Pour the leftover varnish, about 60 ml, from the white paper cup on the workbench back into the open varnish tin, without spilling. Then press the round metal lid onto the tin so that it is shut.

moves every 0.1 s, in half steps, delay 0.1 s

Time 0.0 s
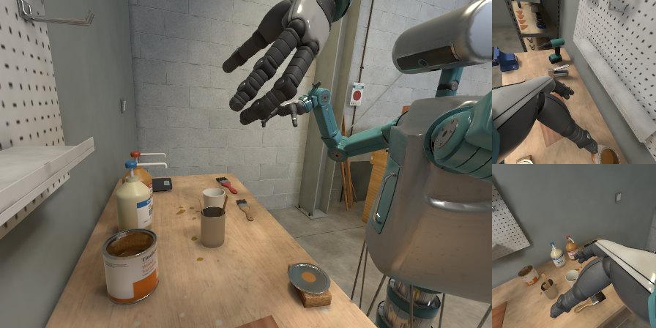C515 R532516457467558425409503542096t515488623i521606624m504606625e612545505 L499494318426566515481458588096t515512623i521394624m504394625e575464281

hold
L500502500
L497508503507500501500
L493518507518498501500e498512490
L489530515530496500500e498518487
L487542523540496498500e496526483
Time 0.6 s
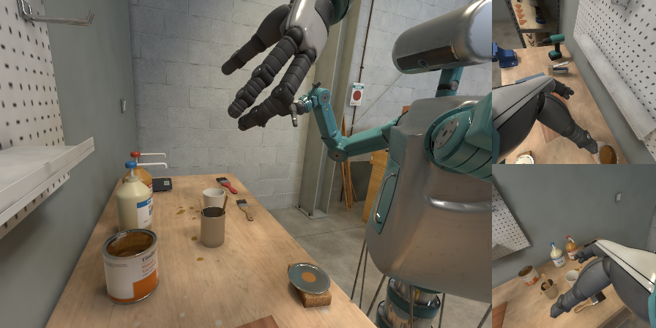C515 R532516458467558425409503542096t515488623i521606624m504606625e612545505 L498495319426564519480452586096t515512623i521394624m504394625e575466280

L486550533552494496500e492538476
L485554546565488494500e489546474
L486556557578484492500e487554472
L485556570587482488500e485562472
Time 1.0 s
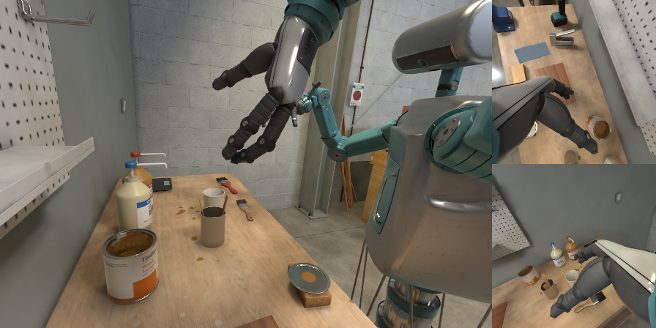C515 R532516458467558425409503542096t515488623i521606624m504606625e612545505 L495505327426556537475425561096t515512623i521394624m504394625e573473276

L487548583595478482500e479570475
L487538594601472473500e472576480
L487526602606468464500e468580484
L488512605611468456500e464586492
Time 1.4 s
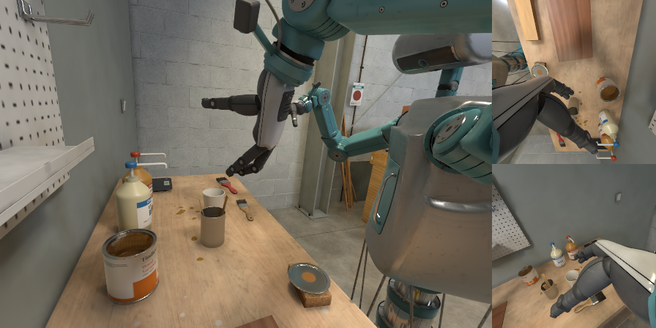C515 R532516457467558425409503542096t515488623i521606624m504606625e612545505 L492514345423534555458409496096t515512623i521394624m504394625e568487271

L488500605614468444500e458588502
L485490603612468434500e454584509
L480486599609468426500
L479486594604472416500e447576528
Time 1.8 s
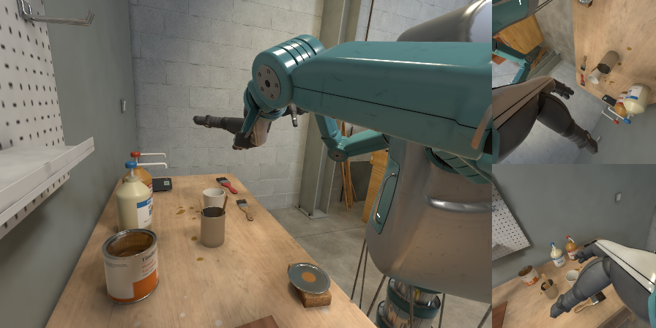C515 R532516457467558425409503542096t515488623i521606624m504606625e612545505 L489515366419520556441465427096t515512623i521394624m504394625e560505271

L476492589598476411500e444574541
L475498586591480410500e443564548
L478510583582482407500e446554550
L479522582571484408500e445550560
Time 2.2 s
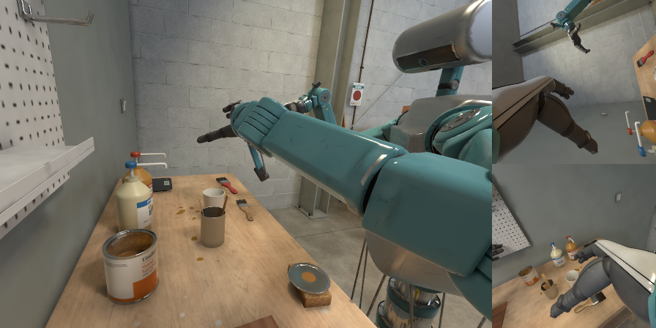C515 R532516457467558425409503542096t515488623i521606624m504606625e612544505 L485513385425530559464555425096t515512623i521394624m504394625e549519279

L488526581564486412500e449542562
L495540577552486417500e455534561
L500546571542488425500e459526560
L506550565534488431500e464518557
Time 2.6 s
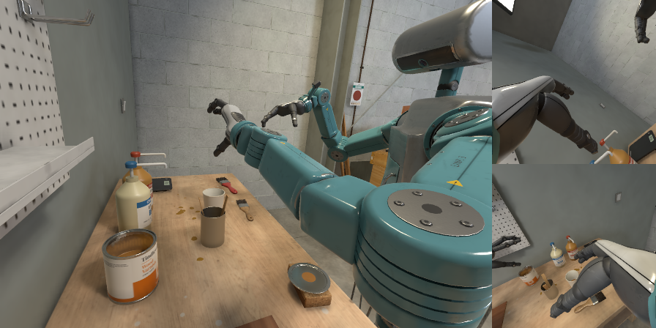C515 R532516457467558425409503542096t515488623i521606624m504606625e612545505 L483520403443545569521589459096t515512623i521394624m504394625e538528291

L510548558526488439500e468512552
L515544549519488450500e472506548
L516542539514488458500e478504542
L514534532508490467500e483502533
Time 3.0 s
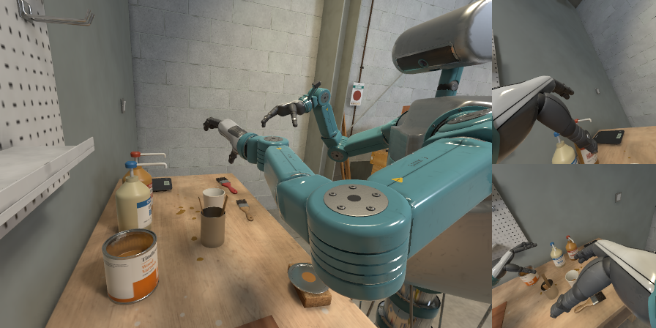C515 R532516457467558425409503542096t515488623i521606624m504606625e612545505 L485531415460553575562576479096t515512623i521394624m504394625e531531302

L512526522506494476500e488500525
L508516512504496484500e492498514
L505508507
hold
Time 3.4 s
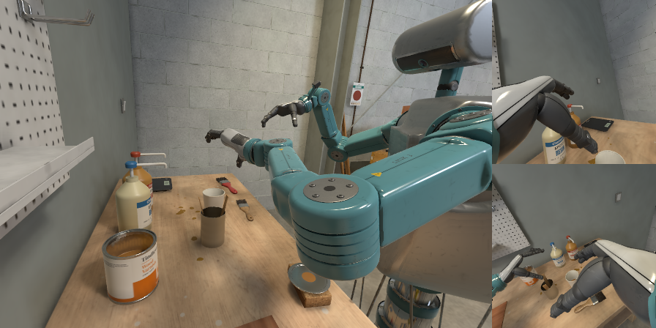C515 R532516458467558425409503542096t515488623i521606624m504606625e612545505 L488537420467556576576563487096t515512623i521394624m504394625e529531308

L500500500
hold
hold
L499516507504488490500t500498500i500501500m500501500
L496534516508474480500t500491503i500506502m500503501
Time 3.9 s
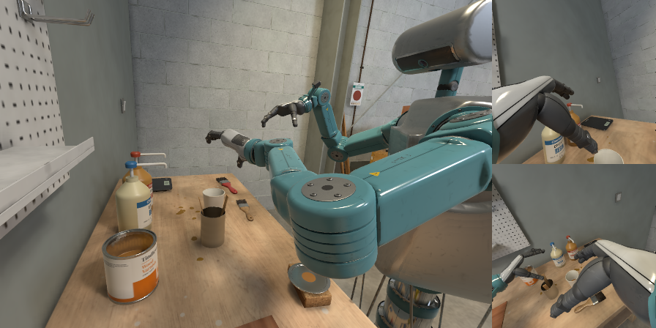C515 R532516457467558425409503542096t515488623i521606624m504606625e612545505 L488537421466556575577562488096t515512623i521394624m504394625e528531308

L495548526509466473500t500496501i500503501m500503500
L494552527510460468500t500501500i500499500m500501500
L495556526510458466500t500504499i500498499e497538584
L495556526510458466500e501534585
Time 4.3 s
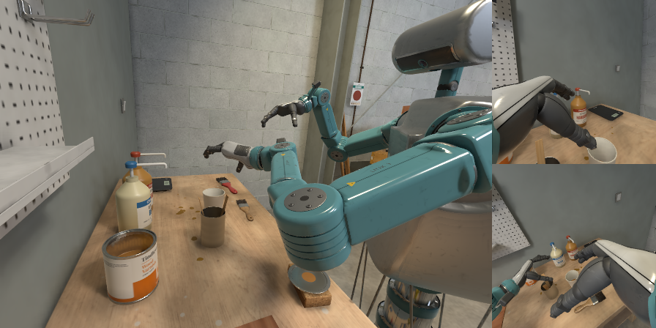C515 R532516457467558425409503542096t515488623i521606624m504606625e611545505 L487547425460559570589544513096t515509624i521397625m504396626e527539320

L496556529510458468500e507532587
L496556529508458467500e511532589
L494556527510458466500e515528587
L495554526510460468500e519524583
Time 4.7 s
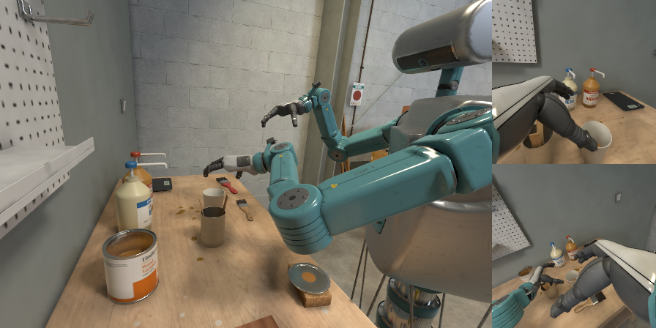C515 R532516458467558425409503542096t515488623i521606624m504606625e612545505 L486559431455565561588520543096t515510624i521396624m504396625e529546338

L495546523509466473500e520516570
L498534517506472478500e516508553
L498520509504484487500
L499508504501494496500
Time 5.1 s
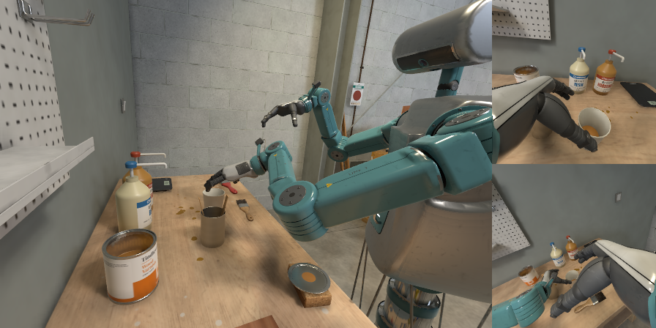C515 R532516458467558425409503542096t515488623i521606624m504606625e612545505 L485569435454570555578501563096t515510624i521396624m504396625e533550353

hold
L500500500
L500500500500500500500
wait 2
L493524507t500493501i500508501m500504500
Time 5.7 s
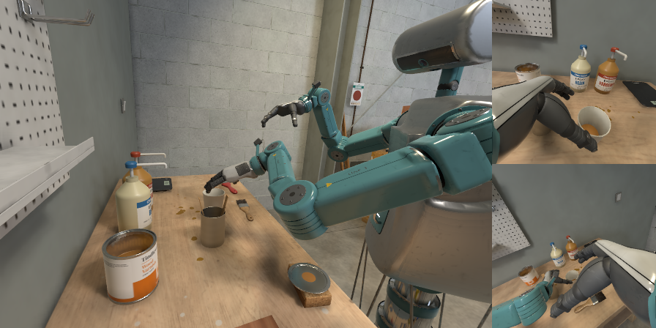C515 R532516457467558425409503542096t515488623i521606624m504606625e612545505 L485569435455571554577500564096t515510624i521396624m504396625e533550355

L485548516
L483564522t500494501m500505500
L480568522m500505500
L478562524500500500500t500498500i500502500m500501500
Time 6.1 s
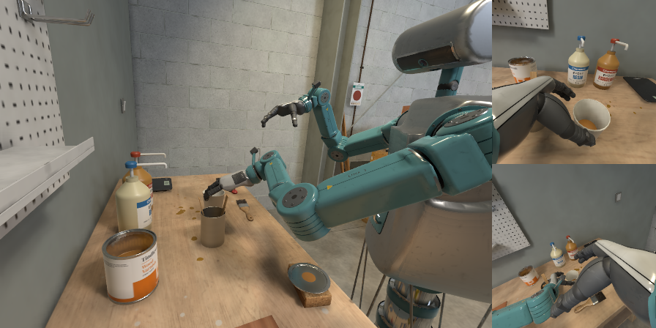C515 R532516458467558425409503542096t515488623i521606624m504606625e612545505 L482579439455571554577500564086t515503625i521404626m504401625e535552357

L481552523t500489501i500508501m500503500e511500532
L481540523t500499500i500501500m500501500
L482528519t500491501i500505501m500505500
L489516512t500505499i500495499m500501500
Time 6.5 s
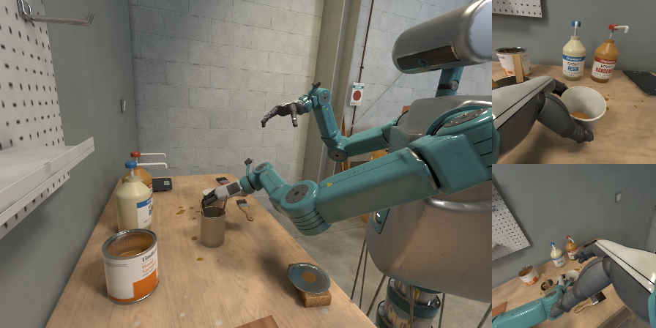C515 R532516458467558425409503542096t515488623i521606624m504606625e612545505 L477590443455571554577500564077t515498625i521408626m504404625e538553364

hold
hold
Lm500499500
Lt500498500i500503500m500503500
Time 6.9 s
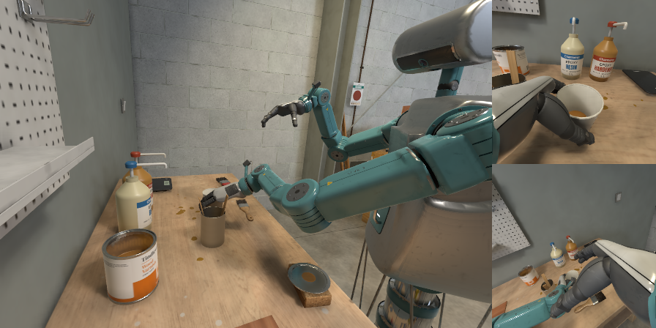C515 R532516457467558425409503542096t515488623i521606624m504606625e612545505 L477591444455571554577500564083t515502625i521404625m504405625e539553366

Lt500496500i500506500m500505500
Lt500496500i500506500
Lt500496500i500506500m500505500
Lt500496500i500506500m500505500
Lt500496500i500506500m500505500
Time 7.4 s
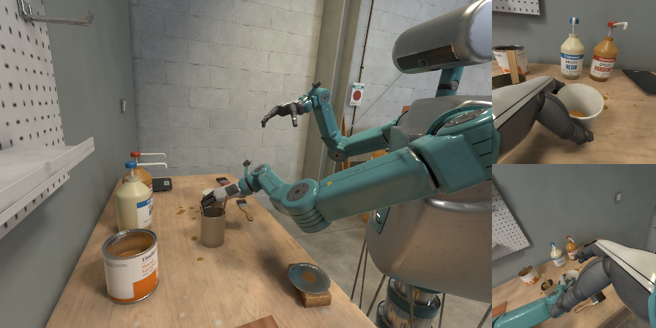C515 R532516457467558425409503542096t515488623i521606624m504606625e612545505 L477591444455571554577500564072t515497625i521411625m504410625e539553366

Lt500496500i500501500m500505500
Lt500501500m500505500
Lt500497500i500503500m500501500
Lt500494500i500505500
L500494500t500493500
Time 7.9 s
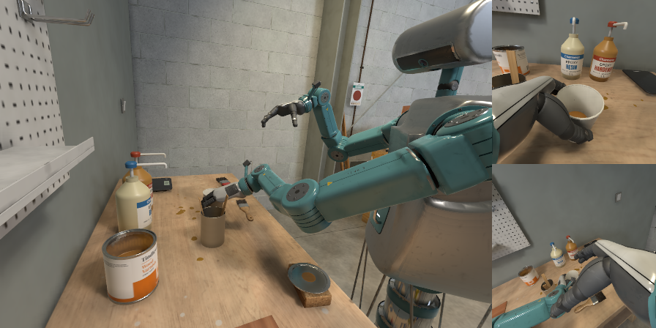C515 R532516457467558425409503542096t515488623i521606624m504606625e612545505 L477591444455571554577500564067t516496624i521414625m504414626e539553366

L500470500t500493500i500505500m500502499
L500440500
L500416500
L500404500m500502500e474464498
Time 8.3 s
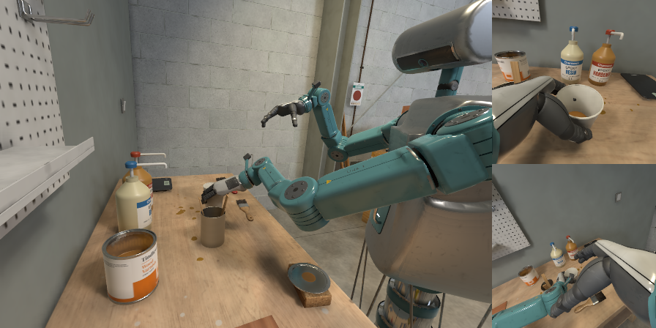C515 R532516458467558425409503542096t515488623i521606624m504606625e612545505 L477583445455571554577500564065t515494624i521415625m504415625e538551365

L499398501e473456503
L500396500e476456505
L497398492497500500500e479458502
L492402482496500502500e477458495
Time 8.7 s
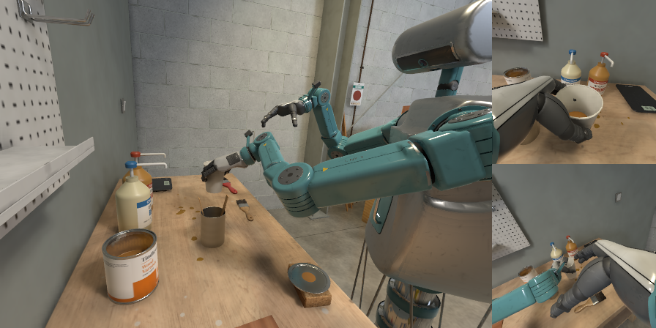C515 R532516458467558425409503542096t515488623i521606624m504606625e612545505 L477561444455571554577500564064t515494624i521416625m504415625e533543365

L481418458492502503500t501493500i500505500m500502500e475464474
L472438436487504505500e472474453
L465466419483506506500e474486433
L462490411482506508500e480496422
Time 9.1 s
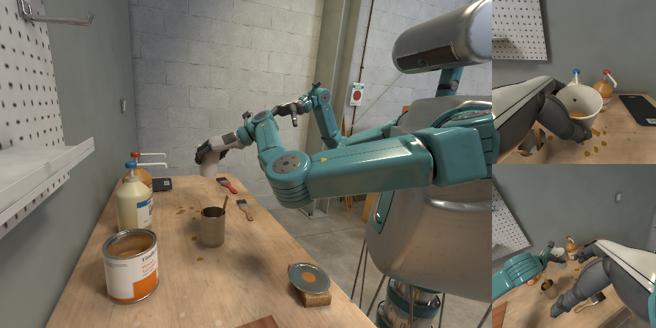C515 R532516458467558425409503542096t515488623i521606624m504606625e612545505 L472546434454573550578507562063t515494624i521416625m504416625e528536360

L462504408480506507500e486500417
L463508407480506507500e489500417
L463508407482506508500e495498417
L462510408482506508500e499496418
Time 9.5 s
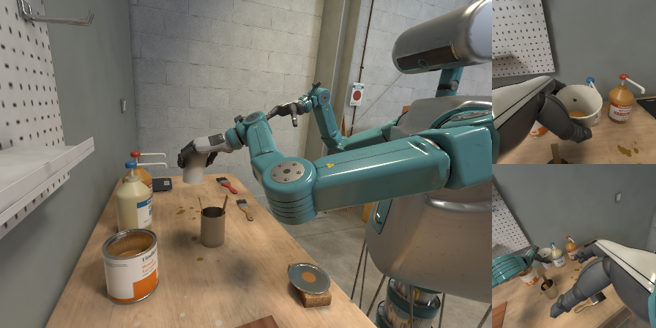C515 R532516458467558425409503542096t515488623i521606624m504606625e612545505 L464546414452577541580520557062t515493624i521417625m504416625e524535343

L462508408480506507500e504494422
L463510407480504507500e507492422
L461508407482504508500
L462508408482506508500
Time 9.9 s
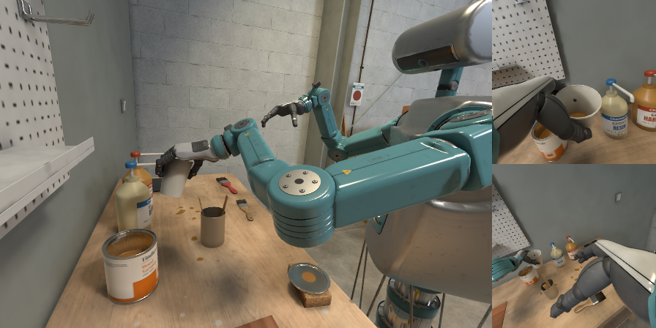C515 R532516458467558425409503542096t515488623i521606624m504606625e612545505 L456548394449579532581532550062t515493624i521417625m504416625e524534326

L462508408482506508500
L463508407482506508500
L463508407482506508500e521480435
L463510407480506507500
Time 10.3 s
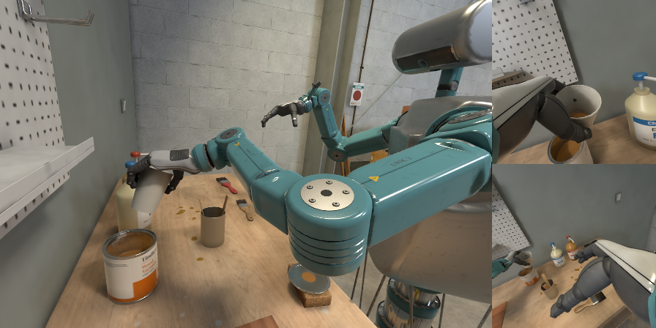C515 R532516458467558425409503542096t515488623i521606624m504606625e612545505 L447550375445580524581542541062t515493624i521417625m504416625e528533311

L462514408480506507500
L464522410482506508500
L467534415482504508500
L470546423482504508500
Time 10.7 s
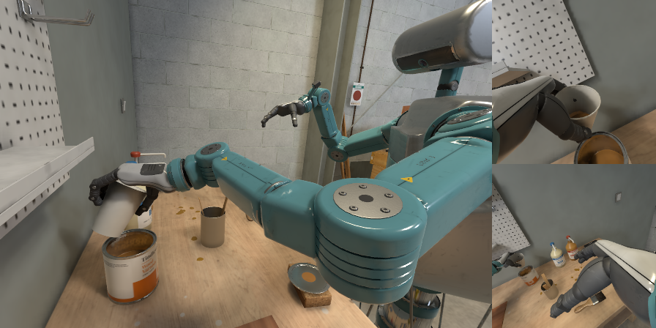C515 R532516458467558425409503542096t515488623i521606624m504606625e612545505 L439554355442580516580552531062t515493624i521417625m504416625e533530299

L476546440485504505500
L483538457489504503500
L490522475494502503500
L495508490
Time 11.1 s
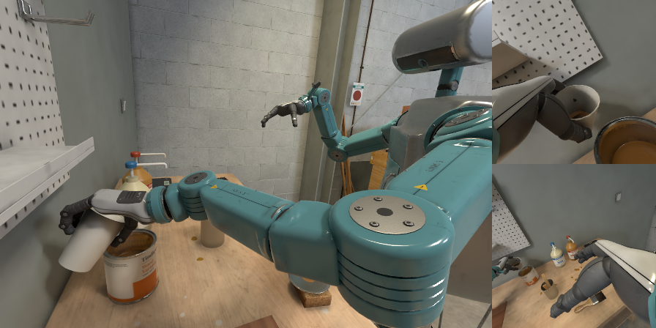C515 R532516457467558425409503542096t515488623i521606624m504606625e612545505 L434563343440579509579557523062t515493624i521417625m504416625e536531295

L500502497499500501500
L500500500
hold
hold
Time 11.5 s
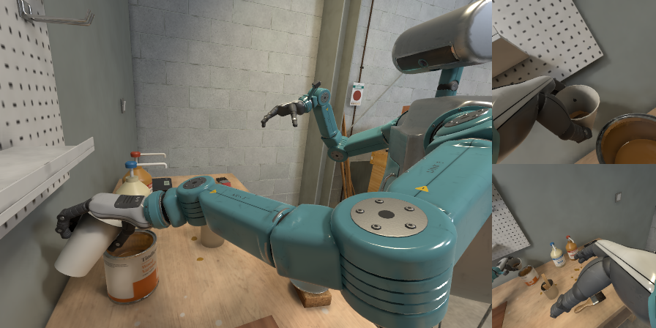C515 R532516457467558425409503542096t515488623i521606624m504606625e612545505 L434564342439579509578558523062t515493624i521417625m504416625e537531295

hold
hold
hold
hold
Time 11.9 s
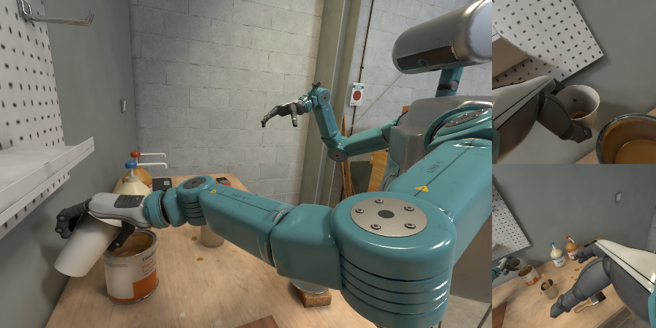C515 R532516457467558425409503542096t515488623i521606624m504606625e612545505 L434564342439579509578558523062t515493624i521417625m504416625e537531295

hold
hold
hold
hold
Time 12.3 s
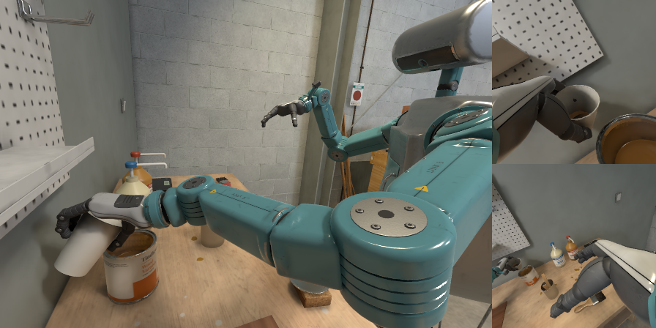C515 R532516457467558425409503542096t515488623i521606624m504606625e612545505 L434564342439579509578558523062t515493624i521417625m504416625e536531295

hold
hold
hold
hold
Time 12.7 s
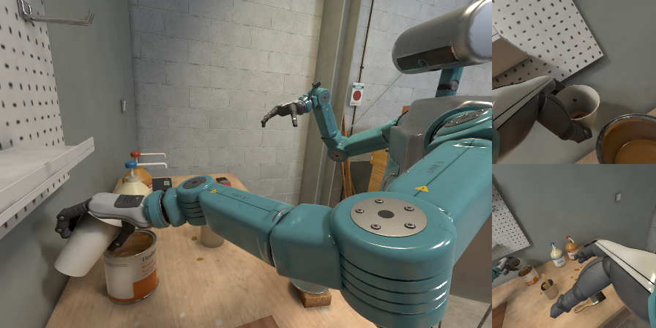C515 R532516457467558425409503542096t515488623i521606624m504606625e612545505 L434564342439579509578558523062t515493624i521417625m504416625e536531295

hold
hold
hold
hold
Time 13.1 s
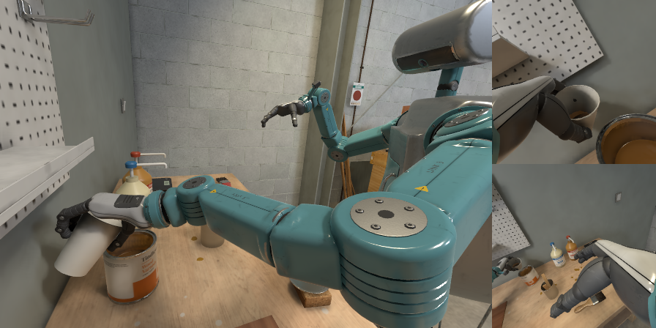C515 R532516457467558425409503542096t515488623i521606624m504606625e612545505 L434564342439579509578558523062t515493624i521417625m504416625e536531295

hold
hold
hold
hold
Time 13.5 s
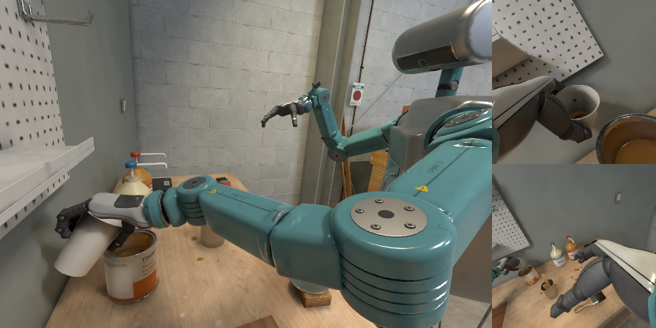C515 R532516457467558425409503542096t515488623i521606624m504606625e612545505 L434564342439579509578558523062t515493624i521417625m504416625e536531295

L503498506485496502500e492496509
L506496511471494506500
L508496515465492506500
L508498512463492504500
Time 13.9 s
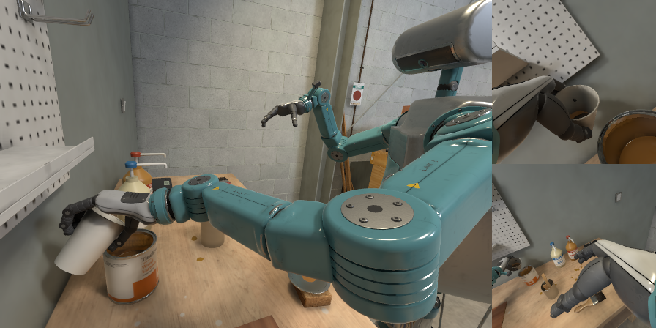C515 R532516458467558425409503542096t515488623i521606624m504606625e612545505 L434563343437577496576563517062t516493624i521417625m504416625e535531296

L508496512464492507500
L506498514466494510500
L506500514469498513500
L506502511471500514500
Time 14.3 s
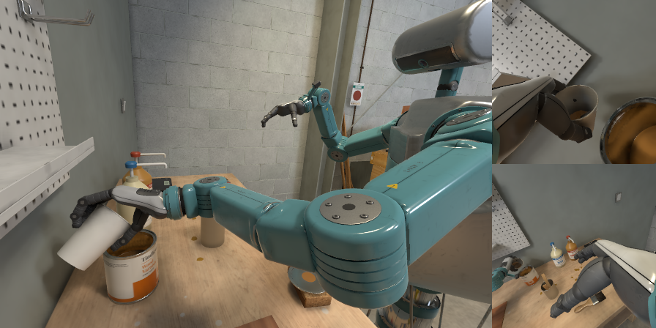C515 R532516458467558425409503542096t515488623i521606624m504606625e612545505 L436562345433570475571570504062t516493624i521417625m504416625e533533302

L507502510472500515500
L505500510472500515500t500493500i500505500m500502500e494506516
L506500511472500515500
L506498511472500515500
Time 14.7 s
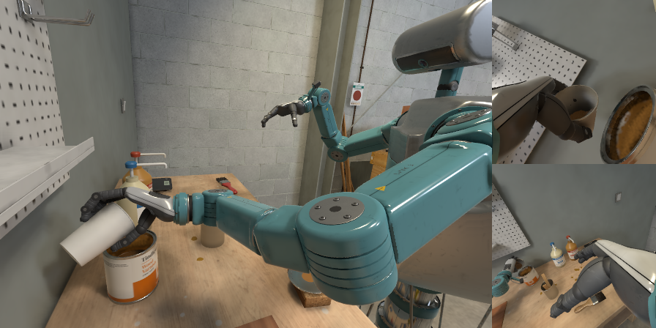C515 R532516457467558425409503542096t515488623i521606624m504606625e612545505 L437562347426555462563577489061t516493624i521417625m504417625e532536305

L506500511472500515500
L506498511472500515500
L506496511472500515500
L506496511472500515500
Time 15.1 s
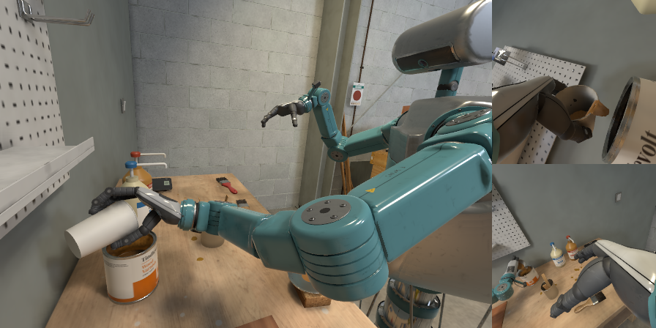C515 R532516458467558425409503542096t515488623i521606624m504606625e612545505 L438561349421537452554580473061t516493624i522418625m504417625e531538308

L508494512472500515500
L508496512472500515500
L506496514472500515500
L506498514474500514500
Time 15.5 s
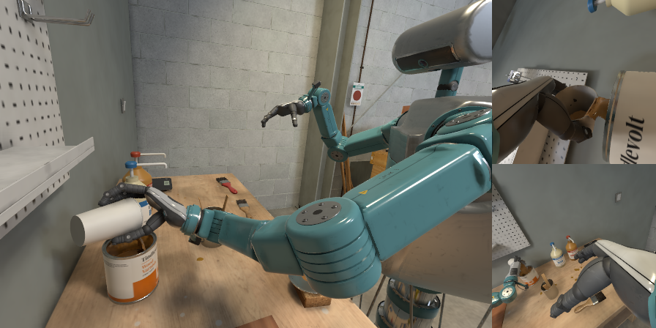C515 R532516457467558425409503542096t515488623i521606624m504606625e612545505 L439559351417518447545578457061t516493624i522418625m504417625e531540311

L506498514474500514500e495502514
L509500514472500515500e495502517
L508498515472500515500
L508500515472500515500
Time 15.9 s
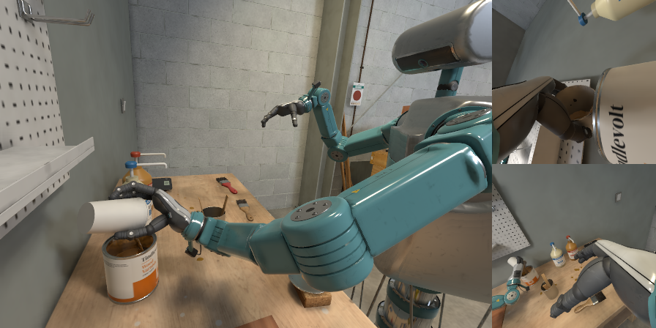C515 R532516457467558425409503542096t515488623i521606624m504606625e612545505 L441558354416498445536572441061t516493624i522418625m504417625e530541314

L506502514474500514500
L506500511475500512500
L505500507485500508500
hold
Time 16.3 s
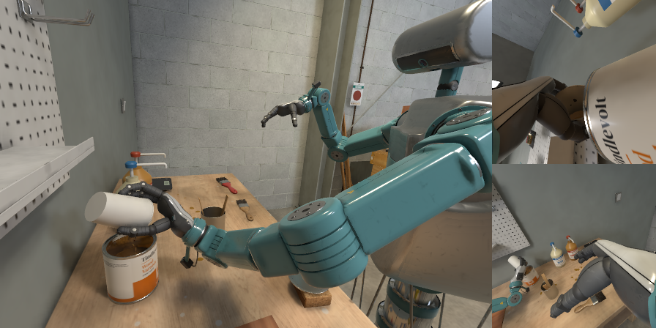C515 R532516458467558425409503542096t515488623i521606624m504606625e612545505 L442557357417479447530564429061t516493624i522418625m504417625e530543317

hold
L500500500500500500500
hold
hold
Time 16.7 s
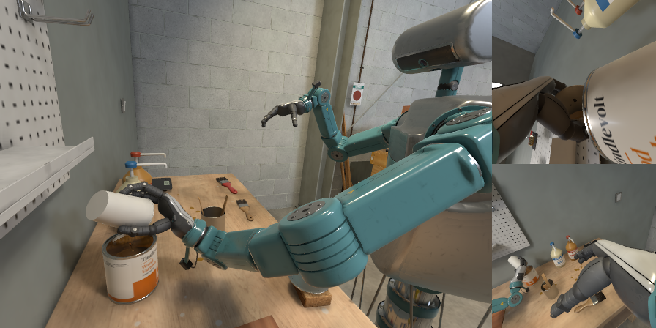C515 R532516458467558425409503542096t515488623i521606624m504606625e612545505 L442557357418478447529563428061t516493624i522418625m504417625e530543318

hold
hold
hold
hold
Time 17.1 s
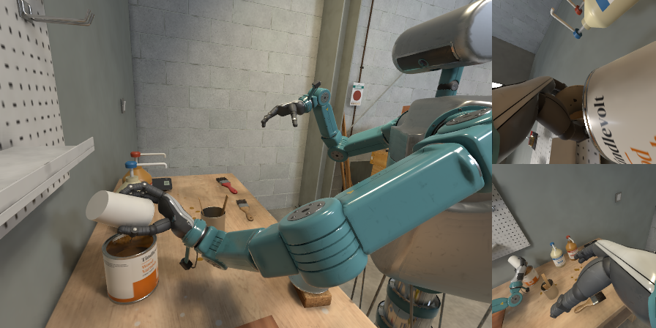C515 R532516458467558425409503542096t515488623i521606624m504606625e612545505 L442557357418478447529563428061t516493624i522418625m504417625e530543318

hold
hold
hold
hold
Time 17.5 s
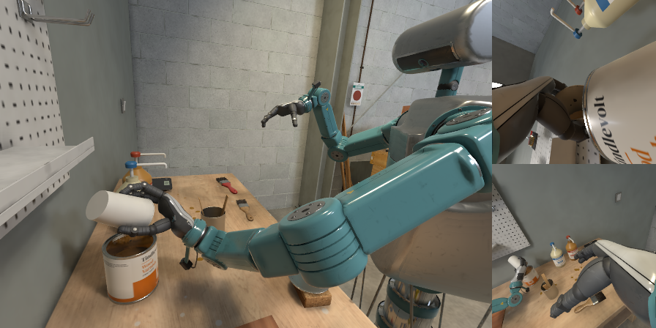C515 R532516457467558425409503542096t515488623i521606624m504606625e612545505 L442557357418478447529563428061t516493624i522418625m504417625e530543318

hold
hold
hold
hold
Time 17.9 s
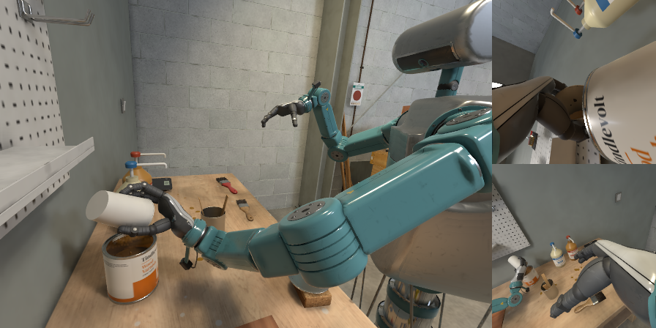C515 R532516457467558425409503542096t515488623i521606624m504606625e612545505 L442557357418478447529563428061t516493624i522418625m504417625e530543318

hold
hold
hold
hold
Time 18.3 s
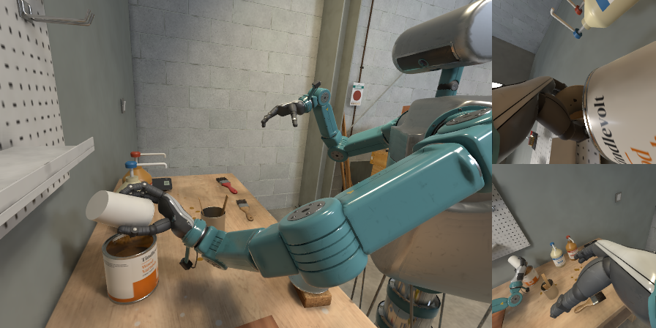C515 R532516457467558425409503542096t515488623i521606624m504606625e612545505 L442557357418478447529563428061t516493624i522418625m504417625e530543318

hold
hold
hold
hold
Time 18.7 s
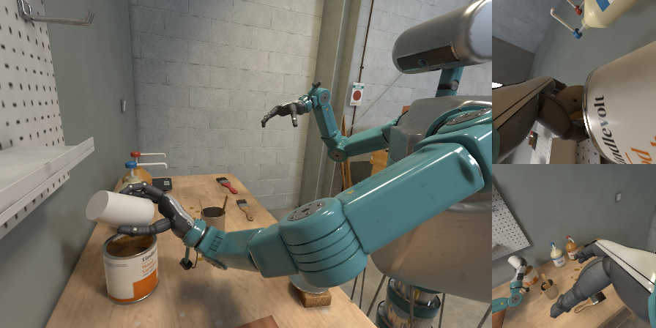C515 R532516457467558425409503542096t515488623i521606624m504606625e612545505 L442557357418478447529563428061t516493624i522418625m504417625e530543318

hold
hold
hold
hold
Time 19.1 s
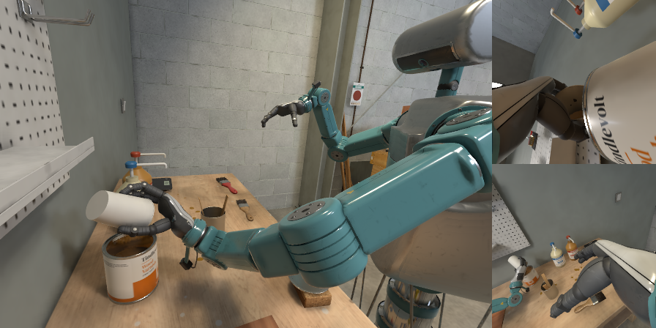C515 R532516457467558425409503542096t515488623i521606624m504606625e612545505 L442557357418478447529563428061t516493624i522418625m504417625e530543318

hold
hold
hold
hold
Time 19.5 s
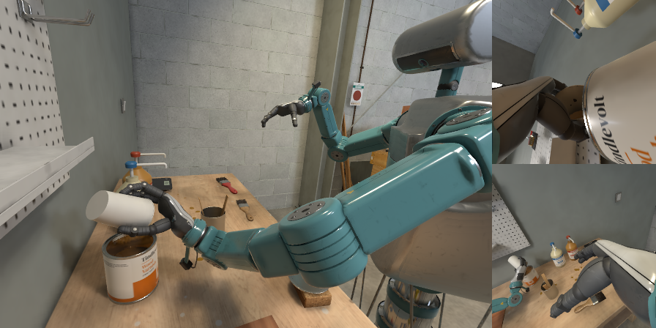C515 R532516457467558425409503542096t515488623i521606624m504606625e612545505 L442557357418478447529563428061t516493624i522418625m504417625e530543318

hold
hold
hold
hold
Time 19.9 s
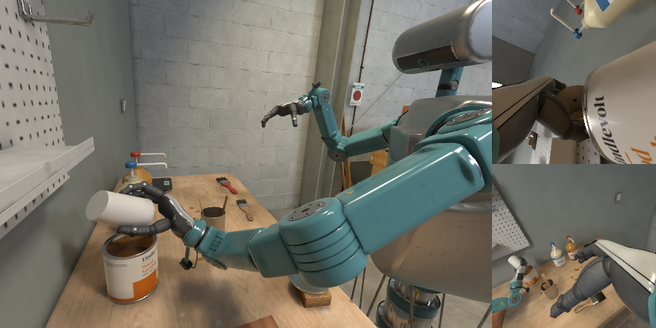C515 R532516457467558425409503542096t515488623i521606624m504606625e612545505 L442557357418478447529563428061t516493624i522418625m504417625e530543318

hold
hold
hold
hold
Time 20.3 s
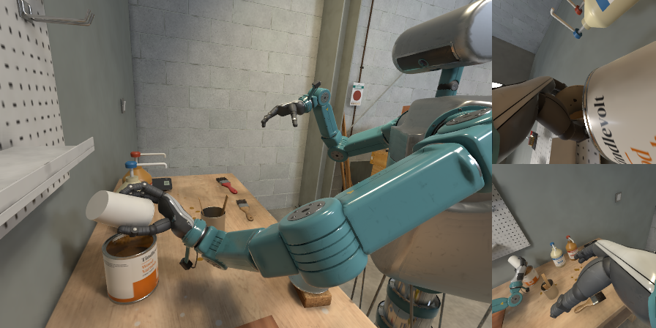C515 R532516457467558425409503542096t515488623i521606624m504606625e612545505 L442557357418478447529563428061t516493624i522418625m504417625e530543318

hold
hold
hold
hold
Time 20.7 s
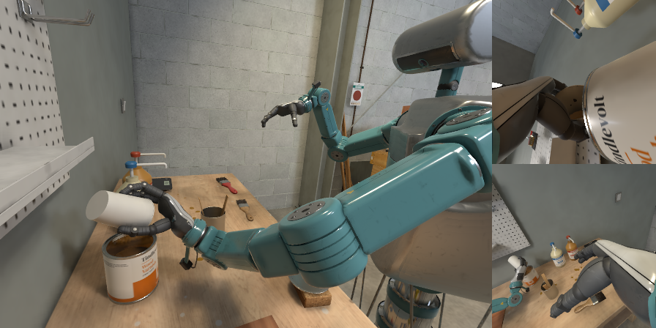C515 R532516457467558425409503542096t515488623i521606624m504606625e612545505 L442557357418478447529563428061t516493624i522418625m504417625e530543318

hold
hold
hold
hold
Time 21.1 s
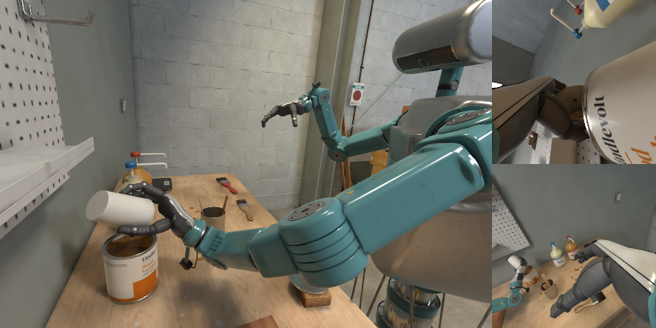C515 R532516457467558425409503542096t515488623i521606624m504606625e612545505 L442557357418478447529563428061t516493624i522418625m504417625e530543318

hold
hold
hold
hold
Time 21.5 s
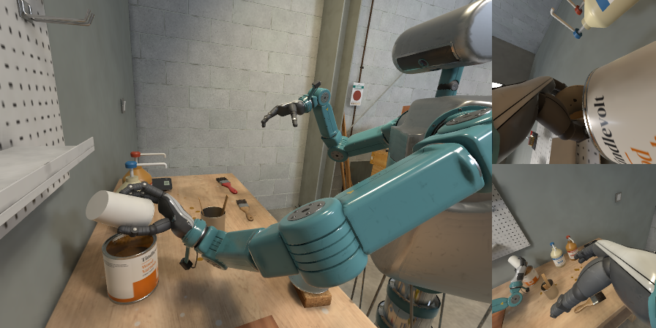C515 R532516457467558425409503542096t515488623i521606624m504606625e612545505 L442557357418478447529563428061t516493624i522418625m504417625e530543318

hold
hold
hold
hold
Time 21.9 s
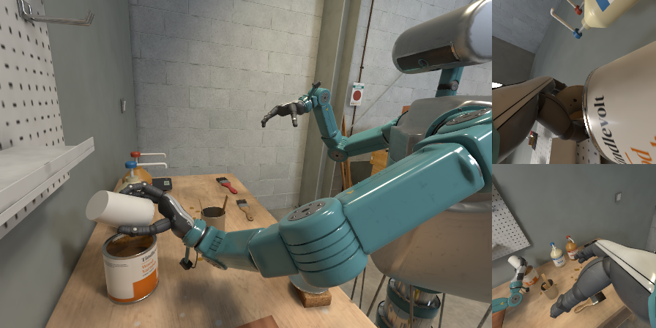C515 R532516457467558425409503542096t515488623i521606624m504606625e612545505 L442557357418478447529563428061t516493624i522418625m504417625e530543318

hold
hold
L495500490517500491500
L491500481533500482500
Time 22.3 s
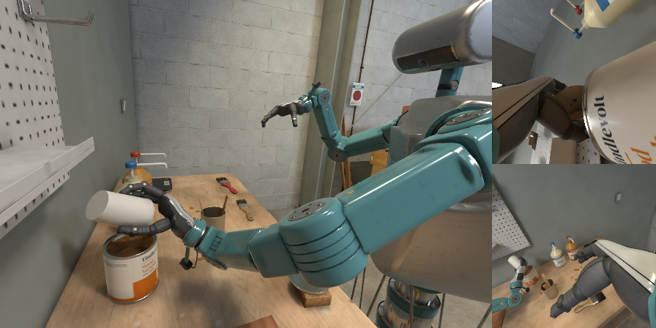C515 R532516458467558425409503542096t515488623i521606624m504606625e612545505 L442557357418480447530564429061t516493624i522418625m504417625e530543318

L488500475544500475500
L486502477548500474500
L486504477548500474500e499482477
L488506475548500474500
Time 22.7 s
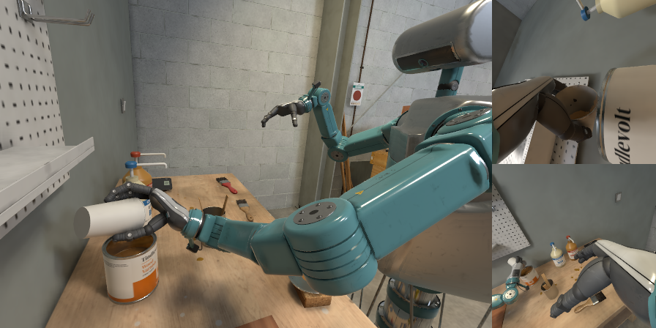C515 R532516457467558425409503542096t515488623i521606624m504606625e612545505 L440559352417512446543577452061t515493624i522418625m504417625e531541313

L488508478550500472500
L489508479550500472500
L489504479548500474500
L491500481548500474500
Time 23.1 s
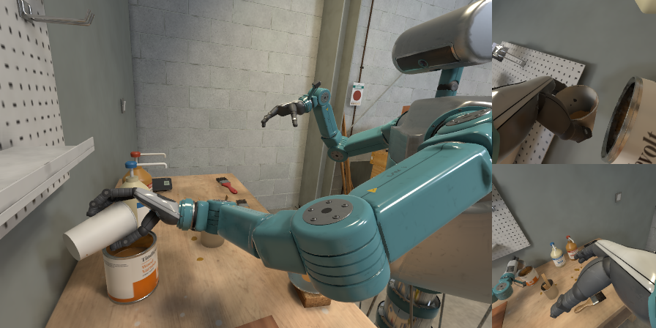C515 R532516457467558425409503542096t515488623i521606624m504606625e612545505 L437562348423547457559579481061t515493624i522418625m504417625e531538308

L491498481550500472500
L491498481550500472500e505474474
L489498485550500475500e505474477
L494492495550500478500e506478478
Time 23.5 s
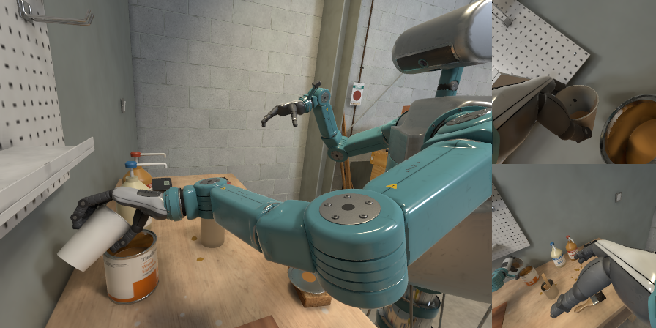C515 R532516457467558425409503542096t515488623i521606624m504606625e612545505 L436563344435573478574567508060t515493624i522418625m504417625e533534302

L507472522552502485500
L521448554549504494500
L530444579544502497500
L537456596537498496500
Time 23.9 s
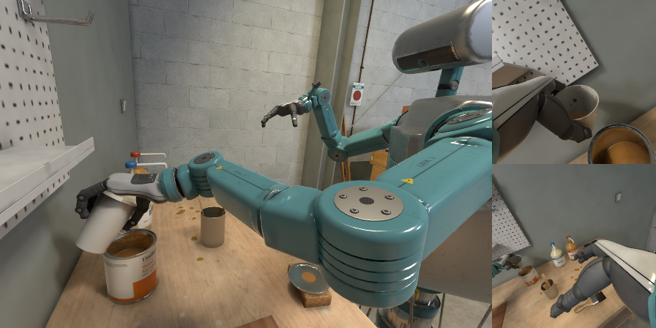C515 R532516457467558425409503542096t515488623i521606624m504606625e612545505 L438556352443581508580553528060t515493624i522418625m504417625e533530299

L541470606528494493500e472506551
L543480610519492491500
L543484610516492488500
L544486611518492489500
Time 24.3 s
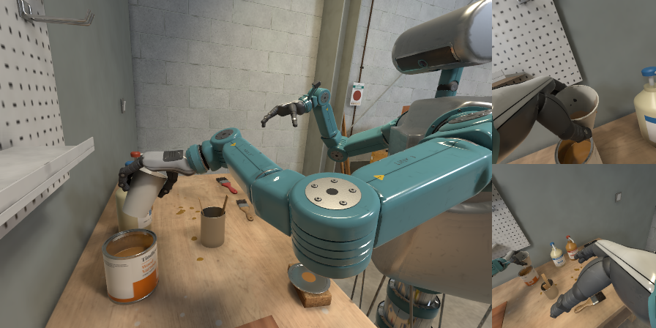C515 R532516457467558425409503542096t515488623i521606624m504606625e611545505 L447550375447582522581542541060t515493624i522418625m504417625e528531309

L546486610518492489500e477506587
L544486608518492489500e481500591
L543484610517492491500e487498597
L544486611515492489500e493500602
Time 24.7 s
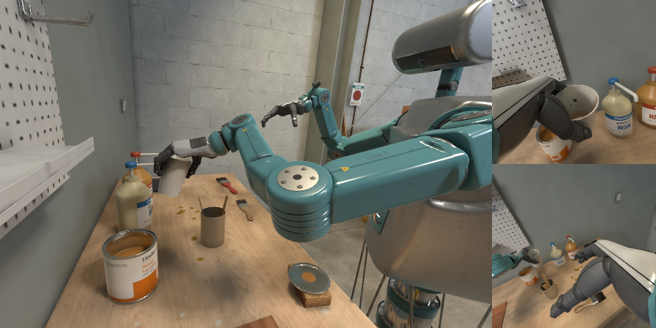C515 R532516457467558425409503542096t515488623i521606624m504606625e611545505 L457547399452582530581529551060t515493624i522418625m504417625e524533327

L546486610516492488500e500496603
L544486608518492489500e507494602
L544486608518492489500e513488601
L544494608518494489500e520490600
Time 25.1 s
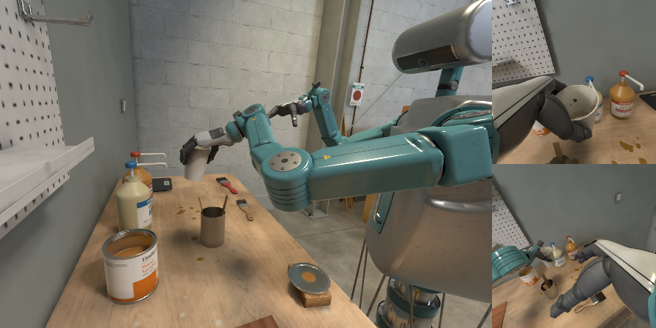C515 R532516457467558425409503542096t515488623i521606624m504606625e612545505 L467544422456582537579516559060t515493624i522418625m504417625e524532349

L541514600517494491500e527498589
L535540586514494494500e530510574
L524566557510496495500e527526544
L513584531506498497500e522536520
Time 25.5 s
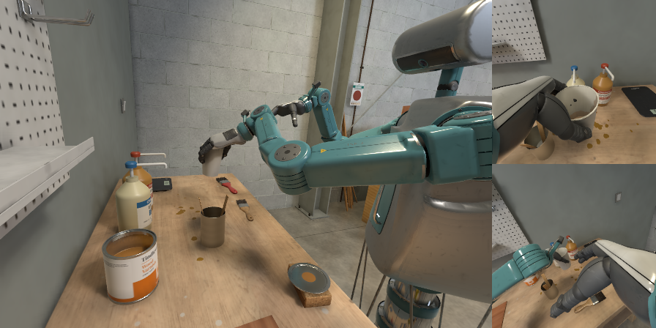C515 R533516458467558425409503542096t515488623i521606624m504606625e612545505 L475549442459580544577504564060t515493624i522418625m504417625e529532368

L505592513e519540503
L502594504e517542496
L500594500e517540496
L501594499e518538498
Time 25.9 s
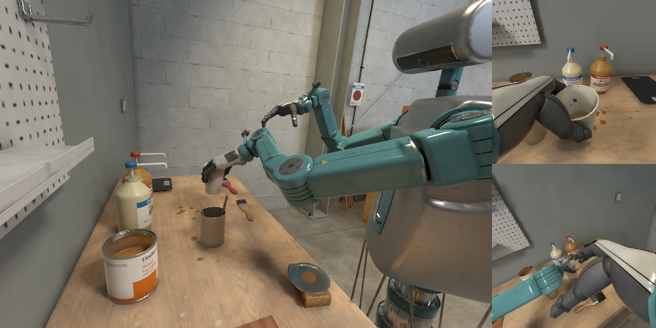C515 R532516458467558425409503542096t515488623i521606624m504606625e612545505 L477568445460580545577503564060t515493624i522418625m504417625e534540370

L501588499e518534501
L501584499e519530503
L500564500
L500542500
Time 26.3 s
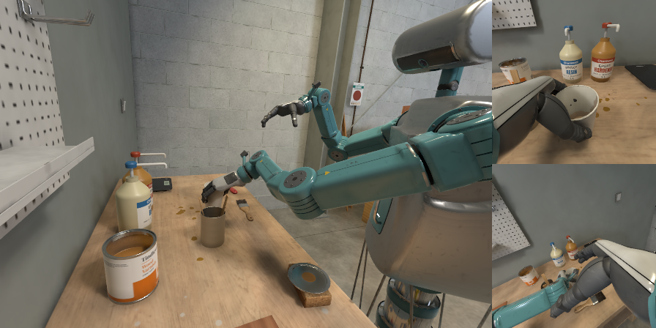C515 R532516458467558425409503542096t515488623i521606624m504606625e612545505 L477586445460580545577503564060t515493624i522418625m504417625e538547370

L500520500
hold
hold
hold
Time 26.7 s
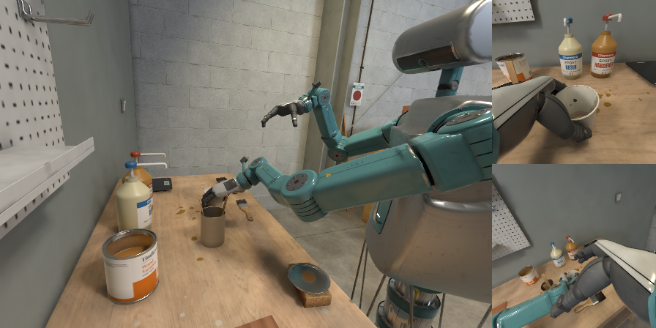C515 R532516457467558425409503542096t515488623i521606624m504606625e612545505 L477590445460580545577503564060t515493624i522418625m504417625e539549371

hold
hold
hold
hold
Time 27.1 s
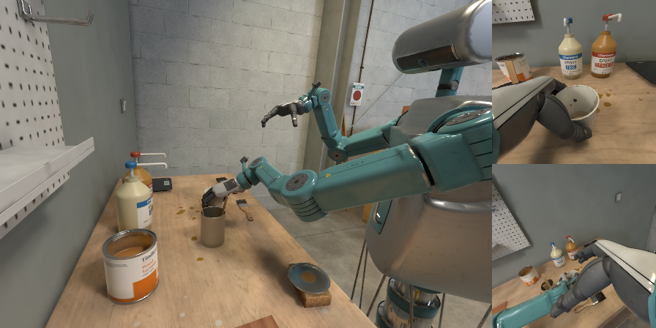C515 R532516457467558425409503542096t515488623i521606624m504606625e612545505 L477590445460580545577503564060t515493624i522418625m504417625e539549371

hold
hold
hold
hold
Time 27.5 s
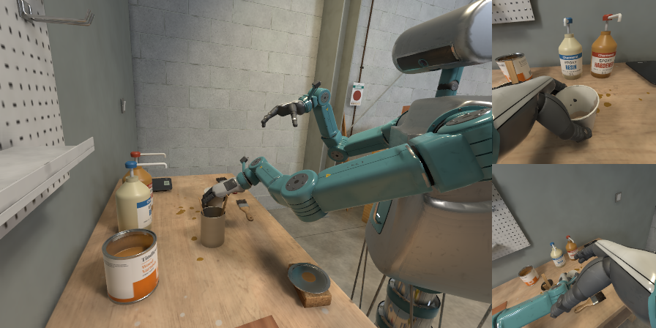C515 R532516457467558425409503542096t515488623i521606624m504606625e612545505 L477590445460580545577503564060t515493624i522418625m504417625e539549371

hold
hold
hold
hold
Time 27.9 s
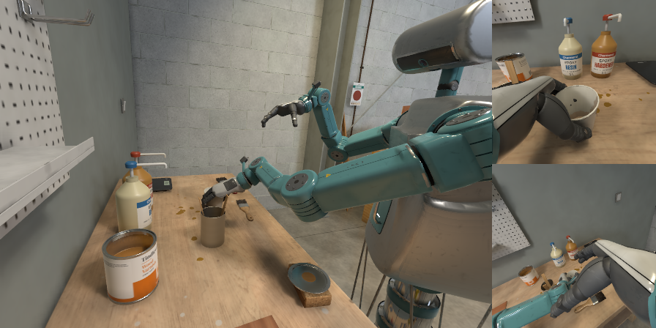C515 R532516457467558425409503542096t515488623i521606624m504606625e612545505 L477590445460580545577503564060t515493624i522418625m504417625e539549371

hold
hold
hold
hold
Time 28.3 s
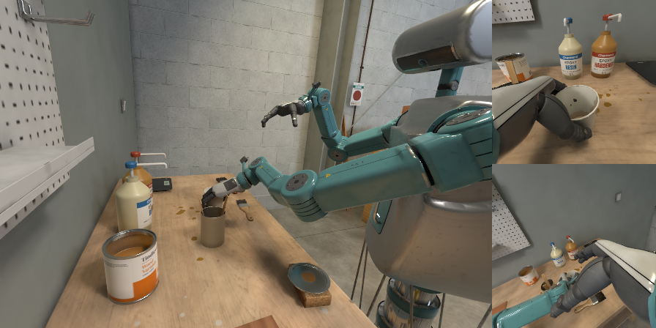C515 R532516457467558425409503542096t515488623i521606624m504606625e612545505 L477590445460580545577503564060t515493624i522418625m504417625e539549371

hold
hold
hold
Lt501493500m500502500
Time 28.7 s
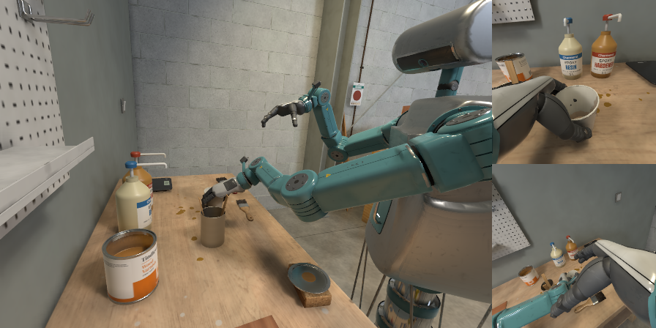C515 R532516457467558425409503542096t515488623i521606624m504606625e612545505 L477590445460580545577503564060t515493624i522418625m504417625e539549371

Lt501499501i499496500m500499500
Lt501514500i500480496m500487498
Lt501532492i500467490m500468492
Lt498538485i500460483m500459485
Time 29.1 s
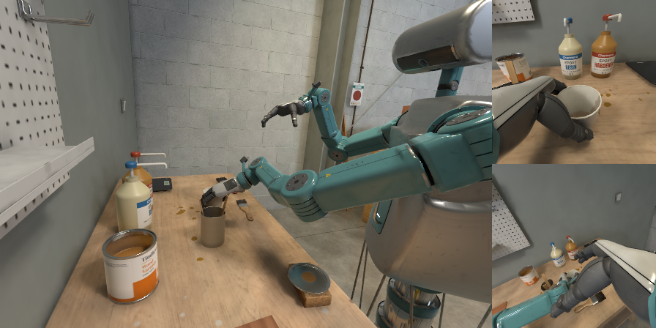C515 R532516457467558425409503542096t515488623i521606624m504606625e612545505 L477590445460580545577503564077t516500625i521406624m504410624e539549371

Lt498528485
Lt498515489i500485490m500485492
Lt500506494m500492495
hold
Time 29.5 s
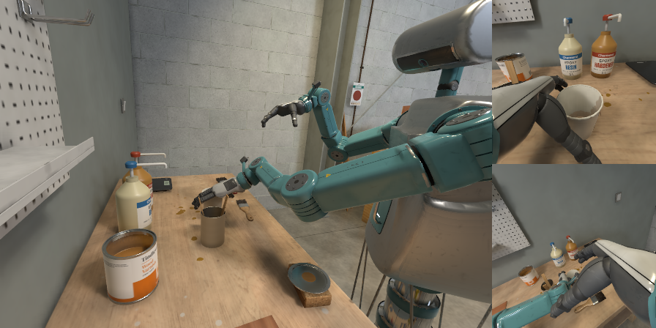C515 R532516457467558425409503542096t515488623i521606624m504606625e612545505 L477590445460580545577503564096t514534609i521372608m504374611e539549371

Lt501502498
Lt500501498
hold
hold
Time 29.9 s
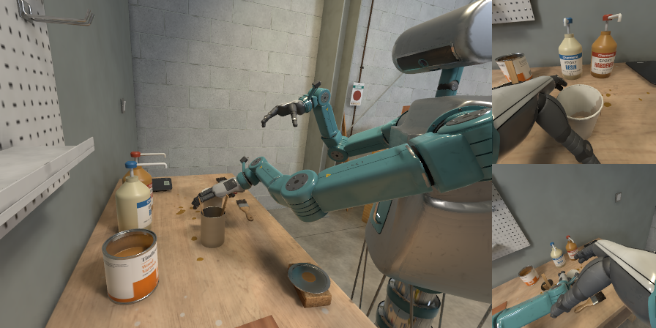C515 R532516457467558425409503542096t515488623i521606624m504606625e612545505 L477590445460580545577503564096t515536606i521371607m504370608e539549371

R500494500e506488508 L500494500e506502503
R501482499e516464518 L500482500e519500506
R503468500e522444520 L500468500e529490510
R503454500e522432517 L501454499e532478510
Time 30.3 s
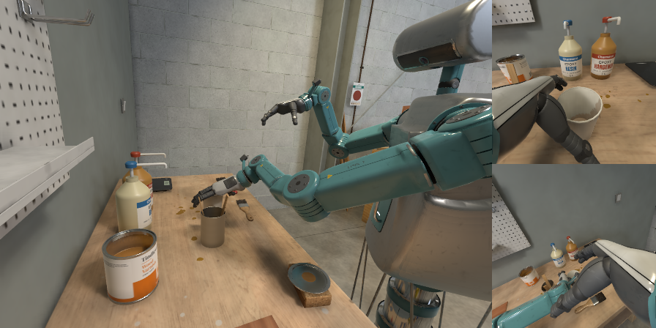C515 R532513457467558425409503542096t515488623i521606624m504606625e613541506 L476587445460580545577502564096t515536606i521371607m504370608e541549371

R500446500e518426513 L501446499e530470511
R500448500e515432511 L499448499e527464512
R500452500e513440507 L500454500e523462510
R500456500e512444505 L500456500e520462510
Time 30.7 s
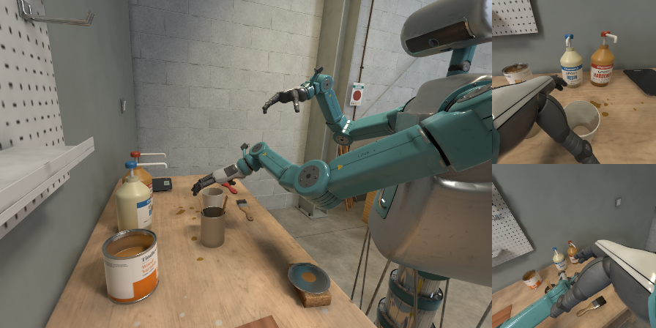C515 R533502457467558425409503542096t515488623i521606624m504606625e617526509 L476576445460580545577502564096t515536606i521371607m504370608e547543374

R500458500e513448504 L500458500e519460509
R500458500e511448502 L500458500e517458511
R499458501e510446504 L501458501e517458511
R499460501e510448504 L500460500e516458509
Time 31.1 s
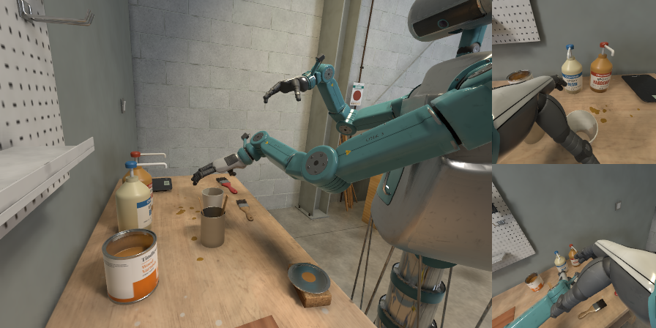C515 R533493457467558425409503542096t515488623i521606624m504606625e619515510 L477567445460580545577502564096t515536606i521371607m504370608e551534376

R500462500e510450504 L500462500e516458509
R500460500e510450504 L500462500e519458512
R500468500e513452504 L500470500e520458513
R499482501e513466504 L500482500e519470512
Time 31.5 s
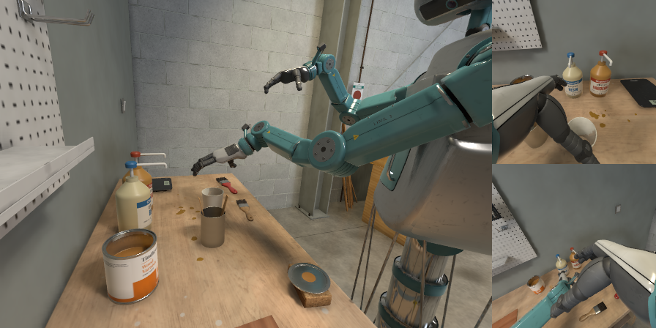C515 R533484457467558425409503542096t515488623i521606624m504606625e621504511 L477559445460580545577502564096t515536606i521371607m504370608e554526378

Re507484504 Le512488508
hold
hold
hold
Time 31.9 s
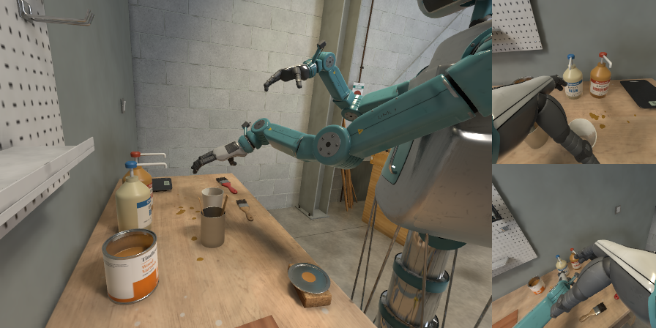C515 R532484458467558425409503542096t515488623i521606624m504606625e623499511 L476558445460580545577502564096t515536606i521371607m504370608e557522379

hold
L516494479497502497500t500495505i500505505m500505505e499526472
L535490456493506496500t500489509i500510509m500511509e493546439
L557488435487510493500t500489509i500511509m500513510e502560421
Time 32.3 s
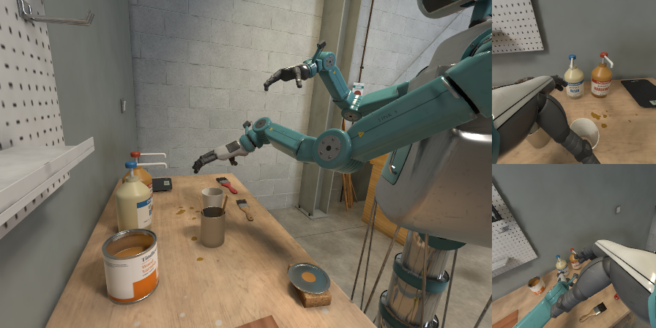C515 R532483458467558425409503542096t515488623i521606624m504606625e623499511 L479557442461581544577503563096t515534608i521373609m504372611e557524377

L570482423484514494500t500491507i500511508m500508506
L578482414483516492500t500494505i500505504m500505504
L578482412480516492500t500498502i500499500m500501500
L577484410480516492500t500504497i500502500m500503501
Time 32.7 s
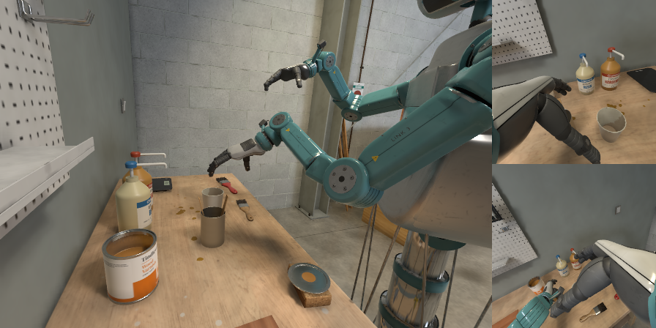C515 R532483458467558425409503542096t515488623i521606624m504606625e623499511 L494554425469587538583506555096t515523618i521384618m504383619e559536360

L578488409481514491500t500506496i500502501m500502501e515528421
L580500410480514490500t500500499
L578516412478516491500t500496502
L576532415478516491500
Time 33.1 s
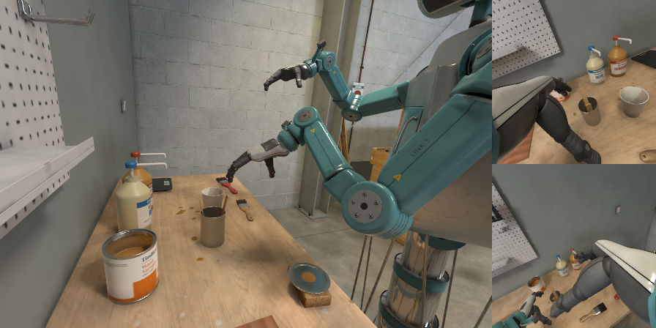C515 R532483458467558425409503542096t515488623i521606624m504606625e623499511 L510552406477593529589508544096t515525616i521385619m504385620e563543343

L571544416480516490500i500502501m500501500e536514411
L569554419480516490500t500496501i500504501m500502500e537508406
L569560422481514491500t500499501i500499500m500499500e541502408
L569564425481514491500t502500500i500498499m500499500e544494407
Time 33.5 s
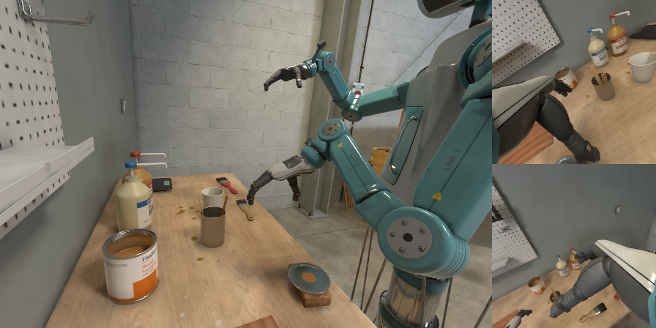C515 R532483458467558425409503542096t515488623i521606624m504606625e623499511 L525562388485597517594508532096t515520618i521388620m504386620e571547325

L567562423480514492500t500501500e543486409
L566560425480514492500e540480415
L561556431483514492500e536476422
L549546447487512493500e527476441
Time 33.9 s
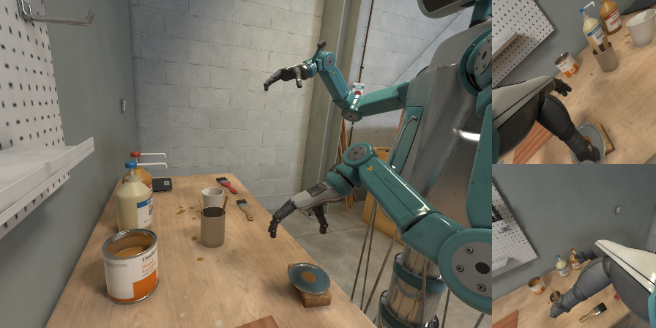C515 R532483458467558425409503542096t515488623i521606624m504606625e623499511 L540575371492600505597507521096t515521618i521385619m504385620e580544305

L535532462491508495500e518482460
L519516479e509490478
R500500500 L508508491e502496491
L501502499499500499500e500498500
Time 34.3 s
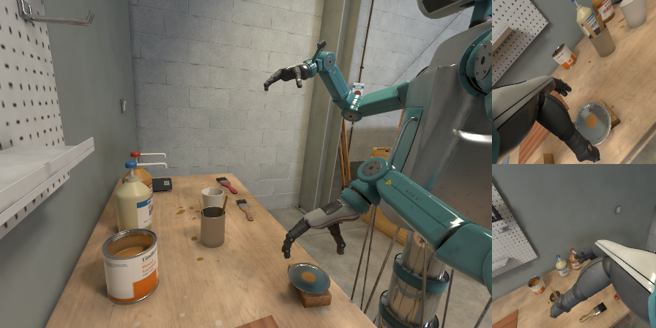C515 R532483458467558425409503542096t515488623i521606624m504606625e623499511 L546581364494600500599505516096t515521618i521385619m504385620e584540296

hold
L500500500
hold
L500500500
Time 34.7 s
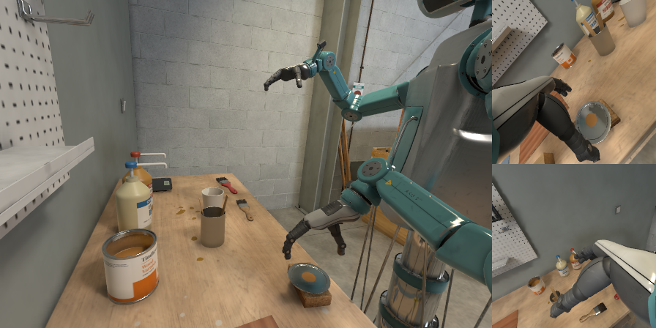C515 R532483457467558425409503542096t515488623i521606624m504606625e623499511 L546582364495600500599505516096t515521618i521385619m504385620e584540295

hold
L500504500
L499526499499500501500
L497552497
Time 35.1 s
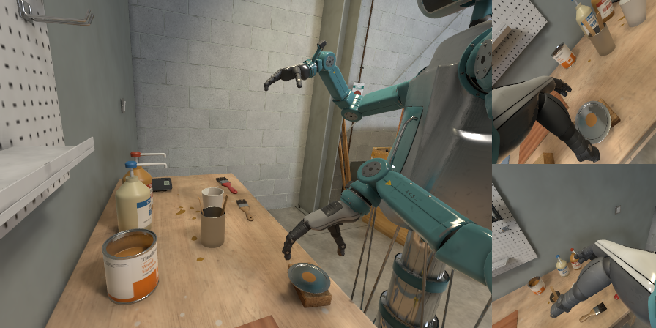C515 R532483458467558425409503542096t515488623i521606624m504606625e623499511 L546582364495600500599505516096t515521618i521385619m504385620e584540295

L497562497
L497556497
L499546499
L500536500e500502503
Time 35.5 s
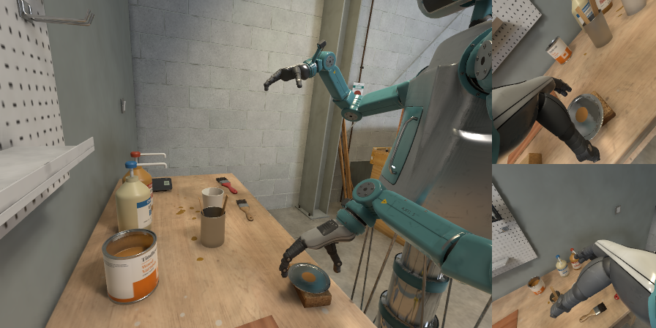C515 R532483458467558425409503542096t515488623i521606624m504606625e623499511 L545594363494600499599506516096t515521618i521385619m504385620e587541296

L500520500
hold
L500500500
hold
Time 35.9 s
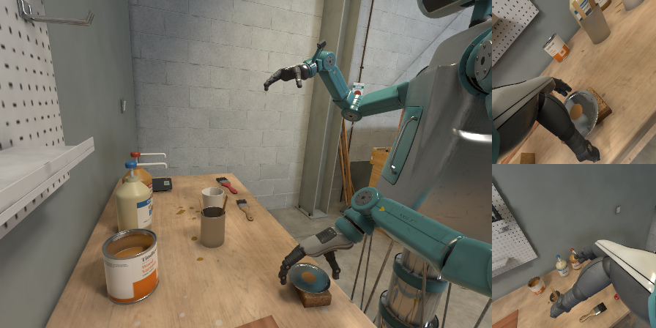C515 R532483458467558425409503542096t515488623i521606624m504606625e623499511 L545598363494600499599506516096t515521618i521385619m504385620e587541296

Lt500498502i500502502m500503502
Lt500496503i500504503m500505503
Lt500494503i500505503m500505503
Lt501493504i500507504m500505503
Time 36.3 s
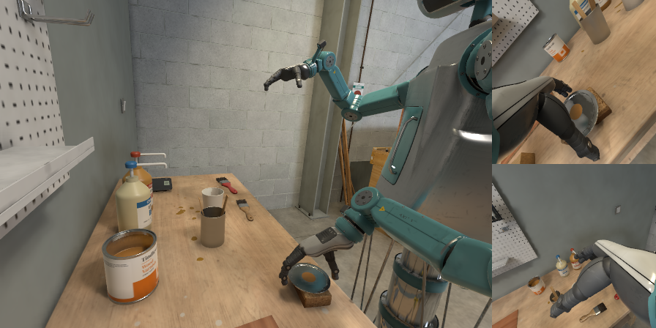C515 R532483458467558425409503542096t515488623i521606624m504606625e623499511 L546598363494600499599506516096t515519620i521388621m504388622e587541296

Lt500494502i500507503m500505502
Lt500495502i500506503m500505502
Lt500495502i500505502m500505501
Lt500501500i500499500m500504501
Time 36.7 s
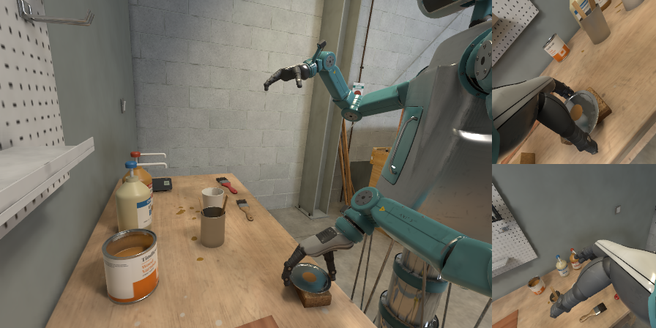C515 R532483458467558425409503542096t515488623i521606624m504606625e623499511 L546598363494600499599506516096t515513623i521394624m504394625e587541296

Li500499500m499500500
L500502500t500495501i500503501m500501500
Lt500490503i500506502m500502500
hold
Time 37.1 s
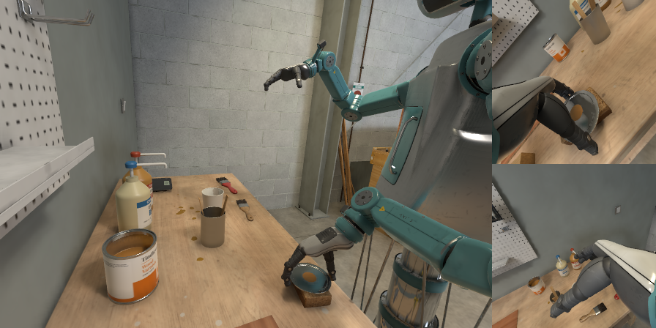C515 R532483458467558425409503542096t515488623i521606624m504606625e623499511 L546598363494600499599506516096t515513623i521394624m504395625e587541296

Lm500503500
hold
hold
L500498500
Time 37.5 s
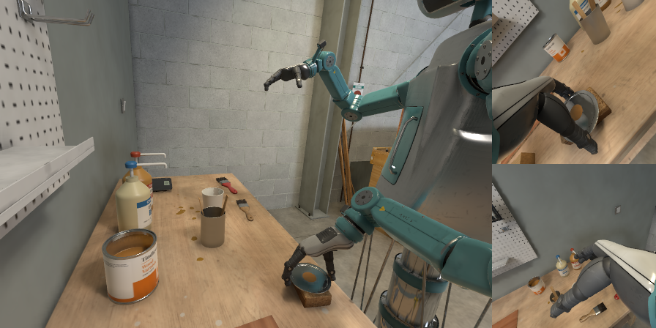C515 R532483458467558425409503542096t515488623i521606624m504606625e623499511 L546598364494600499599506516096t515512623i521394624m504395625e587541296

L500492500
L500486500
L497478500
L490462499
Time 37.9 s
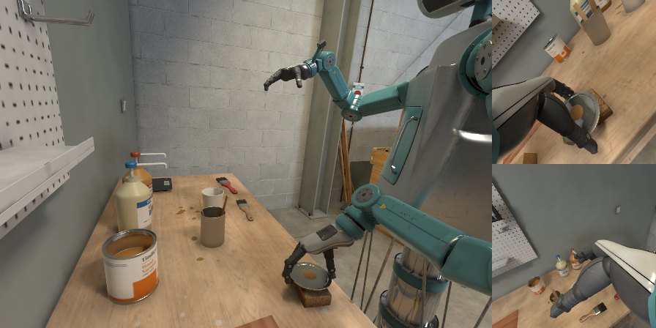C515 R532483458467558425409503542096t515488623i521606624m504606625e623499511 L546596364494600499599506516096t515512623i521394624m504395625e587541296

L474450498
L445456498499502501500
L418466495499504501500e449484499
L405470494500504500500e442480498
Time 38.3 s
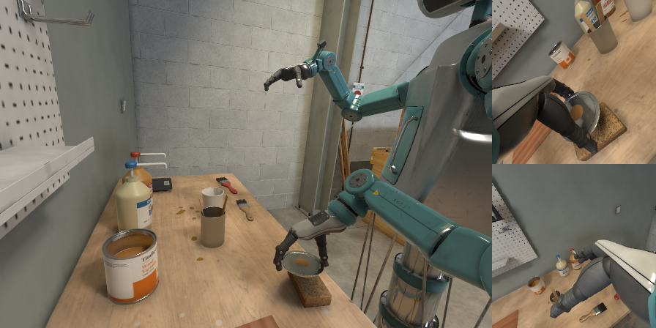C515 R533483457467558425409503542096t515488623i521606624m504606625e623499511 L537587363494600499599506515096t515512623i521394624m504395625e583540295

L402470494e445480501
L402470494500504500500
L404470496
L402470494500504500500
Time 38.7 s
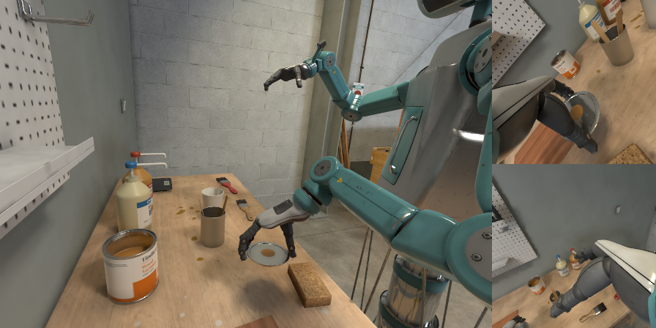C515 R532483458467558425409503542096t515488623i521606624m504606625e623499511 L517581362494600499599506512096t515512623i521394624m504395625e571535296

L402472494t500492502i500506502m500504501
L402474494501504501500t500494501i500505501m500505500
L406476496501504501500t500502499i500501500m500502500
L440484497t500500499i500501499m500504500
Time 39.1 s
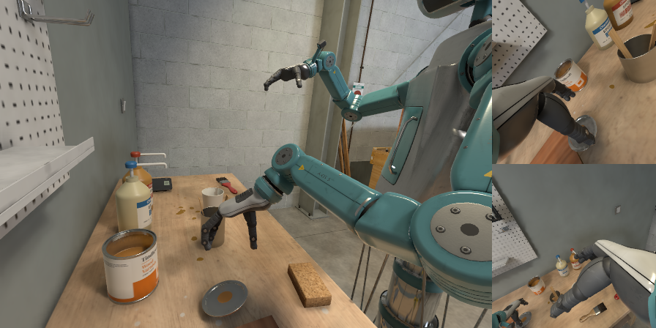C515 R532483457467558425409503542096t515488623i521606624m504606625e623499511 L496575361494600499599506509085t515501626i521402627m504401626e561532300

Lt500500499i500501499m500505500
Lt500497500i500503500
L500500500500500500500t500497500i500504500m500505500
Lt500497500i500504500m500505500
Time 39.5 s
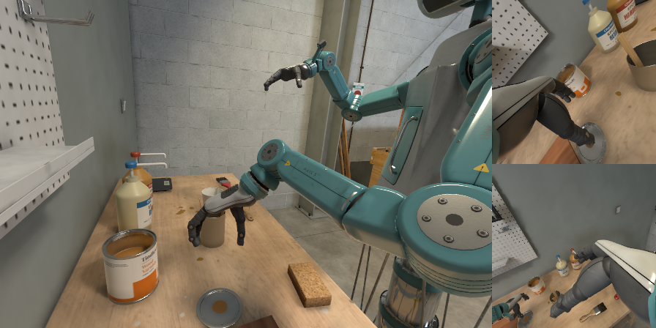C515 R533483457467558425409503542096t515488623i521606624m504606625e623499511 L491574361494600499599506509082t515501625i521404626m504406625e558531301

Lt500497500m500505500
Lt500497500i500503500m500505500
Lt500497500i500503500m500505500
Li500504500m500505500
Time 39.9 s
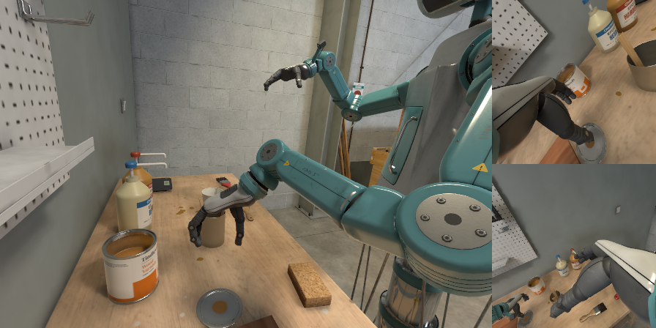C515 R532483458467558425409503542096t515488623i521606624m504606625e623499511 L491574361495600499599506509073t515498625i521409626m504412625e558531302

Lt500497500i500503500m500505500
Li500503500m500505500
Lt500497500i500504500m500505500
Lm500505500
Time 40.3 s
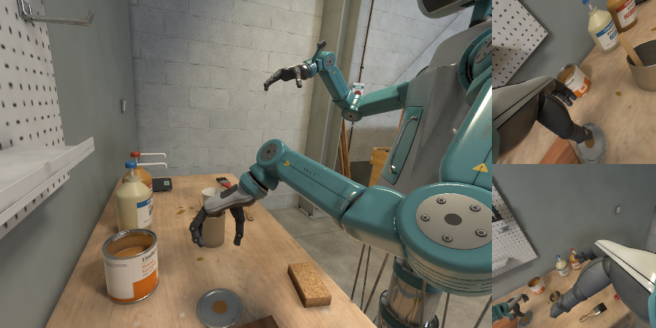C515 R532483458467558425409503542096t515488623i521606624m504606625e623499511 L491574361495600499599506509065t515495625i521413626m504418626e558531302

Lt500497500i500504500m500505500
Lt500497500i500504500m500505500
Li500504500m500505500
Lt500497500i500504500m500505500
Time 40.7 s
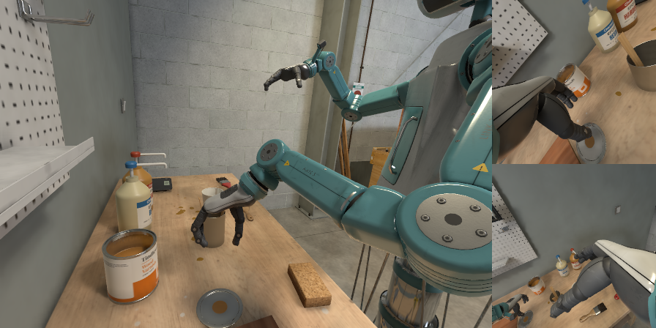C515 R532483458467558425409503542096t515488623i521606624m504606625e623499511 L491574361495600499599506509056t515492625i521418626m504424626e558531302

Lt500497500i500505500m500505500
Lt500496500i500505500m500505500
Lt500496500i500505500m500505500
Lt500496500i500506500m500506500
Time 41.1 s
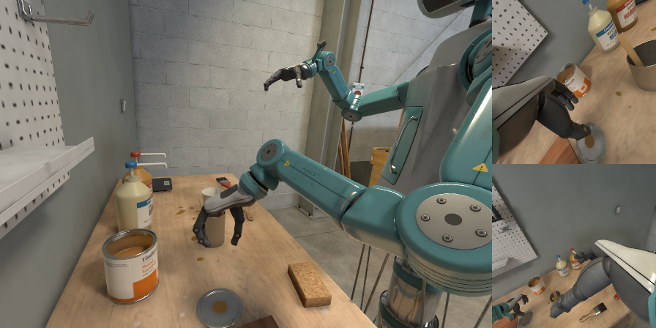C515 R532483458467558425409503542096t515488623i521606624m504606625e623499511 L491574361495600499599506509046t515488625i521423626m504431626e558531302

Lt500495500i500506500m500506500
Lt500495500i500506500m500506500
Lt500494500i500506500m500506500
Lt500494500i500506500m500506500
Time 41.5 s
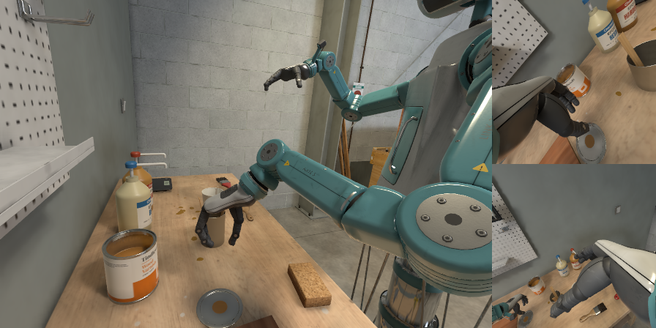C515 R532483458467558425409503542096t515488623i521606624m504606625e623499511 L491574361494600499599506509034t515483625i521430626m504438626e558531302

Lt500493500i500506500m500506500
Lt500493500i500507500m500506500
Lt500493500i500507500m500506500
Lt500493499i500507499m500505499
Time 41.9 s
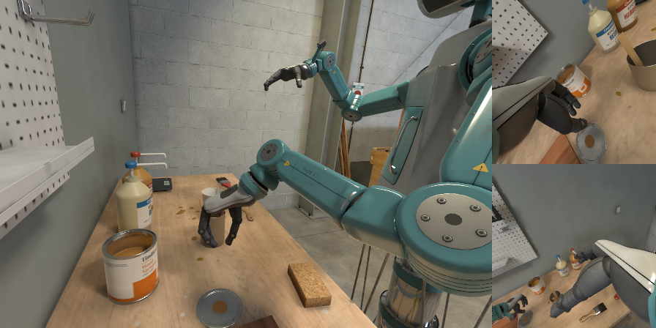C515 R532483458467558425409503542096t515488623i521606624m504606625e623499511 L491574361494600499599506509018t515475625i521438626m504445626e558531302

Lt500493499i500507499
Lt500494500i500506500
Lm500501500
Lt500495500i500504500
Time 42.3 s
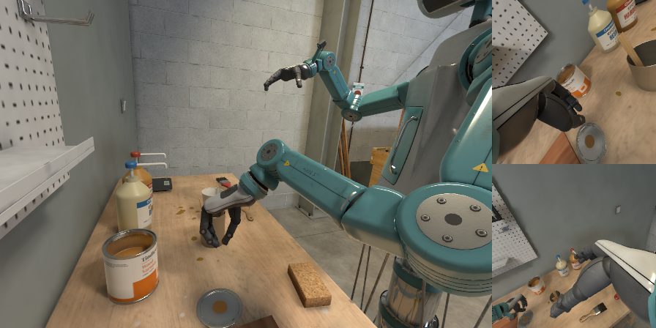C515 R532483458467558425409503542096t515488623i521606624m504606625e623499511 L491574361494600499599506509005t516467624i521446626m504449625e558531302

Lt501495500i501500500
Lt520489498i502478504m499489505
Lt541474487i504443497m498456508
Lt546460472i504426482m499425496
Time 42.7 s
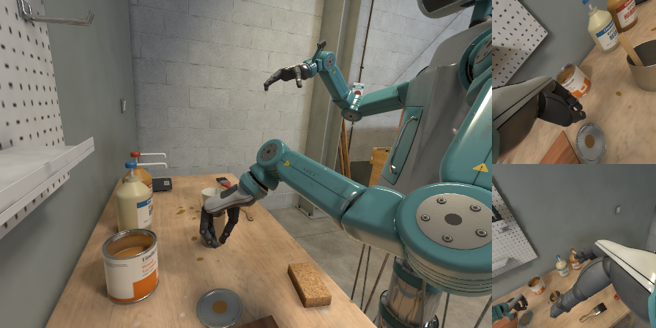C515 R532483458467558425409503542096t515488623i521606624m504606625e623499511 L491574361494600499599506509005t527459624i523435629m504443628e558531302

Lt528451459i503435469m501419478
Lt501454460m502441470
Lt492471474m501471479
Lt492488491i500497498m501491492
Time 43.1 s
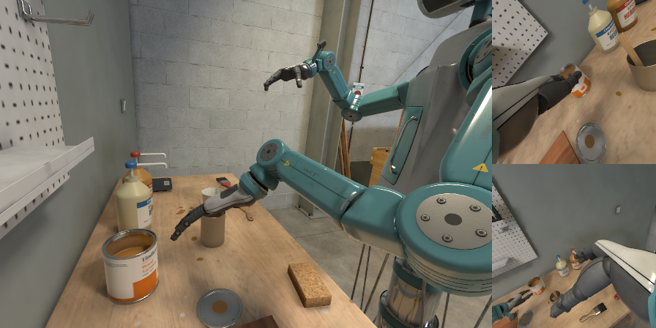C515 R532483458467558425409503542096t515488623i521606624m504606625e623499511 L491574361494600499599506509031t565403579i526361601m504354609e558531302

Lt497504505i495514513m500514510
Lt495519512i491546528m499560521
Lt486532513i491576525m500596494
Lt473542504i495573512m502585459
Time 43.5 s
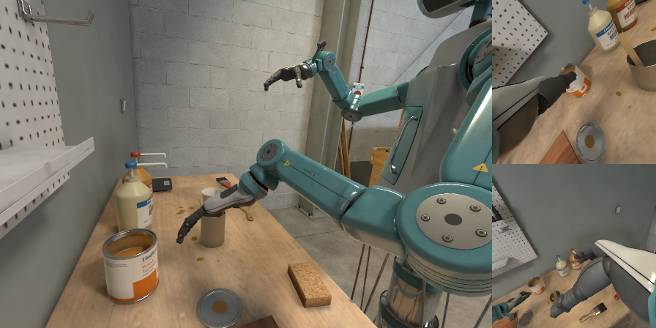C515 R532483458467558425409503542096t515488623i521606624m504606625e623499511 L491574361494600499599506509006t556409585i519387621m503389625e558531302

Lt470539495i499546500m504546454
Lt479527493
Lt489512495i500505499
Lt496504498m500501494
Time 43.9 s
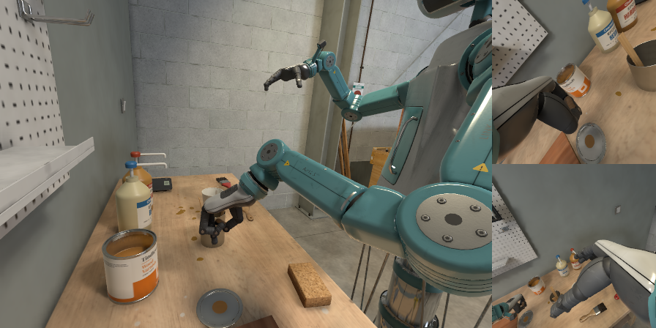C515 R532483458467558425409503542096t515488623i521606624m504606625e623499511 L491574361494600499599506509000t525452582i516446626m506456579e558531302

L501508493500502503500t498502499i500502499
L500526479499508507500i500503499m500500497
L500544465500512511500t498502499i501504499
L499560453501516517500
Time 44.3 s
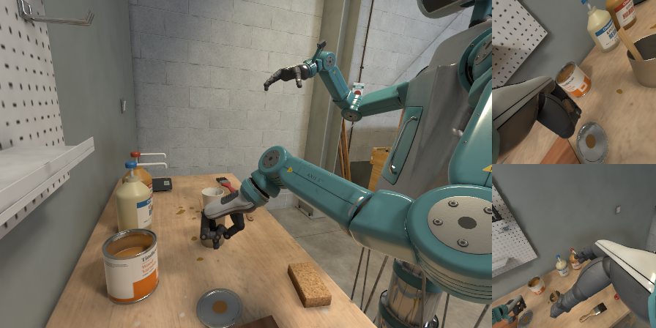C515 R532483458467558425409503542096t515488623i521606624m504606625e623499511 L491577358491600499599509505000t523454581i517451625m506457574e560530299

L499566450501518520500i500501500
L499568448501520520500
L499562453501518517500
L500554467500512511500
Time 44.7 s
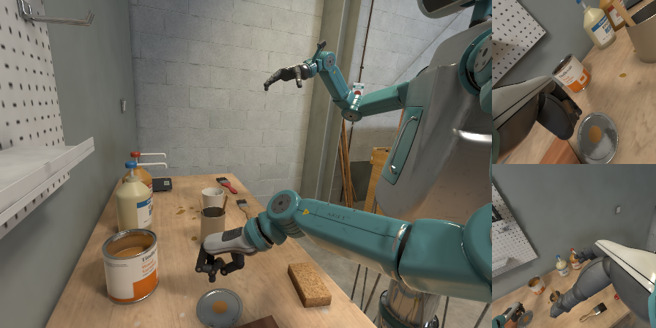C515 R532483458467558425409503542096t515488623i521606624m504606625e623499511 L490591348478598502597522492000t521455580i517452625m506457575e568529291

L501542482500506506500
L501530493
L501524499
L500522500
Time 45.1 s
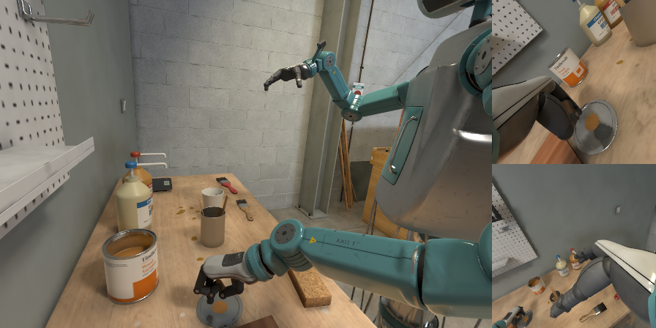C515 R532483458467558425409503542096t515488623i521606624m504606625e623499511 L490599344475597503596526488000t521455580i517452625m506457575e572531290

L505518510
L514510526e502512513
L524502541e505514515
L529500551e509518519
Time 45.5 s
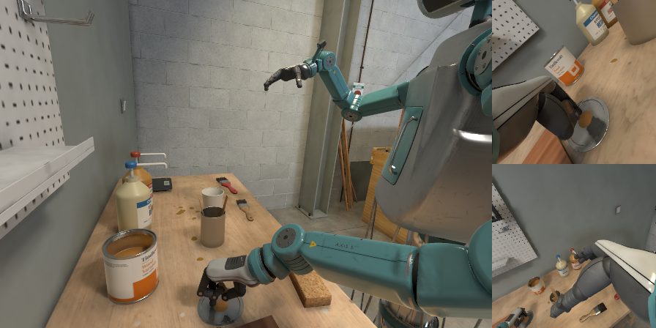C515 R532483457467558425409503542096t515488623i521606624m504606625e623499511 L491602348474597503596526488000t521455580i517452625m506457575e572533292

L529502551
L529502551i500501500
L530500550
L529500551
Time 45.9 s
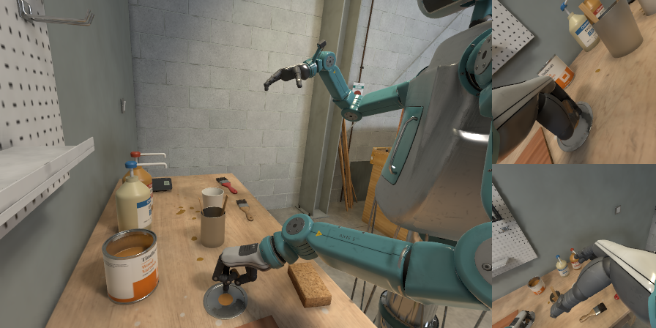C515 R532483457467558425409503542096t515488623i521606624m504606625e623499511 L498602358474597503596526488000t521455580i517451625m506457575e575538297

L528500550
L529500551
L529500551e508518529
L528500550e507516531
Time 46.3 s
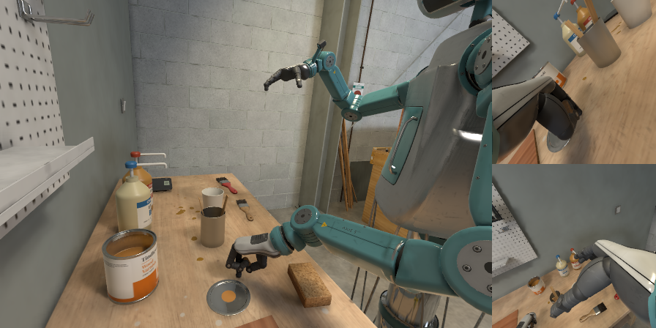C515 R532483457467558425409503542096t515488623i521606624m504606625e623499511 L504602369475597503596525488000t521456580i517453624m506457575e577542303

L528500550e508516532
L528500550e511516535
L529502551e511516535
L530500550
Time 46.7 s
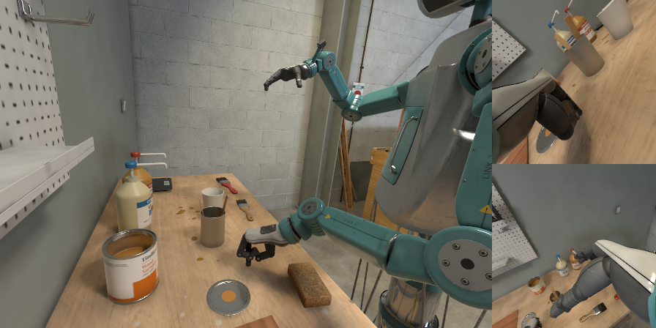C515 R532483457467558425409503542096t515488623i521606624m504606625e623499511 L510602380475597503596526488000t521456580i517453624m506457575e579546310

L530500550
L529500551
L529500551
L529500551
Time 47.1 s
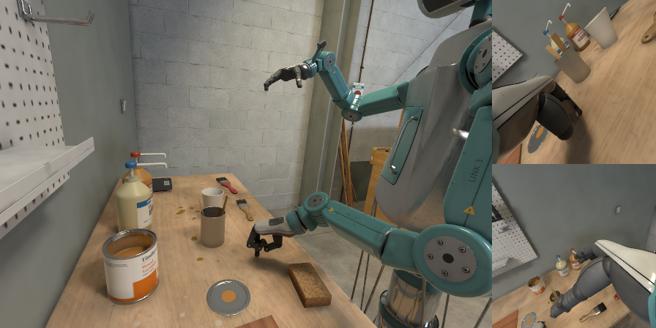C515 R532483457467558425409503542096t515488623i521606624m504606625e623499511 L517602390475597503596526488000t521456580i517453624m506457575e582549318

L528500550
L528500550
L529500551e507506539
L529500551e506504538
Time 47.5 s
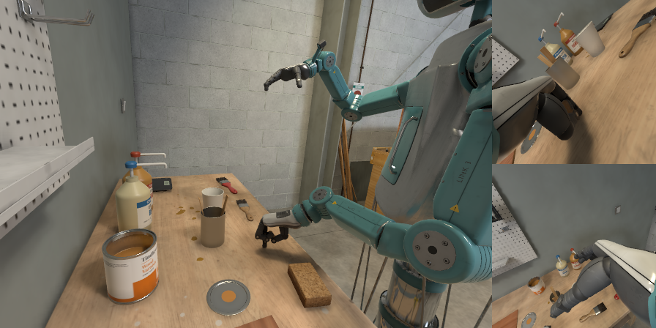C515 R532483457467558425409503542096t515488623i521606624m504606625e623499511 L523602401475597503596526488000t521456580i517453624m506457575e585551327

L530500550
L529500548
L529500551
L528500550
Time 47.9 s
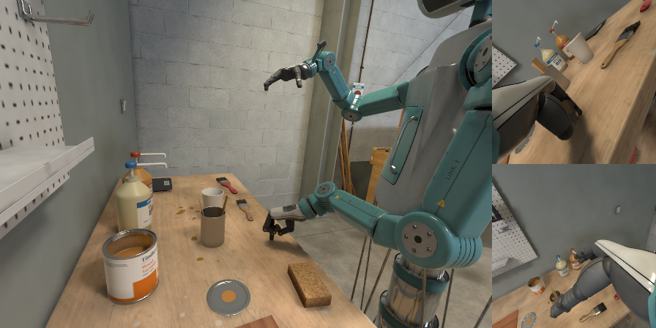C515 R532483457467558425409503542096t515488623i521606624m504606625e623499511 L529602411474597503596526488000t521456580i517453624m506457575e587552336

L529500548
L527500544
L521500536
L511502521
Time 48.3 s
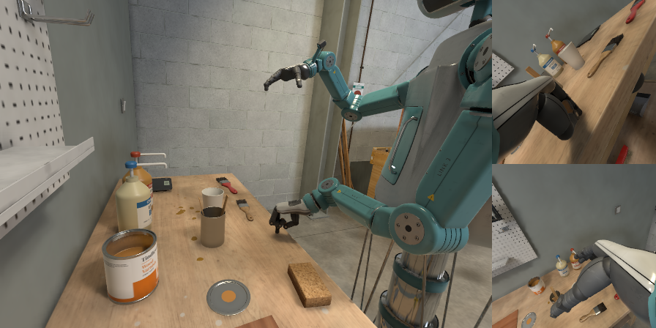C515 R532483458467558425409503542096t515488623i521606624m504606625e623499511 L535602421474597503596526488000t521456580i517453624m506457575e590552345

L503500508
hold
hold
L501500501
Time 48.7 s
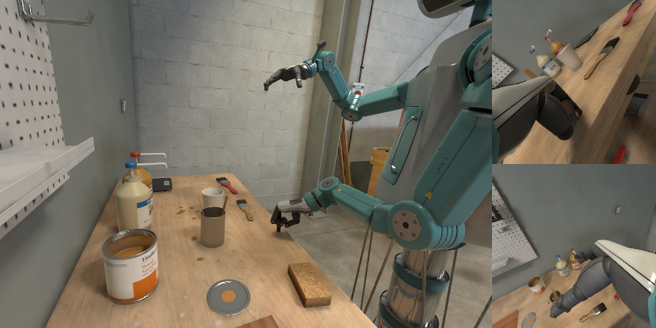C515 R532483457467558425409503542096t515488623i521606624m504606625e623499511 L536602423475597503596526488000t521456580i517453624m506457575e591552348

hold
hold
hold
L492476488
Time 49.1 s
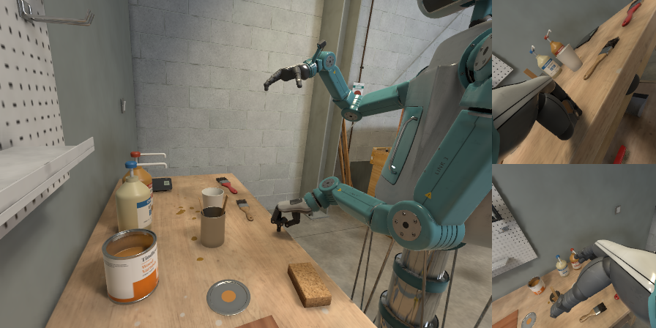C515 R532483458467558425409503542096t515488623i521606624m504606625e623499511 L536602423475597503596526488000t521456580i517453624m506457575e591552348

L483454471501500501500e489504465
L469456448e482504446
L459472427e480502433
L451486414e480498424
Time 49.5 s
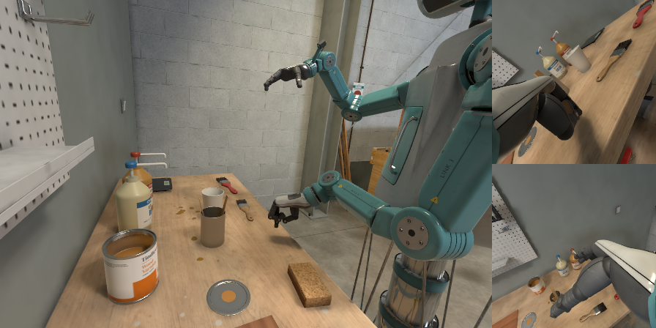C515 R532483458467558425409503542096t515488623i521606624m504606625e623499511 L531595416474596504596526488000t521456580i517453624m506457575e589552342

L448494412e478494423
L448498412e478488423
L448500409
L448498409
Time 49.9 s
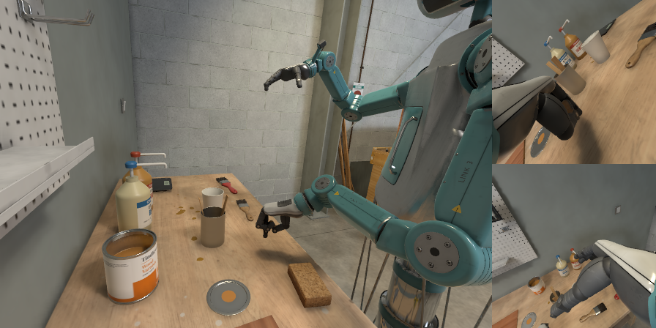C515 R532483458467558425409503542096t515488623i521606624m504606625e623499511 L521593397474597504596526488000t521456580i517453624m506457575e584551325

L448498409
L447500410
L447500410e476466432
L449498410e476462432
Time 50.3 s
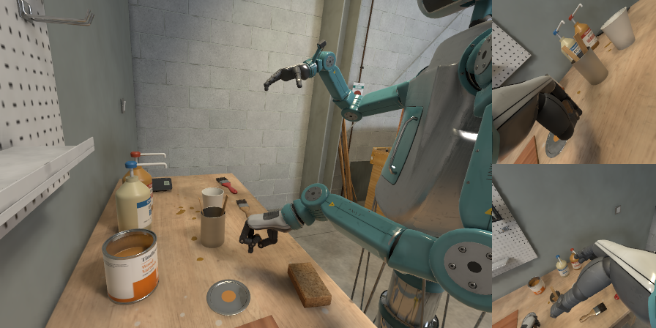C515 R532483458467558425409503542096t515488623i521606624m504606625e623499511 L509593378474597504596526488000t521456580i517453624m506457575e581546310

L448498409e479460437
L448500409e482460443
L451502414
L465520438
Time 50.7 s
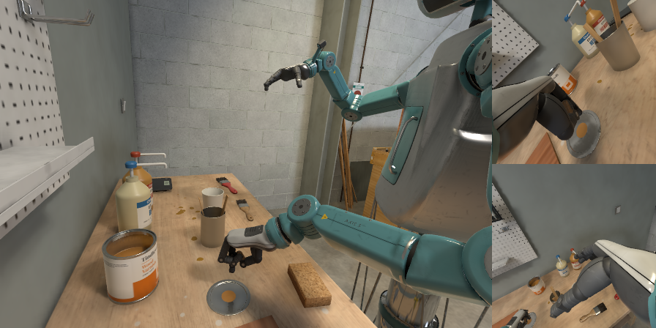C515 R532483457467558425409503542096t515488623i521606624m504606625e623499511 L498593359474596504596526488000t521456580i517453624m506457575e576538297

L479538464
L492540485
L498530496
L500524500
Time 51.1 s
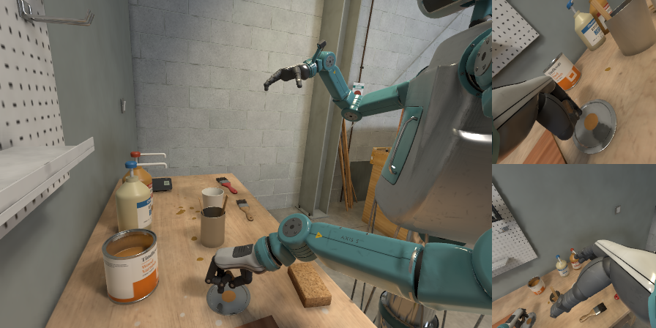C515 R532483458467558425409503542096t515488623i521606624m504606625e623499511 L494600352474597504596526488000t521456580i517453624m506457575e575536294

L502520504
L506512514
L518508528i500498501
L521508536
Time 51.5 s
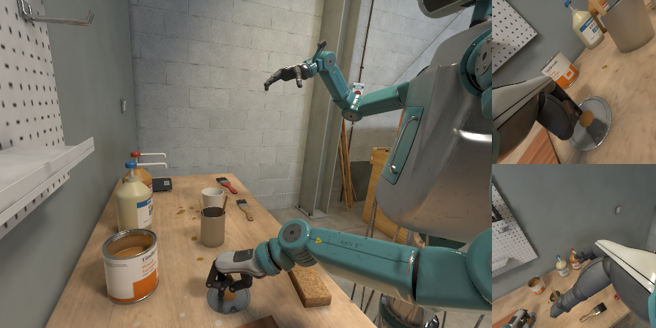C515 R533483457467558425409503542096t515488623i521606624m504606625e623499511 L495602353473596504596527489000t521456580i517453624m506457575e576538296

L523508537
L524508539
L524508539i500503499e504512520
L524508539
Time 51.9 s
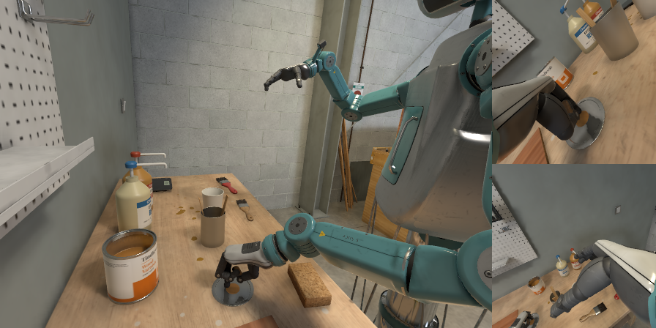C515 R533483457467558425409503542096t515488623i521606624m504606625e623499511 L499602361473596504596527489000t521456580i517448626m506457575e579541300

L523508537
L526508537i501504499
L526508537i501505498
L523508534i501506498
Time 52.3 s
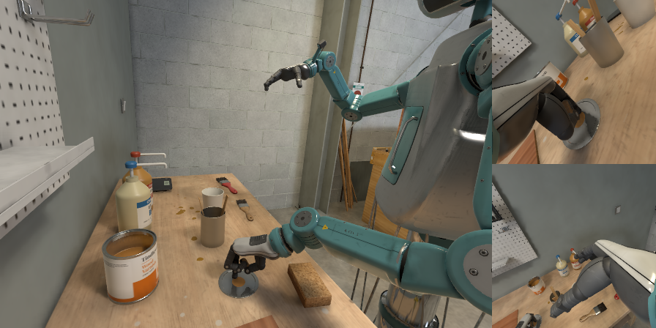C515 R533483457467558425409503542096t515488623i521606624m504606625e623499511 L503602368473596504596527489000t521456580i517448626m506457575e580543304

L520508532
L515508522i501506498
L510508512i501505499
Li501506498
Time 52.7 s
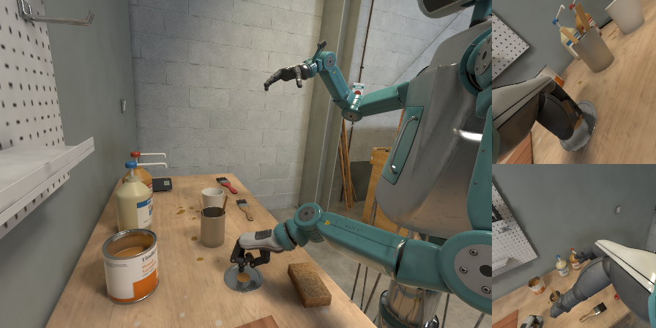C515 R533483458467558425409503542096t515488623i521606624m504606625e623499511 L506602373473596504596527489000t521456580i517452625m506457575e581546308

hold
hold
L504492501
L504476498i501504499
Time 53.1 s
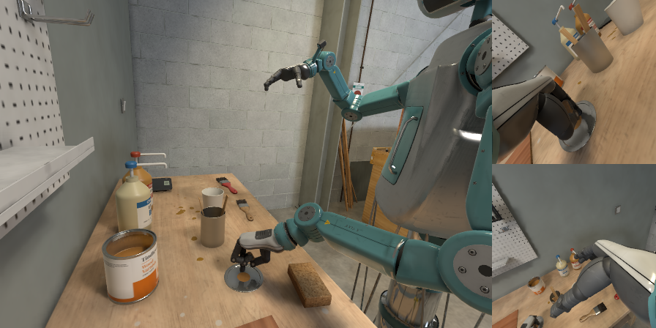C515 R532483457467558425409503542096t515488623i521606624m504606625e623499511 L506602373473596504596527488000t521456580i517453624m506457575e582546308

L495464490i500501500
L491464483i500499501
L486470477i499498501e483482474
L485478475i499497501
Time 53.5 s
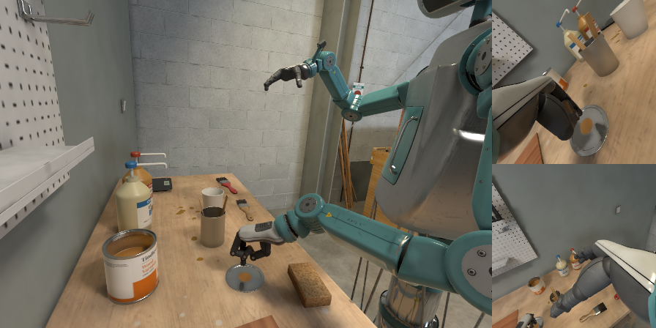C515 R532483457467558425409503542096t515488623i521606624m504606625e623499511 L505595371474596504596526488000t521456580i518454624m506457575e581544305

L489488482
hold
hold
hold
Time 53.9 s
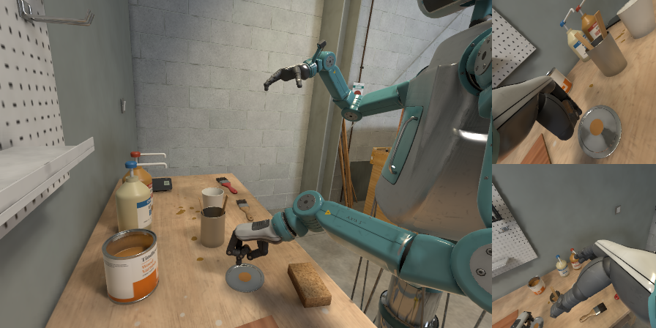C515 R532483457467558425409503542096t515488623i521606624m504606625e623499511 L503593368474597504596526488000t521456580i517452625m506457575e579542302

Lt500500502i500497501
Lt499502516i499485504m500499511
Lt497518537i500463504m499487533
Lt495546541i502454501m498456547
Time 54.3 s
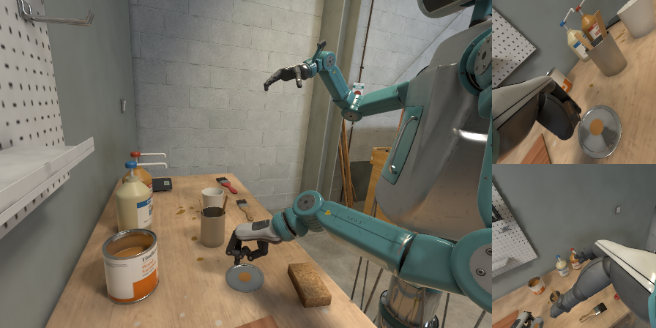C515 R532483457467558425409503542096t515488623i521606624m504606625e623499511 L503593368474597504596526488000t521456590i517444627m506457581e579542302

Lt495551526i504458496m499443537
Li502476495m499450516
Lt499519498i503487497m500479502
Lm500490500
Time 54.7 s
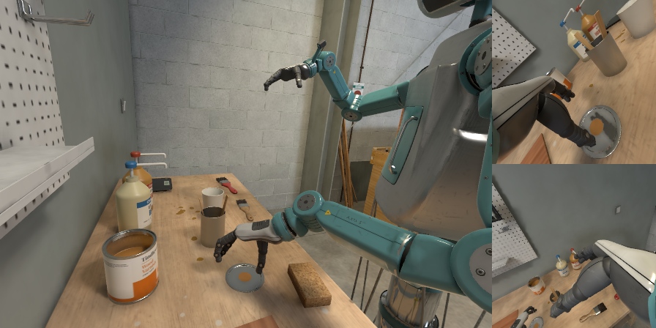C515 R532483458467558425409503542096t515488623i521606624m504606625e623499511 L503593368474597504596526488092t515506624i519400626m504399626e579542302

Lm500496500
hold
hold
L491504486495512493500t500495501i500509501m500505500
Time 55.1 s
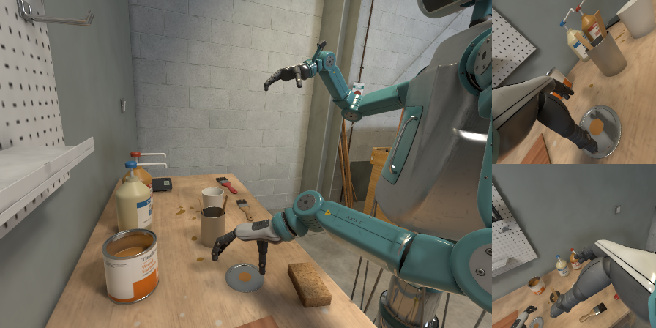C515 R532483458467558425409503542096t515488623i521606624m504606625e623499511 L503593368474596504596526488096t515512623i521395624m504394625e579542302

L483508474491526486500t500490501i500515501m500511500
L479508464491532483500t500487501i500514501m500512500
L481508464491532483500t500487500i500511500m500512500
L480508465491532483500t500488500i500512500m500512500
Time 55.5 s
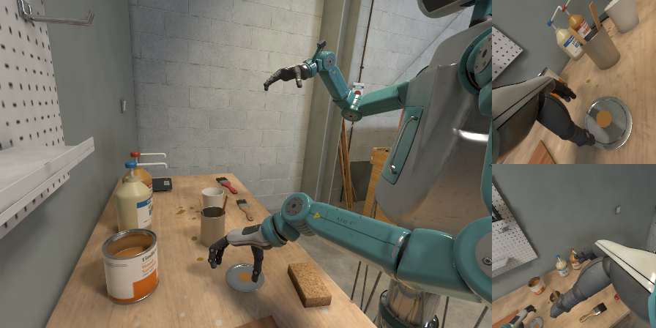C515 R532483457467558425409503542096t515488623i521606624m504606625e623499511 L500595362483599501594516470078t515500624i521410626m504405625e572536296

L479510467491532483500t500488500i500511500m500512500
L483518471492526485500t500494500i500504500m500512500
L489524479495518490500t500496500i500503500m500505500
L495524490t500497500m500504500
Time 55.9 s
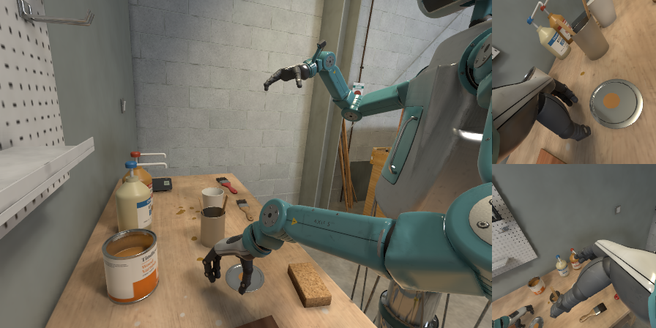C515 R532483457467558425409503542096t515488623i521606624m504606625e623499511 L497598356494600497587504451054t515489624i521420626m504420625e563526291

L500522497499502499500t500496500
L506518508t500499500i500501500m500501500
L508512515t500495500i500504500m500503500
L512506522t500499500i500501500m500501500
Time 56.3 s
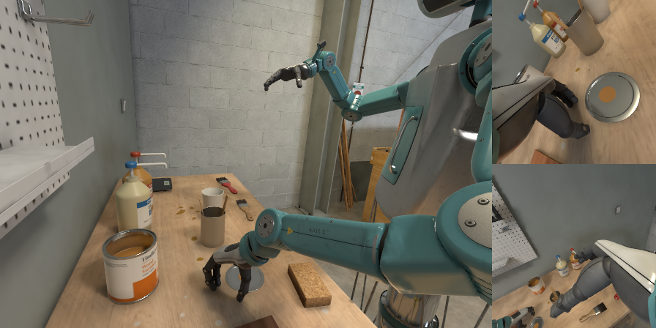C515 R532483458467558425409503542096t515488623i521606624m504606625e623499511 L497602356495600497586502449050t514486624i521422626m504422625e562526292

L517504529t502494500i500503500m500502500
L520504532t503499500i500498500m500499500
L521504536
L527504544t503501500i500498500
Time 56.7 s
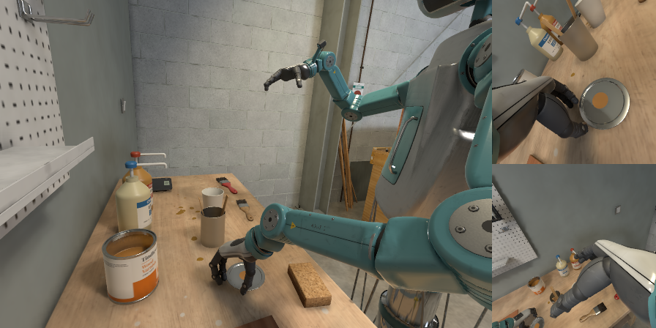C515 R532483458467558425409503542096t515488623i521606624m504606625e623499511 L500602362495600496586502449045t513483624i521423626m504423625e563529294

L530504550
L533504552t504501501
L533504552
L533504552e507522528
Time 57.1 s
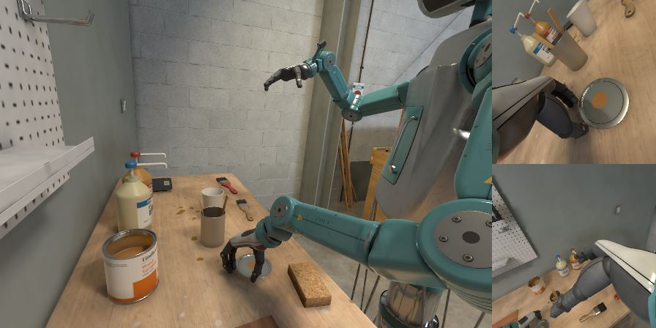C515 R532483457467558425409503542096t515488623i521606624m504606625e623499511 L506602372495600496586502449047t514484624i521422626m504422625e565534299

L533506552t504500500
L532506554
L535506554
L535504554t505500500
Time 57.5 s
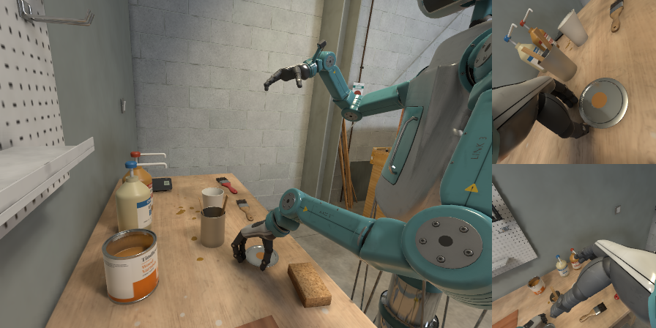C515 R533483457467558425409503542096t515488623i521606624m504606625e623499511 L513602382495600496586502449048t514485624i521422626m504422625e566538306

L533504552
L532504554
L532504554
L533504552
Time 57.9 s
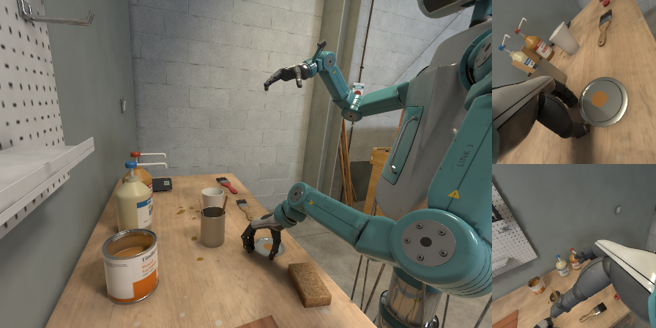C515 R532483457467558425409503542096t515488623i521606624m504606625e623499511 L519602393495600496586502449048t516485624i521422626m504422625e569543313

L533504552t502499500i500500499
L532504551
L530504550e507510539
L527504544t501499501
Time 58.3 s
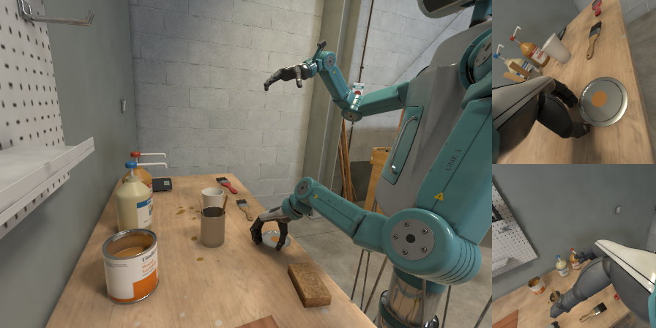C515 R533483457467558425409503542096t515488623i521606624m504606625e623499511 L526602404495600496586502449047t516484624i521422625m504422625e571546322

L523504537i500500501
L520504532
L518506528
L517506526t503500500
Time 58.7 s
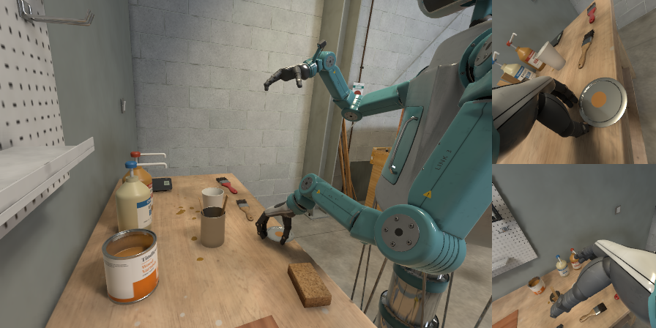C515 R533483457467558425409503542096t515488623i521606624m504606625e623499511 L530602411495600496586502448047t514484625i521422626m504422625e573548329

L517506523
L512506516
L507506510
Lt504501500
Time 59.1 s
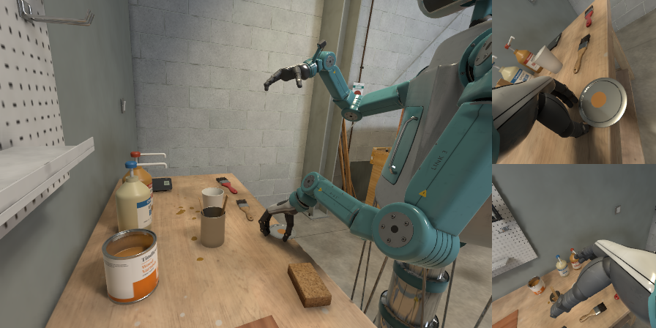C515 R533483457467558425409503542096t515488623i521606624m504606625e623499511 L532602415495600496586502449047t514484625i521422626m504422625e574549333

hold
hold
L506498503t502499500i500501500m500501500
L507488504t501494499i500504499m500502499
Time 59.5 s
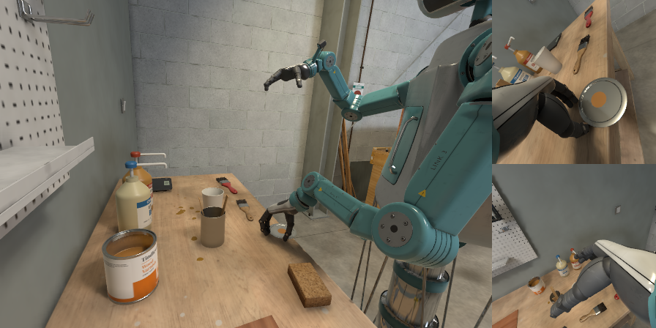C515 R532483457467558425409503542096t515488623i521606624m504606625e623499511 L533602415495600496586502449047t515484624i521422626m504422625e574549333

L503462503t500491499i500506499m500503499
L501438499499502501500t499492499i500505499
L508434500490516507500t499501501i500500501m500501501
L519440503481530512500t499504501m500501501
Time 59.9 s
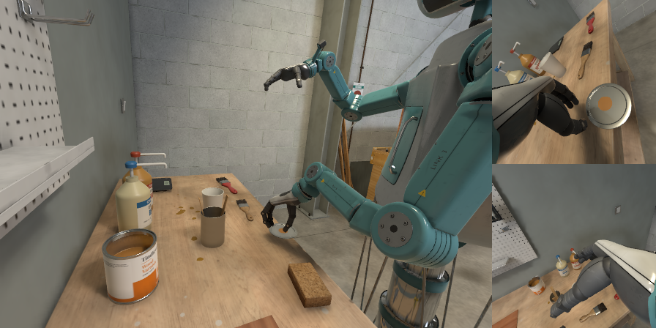C515 R532483457467558425409503542096t515488623i521606624m504606625e623499511 L534593416494600496585503447035t516476624i521428625m504425625e574548333

L527456506474538517500e469488507
L531470507470542518500
L533478506468544520500
L531480507468546520500
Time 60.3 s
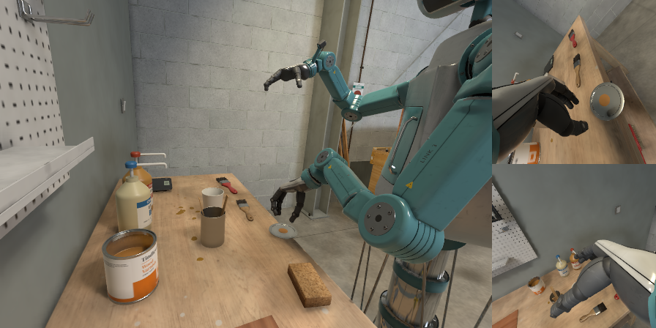C515 R532483458467558425409503542096t515488623i521606624m504606625e623499511 L539584416478596481566500425040t515480625i521426626m504426625e568546334

L531482507468546523500
L530484506468544523500
L526486505470544521500
L524488503468544520500
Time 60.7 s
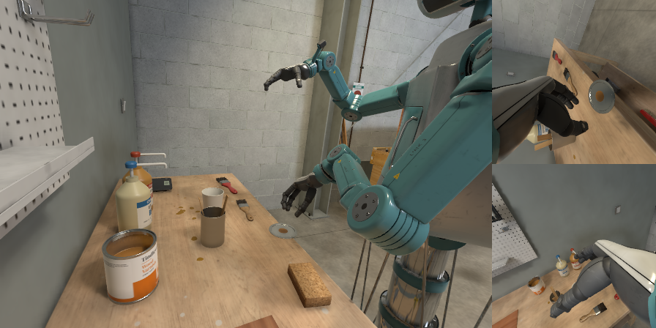C515 R532483458467558425409503542096t515488623i521606624m504606625e623499511 L545580417454584471539489408040t515480625i521426626m504426625e564544337

L523492502467544521500
L523494505468544523500e475484518
L520498505468542523500
L519500503468542523500
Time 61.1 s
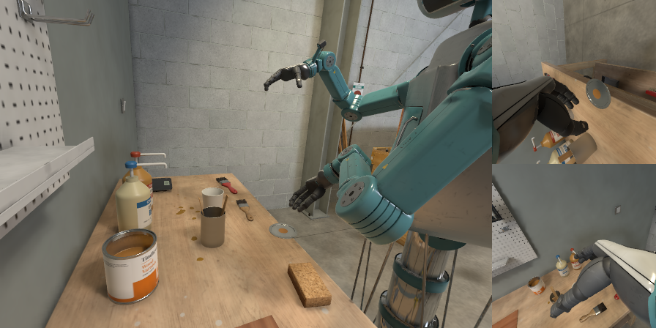C515 R532483457467558425409503542096t515488623i521606624m504606625e623499511 L548578418432568472511472405040t515480625i521426626m504426625e560541340

L517504502470542524500
L516508501470544524500
L514512499470542524500
L514516499470542524500
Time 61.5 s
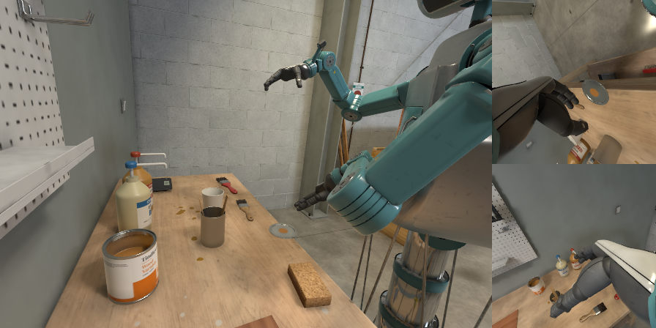C515 R532483457467558425409503542096t515488623i521606624m504606625e623499511 L551578418414548484489451414040t515480625i521426626m504426625e556539343

L513520501469542525500
L514524499469542525500
L514526499469542525500
L515530498470542524500e491490516
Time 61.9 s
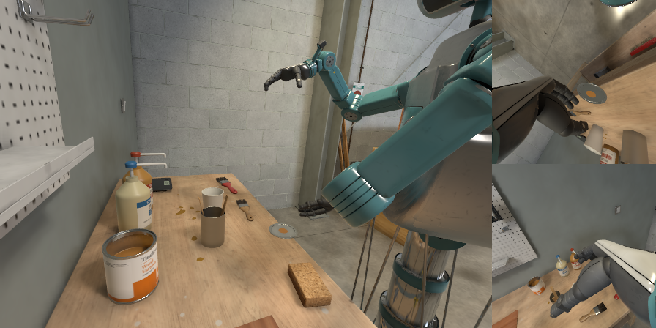C515 R532483458467558425409503542096t515488623i521606624m504606625e623499511 L554582419404529503476429433040t515480625i521426626m504426625e554537346

L515534498471542525500e491490516
L514536497470540527500
L511538497471538528500
L510540498473540527500e514510494
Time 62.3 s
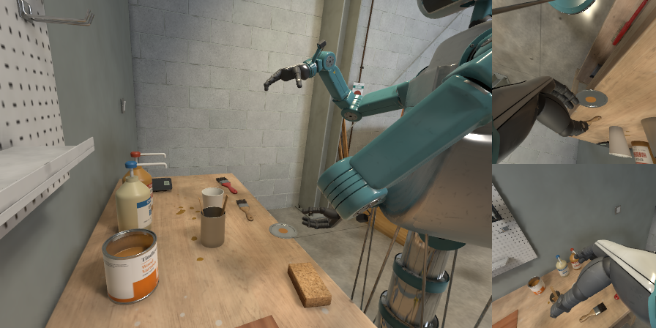C515 R532483458467558425409503542096t515488623i521606624m504606625e623499511 L557588420405513528476412458040t515480625i521426626m504426625e553535349

L510542498473538524500e520520478
L510544495473538524500e524524473
L510544495474538525500e524522476
L508544497476536527500e522518479
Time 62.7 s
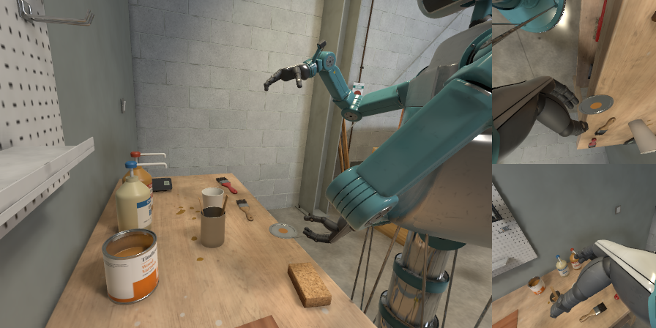C515 R532483457467558425409503542096t515488623i521606624m504606625e623499511 L559597420415503552485403482040t515480625i521426626m504426625e556539346

L508540497478532524500e519514485
L507534498481528518500e516512485
L504520498488518510500e511508488
L501508499495508506500
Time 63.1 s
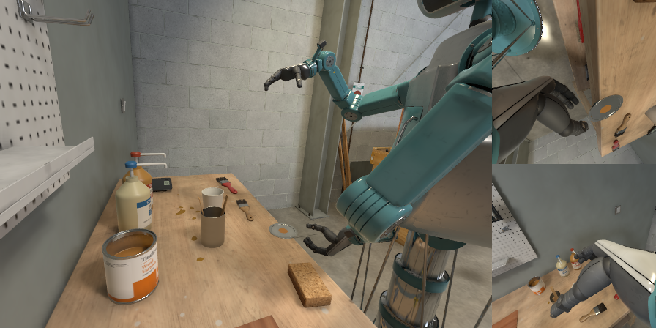C515 R532483457467558425409503542096t515488623i521606624m504606625e623499511 L561605420428500570499400499040t515480625i521426626m504426625e561542343

hold
hold
hold
L483500509t500494500i500507500m500505500
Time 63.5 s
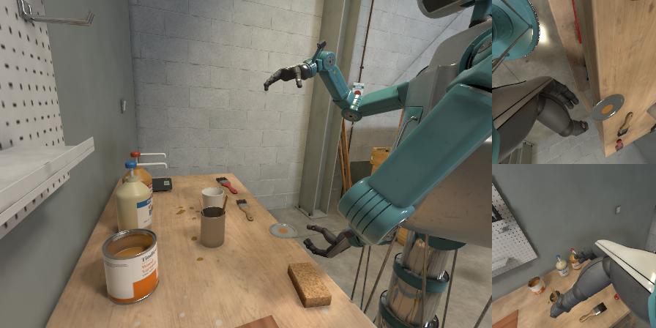C515 R532483458467558425409503542096t515488623i521606624m504606625e623499511 L562605420430500571501400500040t515480625i521426626m504426625e561542342

L467500518
L460500523500500497500m500505500
L463498520t500496499i500504499m500502499
L467498518t500499500i500500499m500502500
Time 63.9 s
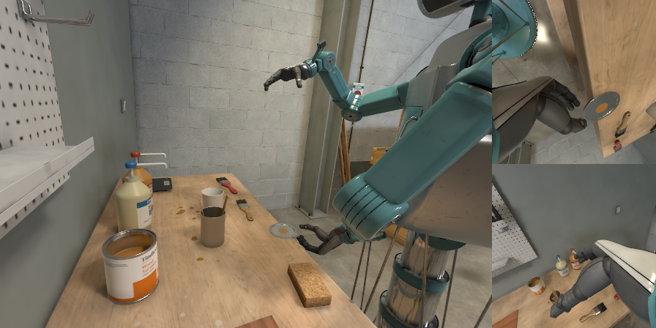C515 R532483458467558425409503542096t515488623i521606624m504606625e623499511 L555605424430500571500400500028t515475625i521432626m504431625e559541343

L471500517i500499500m500501500
L477500517
L479500514
hold
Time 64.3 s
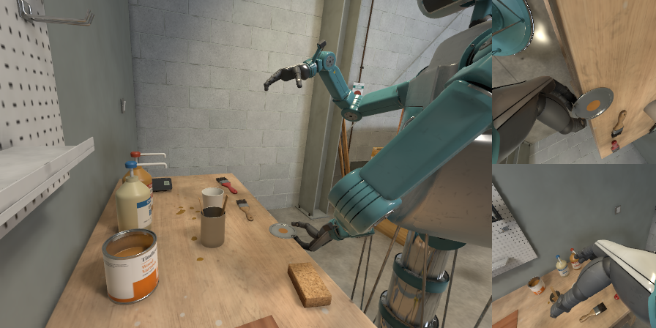C515 R532483458467558425409503542096t515488623i521606624m504606625e623499511 L550605427430500571499400500027t515474625i521432626m504432625e557539345

hold
L500500500
hold
Lt500497500i500504500m500503500
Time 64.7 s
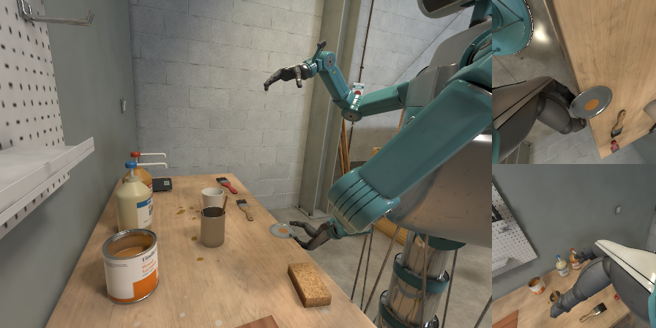C515 R532483457467558425409503542096t515488623i521606624m504606625e623499511 L549605428430500571499400500027t515474625i521432626m504432625e557539346

Lt500495500i500506500m500505500
Lt500495500i500506500m500505500
Lt500495500i500506500m500505500
Lt500495500i500506500m500505500
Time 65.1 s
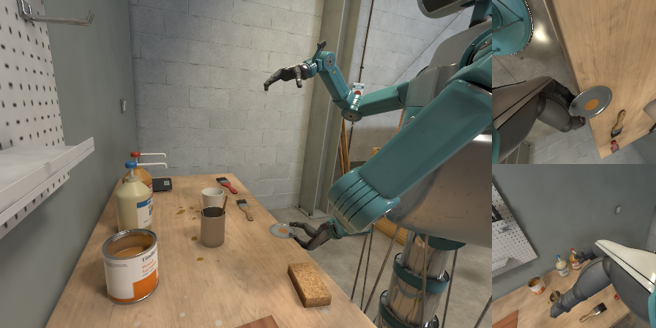C515 R532483458467558425409503542096t515488623i521606624m504606625e623499511 L549605428430500571499400500017t515469625i521438626m504437625e557539346

Lt500495500i500506500m500505500
Lt500495500i500507500m500505500
Lt500495500i500507500m500505500
Lt500495500i500506499m500505500
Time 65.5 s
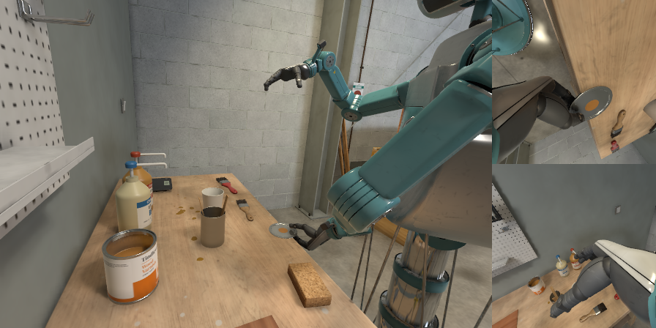C515 R532483458467558425409503542096t515488623i521606624m504606625e623499511 L549605428430500571499400500005t515464625i521445626m504443625e557539346

Lt500495500i500503499m500505500
Lt500496498i500505498m500501499
Lt501490496i499509497m500502498
Lt501484493i498513495m500503497
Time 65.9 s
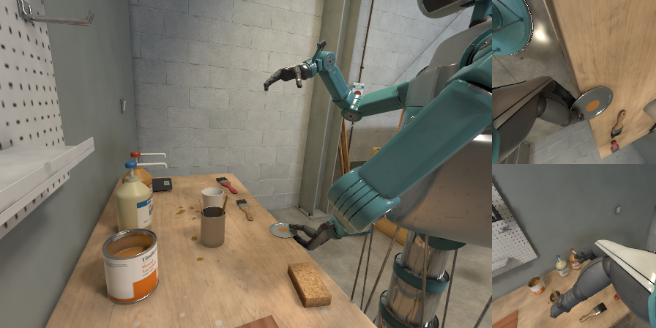C515 R532483458467558425409503542096t515488623i521606624m504606625e623499511 L549605428430500571499400500000t515462625i522447626m504446626e557539346

Lt502484494m500504498
Lt502484494i499512495
hold
hold
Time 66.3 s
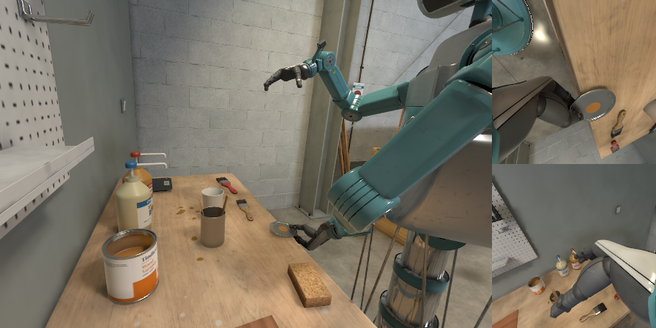C515 R532483458467558425409503542096t515488623i521606624m504606625e623499511 L549605428430500571499400500000t515461624i521448626m504446625e557539346

L500478500
L500454500
L497430500e466476490
L497416497e461470489
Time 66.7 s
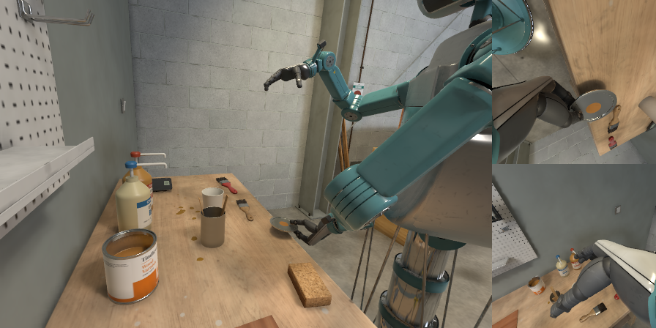C515 R532483458467558425409503542096t515488623i521606624m504606625e623499511 L549599428430501571499400500000t515461624i522449626m504446625e555538345

L487410488500498500500
L475416477501494501500
L456434462503490500500
L441452449501488499500
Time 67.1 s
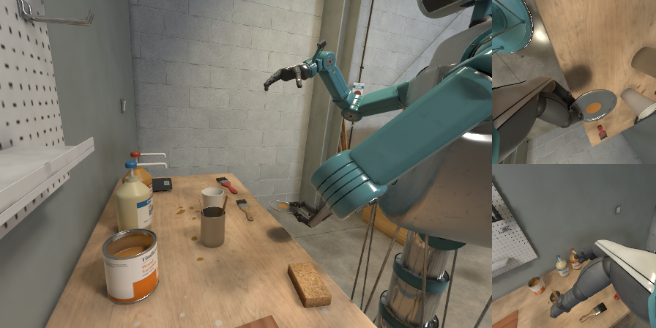C515 R532483458467558425409503542096t515488623i521606624m504606625e623499511 L545581424428501569499400500000t515461624i522449626m504446625e546531340

L434460442501488499500
L432466441503488497500
L432468441503486497500
L432466441501486499500
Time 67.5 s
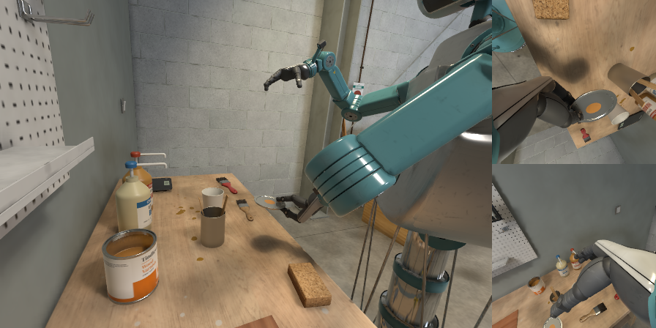C515 R532483458467558425409503542096t515488623i521606624m504606625e623499511 L531573412422502563497400499000t515461624i522449626m504446625e540523328

L435466441501486499500e485454443
L432468441501486499500e486452444
L428474442501486499500t503484494m501505497
L424478447501486499500
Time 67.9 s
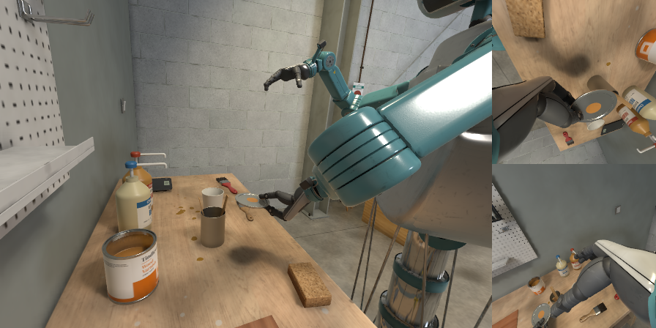C515 R532483458467558425409503542096t515488623i521606624m504606625e623499511 L516566399416503554495400497000t515461624i522449626m504446625e536513315

L420484451503488497500
L416492456503488497500
L412502460500486497500
L411508464500486497500
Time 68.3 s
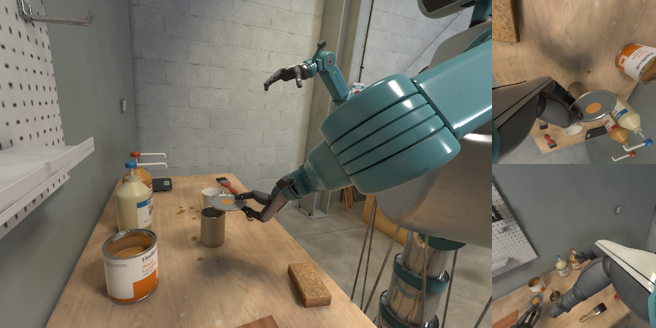C515 R532483457467558425409503542096t515488623i521606624m504606625e623499511 L498563389411503546494400495000t515461624i522449626m505446625e536506306

L409510469501486499500
L411514470503486497500
L412514471501488496500
L411516470500488497500
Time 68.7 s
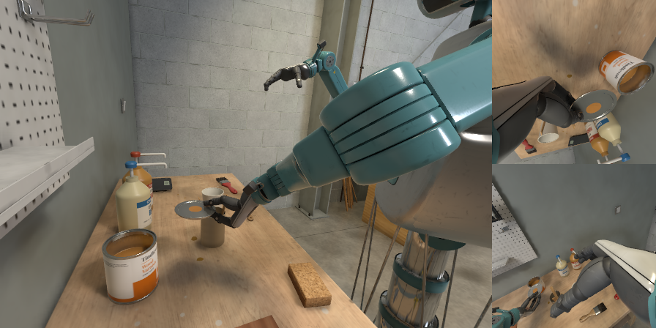C515 R532483457467558425409503542096t515488623i521606624m504606625e623499511 L479566382407505537492401493000t515461624i522449626m505446625e535503305

L412516466500488497500
L418518463501488496500
L432516465501488499500
L451512471501492499500
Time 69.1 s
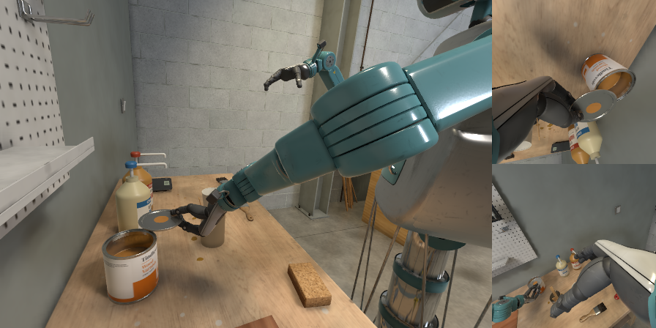C515 R532483458467558425409503542096t515488623i521606624m504606625e623499511 L461569374405507529491401492000t515461624i522449626m505446625e534503309

L472508483
L488504492499498499500
hold
L500500500t504484494m500504498
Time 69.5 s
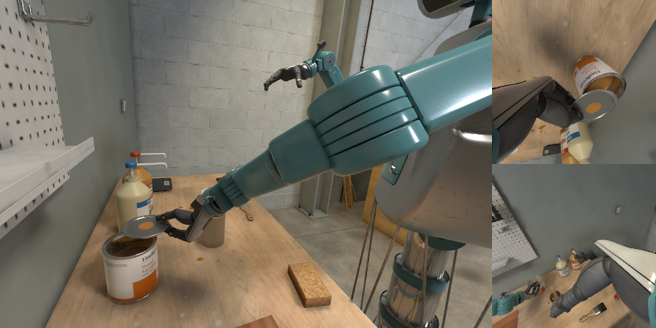C515 R532483457467558425409503542096t515488623i521606624m504606625e623499511 L455571371404507526490401492000t515461624i522449626m505446625e533503311

hold
hold
L501512501500500497500
L502522504501500496500
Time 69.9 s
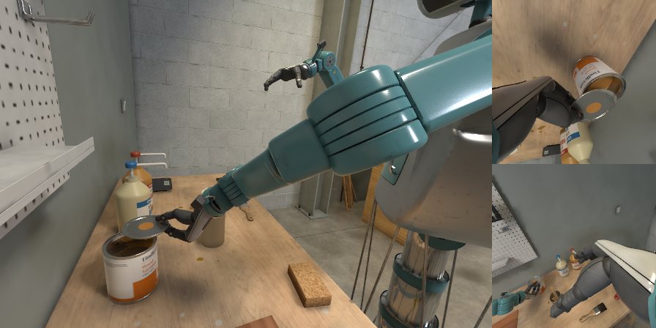C515 R532483457467558425409503542096t515488623i521606624m504606625e623499511 L455571371404508526490401492000t516461624i522449626m505446625e533503311

L501526501
L500520500500500497500
L500512500
hold
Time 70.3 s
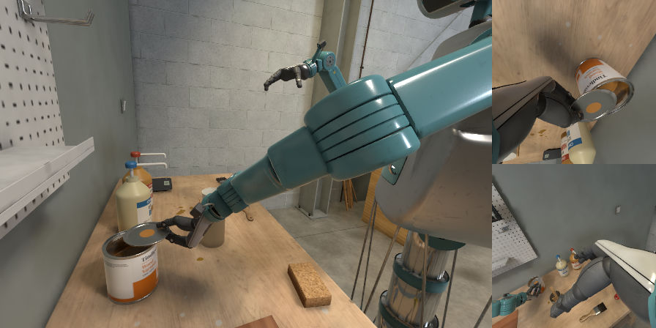C515 R532483457467558425409503542096t515488623i521606624m504606625e623499511 L456576372404510526488401492000t516461624i522449626m505446625e533505313

hold
hold
Lt502492497i499506498m500502499
Lt501500500i500501500m500501500
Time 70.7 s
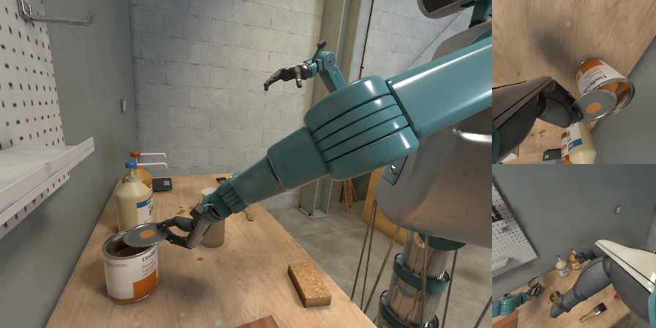C515 R532483458467558425409503542096t515488623i521606624m504606625e623499511 L456576372404510526487401492000t516461624i522449626m505446625e533505313

Lt500501500i500499500m500499500
Lt500501500i500499500m500498500
Lt500502500i500497500m500497500
Lt500502500i501492501m500497500
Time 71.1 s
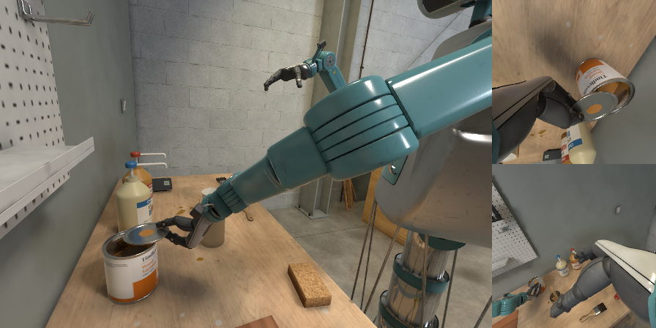C515 R532483458467558425409503542096t515488623i521606624m504606625e623499511 L456576372404510526487401492003t515464625i521449626m505444625e533505313

Lt500508499i501484499m500492500
Lt500514499i500477497m500487500
Lt500517500i499480498m500484501
Lt500514500i499485499m499485500
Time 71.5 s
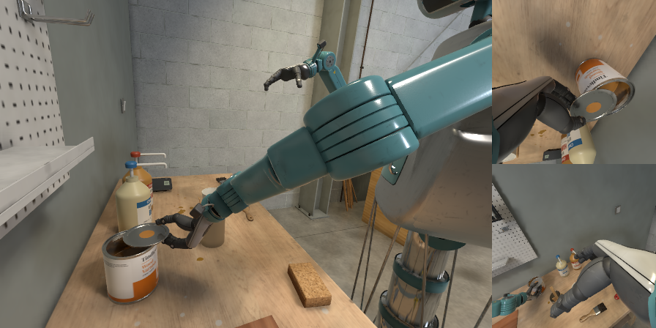C515 R532483458467558425409503542096t515488623i521606624m504606625e623499511 L456576372404510526487401492026t515474624i522432625m505434625e533505313

Lt500507500i500493501m499491500
hold
Lm500499500
Li500501500
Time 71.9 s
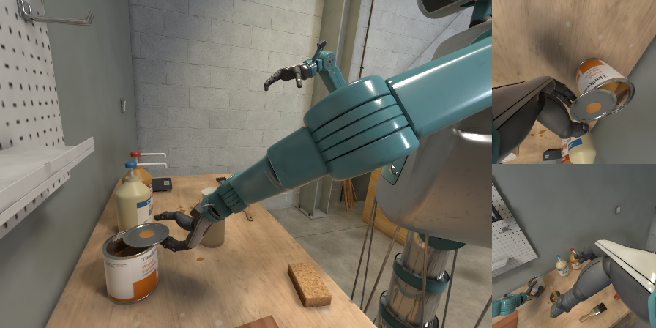C515 R532483458467558425409503542096t515488623i521606624m504606625e623499511 L456576372404510526487401492047t515484624i521422625m504422625e533505313

L510500504
L526500513e500498497
L536500520e501496496
L539498522
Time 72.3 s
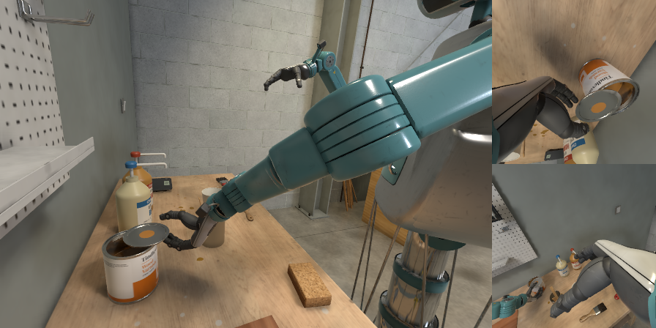C515 R532483457467558425409503542096t515488623i521606624m504606625e623499511 L459576373404510526487401492047t515484624i521423625m504422625e533505313

L540486518
L539460514500498500500
L531448507510490495500
L523456505522476488500
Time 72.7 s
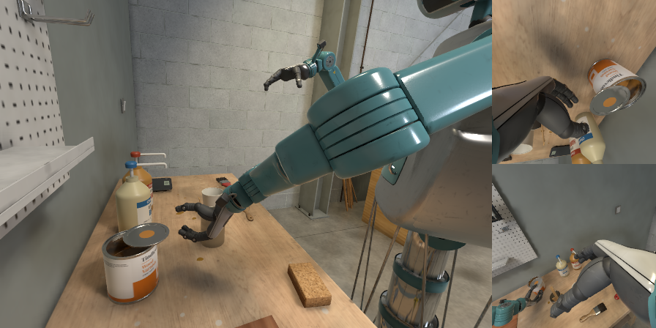C515 R532483457467558425409503542096t515488623i521606624m504606625e623499511 L467571377404510525487401491047t515484624i521423625m504422625e533504311

L514470502530464482500
L509480502535458480500
L507486501535458480500
L507488501535458480500
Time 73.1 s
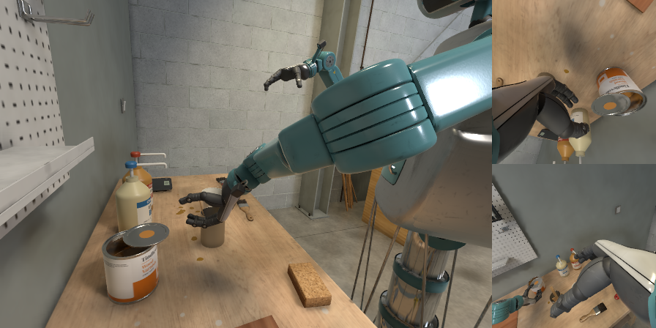C515 R532483458467558425409503542096t515488623i521606624m504606625e623499511 L470565376402520503480408465047t515484624i521423625m504422625e534502309

L504488501535458480500
L501490501535458480500
L499490501535458480500
L497490503536458479500
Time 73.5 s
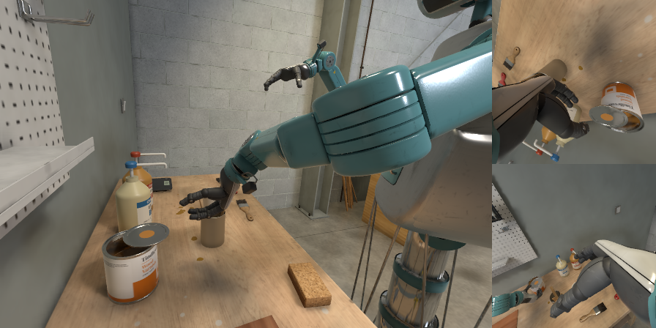C515 R532483458467558425409503542096t515488623i521606624m504606625e623499511 L472563376409537480483424437047t515484624i521423625m504422625e534503309

L494492503536458479500
L493494502535458480500
L492496503536458481500
L489496503536458481500
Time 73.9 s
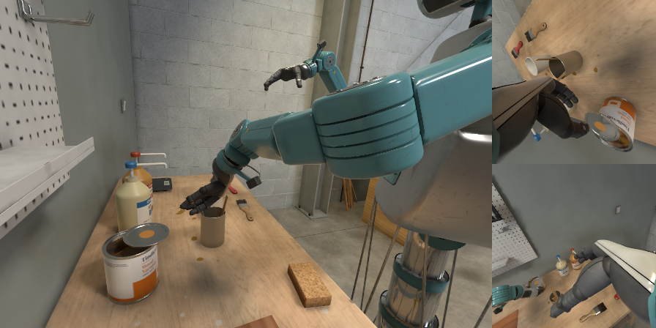C515 R532483458467558425409503542096t515488623i521606624m504606625e623499511 L471562376425557466496445417047t515484624i521423625m504422625e534504310

L486496503535460480500
L485498502535460480500
L483500504536458479500
L480502504536458479500e499502507
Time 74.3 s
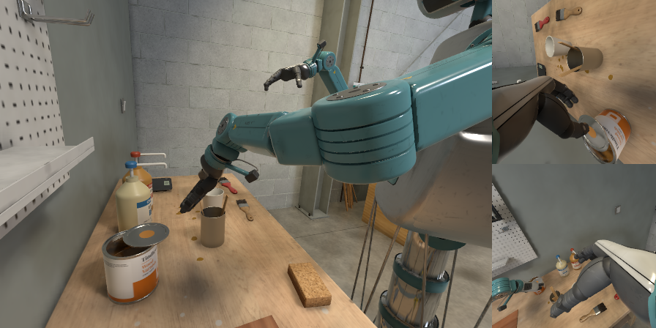C515 R532483458467558425409503542096t515488623i521606624m504606625e623499511 L469563376446576464517467407047t515484624i521423625m504422625e534505311

L480504504535460480500e499502507
L478504504535460480500
L478506504535462480500
L478506504535462480500
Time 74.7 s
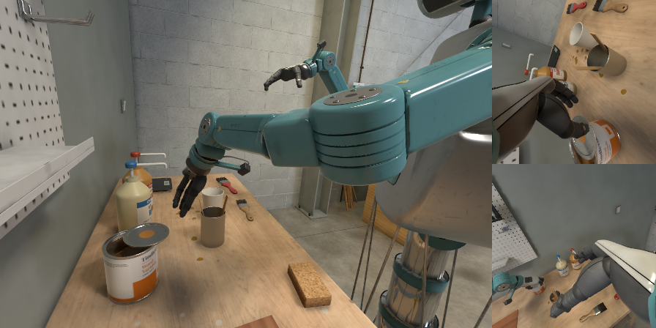C515 R532483457467558425409503542096t515488623i521606624m504606625e623499511 L465564378469591472541486410047t515484624i521423625m504422625e533506313

L479506502535462480500
L478508504535464480500
L479510502530466482500
L480508501526470483500
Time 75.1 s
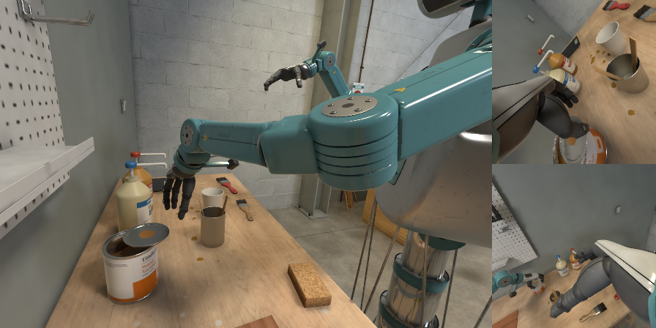C515 R532483457467558425409503542096t515488623i521606624m504606625e623499511 L462566379489599491563499422047t515484624i521423625m504422625e534508316

L486506501519478488500
L492504500511488494500
hold
hold
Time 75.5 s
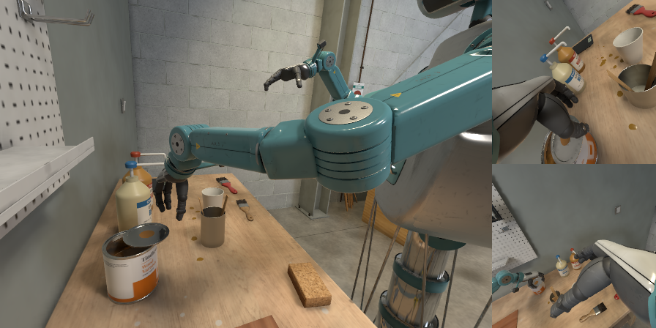C515 R532483457467558425409503542096t515488623i521606624m504606625e623499511 L459567380498600502573503432047t515484624i521423625m504422625e534510318

hold
hold
L496518499
L491534498499502499500
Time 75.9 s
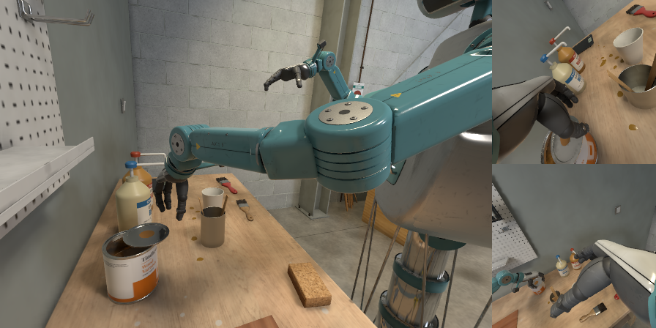C515 R532483458467558425409503542096t515488623i521606624m504606625e623499511 L459568380497600502573503432047t515484624i521423625m504422625e534510318

L488536492
L487524488
L486512482
L486504482
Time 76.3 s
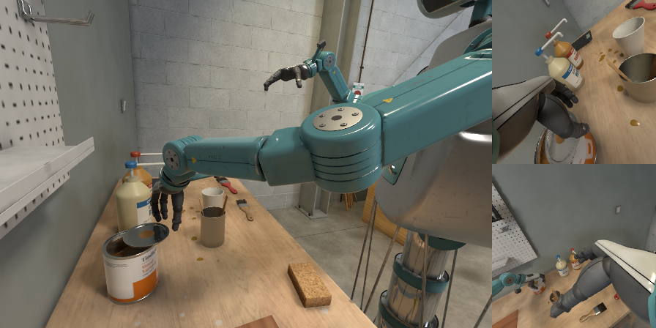C515 R532483458467558425409503542096t515488623i521606624m504606625e623499511 L457574378498600501573502431047t515484624i521423625m504422625e534512322

L484500482
L484500482
L484498482
L485498484
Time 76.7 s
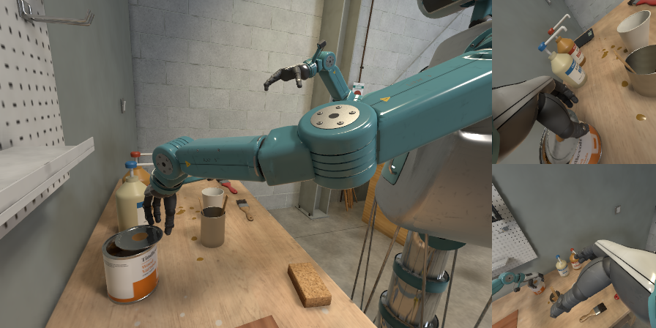C515 R532483458467558425409503542096t515488623i521606624m504606625e623499511 L454574374498600501573502431047t515484624i521423625m504422625e533511324

L487496485
L490496488
L491496489
L493496490
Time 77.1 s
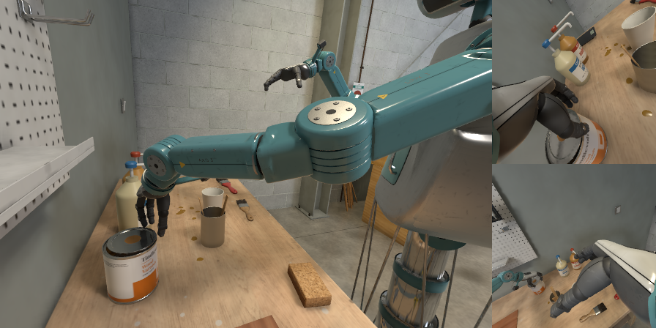C515 R532483458467558425409503542096t515488623i521606624m504606625e623499511 L451573371498600501573502431047t515484624i521423625m504422625e532510326

hold
L497496497
L500484500501498501500
L500472497502494504500
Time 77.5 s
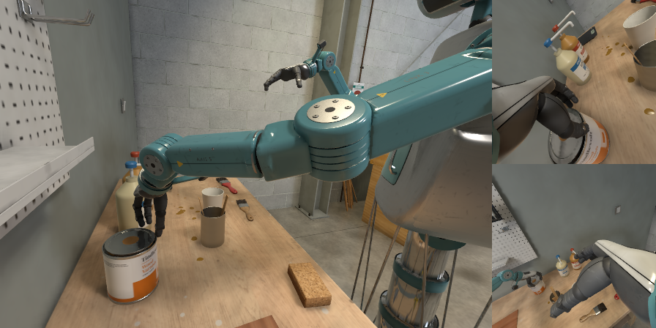C515 R532483458467558425409503542096t515488623i521606624m504606625e623499511 L450572370498600501573502431047t515484624i521423625m504422625e532509326

L492470482505486507500
L482472467509480511500
L477474460512476514500
L477476460511476515500e512494454
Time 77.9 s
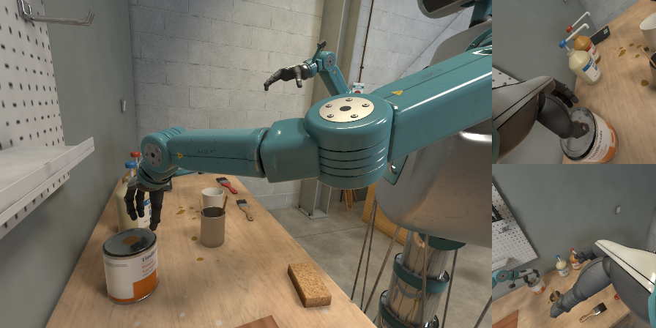C515 R532483458467558425409503542096t515488623i521606624m504606625e623499511 L447566366491600505580510440047t515484624i521423625m504422625e533509319

L481480464509480514500
L485482472507484510500
L491490483503490506500
L495496493503496503500
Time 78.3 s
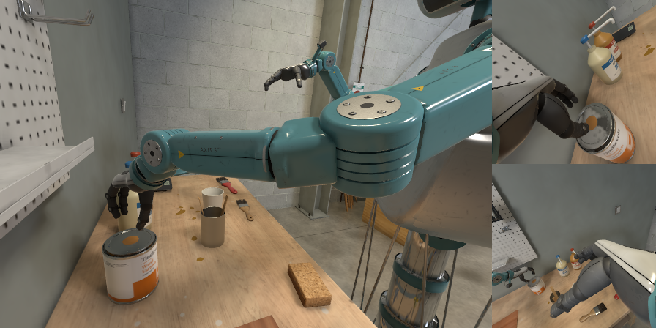C515 R532483457467558425409503542096t515488623i521606624m504606625e623499511 L443562359482598510586520453047t515484624i521423625m504422625e535508311

L497500497501498501500
L499500499
hold
hold
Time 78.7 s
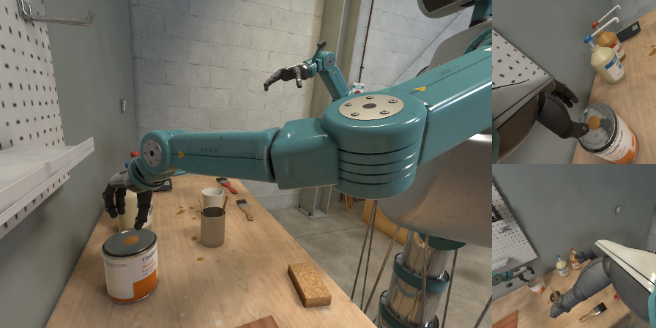C515 R532483457467558425409503542096t515488623i521606624m504606625e623499511 L443562359481598510586521454047t515484624i521423625m504422625e536508310

Lt504498501i500496500m500499500
Lt528485499i501480499m500487503
Lt549462487i503459491m500461500
Lt549442469i505444476m500441488
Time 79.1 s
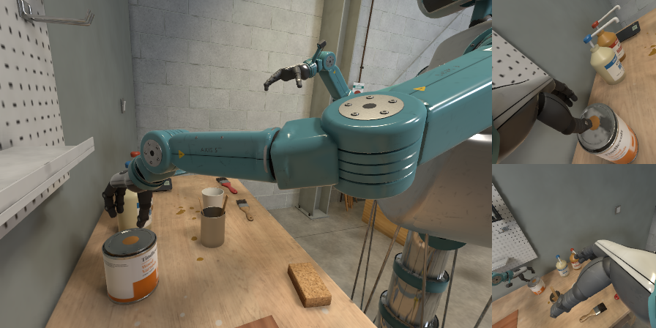C515 R532483457467558425409503542096t515488623i521606624m504606625e623499511 L443562359481598510586521454050t532477625i522410625m504414627e536508310

Lt522433456i504456474m500443476
Lt493445461i502478484m500464478
Lt484469478i501493493
Lt490491496i499502502m500497497
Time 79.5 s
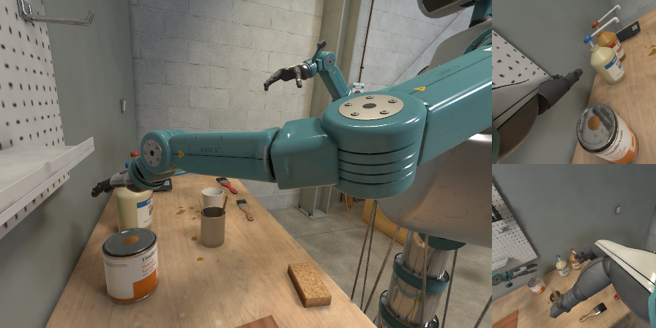C515 R532483458467558425409503542096t515488623i521606624m504606625e623499511 L443562359481598510586521454034t566404578i526359600m504350606e536508310

Lt496506506i493523518m500522515
Lt493521512i490555528m500570519
Lt482533511i493580521m501599486
Lt468541501i498569507m502580458
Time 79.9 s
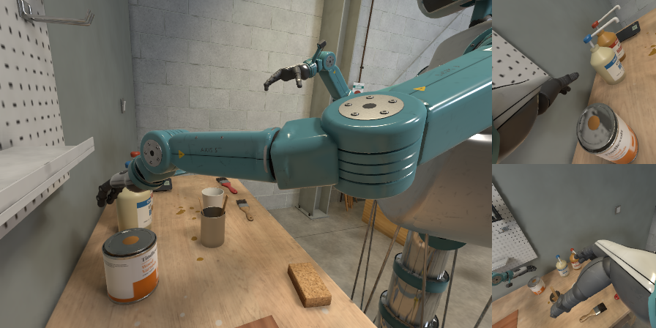C515 R532483458467558425409503542096t515488623i521606624m504606625e623499511 L443562359481598510586521454002t559412586i518395624m504397625e536508310

Lt465542496m501538456
Lt469542496i500516497m501508478
Lt472541492i499509498
Lt473542490m500501498
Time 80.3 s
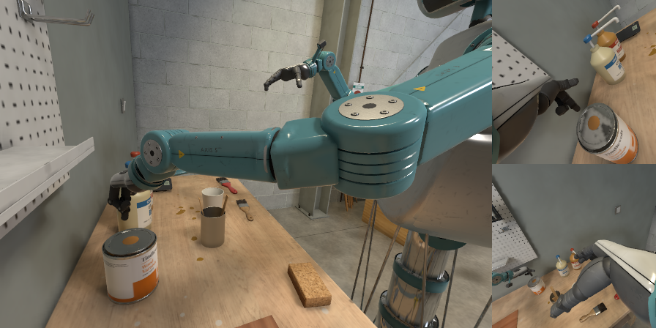C515 R532483458467558425409503542096t515488623i521606624m504606625e623499511 L443562359481598510586521454000t551413591i515441627m506456579e536508310

L501510499503500506500t475541491i499508498m500501498
L504526498508500515500t475541490i498507498m500501498
L506538497511500521500t476541491m500500498
L506538497511500518500t475543489i498508498m500500498
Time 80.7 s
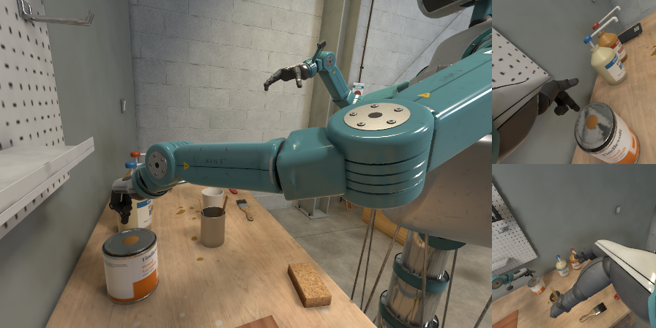C515 R532483458467558425409503542096t515488623i521606624m504606625e623499511 L443565358475596513584529455000t552413590i515440627m506457577e537510309

L504532498508500512500t477541490i497508498
L503524500t478541490
L500520500500500503500t477543489m500499499
L499518499t478543489i496508498
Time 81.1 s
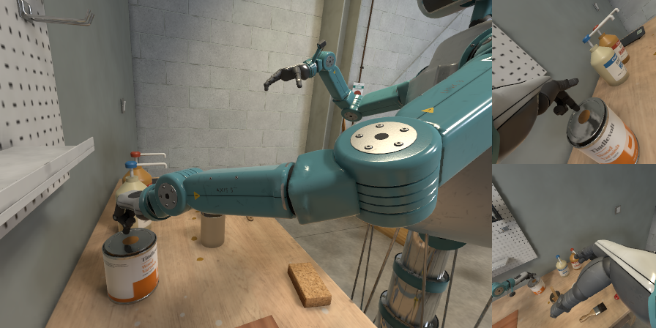C515 R532483458467558425409503542096t515488623i521606624m504606625e623499511 L443571358467593518582537456000t552413590i515440627m506457575e540515308

L500516500t478543489
L500516500t479541490
L500518500t480542489
L500520500t478543489i497509497
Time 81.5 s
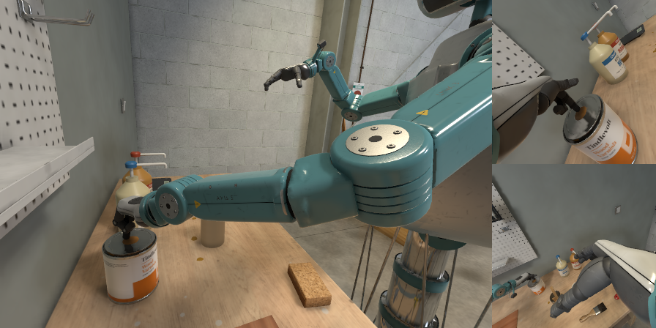C515 R533483458467558425409503542096t515488623i521606624m504606625e623499511 L443574358466593518582538456000t551413590i515441627m506456574e540516310

L501524499t480542490i497511497
Lt480542490
L503524500t478543489i497511496
Lt479542490i497512496
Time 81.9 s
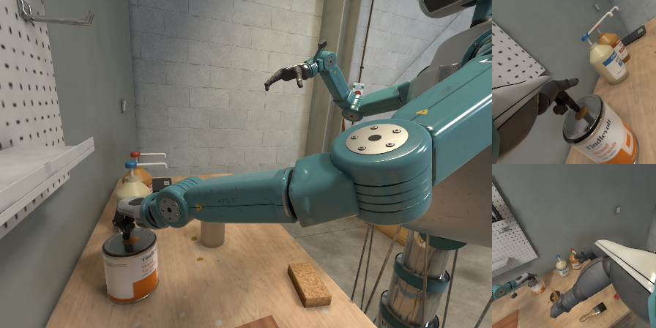C515 R533483458467558425409503542096t515488623i521606624m504606625e623499511 L443574358465592519581539457000t552413590i515442627m506456574e540516310

Lt480542489i497514495
Lt478543489
Lt478543489i498515495
L504528498t478543489i499516495
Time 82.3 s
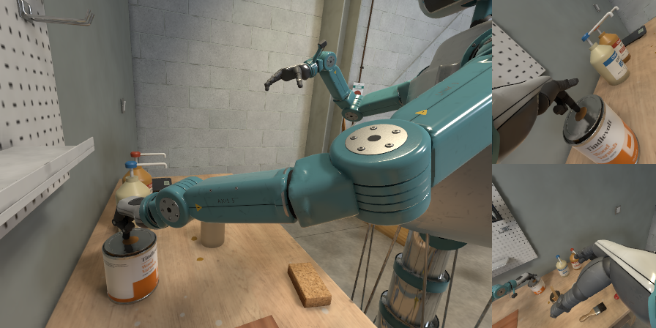C515 R533483458467558425409503542096t515488623i521606624m504606625e623499511 L443574358465592519581540457000t551413590i515443627m506456574e540516310

L504532498t480542490
L506534500t480542490i500517494
Lt478543488
Lt479542490i503520493
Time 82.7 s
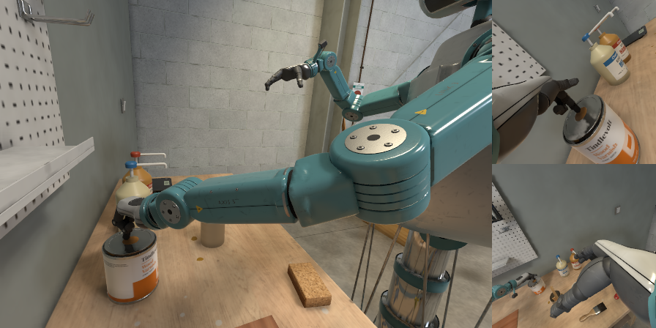C515 R533483458467558425409503542096t515488623i521606624m504606625e623499511 L442574358464591519581541457000t552413590i516444627m506456574e540516311

Lt479542490i500522491
L507536498t478543489
Lt479541490
Lt477541489
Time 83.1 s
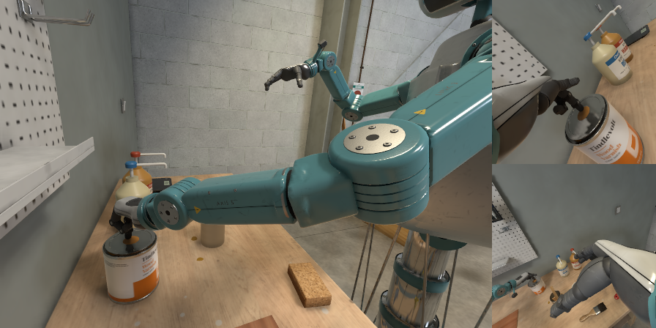C515 R533483457467558425409503542096t515488623i521606624m504606625e623499511 L441573358464591519581541458000t555414590i526448626m506456574e540516311

Lt474542489i486517492
Lt474542489i488516492
L516526501t475540490i489515492
L516500504t476540490i488515492
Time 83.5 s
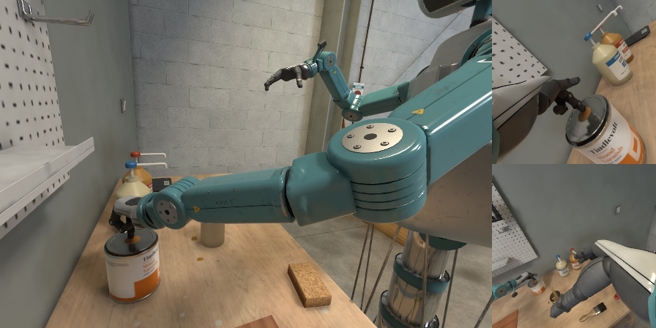C515 R533483457467558425409503542096t515488623i521606624m504606625e623499511 L441573358464591520581541458000t556414590i527451625m506456574e539516311

L520472496t474541489
L523442486t476540490i490511494
L536426479t476540490i492497501
L550430475t474541489i491494502
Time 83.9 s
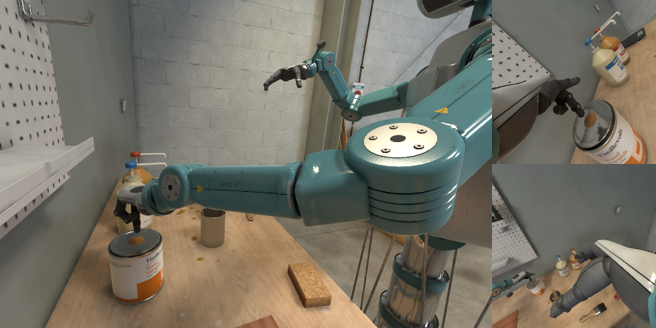C515 R532483457467558425409503542096t515488623i521606624m504606625e623499511 L446565357467593517582537456000t555414590i522461621m506456574e542515304

L551442477t476540490i490493502
L544456478t478540490i494497500
L530472485t477542489i495502499
L514486494t477542489i496506498
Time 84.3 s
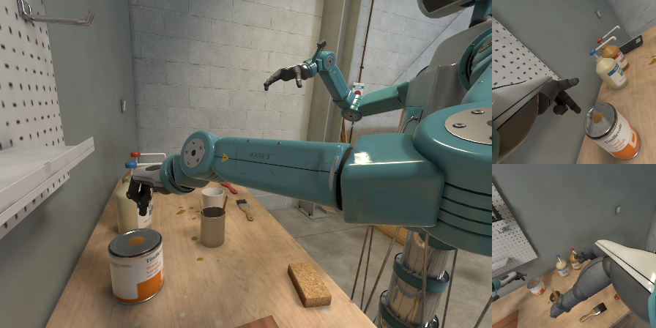C515 R532483458467558425409503542096t515488623i521606624m504606625e623499511 L456554352467593517582538456000t552413590i516446626m506456574e548510291

Lt479540490i496505498
Lt479540490
Lt477542489
Lt479540493i495502499m500500501
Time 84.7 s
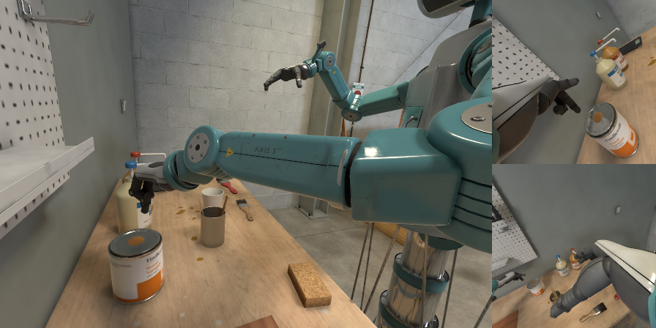C515 R532483458467558425409503542096t515488623i521606624m504606625e623499511 L457553351467593517582537456000t552413590i516445626m506456574e549509289

L500500500t478544508i494488501m500500510
Lt476559524i494470501m499486535
Lt476569531i495461497m498464546
Lt474591535i499464495m498443537
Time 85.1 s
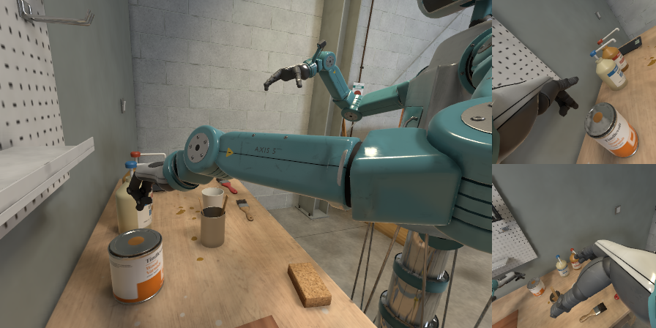C515 R532483458467558425409503542096t515488623i521606624m504606625e623499511 L457553351467593517582537456000t556411586i513426629m505452598e549509289

Lt467604537i501475495m499449517
Lt471606536i501486496m500475503
Lt470605536m501488499
Lt470605535
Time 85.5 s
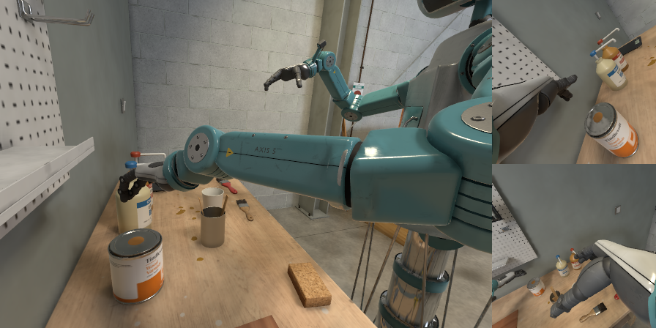C515 R532483458467558425409503542096t515488623i521606624m504606625e623499511 L457553351467593517582537456000t554409585i514398625m503399625e549509289

Lt469605536m501495500
Lt473603536
Lt471604536
Lt470605535i499496498
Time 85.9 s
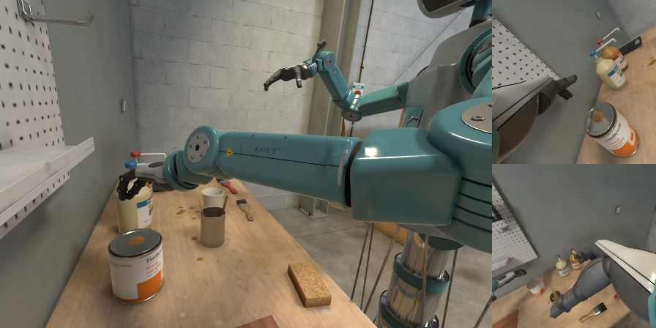C515 R532483458467558425409503542096t515488623i521606624m504606625e623499511 L457553351467593517582537456000t554409585i514398625m503394625e549509289

Lt469607535
Lt472604536
Lt472606535i500495498
Lt471606535
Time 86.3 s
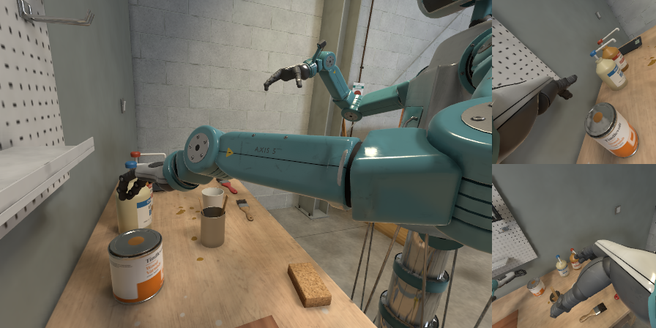C515 R532483458467558425409503542096t515488623i521606624m504606625e623499511 L457553351467593517582537456000t554409585i514398625m503394625e549509289

Lt469605536
Lt470605536
Lt469606535m501500500
Lt472604536
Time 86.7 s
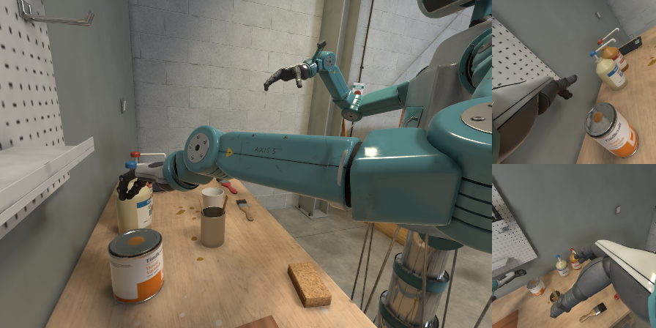C515 R532483458467558425409503542096t515488623i521606624m504606625e623499511 L457553351467593517582537456000t554409585i514397625m503393625e549509289

Lt472604536
Lt470607535i500495498
Lt469608535
Lt468607535
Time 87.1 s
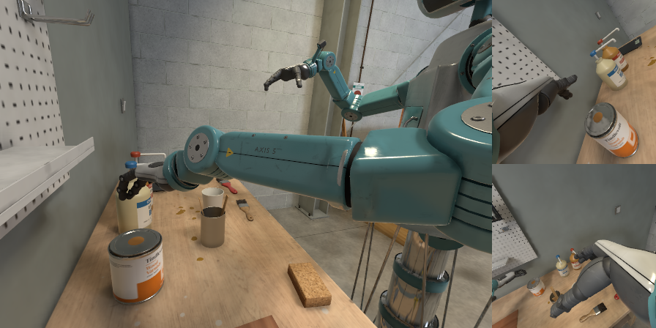C515 R532483458467558425409503542096t515488623i521606624m504606625e623499511 L457553351467593517582537456000t554409585i514397624m503393625e549509289

Lt472605536
Lt471607535
Lt470607535
Lt468610534i500495498
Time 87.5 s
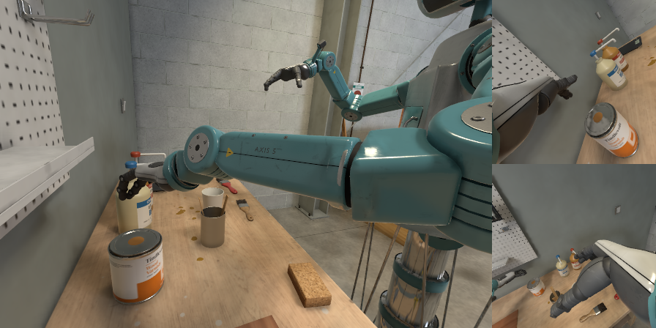C515 R532483458467558425409503542096t515488623i521606624m504606625e623499511 L457553351467593517582537456000t554409585i515397624m503393625e549509289

Lt472606536
Lt469606536
Lt469607535m501501500
Lt469607535
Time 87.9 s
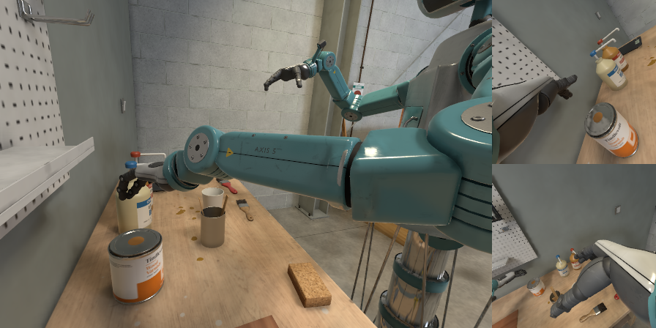C515 R532483458467558425409503542096t515488623i521606624m504606625e623499511 L457553351467593517582537456000t554409585i515396624m503393625e549509289

Lt472604537
Lt469608535
Lt469604536
Lt469607536i500495498
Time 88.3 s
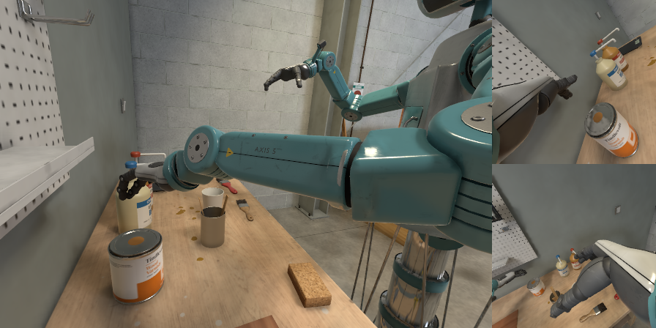C515 R532483458467558425409503542096t515488623i521606624m504606625e623499511 L457553351467593517582537456000t554409585i515396624m503393625e549509289

Lt469609535
Lt469609535
Lt468608535
Lt472606536
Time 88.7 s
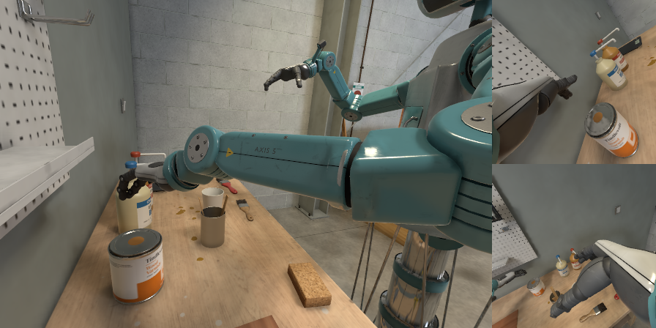C515 R532483458467558425409503542096t515488623i521606624m504606625e623499511 L457553351467593517582537456000t554409585i515395624m503393625e549509289

Lt469606536
Lt469608535
Lt468611534
Lt471608535
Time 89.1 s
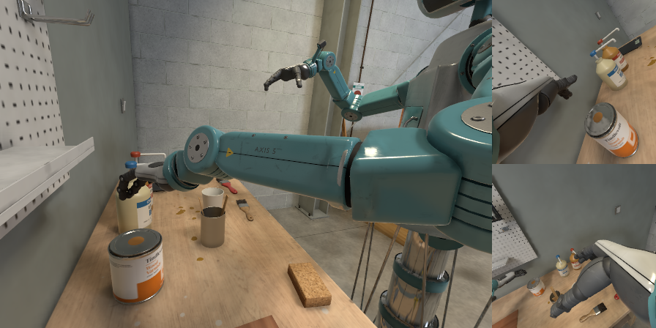C515 R532483458467558425409503542096t515488623i521606624m504606625e623499511 L457553351467593517582537456001t554409585i515395624m503393625e549509289

Lt469607536
Lt469608535
Lt468608535
Lt472606536
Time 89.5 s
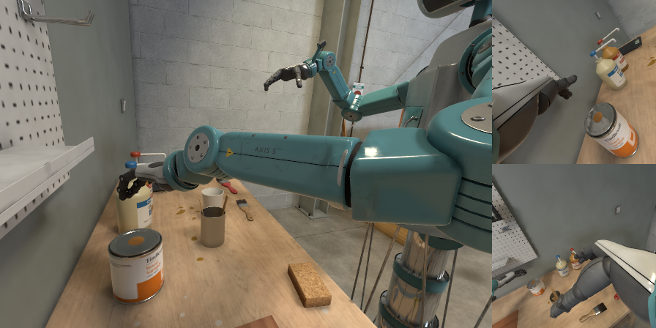C515 R532483458467558425409503542096t515488623i521606624m504606625e623499511 L457553351467593517582537456001t554409585i515395624m503393625e549509289

Lt469606536
Lt469605536
Lt468609535
Lt468611535
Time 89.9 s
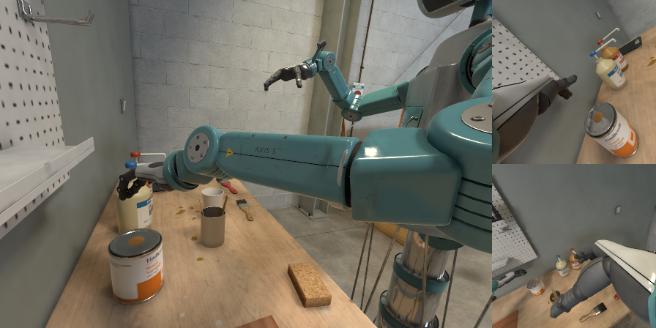C515 R532483458467558425409503542096t515488623i521606624m504606625e623499511 L457553351467593517582537456001t554409585i515394624m503393625e549509289

Lt473608536
Lt469606536
Lt471606536
Lt469607536
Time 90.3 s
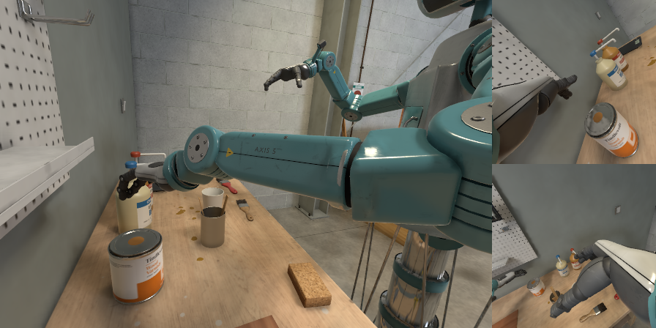C515 R532483458467558425409503542096t515488623i521606624m504606625e623499511 L457553351467593517582537456001t554409585i515394624m503393625e549509289

Lt468608536
Lt468608536
Lt471609535
Lt469608536i500496499
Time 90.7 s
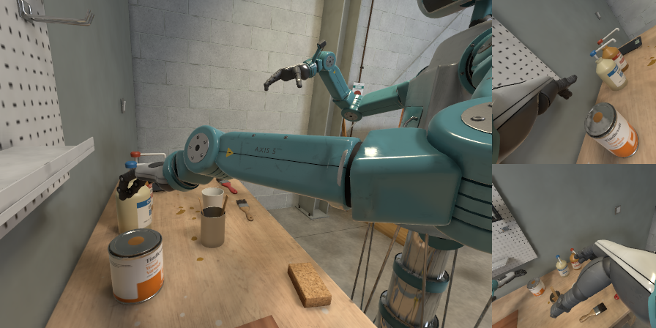C515 R532483458467558425409503542096t515488623i521606624m504606625e623499511 L457553351467593517582537456001t554409585i515394624m503393625e549509289

Lt468609535
Lt468608536
Lt472607536
Lt470608536
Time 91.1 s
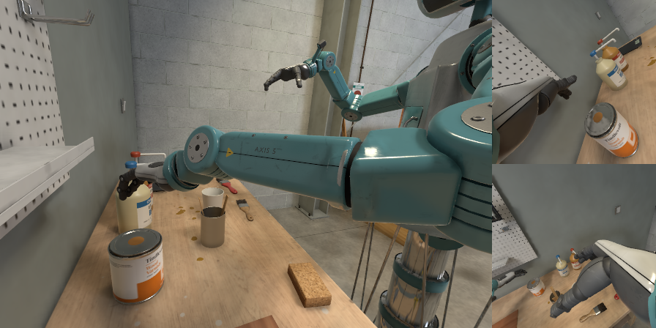C515 R532483458467558425409503542096t515488623i521606624m504606625e623499511 L457553351467593517582537456002t553409586i516391622m503393625e549509289

Lt469608536i500499500
Lt468611535
Lt469609535
Lt468610534
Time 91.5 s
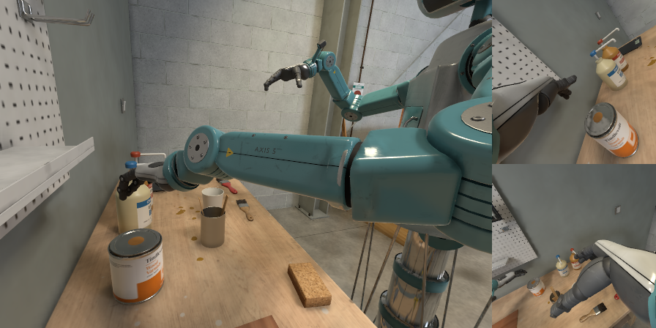C515 R532483458467558425409503542096t515488623i521606624m504606625e623499511 L457553351467593517582537456003t553409586i516390622m504393625e549509289

Lt468609535
Lt471606536i501500500
Lt468610535
Lt467612534
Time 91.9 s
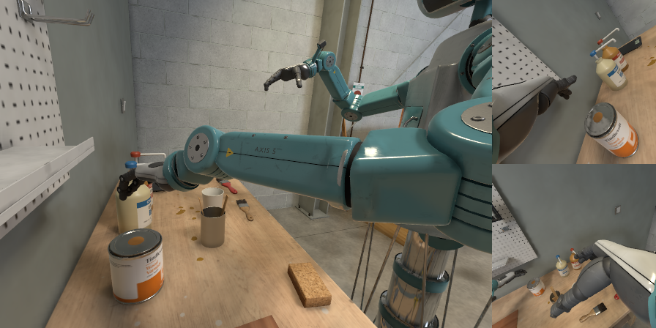C515 R532483458467558425409503542096t515488623i521606624m504606625e623499511 L457553351467593517582537456002t553409586i516390622m504393625e549509289

Lt471610535i499500500
Lt468609535
Lt468607535i499500500
Lt470608535
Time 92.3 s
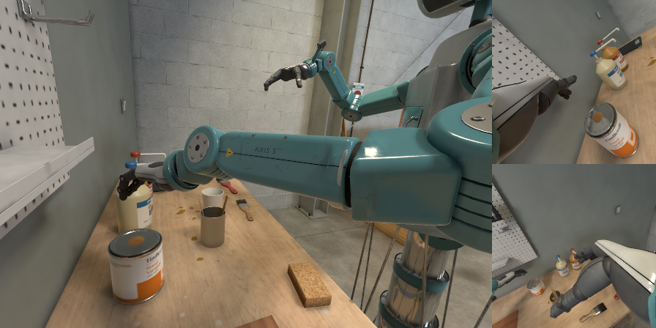C515 R532483458467558425409503542096t515488623i521606624m504606625e623499511 L457553351467593517582537456003t553409586i516390622m504394625e549509289

Lt468608535
Lt468609535
Lt467611534
Lt468610534
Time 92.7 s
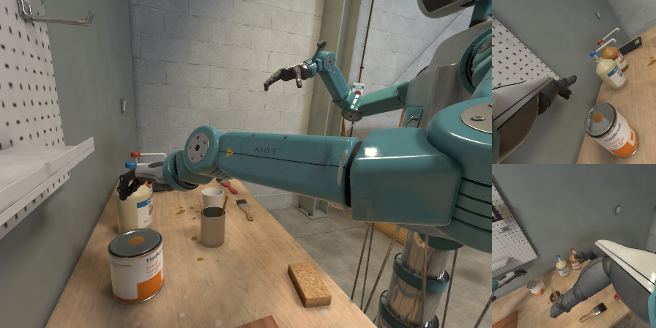C515 R532483458467558425409503542096t515488623i521606624m504606625e623499511 L457553351467593517582537456003t553409586i516390622m504394625e549509289

Lt467611534
Lt466610534
Lt470607535i501500500
Lt467610534
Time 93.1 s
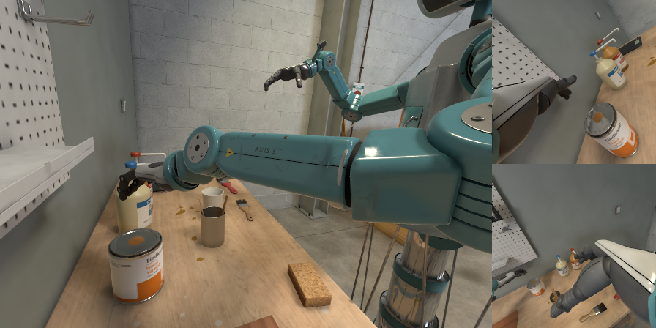C515 R532483458467558425409503542096t515488623i521606624m504606625e623499511 L457553351467593517582537456003t552409586i516390622m504394625e549509289

Lt466613533
Lt470610534
Lt468609534
Lt468607534
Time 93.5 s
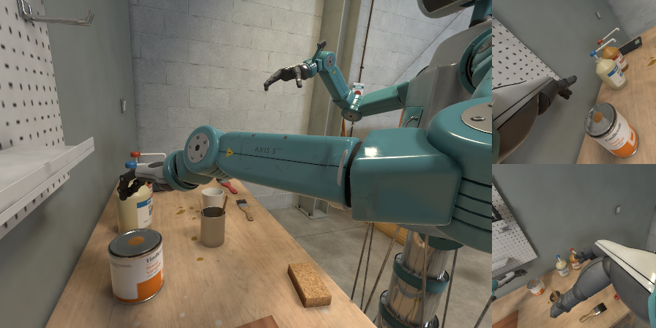C515 R532483458467558425409503542096t515488623i521606624m504606625e623499511 L457553351467593517582537456002t552409586i517391623m504394625e549509289

Lt470608535
Lt468609534
Lt467609534
Lt466611534i500498499
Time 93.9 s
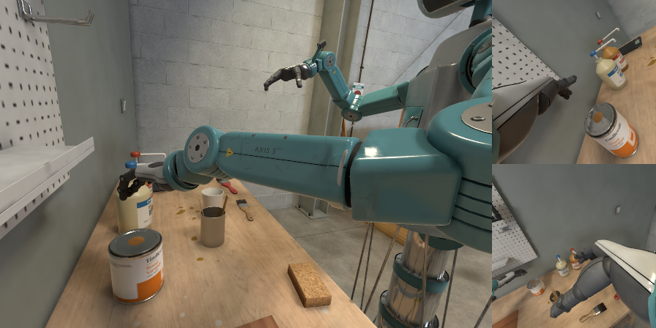C515 R532483458467558425409503542096t515488623i521606624m504606625e623499511 L457553351467593517582537456002t553409586i517391623m504394625e549509289

Lt467610534
Lt467611534
Lt467610534
Lt470606535
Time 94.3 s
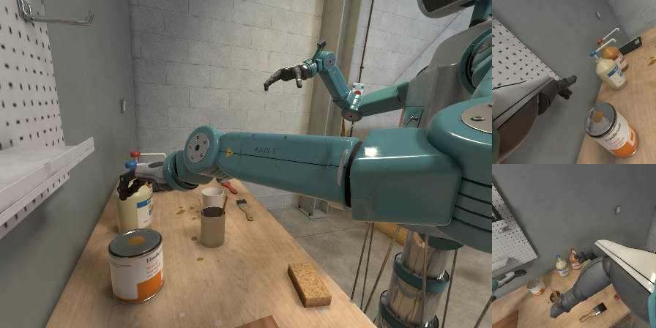C515 R532483458467558425409503542096t515488623i521606624m504606625e623499511 L457553351467593517582537456002t553409586i517391623m504394625e549509289

Lt467610534
Lt466613533
Lt470610535
Lt468609535
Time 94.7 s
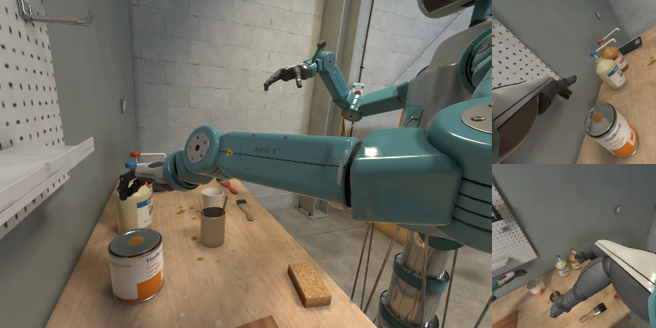C515 R532483458467558425409503542096t515488623i521606624m504606625e623499511 L457553351467593517582537456002t552409586i517391623m504394625e549509289

Lt468607535
Lt470608535
Lt468609535i499498499
Lt468609535
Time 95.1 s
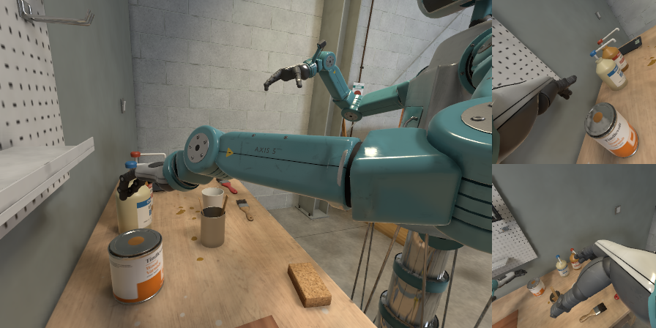C515 R532483458467558425409503542096t515488623i521606624m504606625e623499511 L457553351467593517582537456002t553409586i517391623m504394625e549509289

Lt467611534
Lt468610535
Lt468611534
Lt467610535
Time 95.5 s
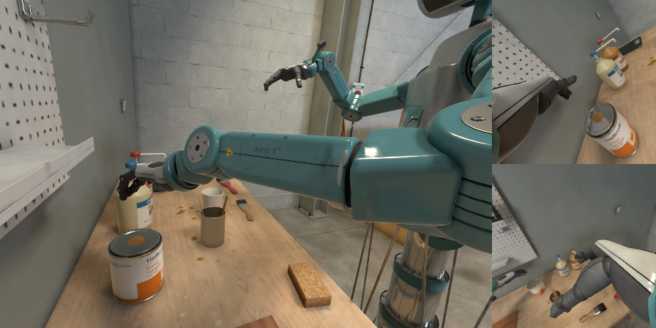C515 R532483458467558425409503542096t515488623i521606624m504606625e623499511 L457553351467593517582537456002t553409586i516391622m504394625e549509289

Lt471607536
Lt468610535
Lt467613534
Lt470610535
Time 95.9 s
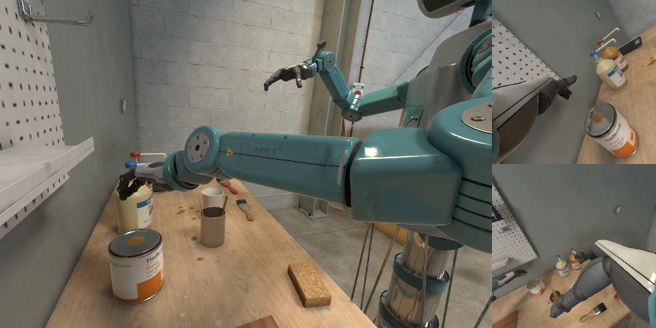C515 R532483458467558425409503542096t515488623i521606624m504606625e623499511 L457553351467593517582537456002t553409586i516391622m504394625e549509289

Lt468609535
Lt468608536
Lt470608536
Lt468609535
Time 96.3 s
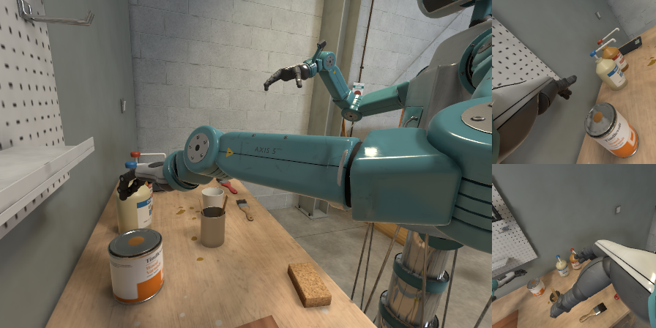C515 R532483458467558425409503542096t515488623i521606624m504606625e623499511 L457553351467593517582537456002t553409586i516391622m504394625e549509289

Lt468609535
Lt467611534
Lt468610535
Lt468611534
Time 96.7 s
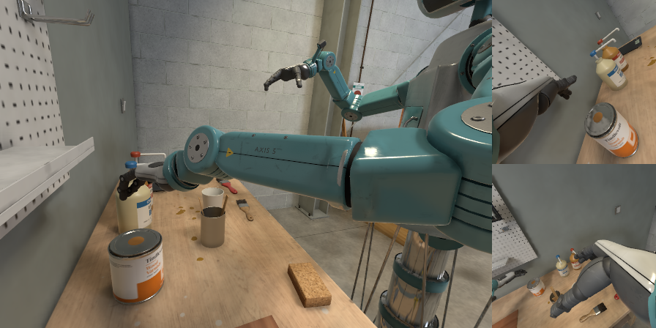C515 R532483458467558425409503542096t515488623i521606624m504606625e623499511 L457553351467593517582537456002t553409586i516391622m504394625e549509289

Lt467610535
Lt471607536
Lt468610535
Lt467613534
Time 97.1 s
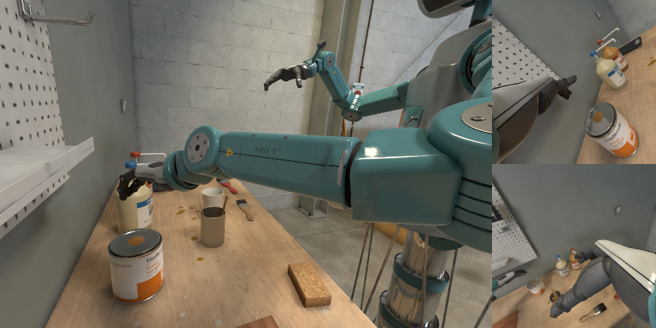C515 R532483458467558425409503542096t515488623i521606624m504606625e623499511 L457553351467593517582537456002t553409586i516391622m504394625e549509289

Lt470610535
Lt468609535
Lt468608536
Lt471608536
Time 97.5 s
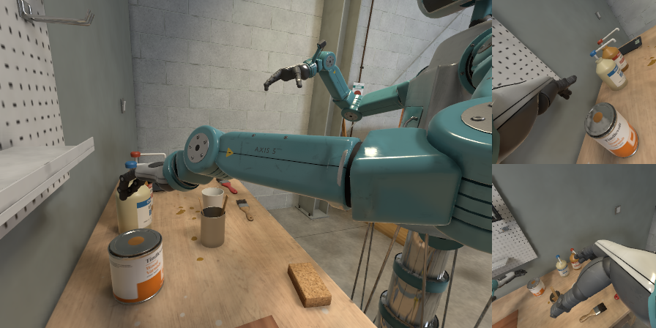C515 R532483458467558425409503542096t515488623i521606624m504606625e623499511 L457553351467593517582537456002t553409586i516391622m504394625e549509289

Lt468609535
Lt468609535
Lt467611534
Lt468610535
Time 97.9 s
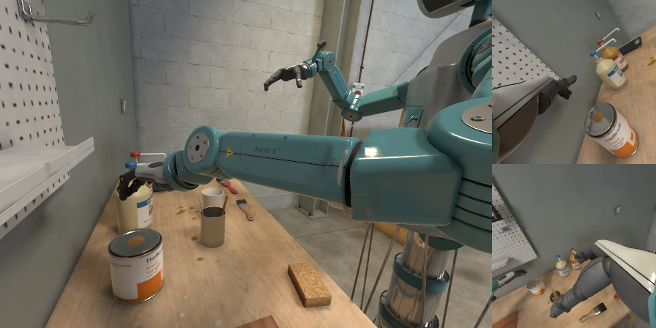C515 R532483458467558425409503542096t515488623i521606624m504606625e623499511 L457553351467593517582537456002t553409586i516391622m504394625e549509289

Lt468611534
Lt467610535
Lt471606536
Lt468610535
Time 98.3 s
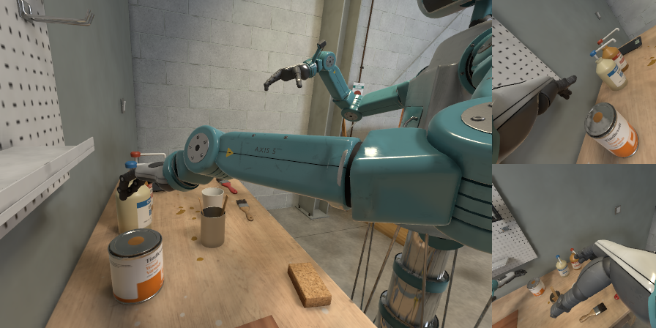C515 R532483458467558425409503542096t515488623i521606624m504606625e623499511 L457553351467593517582537456002t553409586i516391622m504394625e549509289

Lt467613534
Lt471610535
Lt468609535
Lt468608536
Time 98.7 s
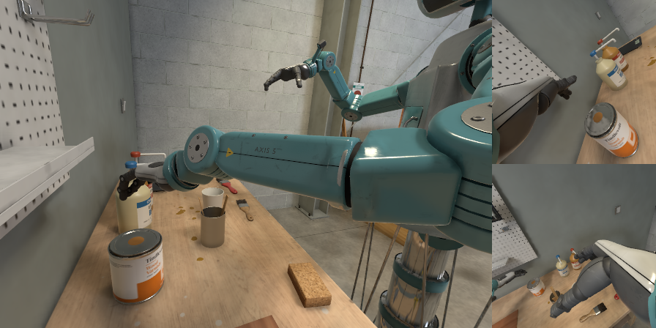C515 R532483458467558425409503542096t515488623i521606624m504606625e623499511 L457553351467593517582537456002t553409586i516391622m504394625e549509289

Lt471608536
Lt468609535
Lt468609535
Lt467611534
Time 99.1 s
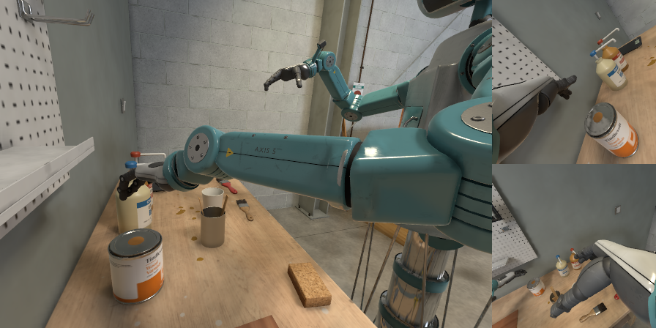C515 R532483458467558425409503542096t515488623i521606624m504606625e623499511 L457553351467593517582537456002t553409586i516391622m504394625e549509289

Lt468610535
Lt468611534
Lt467610535
Lt471606536
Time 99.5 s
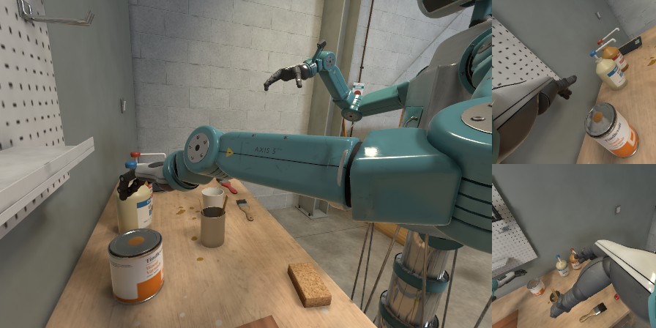C515 R532483458467558425409503542096t515488623i521606624m504606625e623499511 L457553351467593517582537456002t553409586i516391622m504394625e549509289

Lt468610535
Lt467613534
Lt471610535
Lt468609535
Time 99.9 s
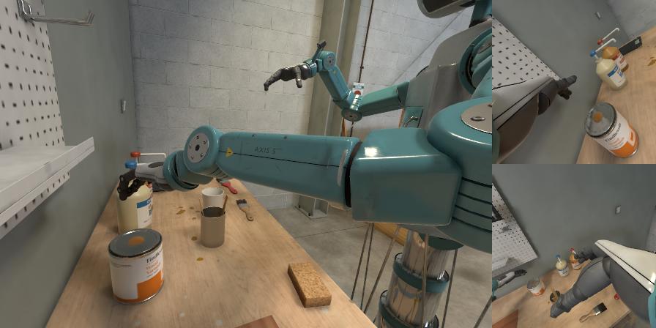C515 R532483458467558425409503542096t515488623i521606624m504606625e623499511 L457553351467593517582537456002t553409586i516391622m504394625e549509289

Lt468607536
Lt471608536
Lt468608535
Lt468609535
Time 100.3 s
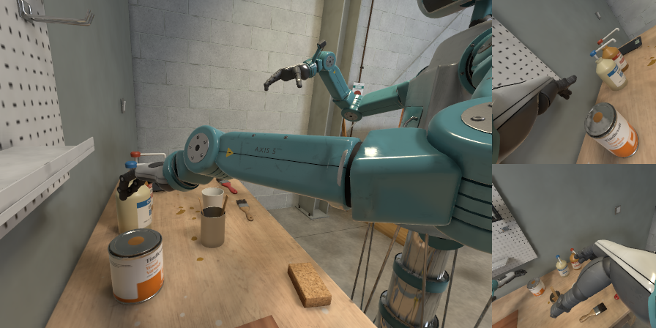C515 R532483458467558425409503542096t515488623i521606624m504606625e623499511 L457553351467593517582537456002t553409586i516391622m504394625e549509289

Lt467611534
Lt494589538i502493497
Lt516560529i503494497
Lt523531515i503494497
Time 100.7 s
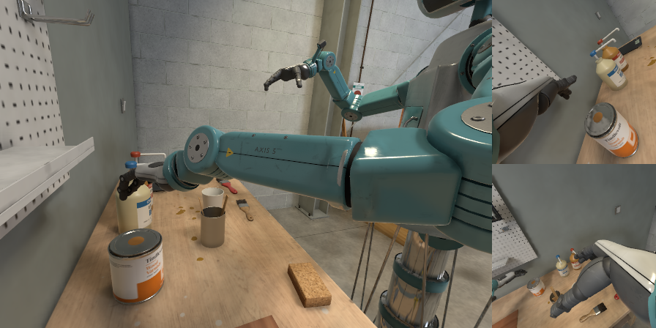C515 R532483458467558425409503542096t515488623i521606624m504606625e623499511 L457553351467593517582537456004t554410586i517388621m504394625e549509289

Lt508503499i504495498
Lt505499496i504492496
Lt510516502i503493496
Lt511515503
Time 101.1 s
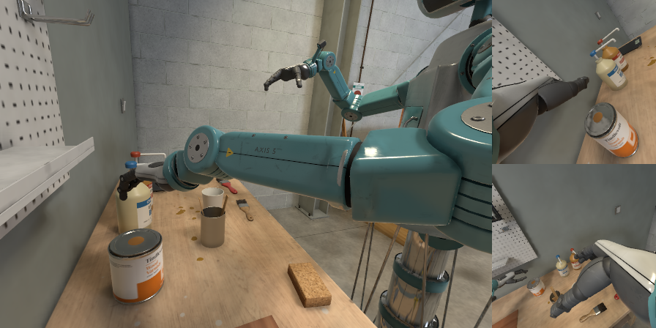C515 R532483458467558425409503542096t515488623i521606624m504606625e623499511 L457553351467593517582537456026t571428597i522380617m504394625e549509289

Lt511515501i501496497
Lt509516500i501494496
Lt508515500i501493495
Lt506513499i501494495
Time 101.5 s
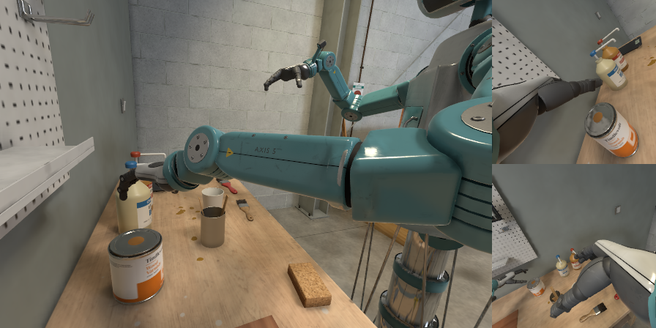C515 R532483458467558425409503542096t515488623i521606624m504606625e623499511 L457553351467593517582537456053t586451600i523373613m504394625e549509289

Lt504511499i501496496
Lt504512499
Lt486526513i498519512
Lt455539524i497526516
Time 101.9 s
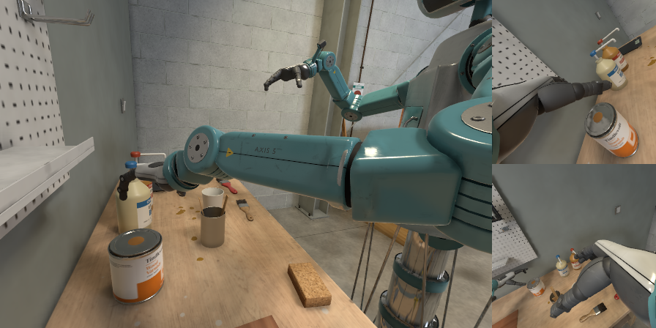C515 R532483458467558425409503542096t515488623i521606624m504606625e623499511 L457553351467593517582537456070t591466600i524369609m504394625e549509289

Lt431540522i497525514
Lt442524511i499511505
Lt467514500
Lt487506498
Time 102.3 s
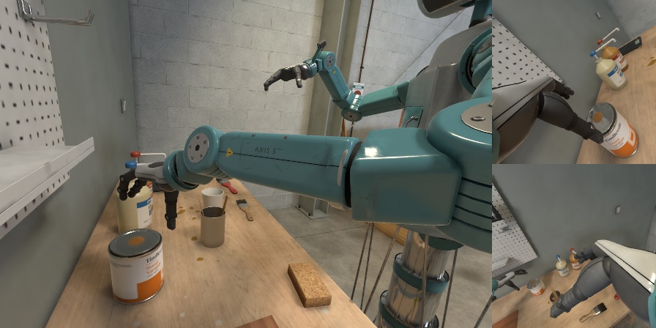C515 R532483458467558425409503542096t515488623i521606624m504606625e623499511 L457553351467593517582537456096t523507625i521396625m504394625e549509289

Lt495504499
hold
hold
hold
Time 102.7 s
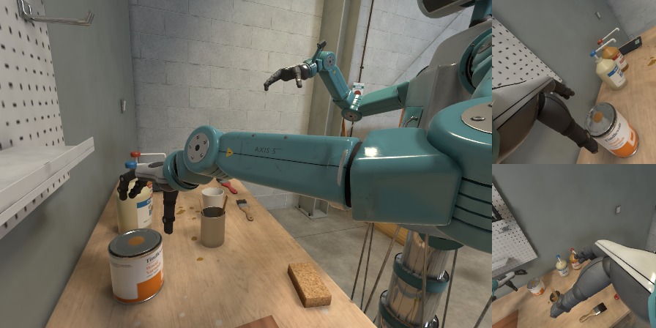C515 R532483458467558425409503542096t515488623i521606624m504606625e623499511 L457553351467593517582537456096t515512623i521397625m504394625e549509289

hold
hold
hold
hold
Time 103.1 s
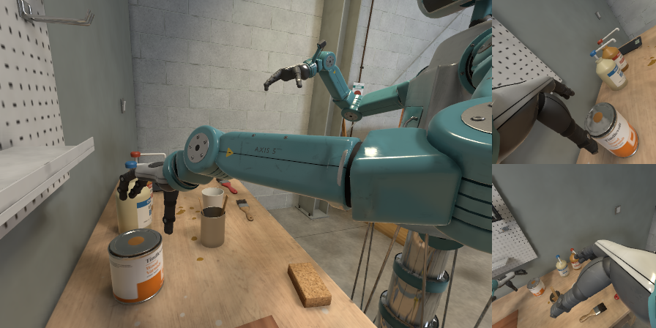C515 R532483458467558425409503542096t515488623i521606624m504606625e623499511 L457553351467593517582537456096t515512623i521397625m504394625e549509289

hold
hold
hold
hold
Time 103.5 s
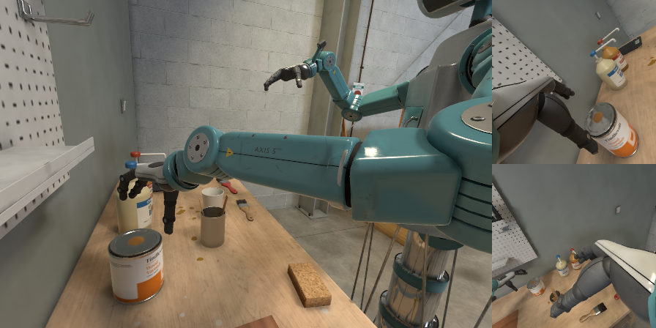C515 R532483458467558425409503542096t515488623i521606624m504606625e623499511 L457553351467593517582537456096t515512623i521397625m504394625e549509289

hold
hold
hold
hold
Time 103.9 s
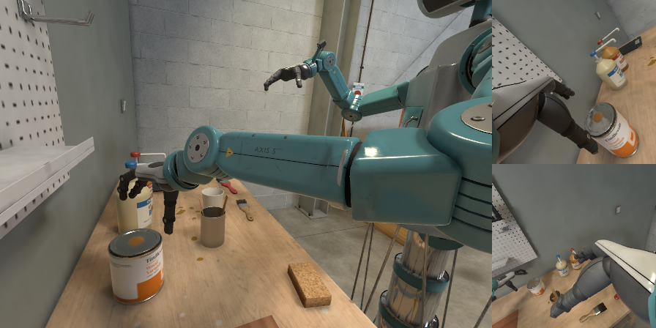C515 R532483458467558425409503542096t515488623i521606624m504606625e623499511 L457553351467593517582537456096t515512623i521397625m504394625e549509289

done
